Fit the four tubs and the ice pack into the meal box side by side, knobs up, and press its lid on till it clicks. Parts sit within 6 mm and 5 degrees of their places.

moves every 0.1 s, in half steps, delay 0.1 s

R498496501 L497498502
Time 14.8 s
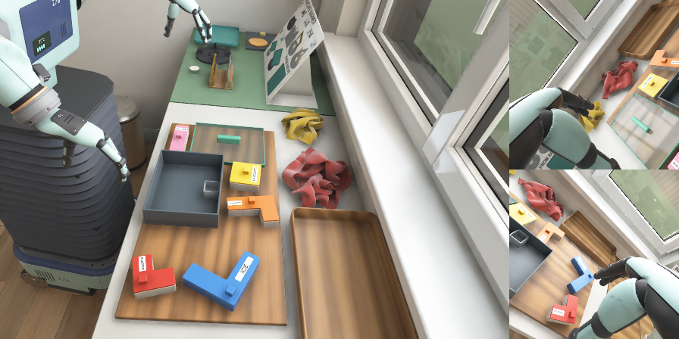C543 R444605355500600500599500484081t513490603i518589604m503589605e351546339 L468589459500600501401500515081t513510603i518411604m503410605e455547537

B502496503
B507485509
B514472518
L503498488 B520461525
B524454529
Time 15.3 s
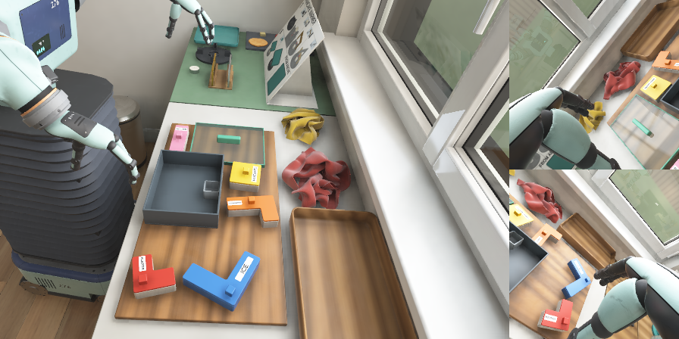C543 R453605349500600500599500489081t513490603i518589604m503589605e362546327 L472589454500600500401500510081t513510603i518411604m503410605e455547530

B526451532
B524453531
B520460526
B515471519
B509484510
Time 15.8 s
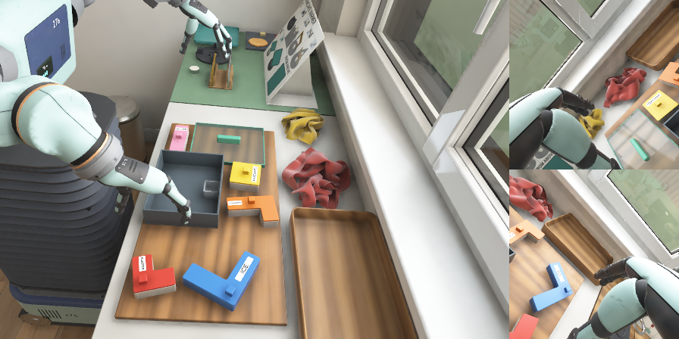C543 R475606333500600501600500499081t513490603i518589604m503589605e384545304 L482589439499600501400499500081t513510603i518411604m503410605e456546516

hold
hold
hold
R499500498
hold
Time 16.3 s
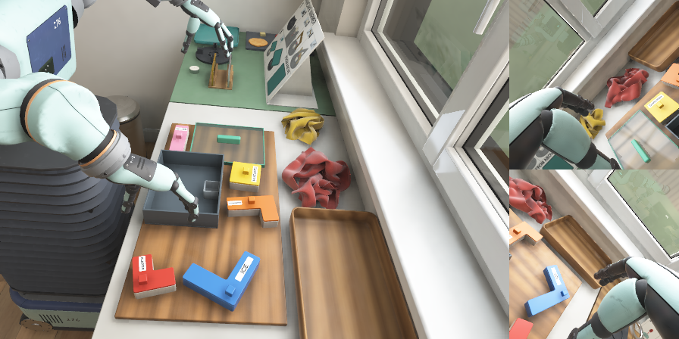C543 R475605334500600500600500500081t513490603i518589604m503589605e386546303 L482589440500600501400500500081t513510603i518411604m503410605e457546515

hold
hold
hold
hold
R496484501e501486502 L496486501e489472498
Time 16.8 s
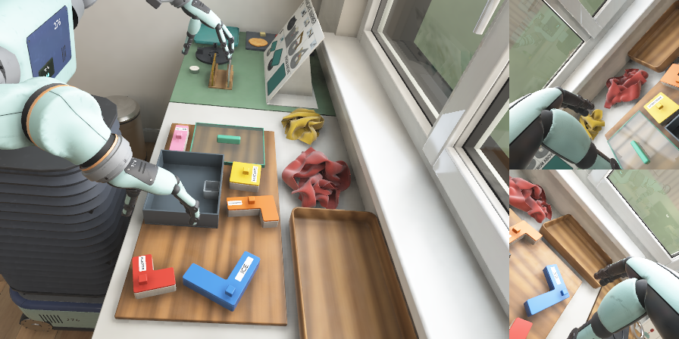C543 R475605334500600500600500500081t513490603i518589604m503589605e386546303 L483589440499600501400499500081t513510603i518411604m503410605e457546515

R497468500e500466503 L496468501e475436496
R496454501e500456500 L494452502e468422496
R494444502500500497500e500456497 L494444502499500498500e468424496
R497446502e503462493 L497446502e475434496
R500454503500500500500e507470490 L500456503e481444494
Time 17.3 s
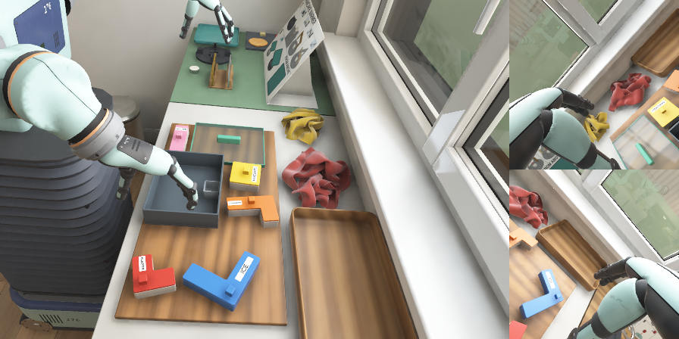C543 R475593334501600501600499500081t513490603i518589604m503589605e385534303 L482577439500600500400500499081t513510603i518411604m503410605e449527514

R501460502e507474490 L501462502e484448495
R501462502e506476491 L502460503e484448495
R498468501e507480490 L501466504500500500500e486452495
R497480502498500501500e510490490 L500482503e493464493
R498492504
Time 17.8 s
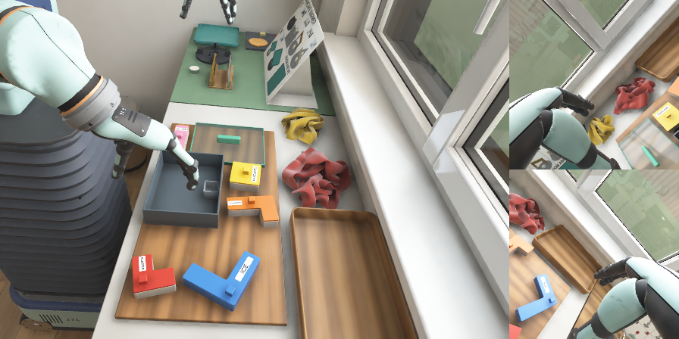C543 R475585334500600500600500500081t513490603i518589604m503589605e386527301 L483568440500600501400500500081t513510603i518411604m503410605e445513513

R500500503
hold
L500496503500500500500
hold
Rm500499500
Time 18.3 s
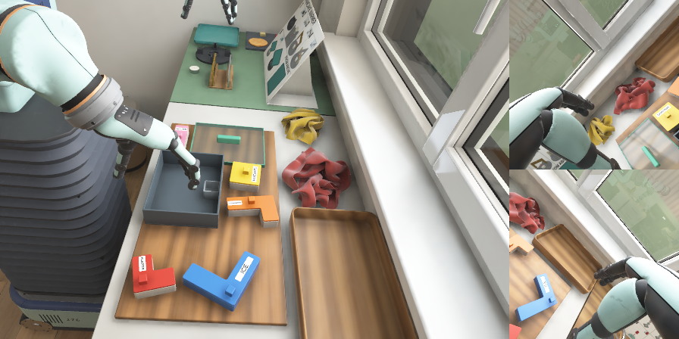C543 R476585334500600500600500500081t513490603i518589604m503589605e387528301 L483569440500600501400500500081t513510603i518411604m503410605e445513513

Ri498500500m500487500
Ri497500500m500460488
Ri496500500m501453471
Rm502462460
Ri498500500m502482467 L497496502
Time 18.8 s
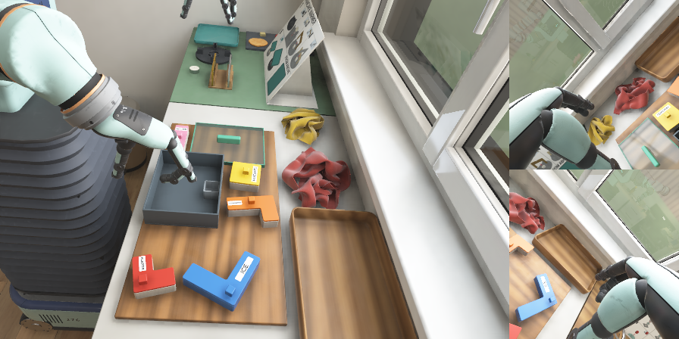C543 R476585334500600500600500500063t513490603i514589604m504542580e387528301 L483569440500600501400500500081t513510603i518411604m503410605e445513513

hold
Rm500499494
hold
L498488501
L500474503
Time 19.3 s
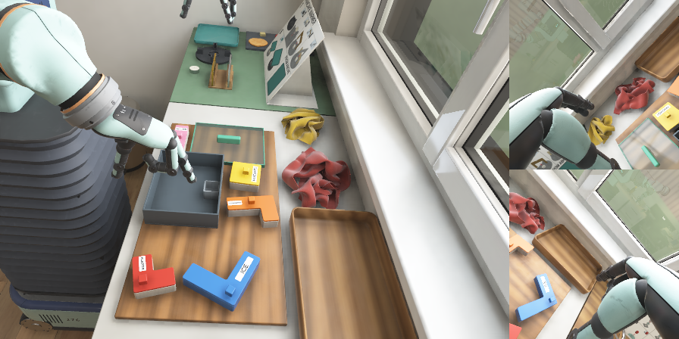C543 R476585334500600500600500500061t513489603i513589604m505537563e387528301 L483568440500600501400500500081t513510603i518411604m503410605e444512513

L498456504
L495440504
L495440504
L497452502
L498470501
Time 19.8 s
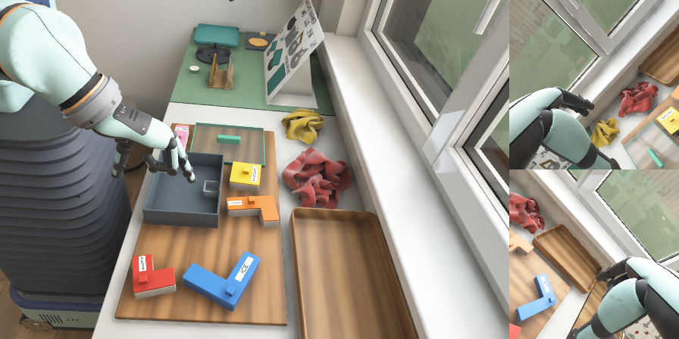C543 R475585334500600500600500500061t513489603i513589604m505537563e387528301 L483555440500600501400500500081t513510603i518411604m503410605e440507513

R498496501 L500486503
hold
hold
hold
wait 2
L495496504
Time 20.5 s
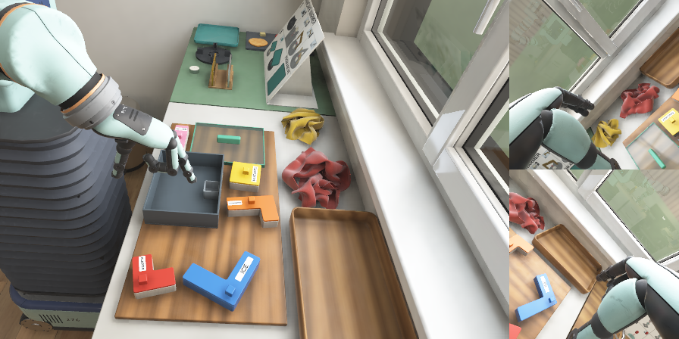C543 R476585334500600500600500500061t513489603i513589604m505537563e387528301 L483554440500600501400500500081t513510603i518411604m503410605e440507513

L494494505
hold
hold
hold
R500498503
R508502501
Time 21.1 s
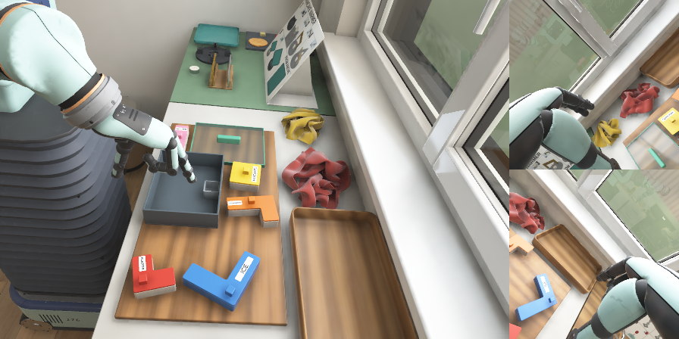C543 R476585334500600500600500500061t513489603i513589604m505537563e387528301 L482553440500600501400500500081t513510603i518411604m503410605e440506513

R521506502499498496500
R536512501497498492500 L498498501
R547518500497500492500e547576483
R557524501497504490500e554598486
R564530500496508488500e560612494
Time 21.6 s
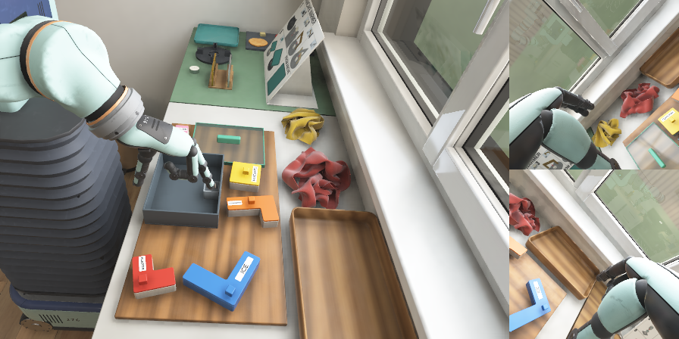C543 R485589333504600499600496500061t513489603i513589604m505537563e397545297 L482553440500600501400500500081t513510603i518411604m503410605e440506513

R567538501499512488500e562624507
R567548501500518490500e561634523
R561556503501524492500e557636538
R550566504502528496500e550634552
R539576506503530500500e544628564
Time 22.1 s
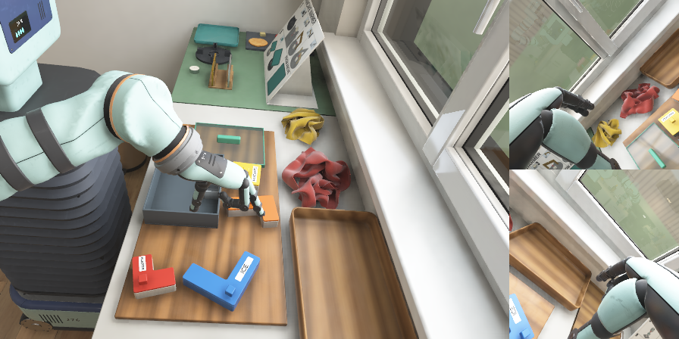C543 R504603333511599499598489484061t513489603i513589604m505537563e413580304 L482553440500600501400500500081t513510603i518411604m503410605e440506513

R527576510502530506500e534612571
R513576515501526509500e526596573
R506568518501524509500e518578569
R498556518501520509500e513560559
R495542516500514507500e508542546
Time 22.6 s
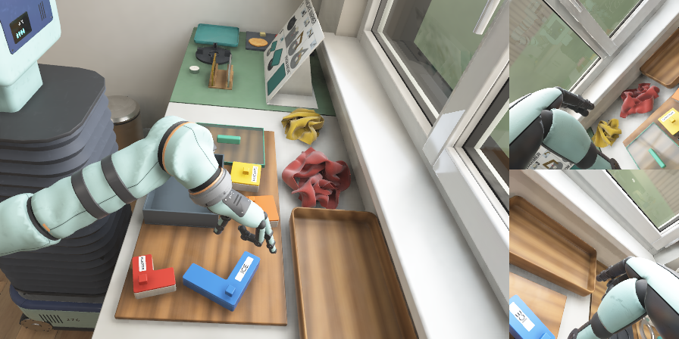C543 R509624336503600500592497460061t513489603i513589604m505537563e419604322 L482553440500600501400500500081t513510603i518411604m503410605e440506513

R494524509499508506500
R496506505
hold
hold
hold
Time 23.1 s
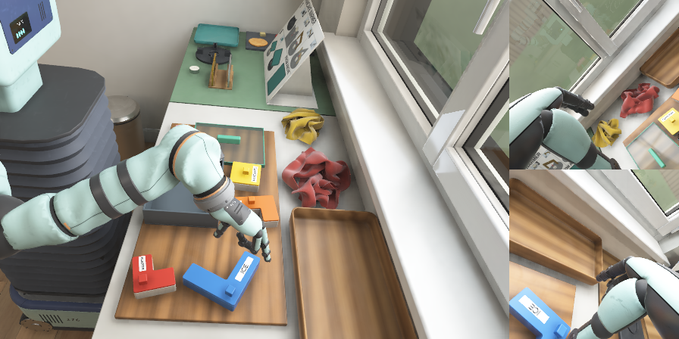C543 R509629337500600500590500456061t513489603i513589604m505537563e420607325 L482553440500600501400500500081t513510603i518411604m503410605e440506513

hold
hold
R497492502
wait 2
R498510504t500501500i500499500
R498528504t500506501i500494501
R498548501499502498500t500512501i500489501
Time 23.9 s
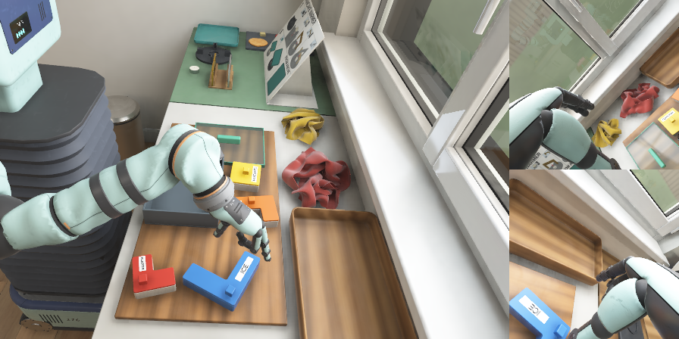C543 R508632338500600500590500456058t513491604i513587604m505537563e419608325 L482553440500600501400500500081t513510603i518411604m503410605e440506513

R498562501t500514501i500486501
R498566501t500512502i500488502m500500499
R497560500t500501500i500498500
R496546501t500502500i500499500
R497528502t500515499i500486499m500500499
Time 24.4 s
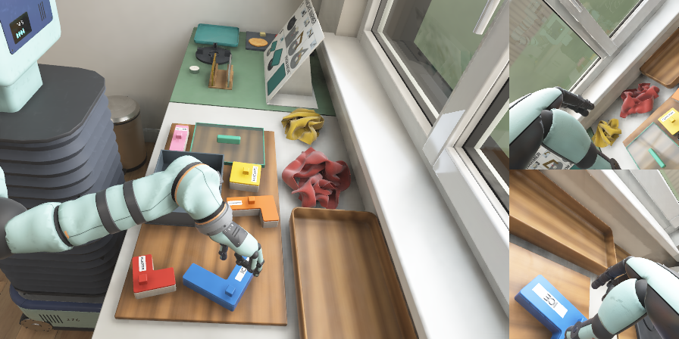C543 R508648337500600500589500455039t513504605i513574606m505537562e416612327 L482553440500600501400500500081t513510603i518411604m503410605e440506513

R498514501t500499500i499500500m500500501
R498502501t500502500i500497500m500500501
Rt500494499i500507499
Rt500498499
R498498501i500503500
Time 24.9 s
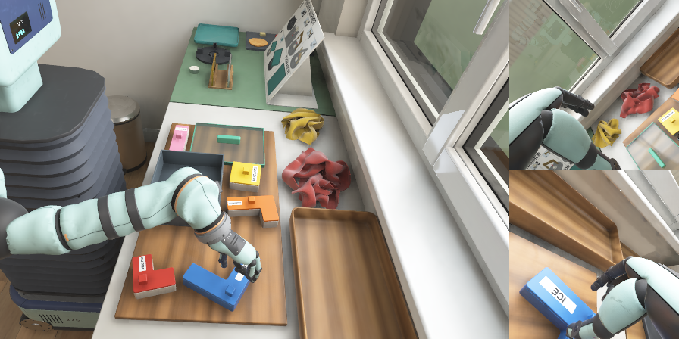C543 R509651337500600500589500455035t513507605i513571605m505537563e415612328 L482553440500600501400500500081t513510603i518411604m503410605e440506513

R497516500
R494534499t500504500i500496500
R494532499t500506500
R496522501i500496500
R496512501t500505500i500495500
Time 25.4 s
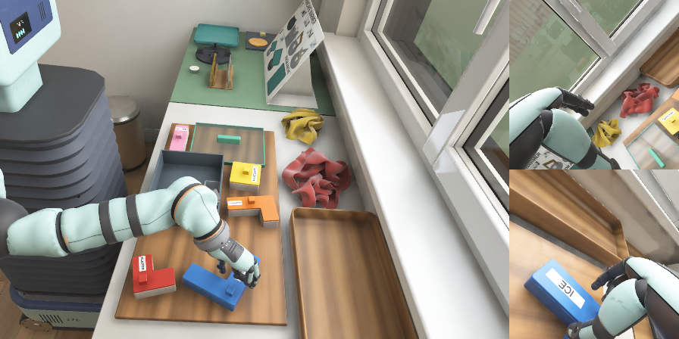C543 R508658337500600500589500455031t513509604i513570605m505537563e414614329 L482553440500600501400500500081t513510603i518411604m503410605e440506513

R498504501t500504500i500495500
R498500501i500495500
R498498501t500504500i500495500
Rt500504500i500501500
Rt500504500
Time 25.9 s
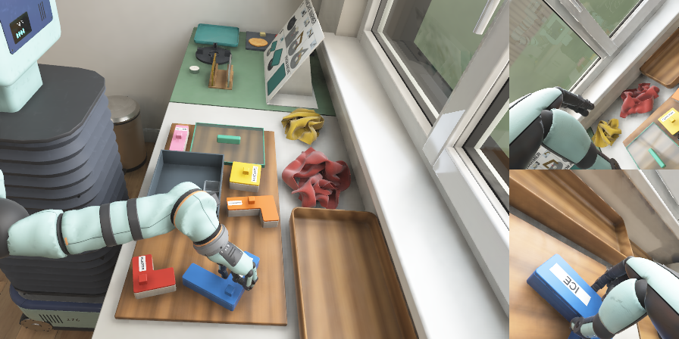C543 R508659337500600500589500455023t513515604i513565605m505537563e414614329 L482553440500600501400500500081t513510603i518411604m503410605e440506513

Ri500495500
Rt500513497i501484497m500500498
Rt502522494i503474493m500500497
Rt502526492i503473492
Rt502527491i503473491m500500497
Rm500500497
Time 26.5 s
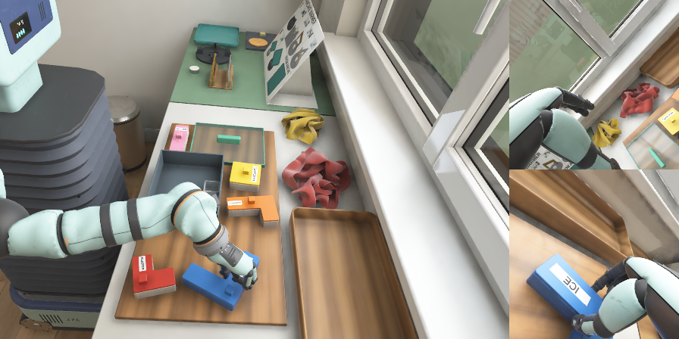C543 R508660337500600500589500455020t513517604i513562605m505537560e414614329 L482553440500600501400500500081t513510603i518411604m503410605e440506513

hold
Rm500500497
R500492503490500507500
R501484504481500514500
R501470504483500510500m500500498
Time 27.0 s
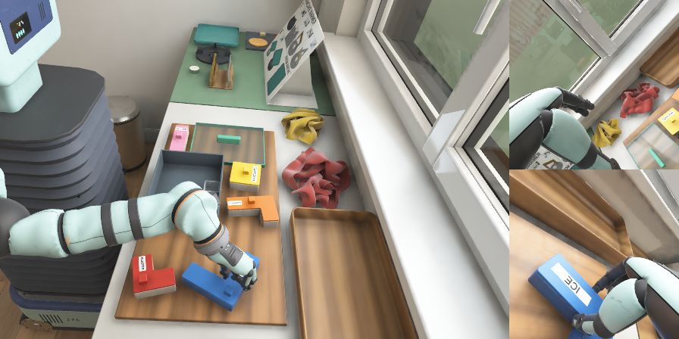C543 R508659337496600495589501455020t513517604i512562605m505537556e417613331 L482553440500600501400500500081t513510603i518411604m503410605e440506513

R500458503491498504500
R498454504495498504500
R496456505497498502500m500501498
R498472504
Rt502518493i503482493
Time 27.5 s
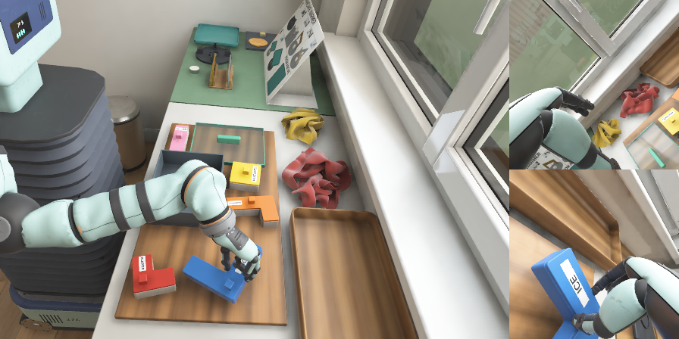C543 R508649337492599488590501456000t514535600i515544600m505537553e419612331 L482553440500600501400500500081t513510603i518411604m503410605e440506513

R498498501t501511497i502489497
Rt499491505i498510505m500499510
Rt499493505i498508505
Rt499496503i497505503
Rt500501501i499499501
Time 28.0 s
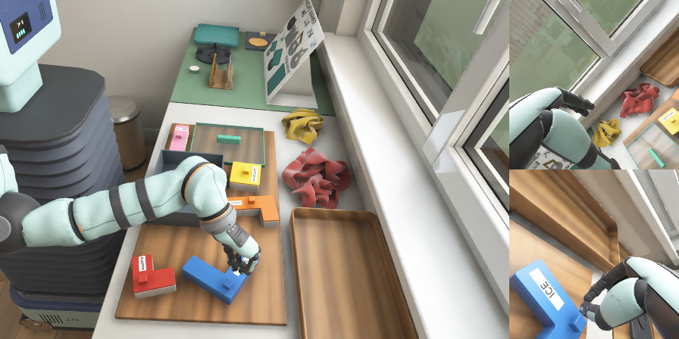C543 R508649337492599488590502456001t513530604i514550605m505536561e419612331 L482553440500600501400500500081t513510603i518411604m503410605e440506513

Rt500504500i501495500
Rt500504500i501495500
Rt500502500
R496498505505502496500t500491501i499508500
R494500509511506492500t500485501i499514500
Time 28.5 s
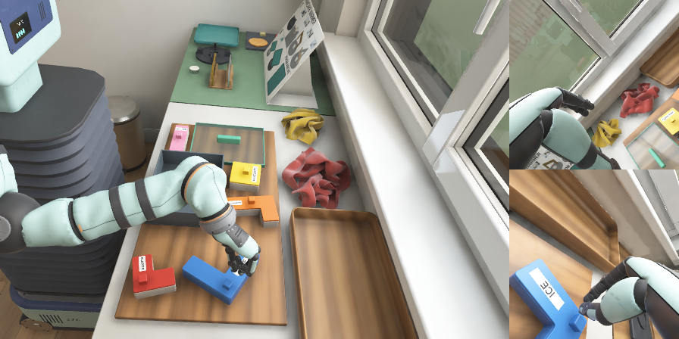C543 R508649337492599488590502456000t513533604i514545606m505537562e419612331 L482553440500600501400500500081t513510603i518411604m503410605e440506513

R493502510515510489500t500481500i499519500
R491502511515510489500t500480500i499520500
R493502510511508492500t500484500i500516500
Rt500490500
R498496501
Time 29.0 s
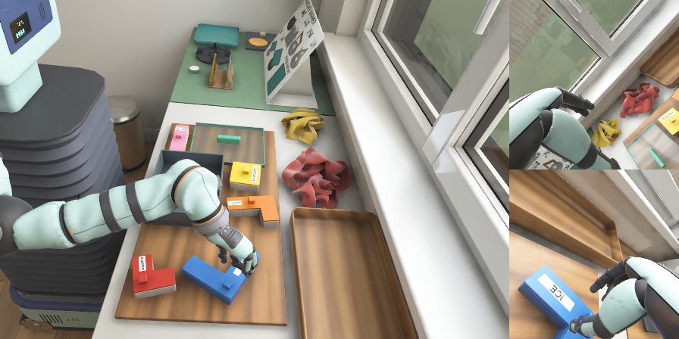C543 R507651340500600500586500449033t513509605i513571606m505537563e415615331 L482553440500600501400500500081t513510603i518411604m503410605e440506513

hold
hold
R498510501
R498532501500498500500t500499500
R498538501t500503500i500496500
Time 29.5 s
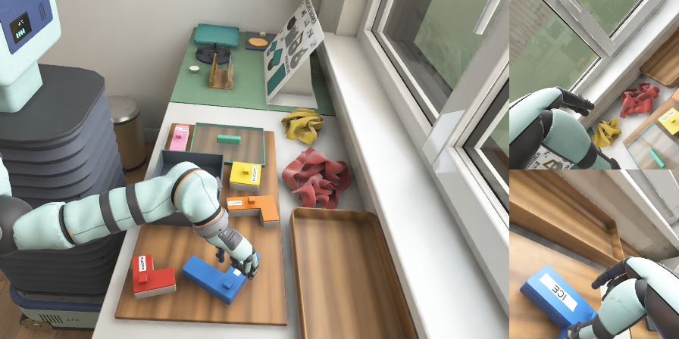C543 R507654340500600500587500450037t513506605i513573606m505537563e415615331 L482553440500600501400500500081t513510603i518411604m503410605e440506513

R498528501
R497516502
Rt500503500i500496500
R498500501t500503500i500496500
Ri500495500
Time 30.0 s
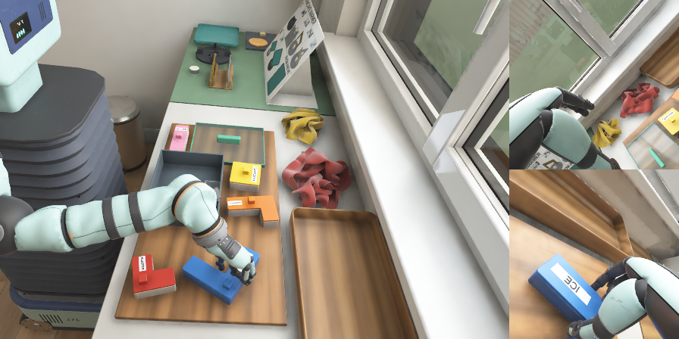C543 R507659340500600500587500450029t513510605i513567606m505537563e414616332 L482553440500600501400500500081t513510603i518411604m503410605e440506513

R498498501t500503500i500495500
Rt500504500i499500500
hold
Rt500505500i500501500
Rt500504500
Rt499505500
Rt500502499i500496499
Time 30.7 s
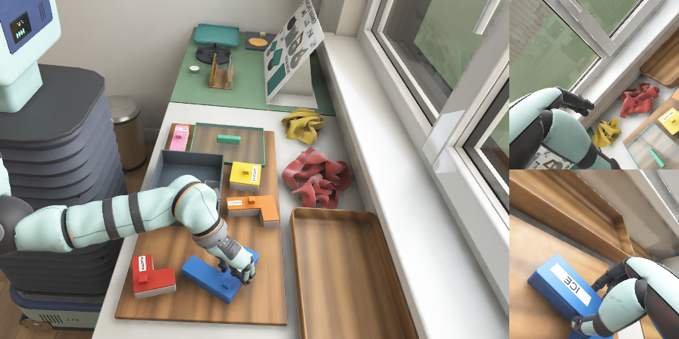C543 R507660340500600500587500450023t513516605i513566606m505537563e414616332 L482553440500600501400500500081t513510603i518411604m503410605e440506513

Rt501511498i501487498m500500498
Rt501521494i502477494m500500497
Rt502527491i503473492
Rm500500497
R500490503490500507500t503527491i504473491m500500497
R501484504481500514500
R501470504484500512500t502527491m500500497e527488510
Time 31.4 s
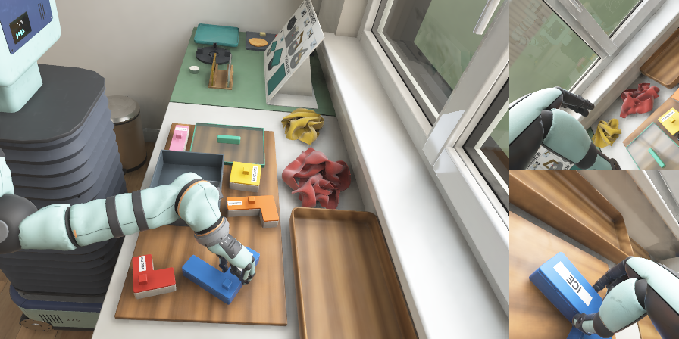C543 R507659340495600493587501450019t513518604i513563605m505537558e417616334 L482553440500600501400500500081t513510603i518411604m503410605e440506513

R498456504492500506500
R496452505497496502500
R495456506497492502500m500500498
R496472505
hold
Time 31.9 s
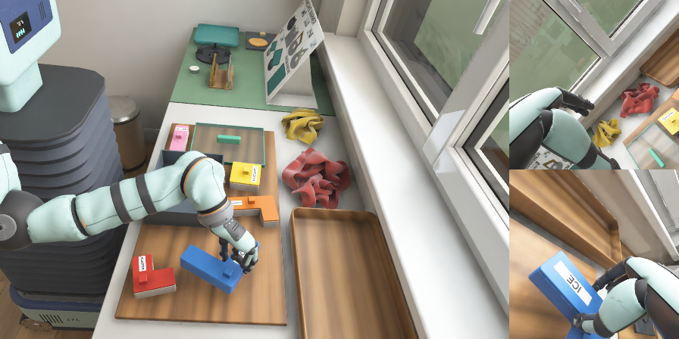C543 R507649341492599488588502453019t513518604i513563605m505537555e419614333 L482553440500600501400500500081t513510603i518411604m503410605e440506513

R500494503m500501498
hold
R497492502
R495478504501494502500
R494462509501488504500
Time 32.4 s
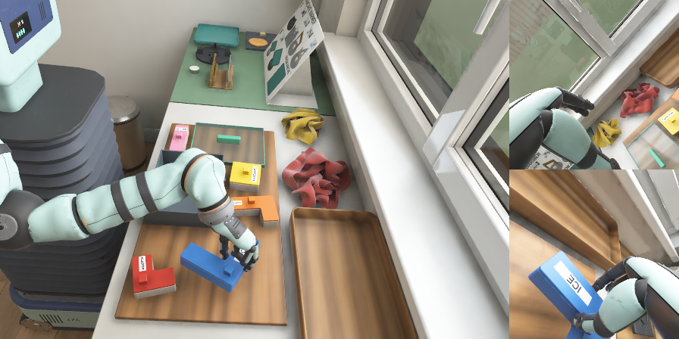C543 R507647341491599488589503455020t513518604i513563605m505538553e419614333 L482553440500600501400500500081t513510603i518411604m503410605e440506513

R490460517501478504500
R486470525504466505500
R482478530506456505500
R479482532508452504500
R477488534511450505500
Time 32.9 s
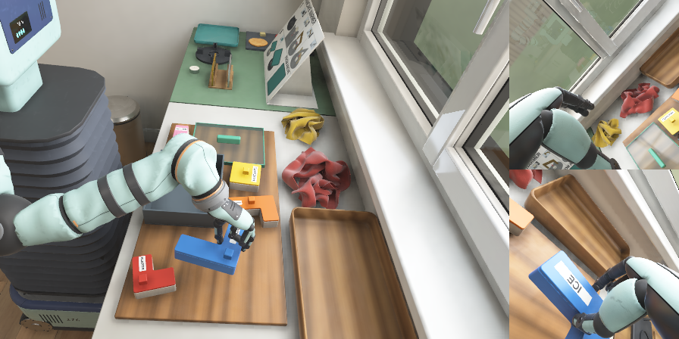C543 R503641348491599489599507487020t513518604i513563605m505538553e417612328 L482553440500600501400500500081t513510603i518411604m503410605e440506513

R479492535511448505500
R480492537510446503500
R479496535510446503500
R479496535510448503500
R479496535510448503500
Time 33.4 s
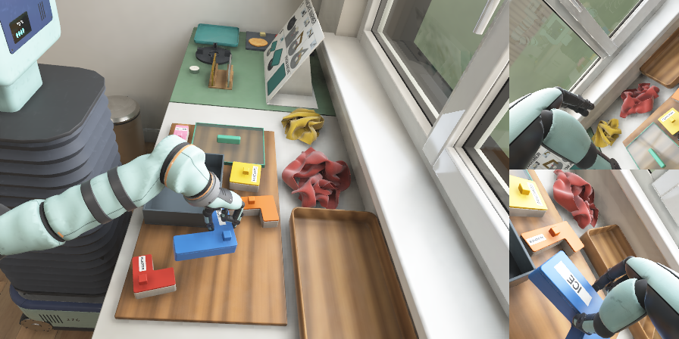C543 R498640358493600494592509537020t513518604i513563605m505538553e414609323 L482553440500600501400500500081t513510603i518411604m503410605e440506513

R479496535508448501500
R478496538508448501500
R478496538508446501500
R477494536510446500500
R477494536510448500500
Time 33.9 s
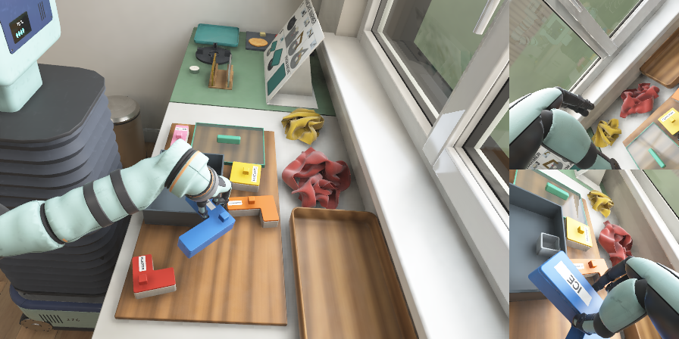C543 R493640368495600498562505578020t513518604i513563605m505538553e416607322 L482553440500600501400500500081t513510603i518411604m503410605e440506513

R477496536507448500500
R480496537507448500500
R480494537507446500500
R477494536506446498500e526502523
R479494535508448497500
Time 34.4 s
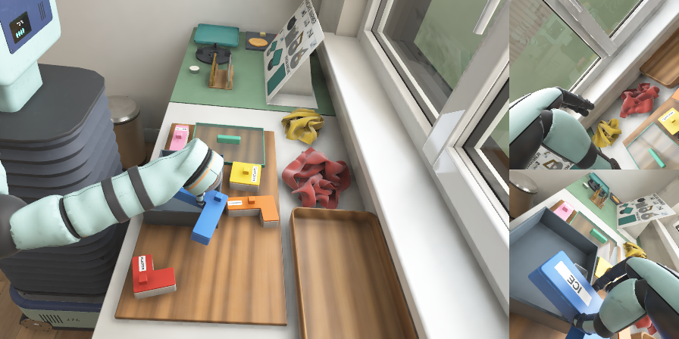C543 R487640378496600502516498599020t513518604i513563605m505538553e421607326 L482553440500600501400500500081t513510603i518411604m503410605e440506513

R480494537508448497500
R479494535505448496500
R479496535505448496500
R479496535506448495500
R477496534505450494500
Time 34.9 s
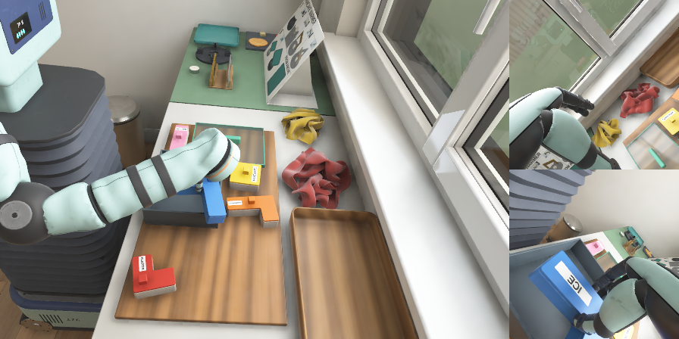C543 R482640388497600507466492594020t513518604i513563605m505538553e429605332 L482553440500600501400500500081t513510603i518411604m503410605e440506513

R479494535505448494500
R479492535504448495500
R479494535504448495500
R480496534504448492500
R480496534504450492500
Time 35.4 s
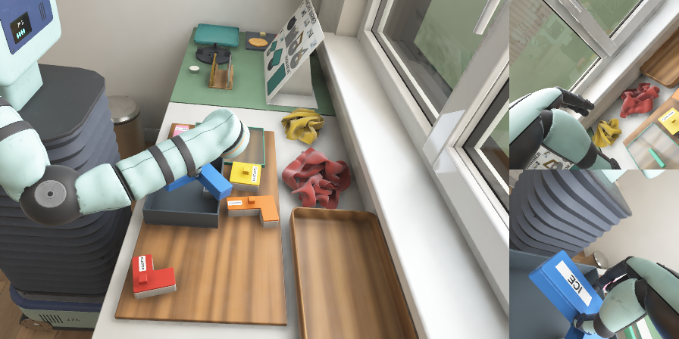C543 R477639397499599511425492565020t513518604i513563605m505538553e437603340 L482553440500600501400500500081t513510603i518411604m503410605e440506513

R477494534504450492500e523496538
R477494534504448492500
R477494534504448492500
R477494534505450489500
R481500531503456490500e520488528
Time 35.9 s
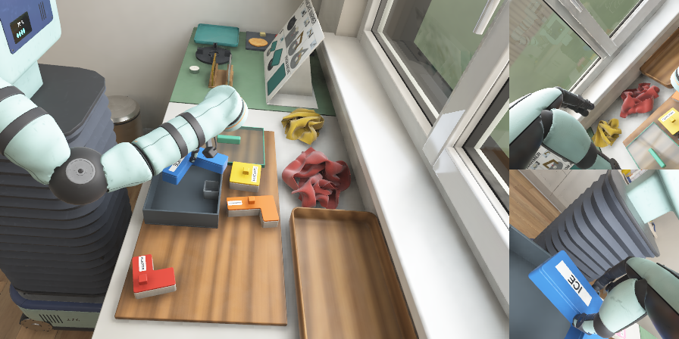C543 R471639407501599515402498521020t513518604i513563605m505538553e442601348 L482553440500600501400500500081t513510603i518411604m503410605e440506513

R484508526503462493500t504527491
R488516518504474495500
R491524511502486496500
R494516505
hold
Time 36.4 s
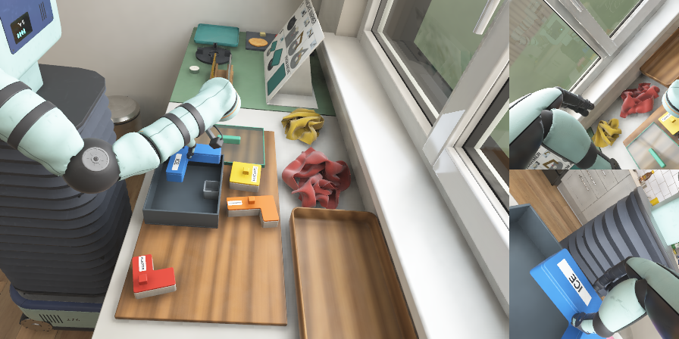C543 R469644411502599517400502500020t514518604i513563605m505538553e443602354 L482553440500600501400500500081t513510603i518411604m503410605e440506513

R497496500500500500500
hold
hold
R500498500502500499500
R501502502503500498500
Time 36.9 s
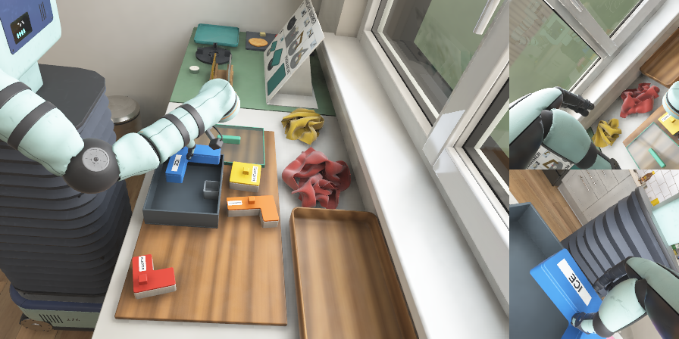C543 R469644411501598518400502500020t514518604i513563605m505538553e443602354 L482553440500600501400500500081t513510603i518411604m503410605e440506513

R500510500503500498500t501527491
R500518500
R500526503
R500532507
R500534507
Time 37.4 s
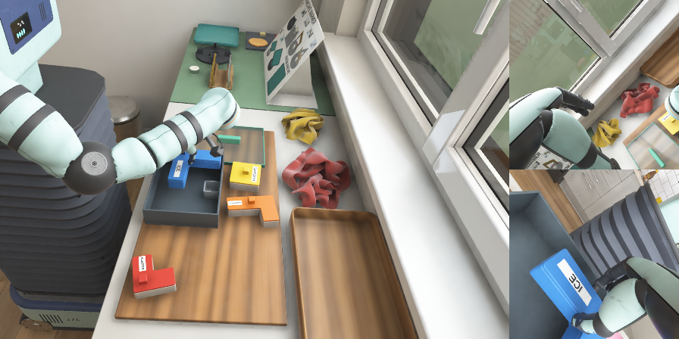C543 R469651412502598519400502500020t514518604i513563605m505538553e441606357 L482553440500600501400500500081t513510603i518411604m503410605e440506513

R501534504
R500524503
R498514501
R498506501
hold
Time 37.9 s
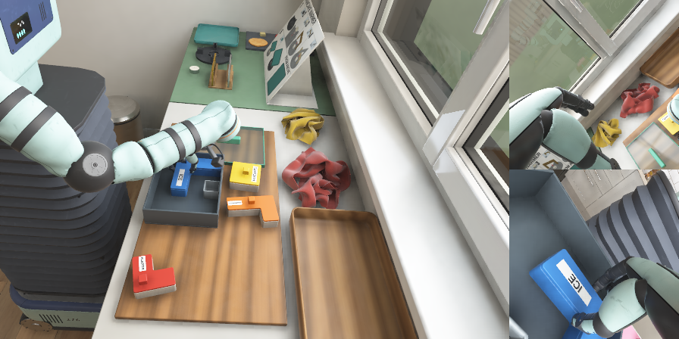C543 R470658413502598519400502500020t514518604i513563605m505538553e439609361 L482553440500600501400500500081t513510603i518411604m503410605e440506513

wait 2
Rt500515497i501485497
R500496500500498500500t500501500i500498500
Rt500499500i500501500
Rt500499500i500502500
R499494498t500499500i500502500
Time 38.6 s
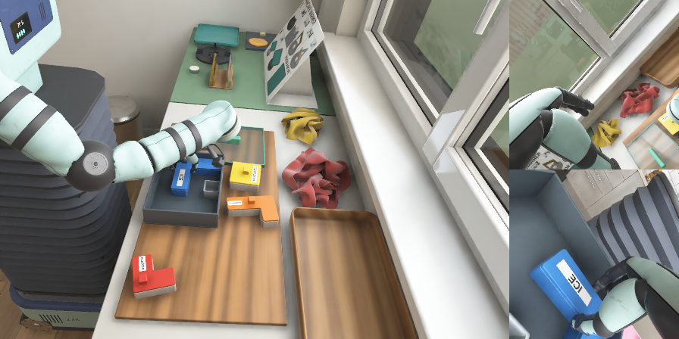C543 R470658413502598519400502499023t514516605i513565605m505538553e439609361 L482553440500600501400500500081t513510603i518411604m503410605e440506513

R499490498t500498500i500502500
R498476501500502500500t499492500i500506500m500499503
R496458505500506500500t499493500m500500505
R493446517498522504500t499495500i500503500m500500505
R489446530496538508500t500505500i500496500m500499508
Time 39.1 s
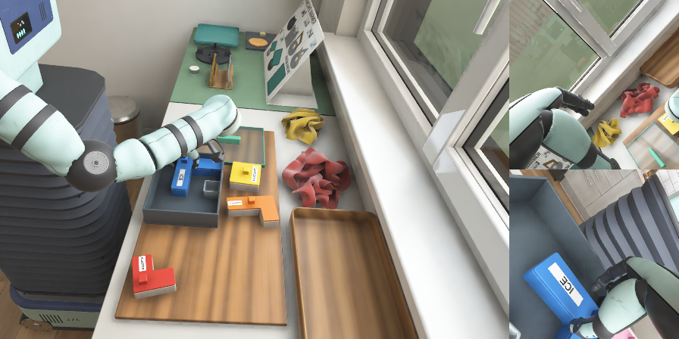C543 R470652414503598518400502503032t513510605i513571605m505537556e441606358 L482553440500600501400500500081t513510603i518411604m503410605e440506513

R489458540495550511500t500506500i500492500m500499506
R487474544495558511500i500495500
R486486545494560509500t500505500i500495500e480524510
R487492547494560509500t500501500i500499500
R485494548496560508500t500507499i500492499m500500499
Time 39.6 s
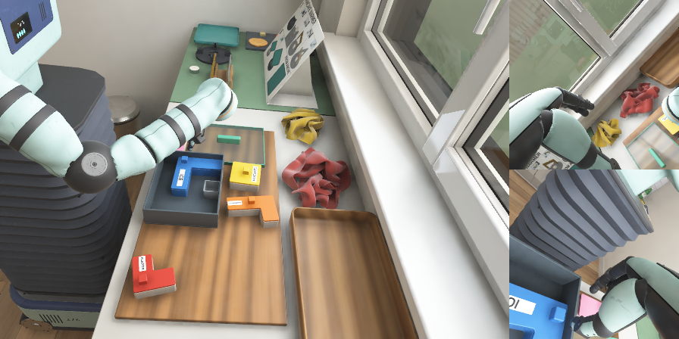C543 R467644425501599512415495552022t513516605i513564605m505536563e438609359 L482553440500600501400500500081t513510603i518411604m503410605e440506513

R486494545495560506500t500502500i500498500m500500499
R486494545494560505500t500508499i501492499
R486496545494560505500t500499500i500501500m500500501
R487498547495560504500m500500501e470528517
R485498548494560502500t499497500
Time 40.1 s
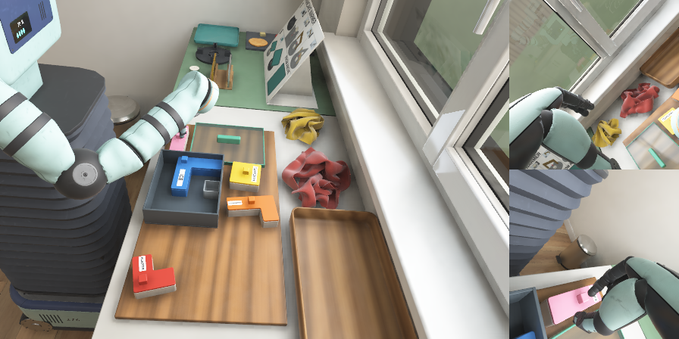C543 R464643438500600505457496590014t513521604i513558605m505536562e432616361 L482553440500600501400500500081t513510603i518411604m503410605e440506513

R486502542494556502500
R489508535496548501500
R490520524497530500500e492508503
R494526512499514498500
R497518502
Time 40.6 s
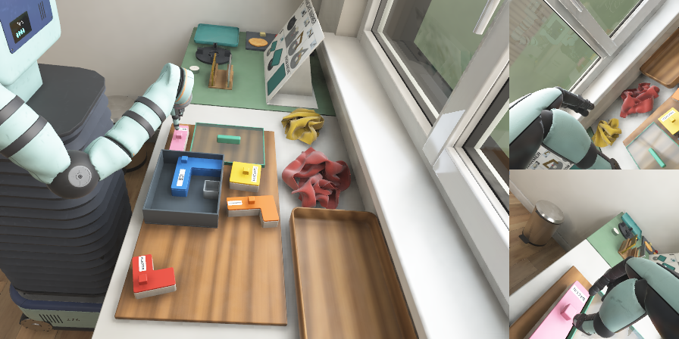C543 R462648448499600500499500600018t512518604i513561605m505536563e428619364 L482553440500600501400500500081t513510603i518411604m503410605e440506513

hold
hold
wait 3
R499498498
hold
R499498498
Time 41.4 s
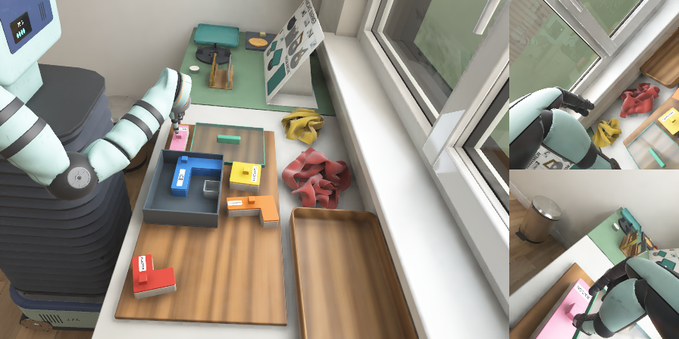C543 R462649447500600500499500600018t512518604i513561605m505536563e427620364 L482553440500600501400500500081t513510603i518411604m503410605e440506513

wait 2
R499512498499502498500
R500526497t500503500i499499500
R500526497500502500500t500505500i499496500
R500520497i500496500
R500512500t500504500i500496500
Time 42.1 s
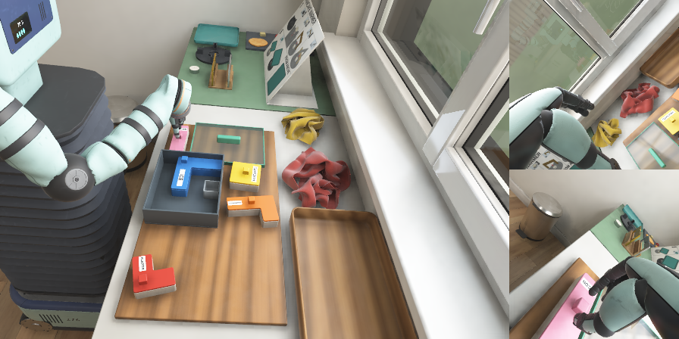C543 R462654447500600500500500600014t513521604i512559605m505536563e425621364 L482553440500600501400500500081t513510603i518411604m503410605e440506513

R498506501t500504500i500496500
R497502500i500496500
R497500500t500503500i500496500
R497500500t500504500i500496500
Ri500496500
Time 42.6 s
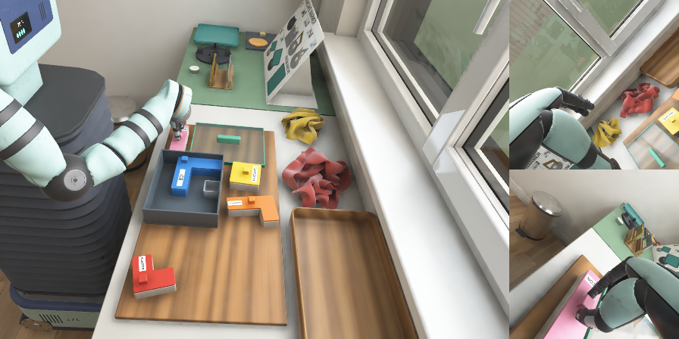C543 R462656447500600500500500600007t513526604i513554605m505536563e424622364 L482553440500600501400500500081t513510603i518411604m503410605e440506513

Rt500501500i500499500
Rt501503499i501496499m500500499
R497496500t501508497i502492497m500500497
R499490498t501511496i502489496
R499482498m500500497
R500470500i501490497m500500497
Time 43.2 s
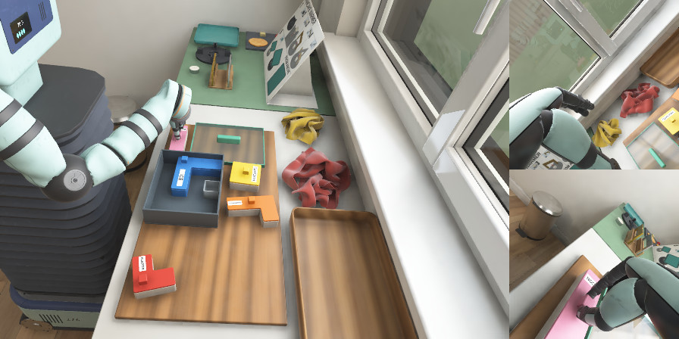C543 R462655447500600500500500600004t513528604i514552605m505537560e425621364 L482553440500600501400500500081t513510603i518411604m503410605e440506513

R500460500
R499456496m500500497
R499462491t501510497
R498476494
Rm500500498
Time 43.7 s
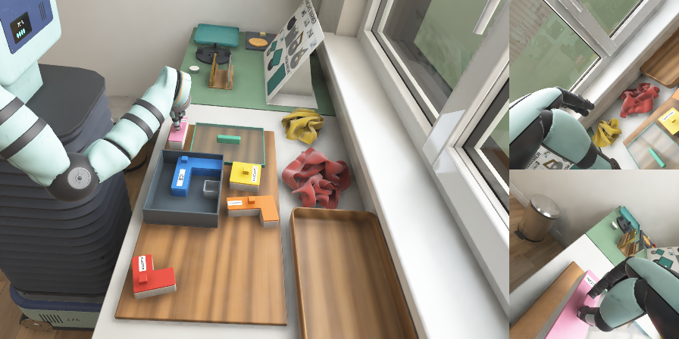C543 R462646446500600500500500600004t513528604i513552605m505537556e428619362 L482553440500600501400500500081t513510603i518411604m503410605e440506513

hold
hold
R498478494m500501498
R496458481
R495456449e502490459
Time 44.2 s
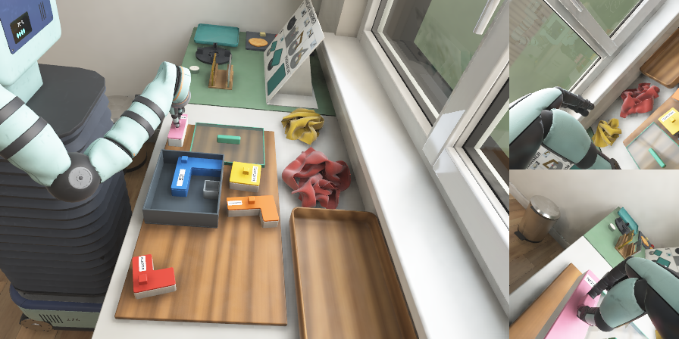C543 R462641444500600500500500600004t513528604i513552605m505537554e430617360 L482553440500600501400500500081t513510603i518411604m503410605e440506513

R496464419
R496476402
R495488395
R497494394e463490418
R497500404
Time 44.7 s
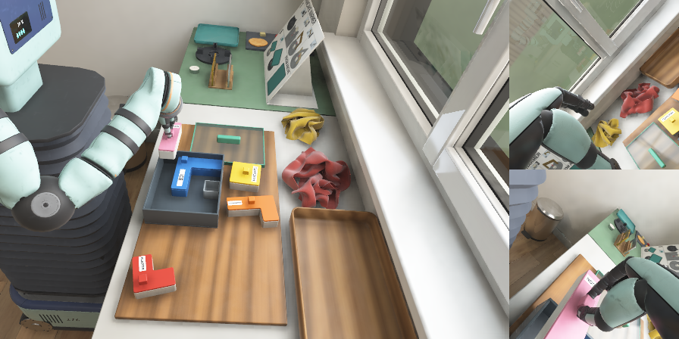C543 R461636418501600500500500600004t513528604i513552605m505538553e423614339 L482553440500600501400500500081t513510603i518411604m503410605e440506513

R497516438
R497528472
R499520491
hold
hold
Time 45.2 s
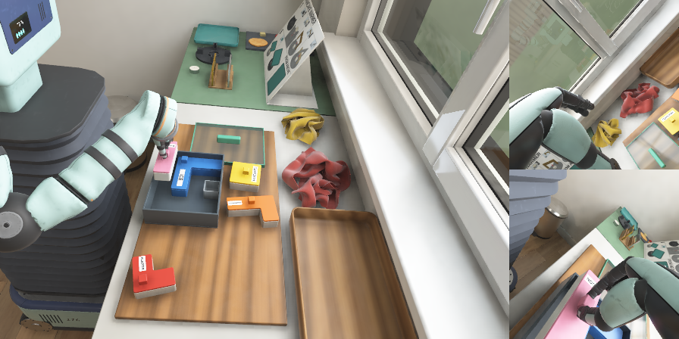C543 R461641409500600500500500600004t513528604i513552605m505538553e417615333 L482553440500600501400500500081t513510603i518411604m503410605e440506513

hold
R499502498503502498500
R498508497505504496500
R496512495503502498500
R496514498502500499500
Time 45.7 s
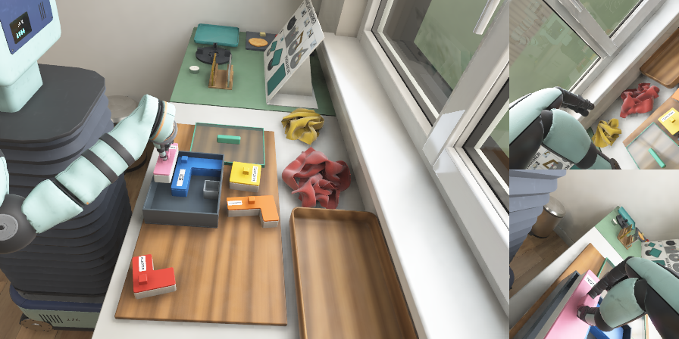C543 R461643409501600502502498600004t513528604i513552605m505538553e414616333 L482553440500600501400500500081t513510603i518411604m503410605e440506513

R494514505
R489514508
R490516507
R497518502e485512511
R500522500
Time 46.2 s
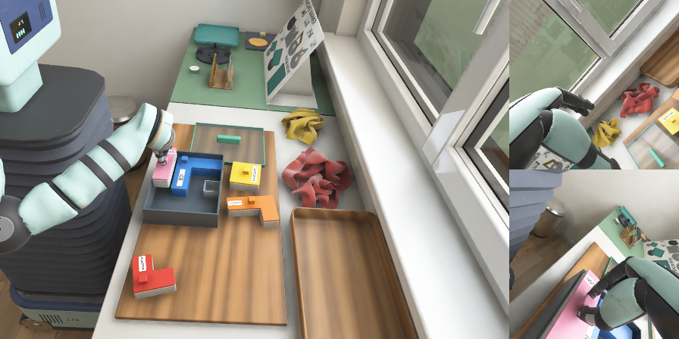C543 R460648410501600503502497600004t513528604i513552605m505538553e411619334 L482553440500600501400500500081t513510603i518411604m503410605e440506513

R500526500
R498524501
R498520501
R500514500
R500508500
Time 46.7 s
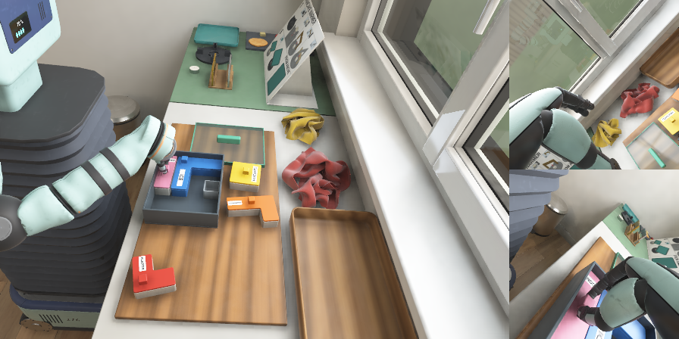C543 R460655410501600503502497600004t513528604i513552605m505538553e409621336 L482553440500600501400500500081t513510603i518411604m503410605e440506513

hold
hold
hold
R497500502t501507498i501492498
R496498505t500502499i500497499
R497496502t500499500i500501500
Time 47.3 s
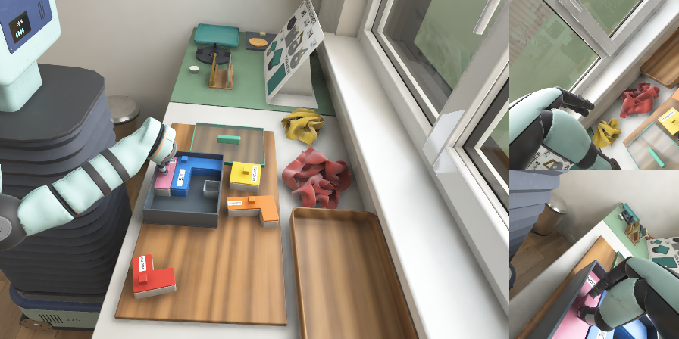C543 R460655410502600503502497600004t513528604i513552605m505538553e409621337 L482553440500600501400500500081t513510603i518411604m503410605e440506513

R498496501t500499500i500502500
R498496501t500499500i500502500
R498490501t500498500i500502500
R500474500500502500500t500497500i500503500
R506458498500506500500i500502500
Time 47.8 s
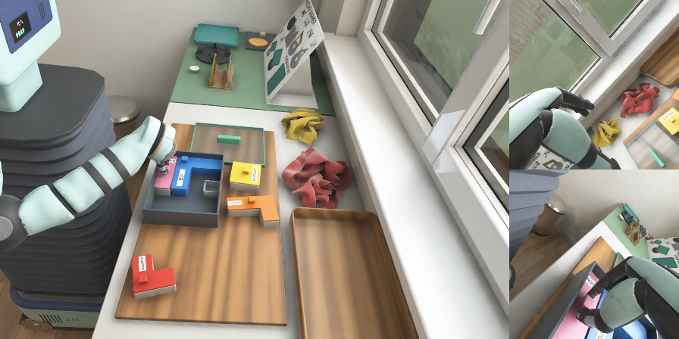C543 R460653410501600503502497600008t513525604i513554605m505538553e410620336 L482553440500600501400500500081t513510603i518411604m503410605e440506513

R531456488500524500500t500497500i500502500m500499504e515490494
R558462478501542502500t500496500i500503500m500499506
R574476473500554503500t500495500i500504500m500499506
R583488472498560501500m500500502e513502515
R583494472498562501500m500500502
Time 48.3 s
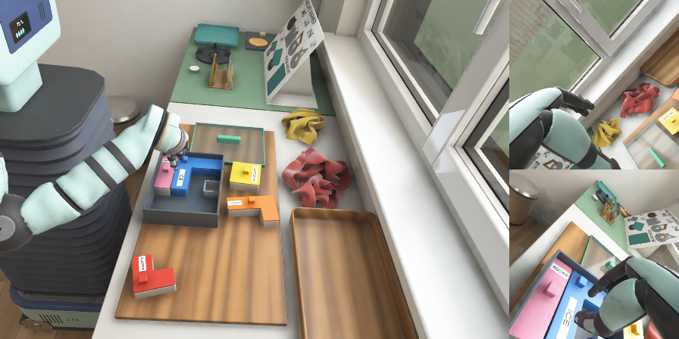C543 R474645405500600502536498593015t512520604i513559605m505536559e414618336 L482553440500600501400500500081t513510603i518411604m503410605e440506513

R583494472498564501500i500501500m500500503
R585494471499564498500
R587494469499564498500e524504537
R587494469497564500500m500500501
R584496469497562500500
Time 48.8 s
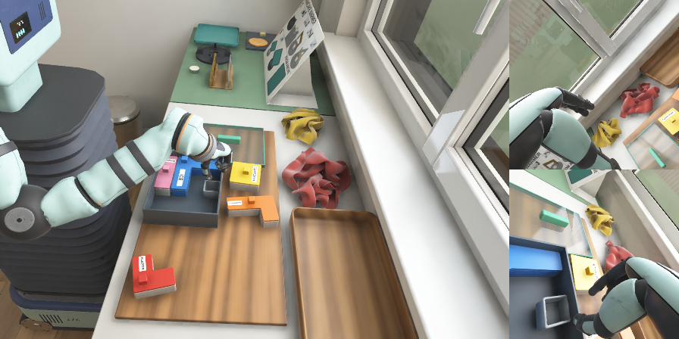C543 R498644396499600502582500557017t512518604i513561605m505536562e421619344 L482553440500600501400500500081t513510603i518411604m503410605e440506513

R576500472496558498500
R567506476496552498500
R541520485498534497500
R515528494498514497500
R502518499499504498500
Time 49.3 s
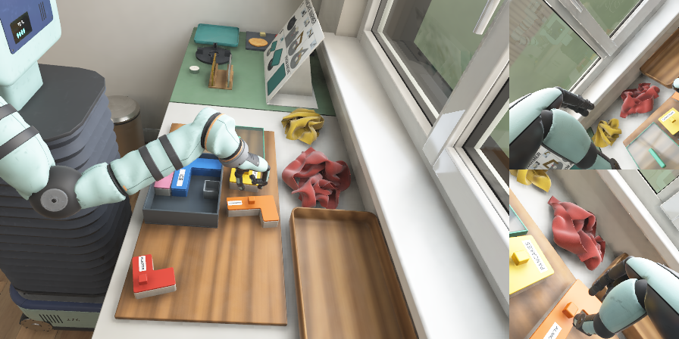C543 R515647389499600500599501517018t512518604i513561605m505536562e427617352 L482553440500600501400500500081t513510603i518411604m503410605e440506513

R498506501
hold
hold
hold
hold
R497508500
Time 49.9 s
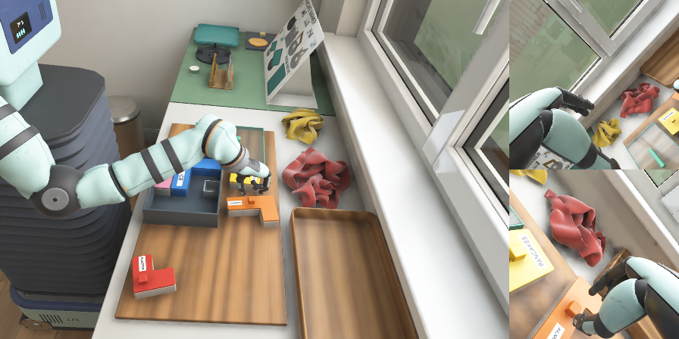C543 R515649389500600500599500516018t512518604i513561605m505536562e427617352 L482553440500600501400500500081t513510603i518411604m503410605e440506513

R497520500t500501500i500498500
R496524498t500504500i500496500
R496522498
R497512500i500496500
R498504501t500503500i500496500
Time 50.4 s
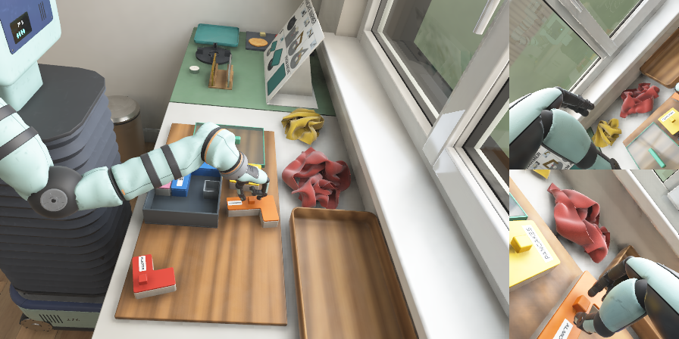C543 R515655389500600500599500516013t513522604i513557605m505536562e426618352 L482553440500600501400500500081t513510603i518411604m503410605e440506513

R498500501i500496500
R497500500t500503500i500496500
Rt500503500i500495500
Ri500495500
Rt500503500i500495500
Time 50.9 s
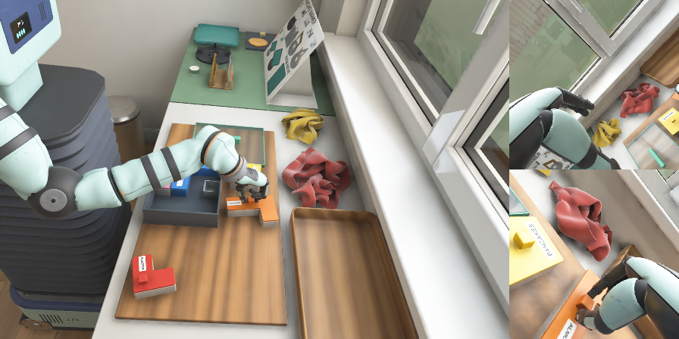C543 R515656389500600500599500516007t513525604i513552606m505536562e426618352 L482553440500600501400500500081t513510603i518411604m503410605e440506513

Rt500501500i500497499
R498496501497500500500t500506498i501493497m500500499
R498492501493500497500t501511496i502489495m500500497
R498486501489500495500t501513496i502488496
R497480502486500495500m500500497
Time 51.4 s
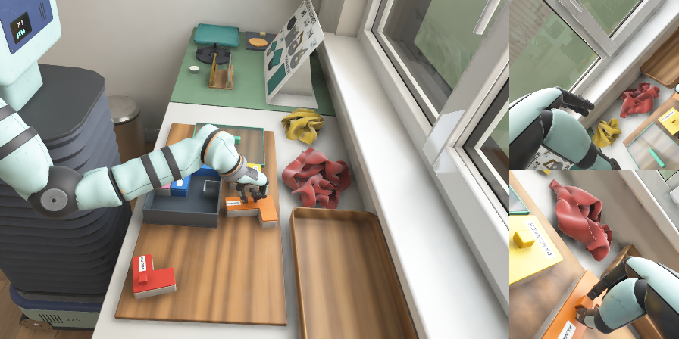C543 R515655389501600497599500516005t513526604i513549605m506536560e426618353 L482553440500600501400500500081t513510603i518411604m503410605e440506513

R497476502486500495500m500500497
R497470500490500497500
R497466500m500500497
R496464501
R496468501
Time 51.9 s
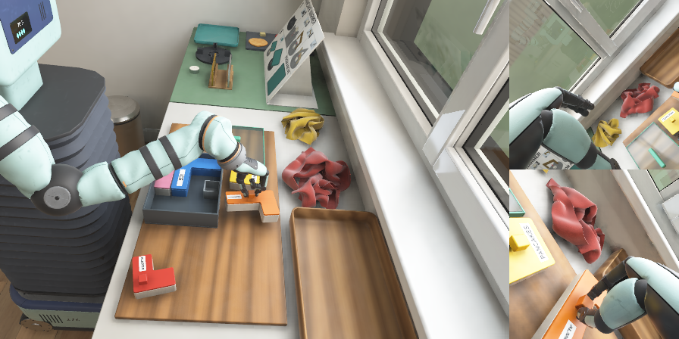C543 R515647389503599489599498516004t513526604i513550605m506537556e427618354 L482553440500600501400500500081t513510603i518411604m503410605e440506513

R498480501i502488495m500500498
hold
hold
Rm500501498
R497494500
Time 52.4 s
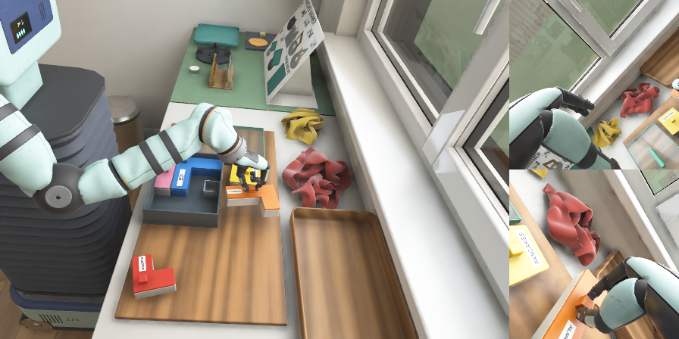C543 R515645389503599489599499516004t513526604i513549605m506537554e427618354 L482553440500600501400500500081t513510603i518411604m503410605e440506513

R496478501499498498500
R493464500500494500500
R485460503500486500500
R476464508501474502500
R467476509501464502500
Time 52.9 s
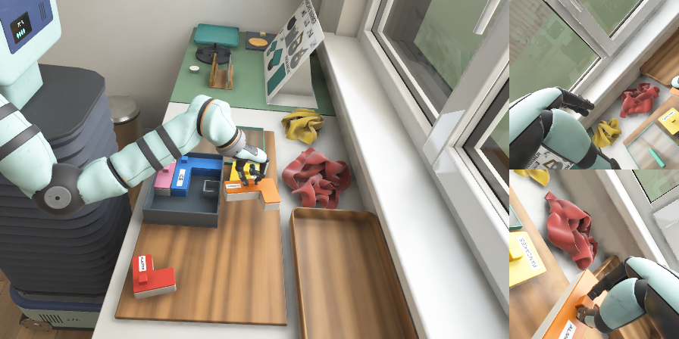C543 R512639390505599489597498524005t513526604i513549605m506538553e427617351 L482553440500600501400500500081t513510603i518411604m503410605e440506513

R459486512503456500500
R457492512504452502500
R455496510502450503500
R454498511501450502500
R453496514501450502500
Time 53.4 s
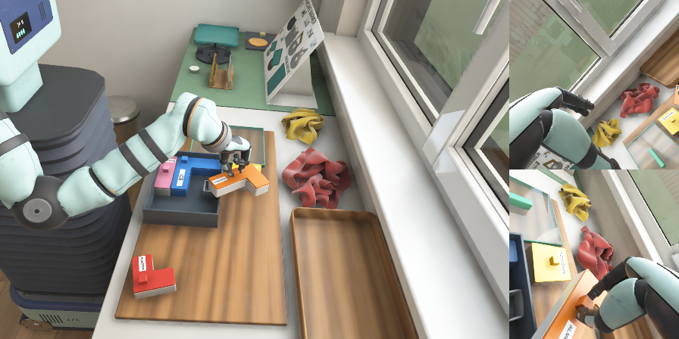C543 R502636393507599493578499563005t513526604i513549605m506538553e423616342 L482553440500600501400500500081t513510603i518411604m503410605e440506513

R453496514501450502500
R452496512503450500500
R452496512503450500500
R452496512500450500500
R455496513500452500500e500494490
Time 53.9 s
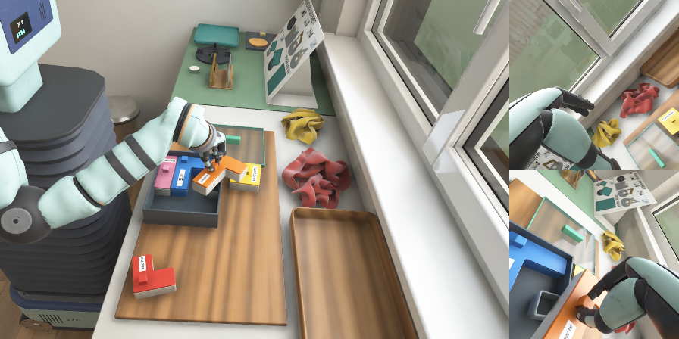C543 R489636397510599498541498591005t513526604i513549605m506538553e421614335 L482553440500600501400500500081t513510603i518411604m503410605e440506513

R457496512500452500500
R461500511499458498500
R469508508499466498500
R479520505500478500500
R488526504500488500500
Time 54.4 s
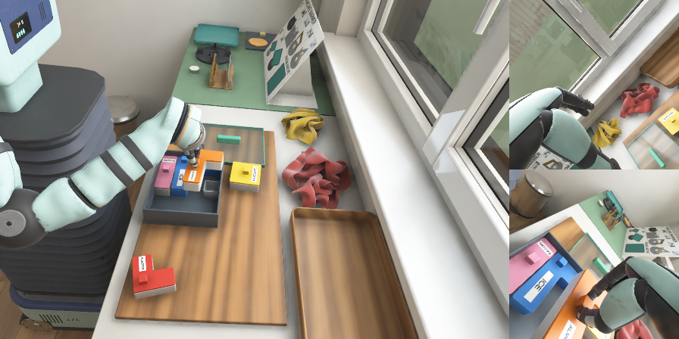C543 R480638400512599501504499600005t513526604i513549605m506538553e420614334 L482553440500600501400500500081t513510603i518411604m503410605e440506513

R492516503
hold
hold
hold
R503498500504504502500t502512496i502489496
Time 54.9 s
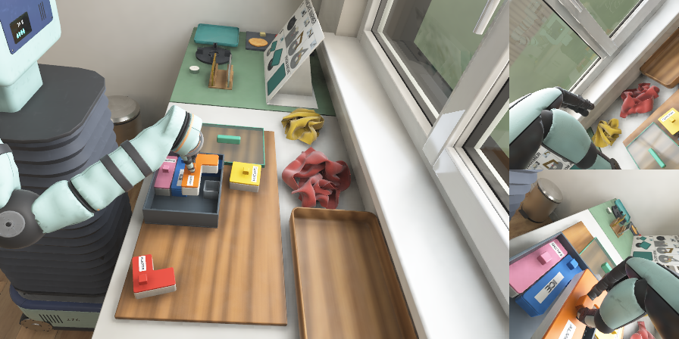C543 R479641400512599502500498600005t513526604i513549605m506538553e419615334 L482553440500600501400500500081t513510603i518411604m503410605e440506513

R506502501507506503500
R500508503500504497500
R496512505493500490500
R498512504492500489500e492512513
R501508502494500492500
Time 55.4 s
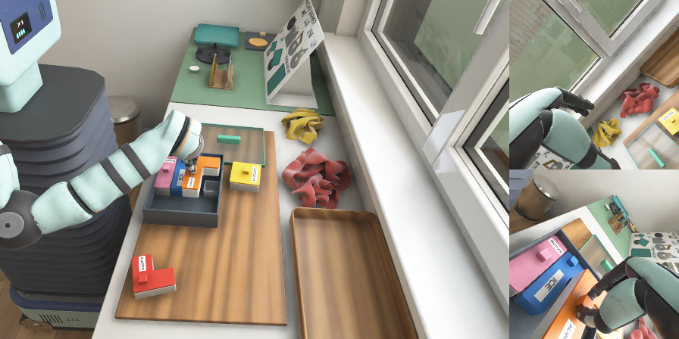C543 R479644401515599501503499600005t513526604i513550605m506538553e417617336 L482553440500600501400500500081t513510603i518411604m503410605e440506513

R502508499496500495500
R500512500
R495508504
R494504505501500502500
R497508502505500506500
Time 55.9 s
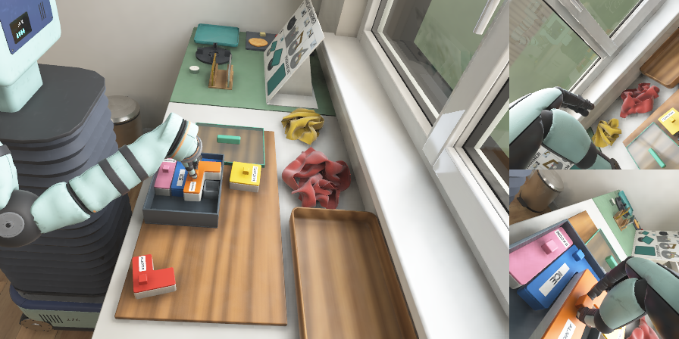C543 R480647401518598499503501600005t513526604i513550605m506538553e416618337 L482553440500600501400500500081t513510603i518411604m503410605e440506513

R503512498509500509500
R504518495509500509500
R501524494507500507500
R500522497
R499516498
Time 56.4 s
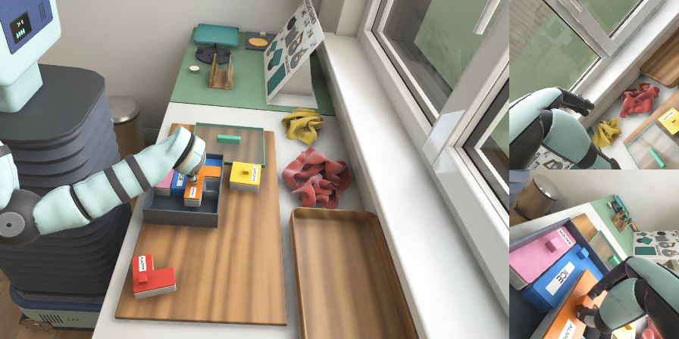C543 R480653400511599505503494600005t513526604i513550605m506538553e415619338 L482553440500600501400500500081t513510603i518411604m503410605e440506513

R497508500
hold
hold
R501496502t501509497i501491497
Rt500503499i500497499
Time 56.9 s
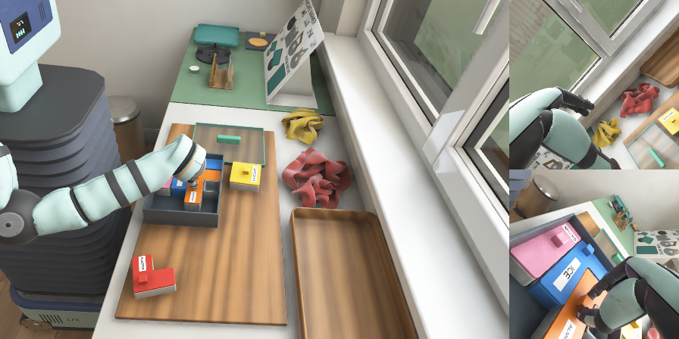C543 R480655400511599505503494600005t513526604i513550605m506538553e415620339 L482553440500600501400500500081t513510603i518411604m503410605e440506513

R500494503t500499500i500501500
Rt500499500
R498494501t500498500i500502500
R498490501t500498500i500502500
R501474502t500497500i500503500
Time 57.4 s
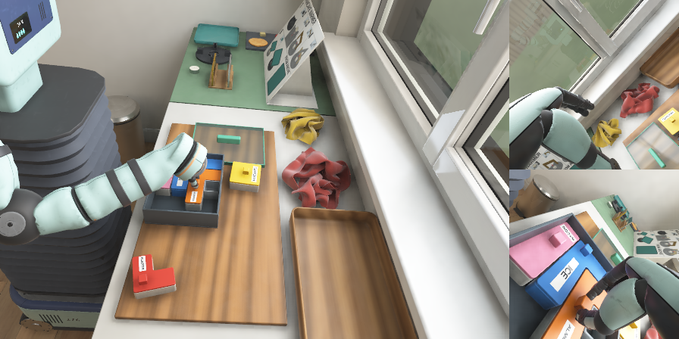C543 R481654400511599505503494600009t513524604i513552605m506538553e415619339 L482553440500600501400500500081t513510603i518411604m503410605e440506513

R508458504500500503500
R533454518498502504500t500499500i500504500m500499503e548478519
R562460534497504507500t500498500i500504500m500500505
R580474546496504508500t500497501i499506500m500500505
R589484552494504509500m500500505
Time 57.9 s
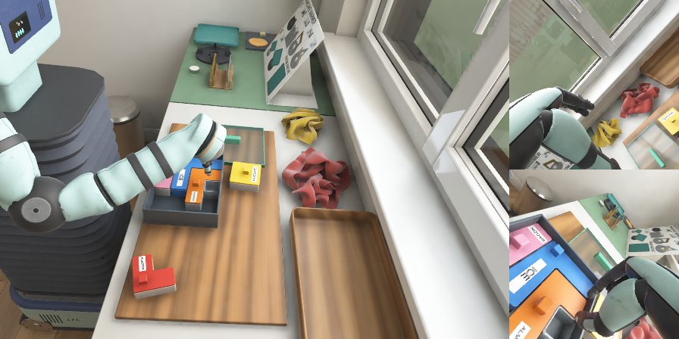C543 R496644408505600503505497600015t513520604i513559605m506537557e430612346 L482553440500600501400500500081t513510603i518411604m503410605e440506513

R589494552496504508500t500497501m500500505
R582504545496504505500i500501500
R550518528497504502500m499500503
R517526510497502500500
R501518502
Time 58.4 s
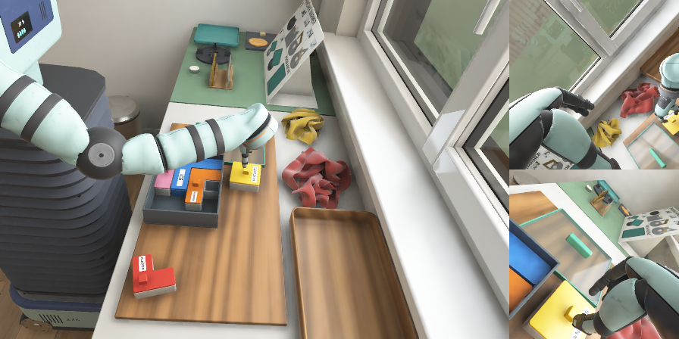C543 R511648416499600500508500600018t512518605i513561605m505537562e445602363 L482553441500600501400500500081t513510603i518411604m503410605e440506513

R497504500
hold
hold
R503512500
R508526501t500504500i500498500
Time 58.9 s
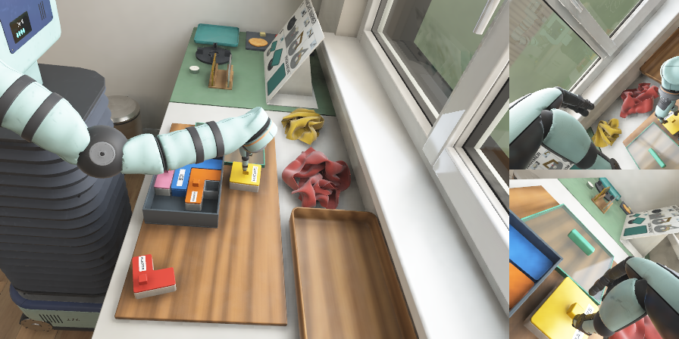C543 R511650416500600500508500600019t512518605i513561605m505537562e445602364 L482553440500600501400500500081t513510603i518411604m503410605e440506513

R506528501t500507500i500495500
R502522499
R499512498t500506500i500495500
R497502500t500505500i500495500
R496500498t500505500i500495500
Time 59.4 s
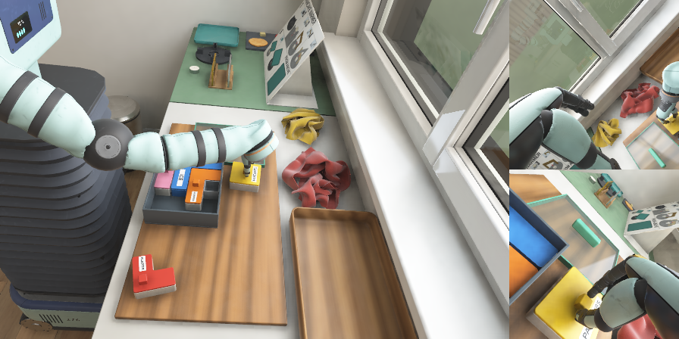C543 R512656416500600500508500600008t513525605i513555605m505537562e446601367 L482553440500600501400500500081t513510603i518411604m503410605e440506513

Rt500506500i500495500
R497498500t500504500i500499500
Rt501505498i501495498
Rt501509497i501491497m500500497
Rt501512496i502487496
Rt501511496i502488496
R497490500t501512496m500500497
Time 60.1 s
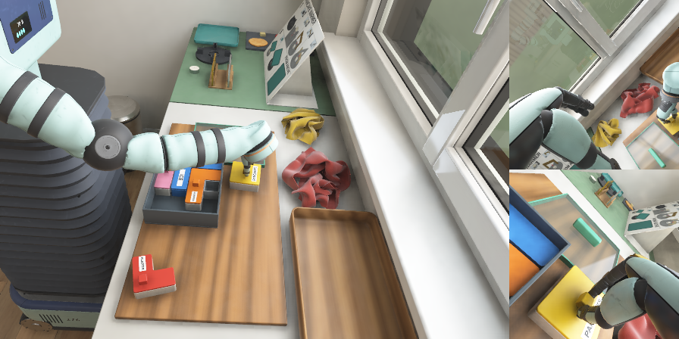C543 R512656415500600500508500600004t513528605i513552605m505537560e445602367 L482553440500600501400500500081t513510603i518411604m503410605e440506513

R497482500
R497470500m500500497
R497458500
R494456499m500500498
R493460497m500500498
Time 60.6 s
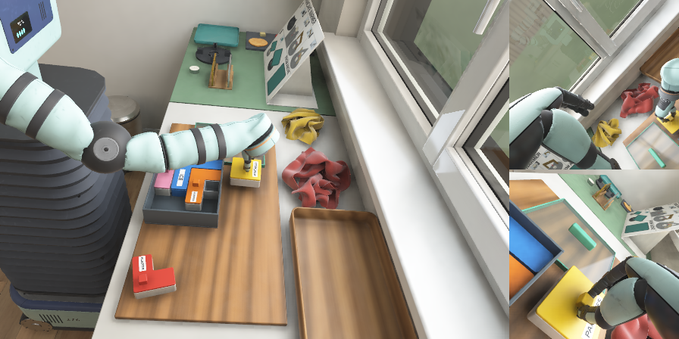C543 R512650415500600500508500600004t513528605i514552605m505537557e446601364 L482553440500600501400500500081t513510603i518411604m503410605e440506513

R495474496
Rm500500498
hold
hold
R494478499m500501498
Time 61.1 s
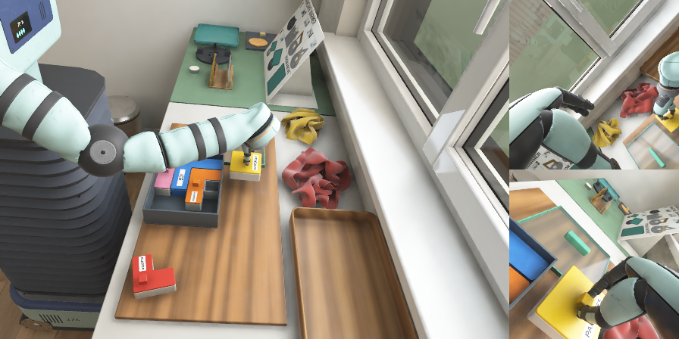C543 R512646415500600500508500600004t513528605i514552605m505537554e446601363 L482553440500600501400500500081t513510603i518411604m503410605e440506513

R488460494
R465456476500498500500
R440460462
R423476452501496502500
R416490445501494502500
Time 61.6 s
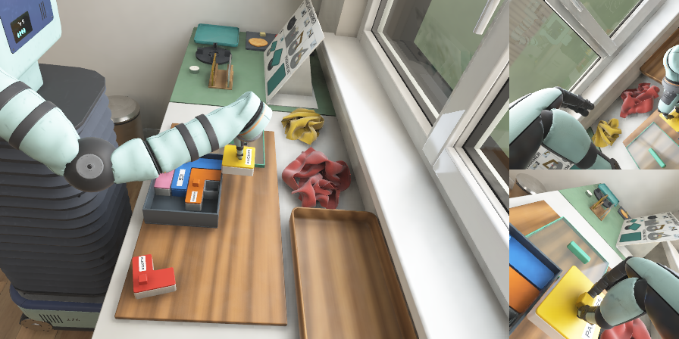C543 R502637409501600500507500600004t513528605i514552605m505538552e439605349 L482553440500600501400500500081t513510603i518411604m503410605e440506513

R415496443e442528433
R417494444500496503500
R416494445500494503500
R414496446500494503500
R418502448500496503500
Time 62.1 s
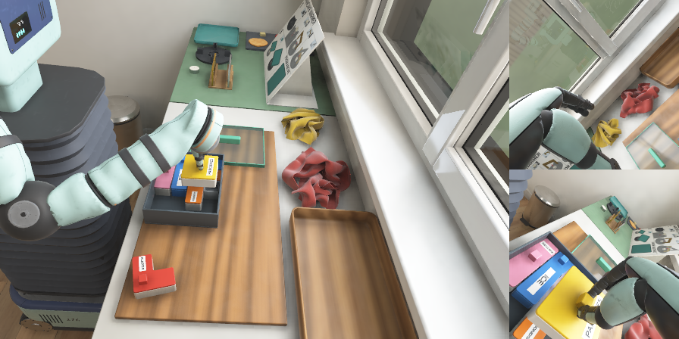C543 R479636394501600500503500600004t513528605i514552605m505538552e421610329 L482553440500600501400500500081t513510603i518411604m503410605e440506513

R427508454500496503500e436508455
R453520470
R482526488
R494516499
hold
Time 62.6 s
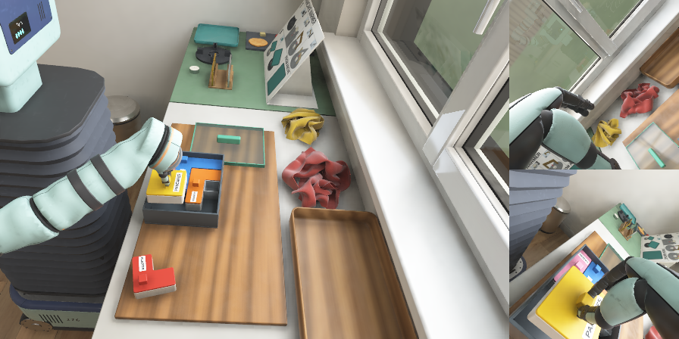C543 R467640386500600500501500600004t513528605i514552605m505538552e410612324 L482553440500600501400500500081t513510603i518411604m503410605e440506513

hold
R497498500
hold
hold
R498500501501502502500
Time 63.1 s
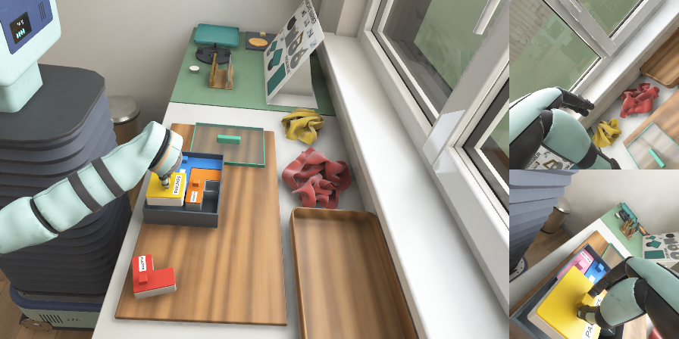C543 R466641386500600500501500600004t513528605i514552605m505538552e410612324 L482553440500600501400500500081t513510603i518411604m503410605e440506513

R498506501501506502500
R498510501t502512496i501489497
R497512500500502500500
R494512495
R489512491
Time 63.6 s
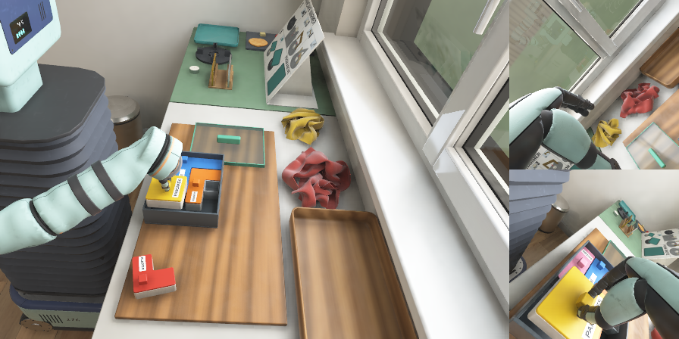C543 R466645385499600500504500600004t513529604i513552606m505538552e407614324 L482553440500600501400500500081t513510603i518411604m503410605e440506513

R490514493
R495518496
R500522500
R501526502
R500524503e493514517
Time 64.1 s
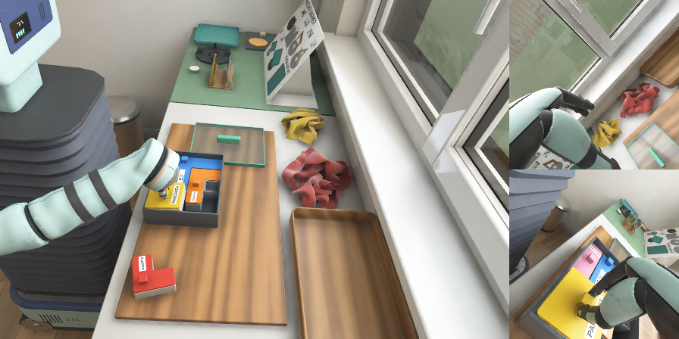C543 R465651384499600501503499600004t513529604i513553606m505538552e405616326 L482553440500600501400500500081t513510603i518411604m503410605e440506513

R500518503
R500512503
R498508501
R498504501
hold
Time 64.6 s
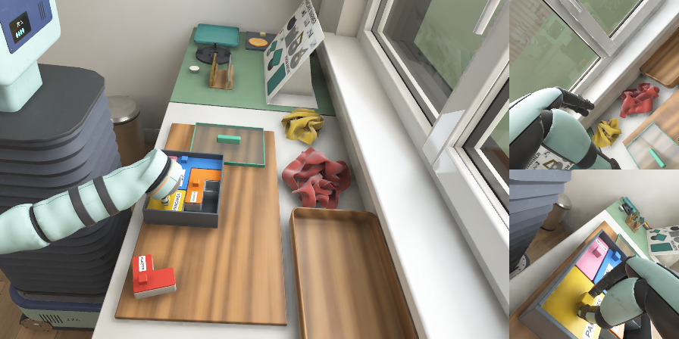C543 R466655384499600501504499600004t513529604i513553606m505538552e403618328 L482553440500600501400500500081t513510603i518411604m503410605e440506513

hold
R498498501500498500500t501506498i501494498
R500496503500496500500t500501500i500500501
Rt500499500i500501500
R498496501t500499500i500502500
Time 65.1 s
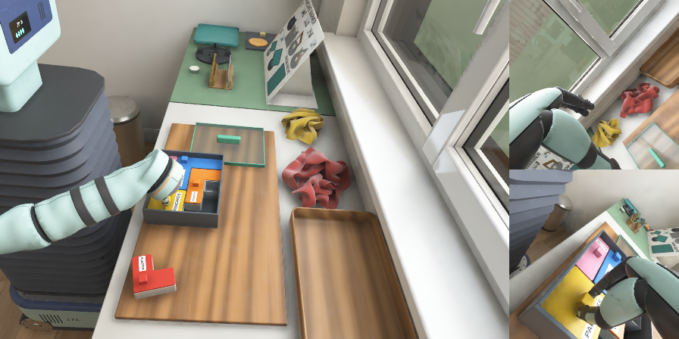C543 R466655385499600501502499600006t513528605i513554606m505538552e404618328 L482553440500600501400500500081t513510603i518411604m503410605e440506513

R498496501t500498499i500502499
R498490501t500497500i500503500
R497474500t500494500i500504500m500499504
R498458497500504500500i500503500m500500504
R499446478500518500500i500501500m500498505
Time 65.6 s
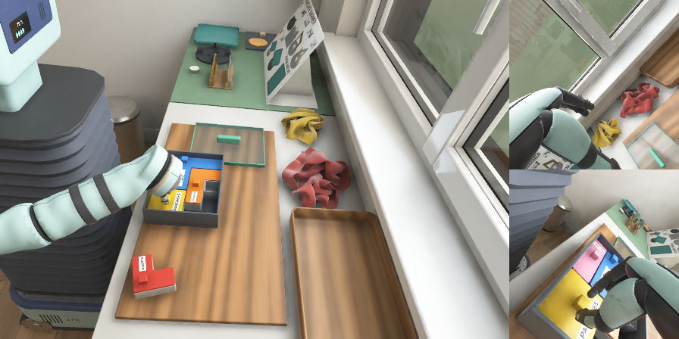C543 R466648384499600501505500600013t513522605i513558606m505537555e405616326 L482553440500600501400500500081t513510603i518411604m503410605e440506513

R498444457500532500500t500498500m500500502e477482465
R497464438500546500500t500497500i500502500m500498504
R495486425500556500500t500497500
R494498420498558501500m500499503
R494502420497558500500m500500502e430502489
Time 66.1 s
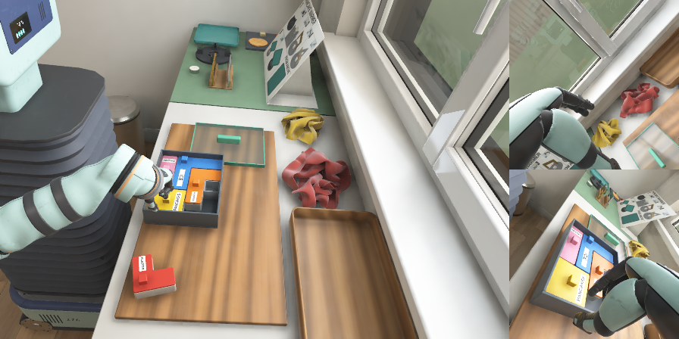C543 R465643364499600501551500586017t513519604i513560606m505535560e391612317 L482553440500600501400500500081t513510603i518411604m503410605e440506513

R496502419499560498500
R499502420499560498500m500501502
R497500418497560500500e448502503
R496500419497560500500
R494506427499554498500
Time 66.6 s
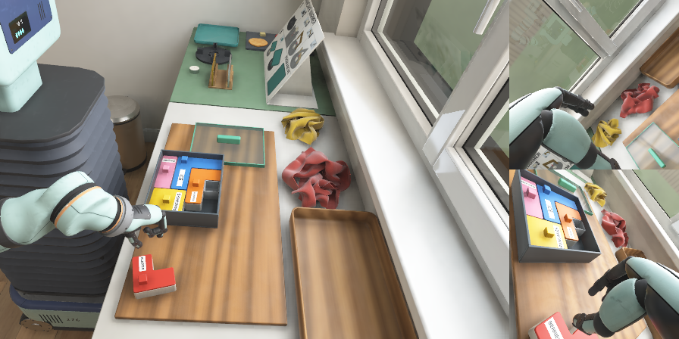C543 R464643344500600501587500550017t513518604i513560606m505536562e375613317 L482553440500600501400500500081t513510603i518411604m503410605e440506513

R494512437499546498500
R495522462498530501500
R497530485498514501500
R498520497e496516518
hold
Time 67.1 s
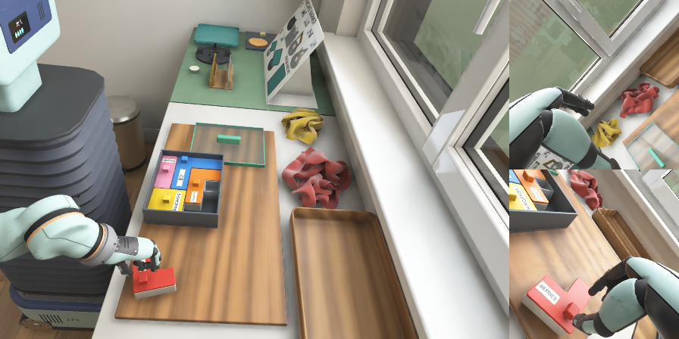C543 R463649334500600501596500528018t513518604i513560606m505536562e369616321 L482553440500600501400500500081t513510603i518411604m503410605e440506513

hold
hold
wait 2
R498496504
hold
R500496503
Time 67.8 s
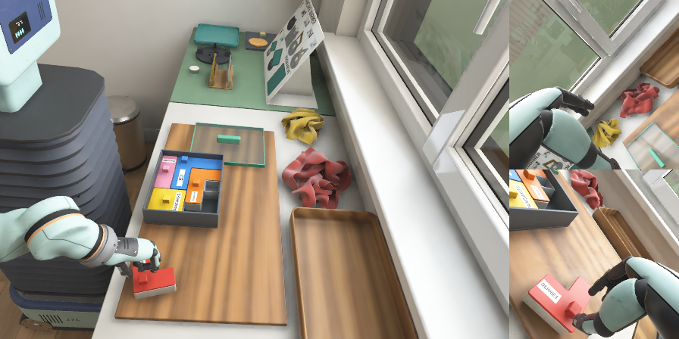C543 R463649334500600500596500528018t513518604i513560606m505536562e369616321 L482553440500600501400500500081t513510603i518411604m503410605e440506513

hold
hold
R497510502
R494522502499500498500t500503500i500496500
R494524502t500505500i500494500
R497520502t500505500i500494500
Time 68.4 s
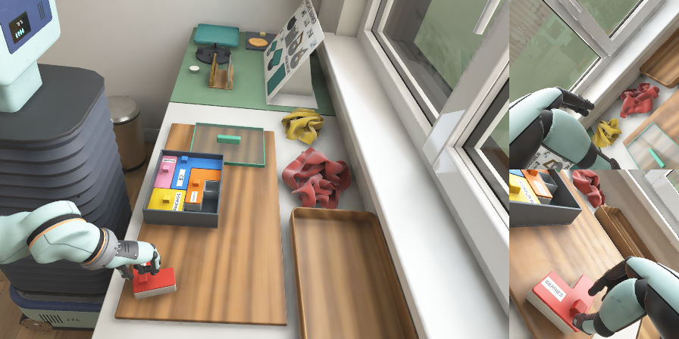C543 R463654334500600500596500528014t513520604i513558606m505536562e368617323 L482553440500600501400500500081t513510603i518411604m503410605e440506513

R498512501t500505500i500494500
Rt500504500i500494500
R498500501t500504500i500493500
Rt500504500i501493500
Rt500501500i500496499
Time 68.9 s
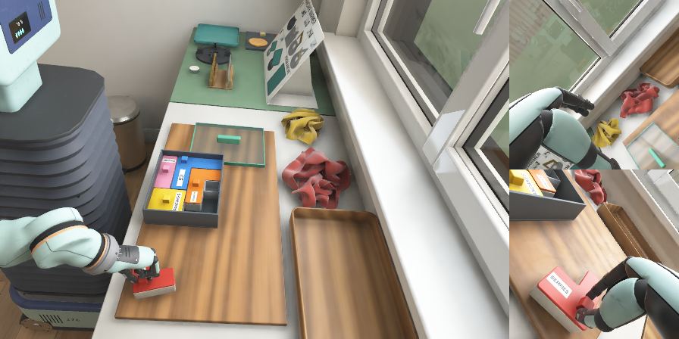C543 R463656334500600500596500528006t513525605i513551606m505536562e368618324 L482553440500600501400500500081t513510603i518411604m503410605e440506513

Rt500506498i501492497m500500499
Rt501511496i502488495m500500497
Rt501514496i502488495
R498496501i502488496m500500497
R497490500507500500500t501514496m500500497
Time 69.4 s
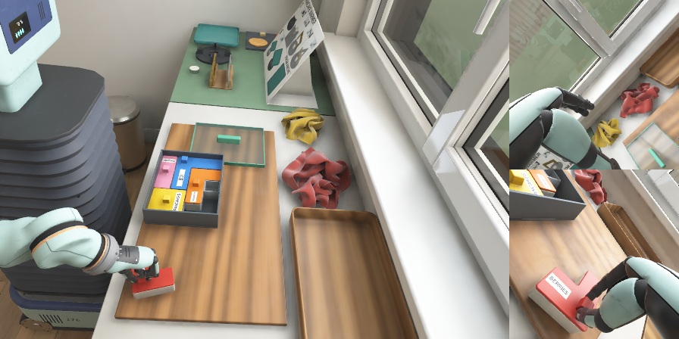C543 R463656334500600500596500528005t513526604i513549605m505537559e368618324 L482553440500600501400500500081t513510603i518411604m503410605e440506513

R497482500515500497500
R500470503512498496500i502487495m500500497
R500460507506496498500
R501456512503494500500
R503460515501492502500t502512496m500500498e515490484
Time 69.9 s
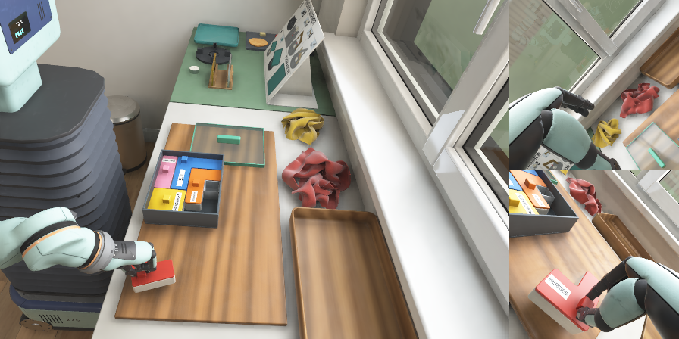C543 R463648335502600508595496530004t512526604i513549606m505537556e369615320 L482553440500600501400500500081t513510603i518411604m503410605e440506513

R503476510500494500500
R501490504
Rm500501498
hold
R500494503500498500500
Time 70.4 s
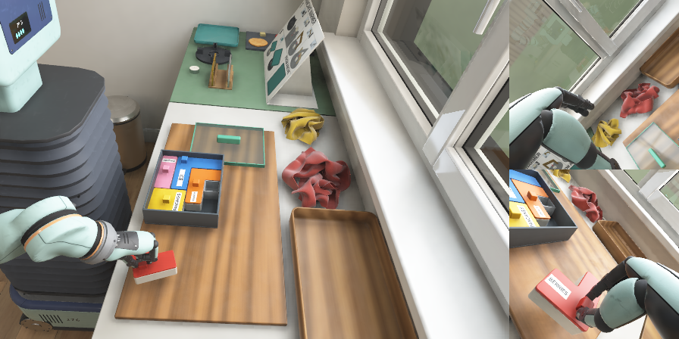C543 R464645337501600508594496533005t513526604i513549605m505538553e370614319 L482553440500600501400500500081t513510603i518411604m503410605e440506513

R503476510502492499500
R508460519502486499500
R516458528500476500500
R521466539500468500500
R523476545500464500500
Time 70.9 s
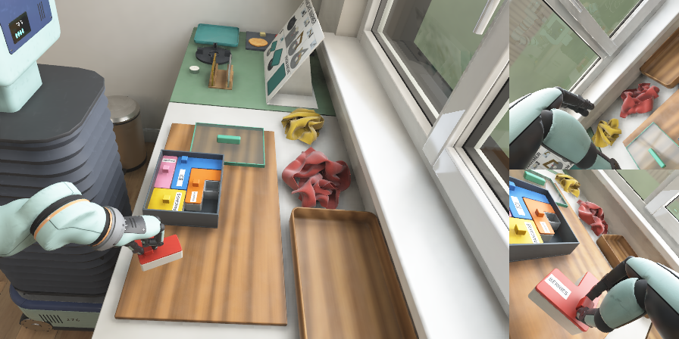C543 R467638343500600509587496549005t513526604i513549605m505538553e378610314 L482553440500600501400500500081t513510603i518411604m503410605e440506513

R524482547500462500500e560496498
R524488547500462500500
R524492550500464500500
R524492550500462500500
R522494548500462500500
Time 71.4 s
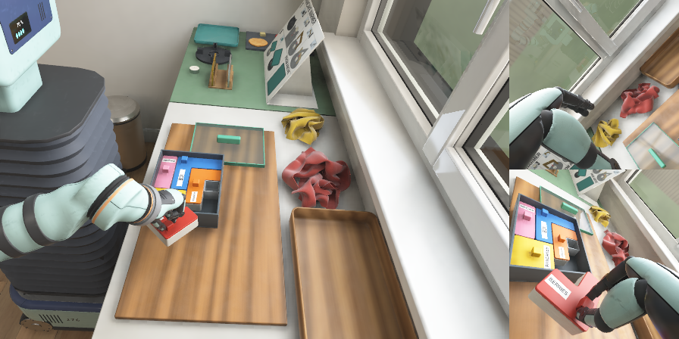C543 R475636357496600507561497579005t513526604i513549605m505538553e395608314 L482553440500600501400500500081t513510603i518411604m503410605e440506513

R522494548500464500500
R524492550500464500500
R525492548502462499500
R524494547503462500500e565498535
R524494550501464502500
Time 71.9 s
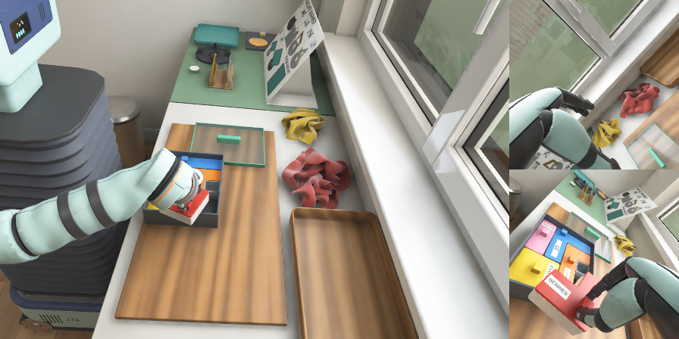C543 R483635370493600507529496596005t513526604i513549605m505538553e412607320 L482553440500600501400500500081t513510603i518411604m503410605e440506513

R525494551500464500500
R524498547500464500500
R520504542500466500500
R514518529502478499500
R506528515502490499500
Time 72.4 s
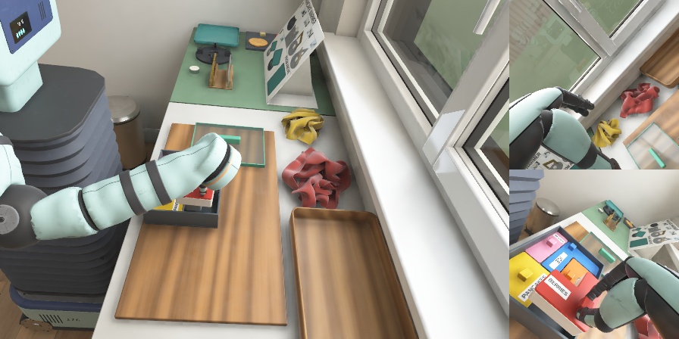C543 R488637380491599505502495600005t513526604i513549605m505538553e427605330 L482553440500600501400500500081t513510603i518411604m503410605e440506513

R500520507500496500500
R497504502
hold
hold
R501500504497502500500
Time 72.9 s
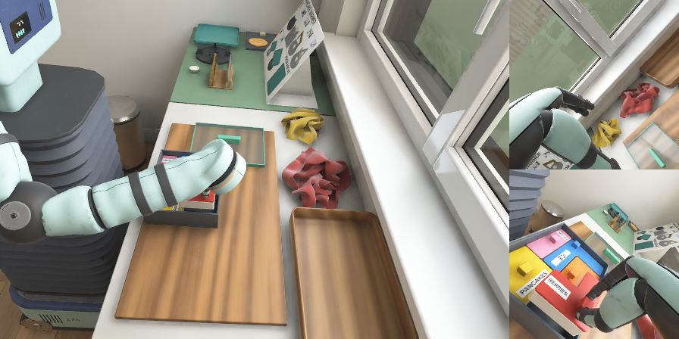C543 R489640380491599505500495600005t513526604i513549605m505538553e427606331 L482553440500600501400500500081t513510603i518411604m503410605e440506513

R502504506496502498500
R501508504
R500514500499500498500
R504514495
R506512491
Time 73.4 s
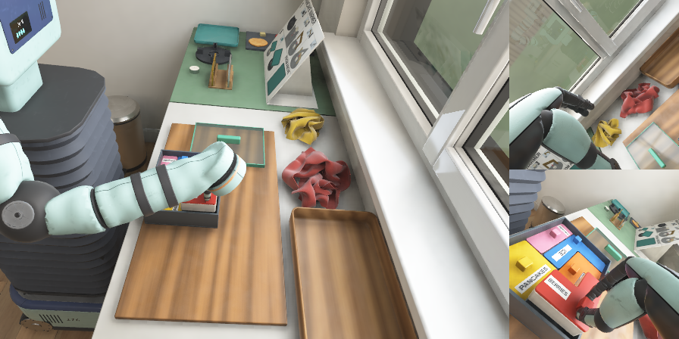C543 R490644381492600503501497600005t513526604i513549605m505538553e427607333 L482553440500600501400500500081t513510603i518411604m503410605e440506513

R504514495
R500518500
R498522501
R497524502
R497522502
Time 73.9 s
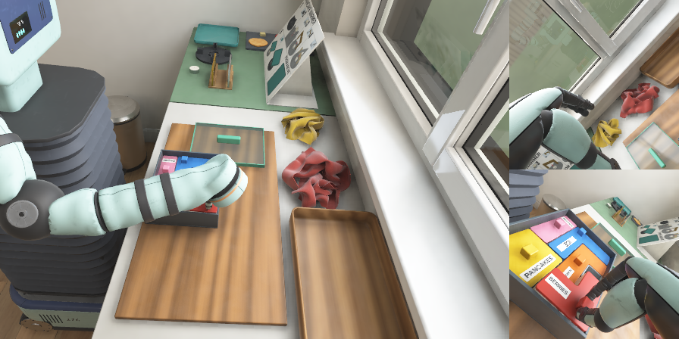C543 R490650380492600503501497600005t513526604i513549605m505538553e427609335 L482553440500600501400500500081t513510603i518411604m503410605e440506513

R497520502
R497514502
R497510502
hold
hold
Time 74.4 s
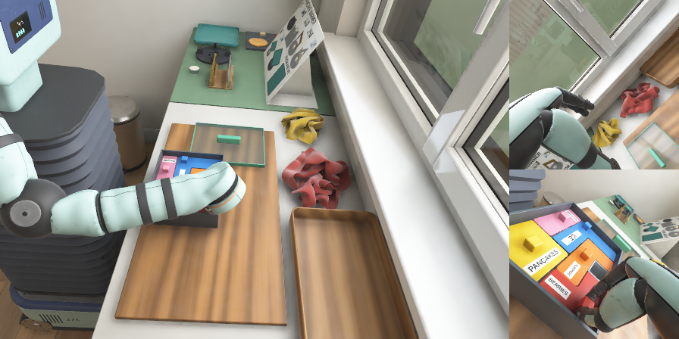C543 R490654381492600503501497600005t513527604i513549605m505538553e427610336 L482553440500600501400500500081t513510603i518411604m503410605e440506513

R499502498
R499502498500500500500
Rt501509498i502490497
R496500498500502500500t500503499i500497499
R496500498500504500500t500499500i500501500
R497498500t500498500
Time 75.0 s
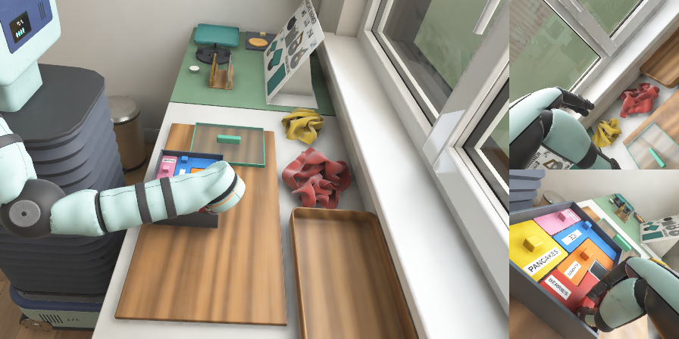C543 R490654381492600502502498600005t513526604i513550606m505538553e426610336 L482553440500600501400500500081t513510603i518411604m503410605e440506513

Ri500502500
R496496501t501497500i500502500
R497494502t501494500i500504500
R498484501t501494500e502502503
R498470501t501494500
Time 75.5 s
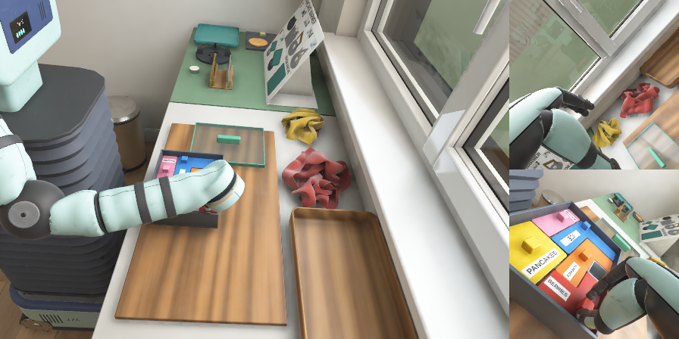C543 R490653381492600502502498600011t513523604i513554606m505538553e426611336 L482553440500600501400500500081t513510603i518411604m503410605e440506513

R496458501498500494500
R496452501497500490500t500499500i500502500m500500502
R494462502497500490500t500502501m500500505
R497474502499500491500
R498486501m500500503
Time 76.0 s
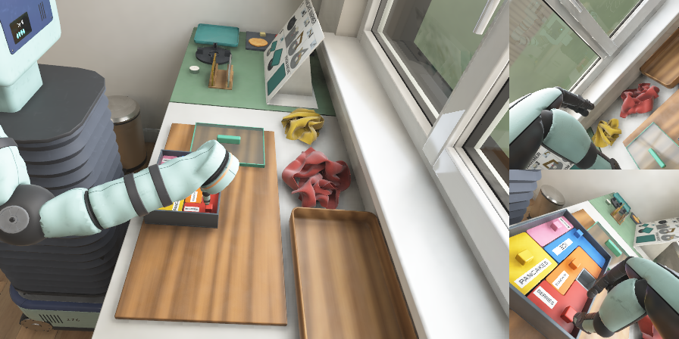C543 R490643381500600500503500600014t513520605i513557606m505538557e425609332 L482553440500600501400500500081t513510603i518411604m503410605e440506513

R498494501m500498504
Rt499501500m500499504
Rm500499503
hold
Rt500497501i500504501m500500504
Rt500487502i500515502m499503519
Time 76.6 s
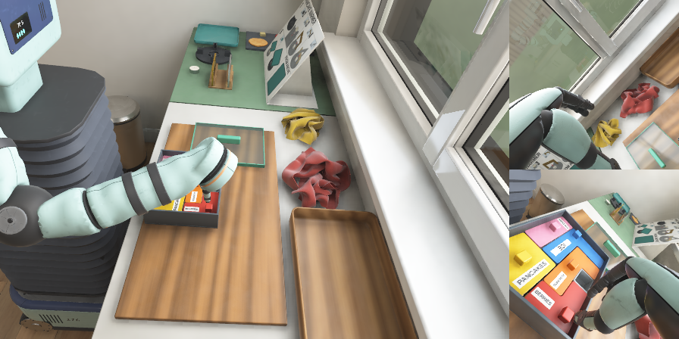C543 R490643381500600500502500600012t513522605i513557606m505536561e425609332 L482553440500600501400500500081t513510603i518411604m503410605e440506513

Rt500476500i500525500m498521537
Rt500472498i503526498m497541539
Rt500478496i503519496m499550526
R498496501499500498500i504510498m500533510
Rt500495499m501519501
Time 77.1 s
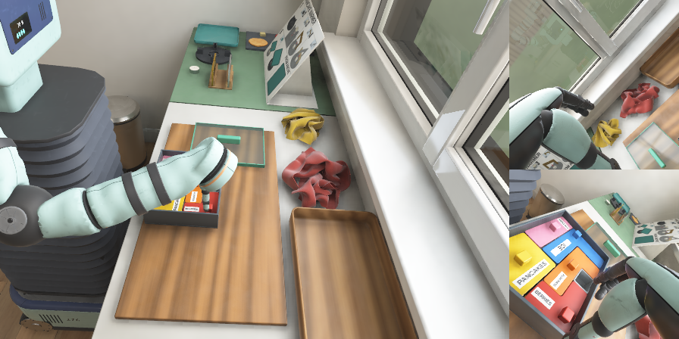C543 R490643381500600500502500600077t513492604i515586605m503577605e425609332 L482553440500600501400500500081t513510603i518411604m503410605e440506513

Rm500508500
R498494501t500504502i501496501m500497500
R497476502t500509501i500490501m500489500
R499456508t500515501i500485501
R502448533t500511500i500487500m500489499
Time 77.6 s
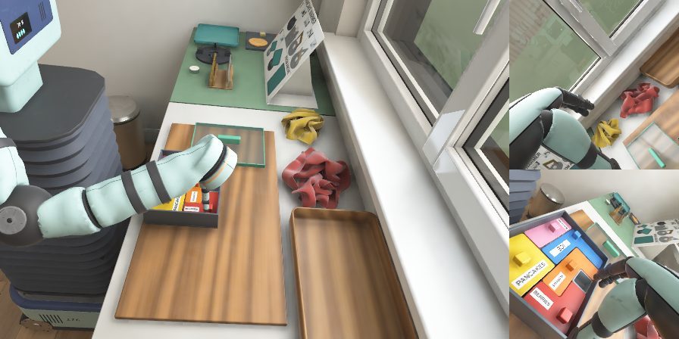C543 R490640381501600500503500600075t512494604i517582605m503580606e426607331 L482553440500600501400500500081t513510603i518411604m503410605e440506513

R505450565t500509500i500489500m500488500
R506472590500498500500i500488500m500488500e539498551
R506496604t500502498i500488500m500488500
R509508607t500506499i500495500m500495500
R510510606t500511500i500495500m500495500
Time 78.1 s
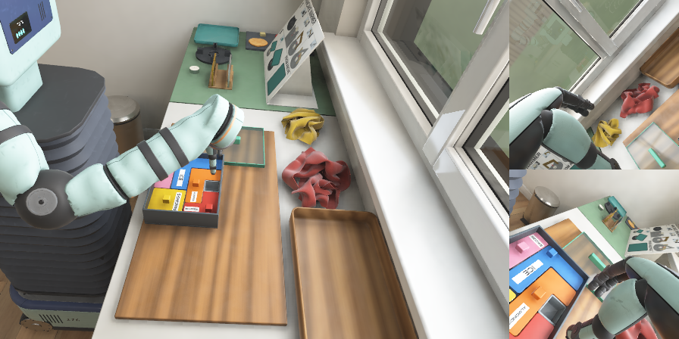C543 R492633403500600499502501600045t513506605i517563605m503564605e436606344 L482553440500600501400500500081t513510603i518411604m503410605e440506513

R507512606502498499500t500511500m500497500
R506512607t500501500i500497500m500498500e522504585
R507510609t501505499i500494499m500496499
R507512609t500503500i500499500m500499500
R507518601500498497500i500498500m500499500e524476577
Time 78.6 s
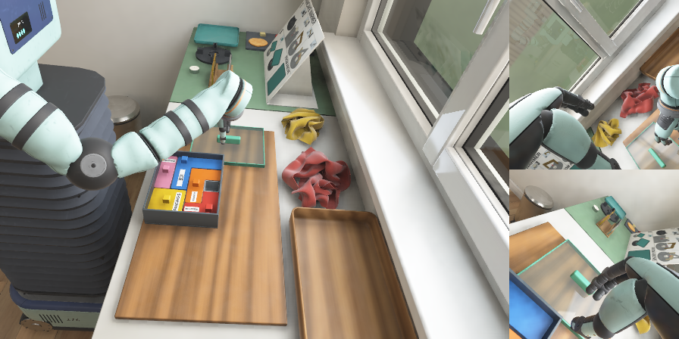C543 R496637432500600500501500600030t513516604i517558605m503559605e443605366 L482553440500600501400500500081t513510603i518411604m503410605e440506513

R507528591t500501500i500502500m500501500
R505544568t500501500
R502556543
R500552520
R499540506
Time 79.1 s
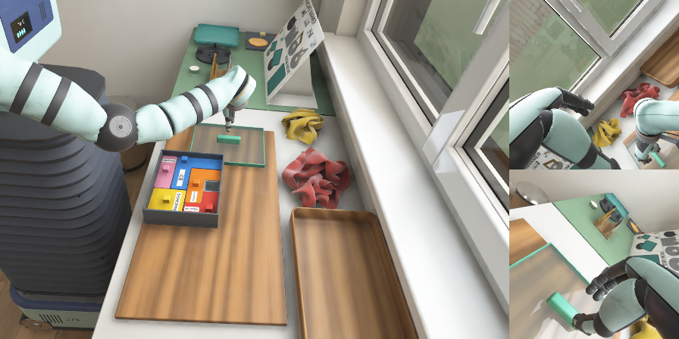C543 R498649452500600500499500600028t513518604i517559605m503560605e444602382 L482553441500600501400500500081t513510603i518411604m503410605e440506513

R499522498
hold
hold
hold
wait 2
R496498495
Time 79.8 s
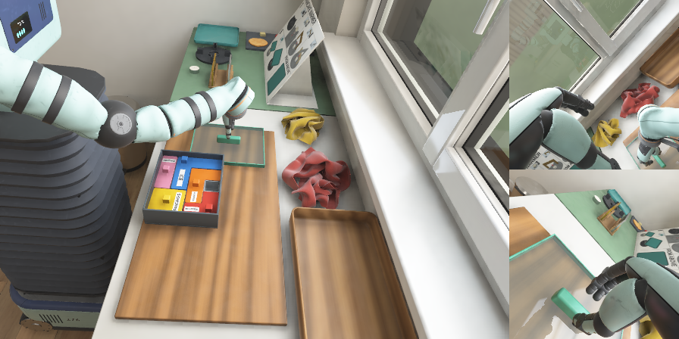C543 R498653452501600500500500600028t513519604i517559605m503560605e444603383 L482553440500600501400500500081t513510603i518411604m503410605e440506513

hold
hold
hold
R499510498
R502524499501500502500t500503500i500498500m500498500
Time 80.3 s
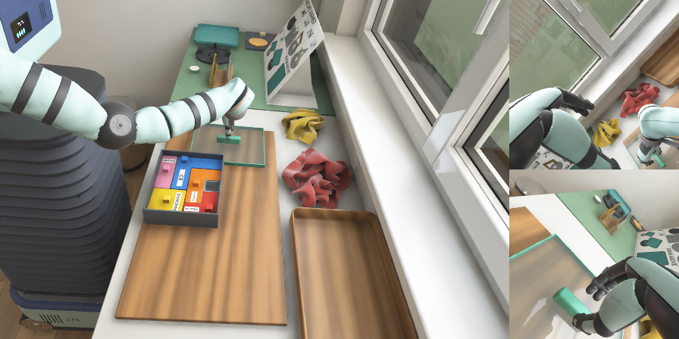C543 R498654451501600500500500600028t513519604i517559605m503560605e443603383 L482553440500600501400500500081t513510603i518411604m503410605e440506513

R502526499t500505500i500496500m500496500
R499520498m500496500
R496512498t500504500i500496500m500496500
Rt500504500i500496500m500496500
R497500500t500504500i500496500m500496500
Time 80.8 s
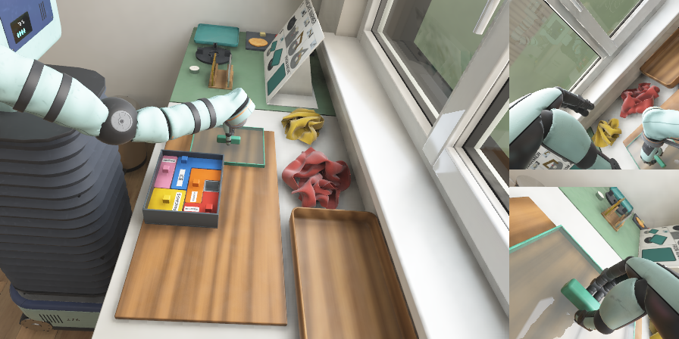C543 R498660451500600500500500600019t513524604i517555605m504555605e443603385 L482553440500600501400500500081t513510603i518411604m503410605e440506513

R497500500t500504500i500501500m500496500
Rt500504500m500495500
Rt500501500i500498500m500500499
Rt500506498i500494499m500499499
Rt501511496i500491498m500497498
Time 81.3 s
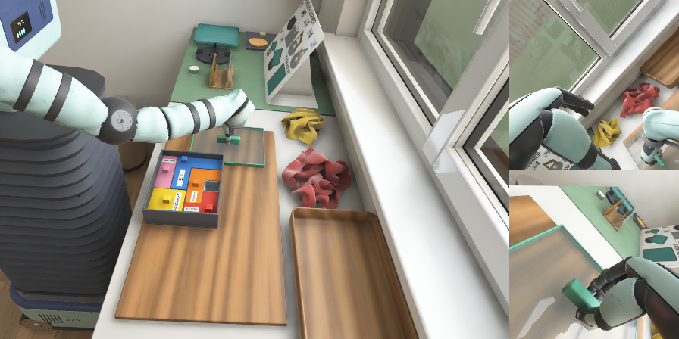C543 R498660451500600500500500600014t513527605i517554605m503553605e443603386 L482553440500600501400500500081t513510603i518411604m503410605e440506513

Rt501512496
R497490500i500492497m500495498
R497482500
R496470498
R493458497
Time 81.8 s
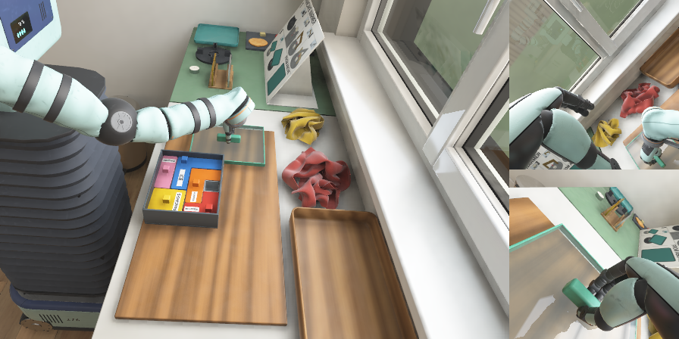C543 R498657451500600500500500600012t513528604i518552605m503552605e443603384 L482553440500600501400500500081t513510603i518411604m503410605e440506513

R495454496500502500500
R496460495500504500500
R495476496
R496490498
hold
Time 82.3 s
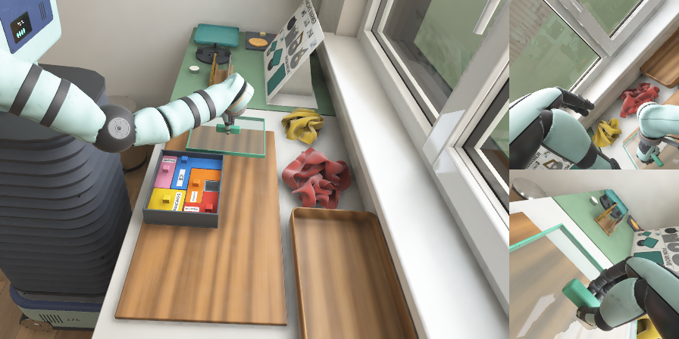C543 R497650451500600500502500600012t513528604i518552605m503552605e443603381 L482553440500600501400500500081t513510603i518411604m503410605e440506513

hold
R498476497500502500500
R495456494500506500500
R489452481500510500500
R485456469499514498500e504502448
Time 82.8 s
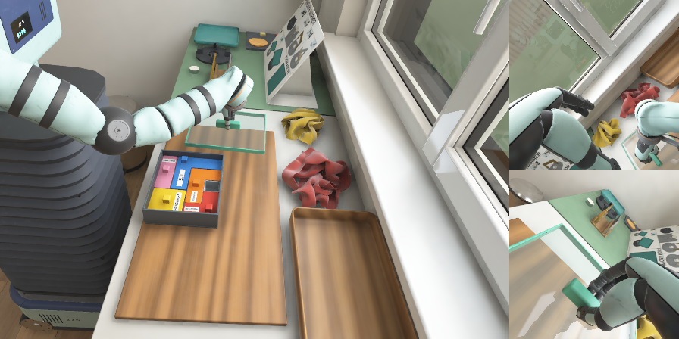C543 R496643449500600500506500600012t513528604i518552605m503552605e444604376 L482553441500600501400500500081t513510603i518411604m503410605e440506513

R480468462499520498500
R477482458500528500500
R478490456500532500500
R480494458500534500500
R479494461500536500500
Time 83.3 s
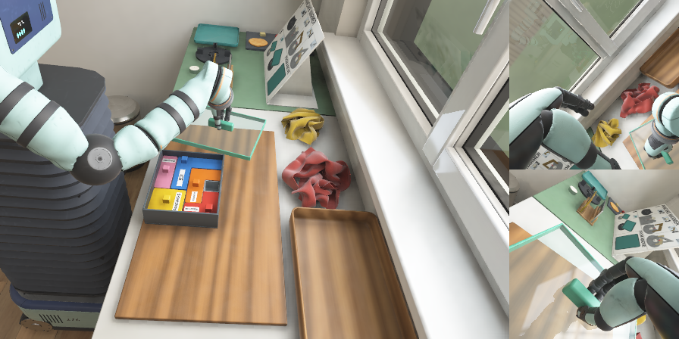C543 R491639438501600499532500595012t513528604i518552605m503552605e439609361 L482553440500600501400500500081t513510603i518411604m503410605e440506513

R479496461500536500500
R480496458499536498500
R482496458499536498500
R481496460499536498500
R477496462500536500500
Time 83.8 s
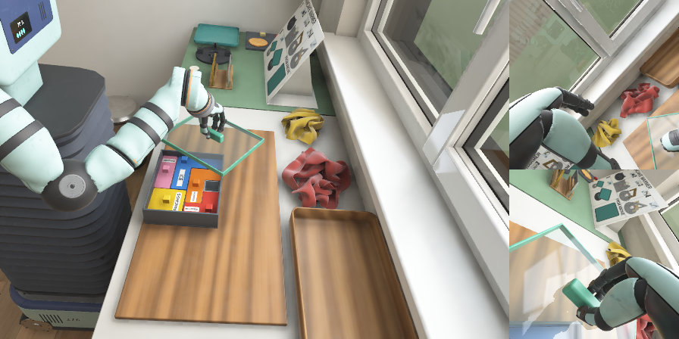C543 R486638426502600499563500578012t513528604i518552605m503552605e430615351 L482553440500600501400500500081t513510603i518411604m503410605e440506513

R476496460499536498500
R478494459499534498500
R479496461499534498500
R480498462500536497500
R480498462500536497500
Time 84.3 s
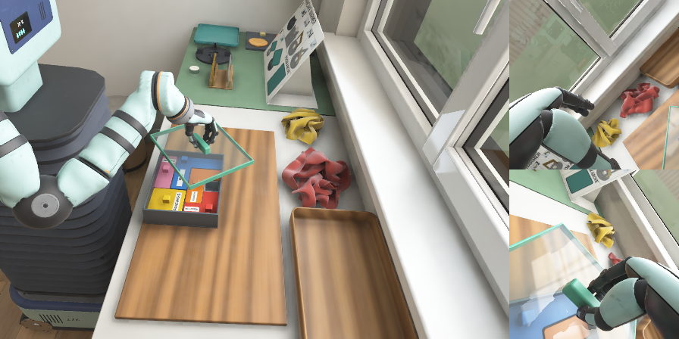C543 R480638415504600498586498552012t513528604i518552605m503552605e420620346 L482553440500600501400500500081t513510603i518411604m503410605e440506513

R481496460499536498500
R481496460499536498500
R479498461499536498500
R479502464499536498500
R479508468499534498500
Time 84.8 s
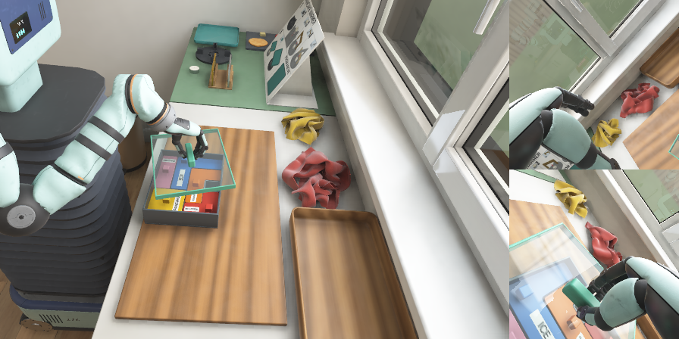C543 R475639403505600497599496516012t513528604i518552605m503552605e409626347 L482553440500600501400500500081t513510603i518411604m503410605e440506513

R485514476499528498500
R492518489499522498500
R496518498500514500500
R497512502500508500500
hold
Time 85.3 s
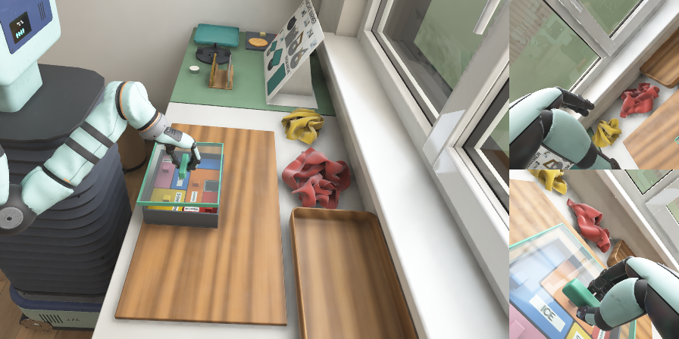C543 R473643401505600497600495500012t513528604i518552605m503552605e403629350 L482553440500600501400500500081t513510603i518411604m503410605e440506513

R497498500
hold
hold
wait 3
R500496503
hold
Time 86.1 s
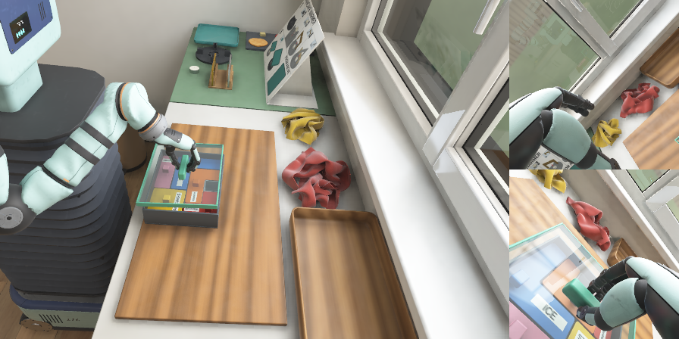C543 R473644401505600496600495500012t513528604i518552605m503552605e403629350 L482553440500600501400500500081t513510603i518411604m503410605e440506513

hold
hold
R500500500497502500500
R500504500494502499500
R498508501
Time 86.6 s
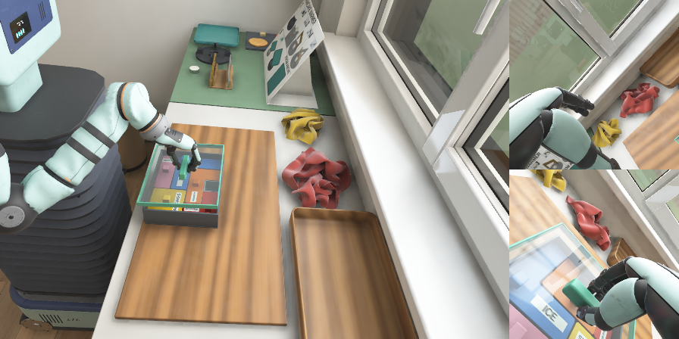C543 R473644401505600494600495499012t513528604i518552605m503552605e403629350 L482553440500600501400500500081t513510603i518411604m503410605e440506513

R498510501
R502506499
R504500495
R504496492
R505496494
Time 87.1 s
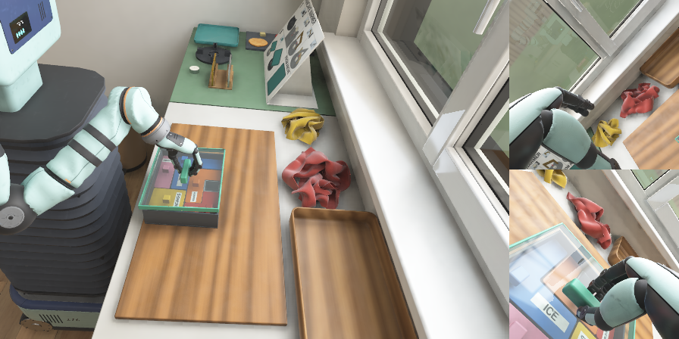C543 R474646400505600494600495499012t513528604i518552605m503552605e403628349 L482553440500600501400500500081t513510603i518411604m503410605e440506513

R504498495502500503500
R500500497504500505500
R500502500502500503500
R500502500504500502500
R497502500504500502500
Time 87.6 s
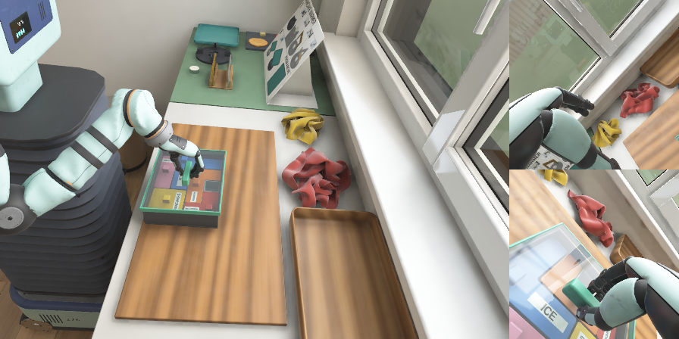C543 R475648400502600497600498499012t513528604i518552605m503552605e404628349 L482553440500600501400500500081t513510603i518411604m503410605e440506513

R497502500502500503500
R498500501
R498500501
R498498501e506496495
hold
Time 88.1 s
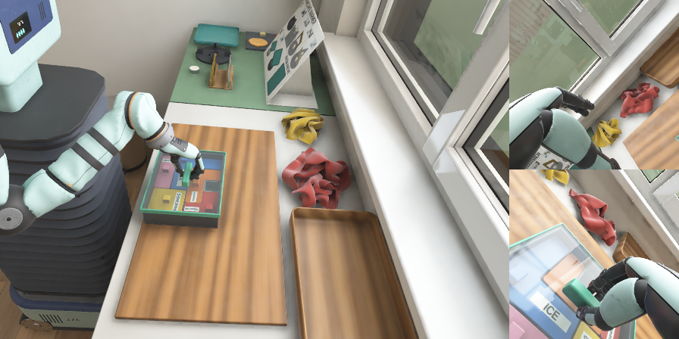C543 R475649400500600498600500500012t513528604i518552605m503552605e404628348 L482553440500600501400500500081t513510603i518411604m503410605e440506513

hold
R498504501t501516494i499491497m501495498
R498510501t503525489i499484494m501491497
R497514500t504531484i499480492m501489496
R497518500t504531484i499480491
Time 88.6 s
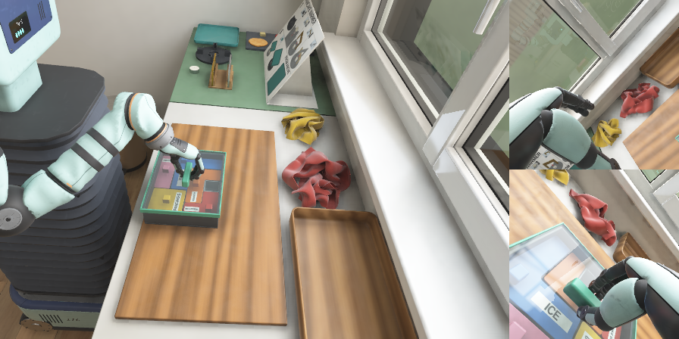C543 R475649400501600498600499500010t513529604i517551605m504552604e404628348 L482553440500600501400500500081t513510603i518411604m503410605e440506513

R499520498
R499522498i503479491
hold
R499518496
R499512496
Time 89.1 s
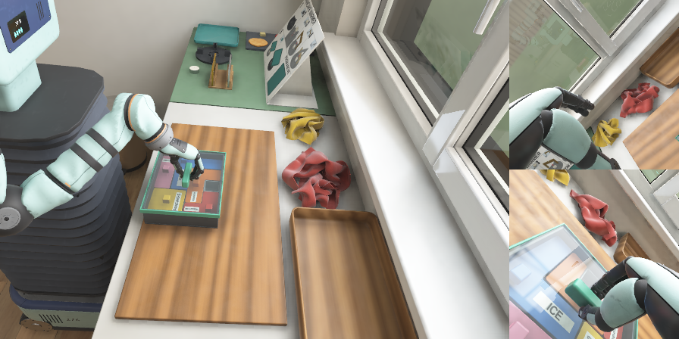C543 R475650400501600498600499500010t512529603i514551604m504552605e404628347 L482553440500600501400500500081t513510603i518411604m503410605e440507513

R499502496
R499494496
R498490497
R498488497
R499486498
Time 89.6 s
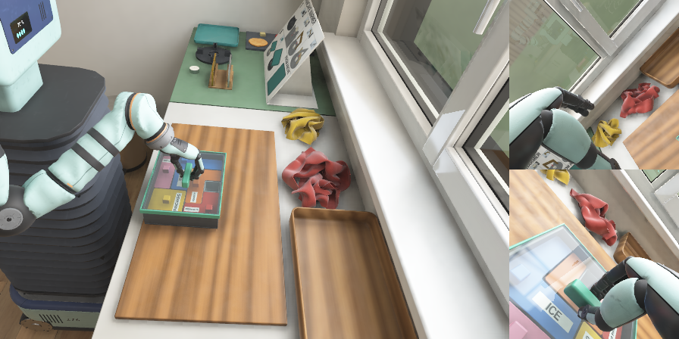C543 R475649400500600498600500500010t512529604i514551605m504551605e403628348 L483553440500600501400500500081t513510603i518411604m503410605e440506513

hold
hold
hold
hold
hold
R498498501t502518493i502488496m500494498
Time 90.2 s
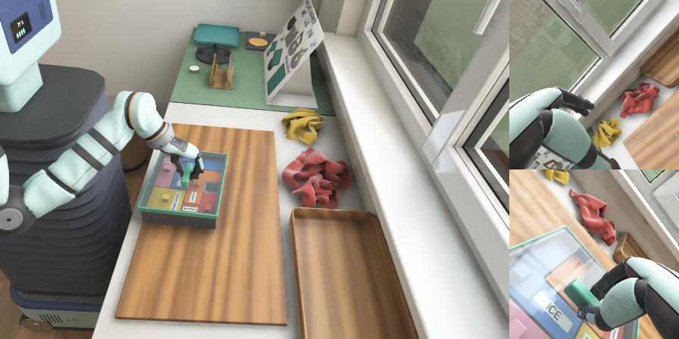C543 R475648399500600498600500500010t512529604i514551605m504551605e404628348 L482553440500600501400500500081t513510603i518411604m503410605e440506513

R497500502t500502500i500499500m500499500
R496498501t500499500i500501500m500501500
Rt500498500i499501500m500501500
Rt500498499i499501499m500502499
Rt500498499i499502499m500502499
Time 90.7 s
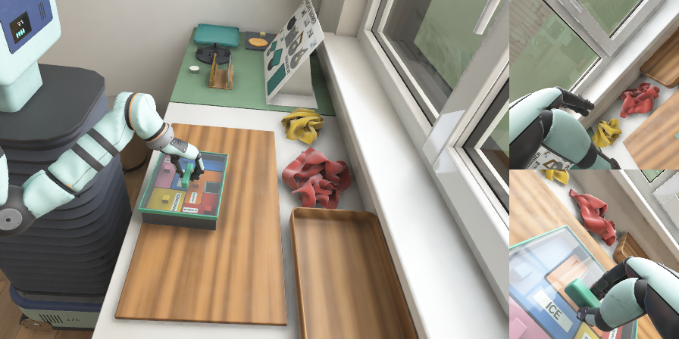C543 R475649400500600498600500500015t512526604i514554605m504554606e403628348 L482553440500600501400500500081t513510603i518411604m503410605e440506513

R497496500t500492500i500508500m500507500
R497492500i502507500m500506500
R498478501i502505500
R498460501t501497501i503502501e514500512
R492436503
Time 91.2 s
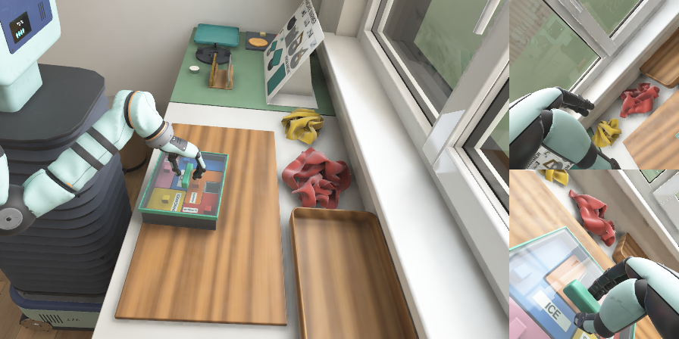C543 R475646400500600498600500500029t512519604i515560605m504560605e405628349 L482553440500600501400500500081t513510603i518411604m503410605e440506513

R482418503
R470416499501500502500i501500500e502508548
R462424498503500500500e506502535
R466444497e511500519
R476464498501500502500e511498512
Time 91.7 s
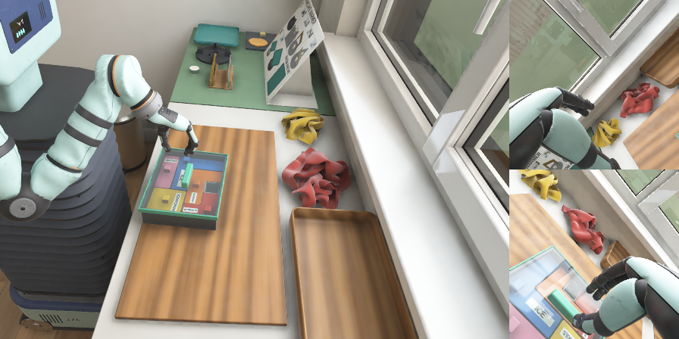C543 R468626400501600500600499500030t513518605i517561606m504560605e406630358 L482553440500600501400500500081t513510603i518411604m503410605e440506513

R487480499
hold
hold
hold
hold
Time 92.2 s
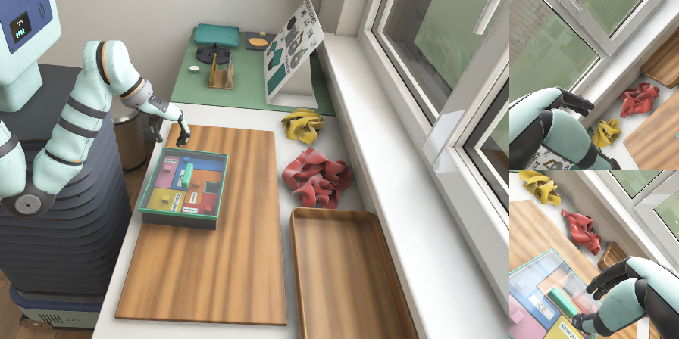C543 R466623400500600500600500500030t513518605i517561606m504560605e407630360 L482553440500600501400500500081t513510603i518411604m503410605e440506513

hold
hold
hold
hold
hold
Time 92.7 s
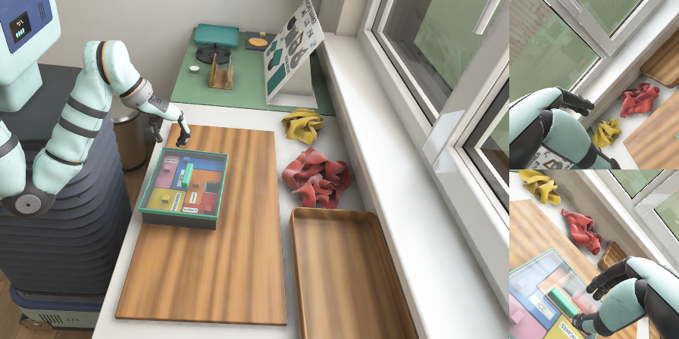C543 R466623400500600500600500500030t513518605i517561606m504560605e407630360 L482553440500600501400500500081t513510603i518411604m503410605e440506513

hold
hold
hold
hold
hold
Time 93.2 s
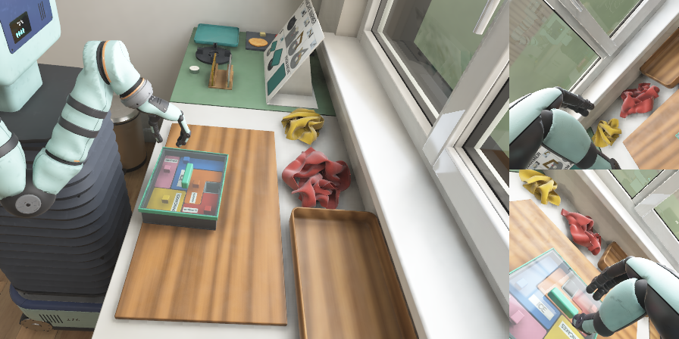C543 R466623400500600500600500500030t513518605i517561606m504560605e406630360 L482553440500600501400500500081t513510603i518411604m503410605e440506513

done
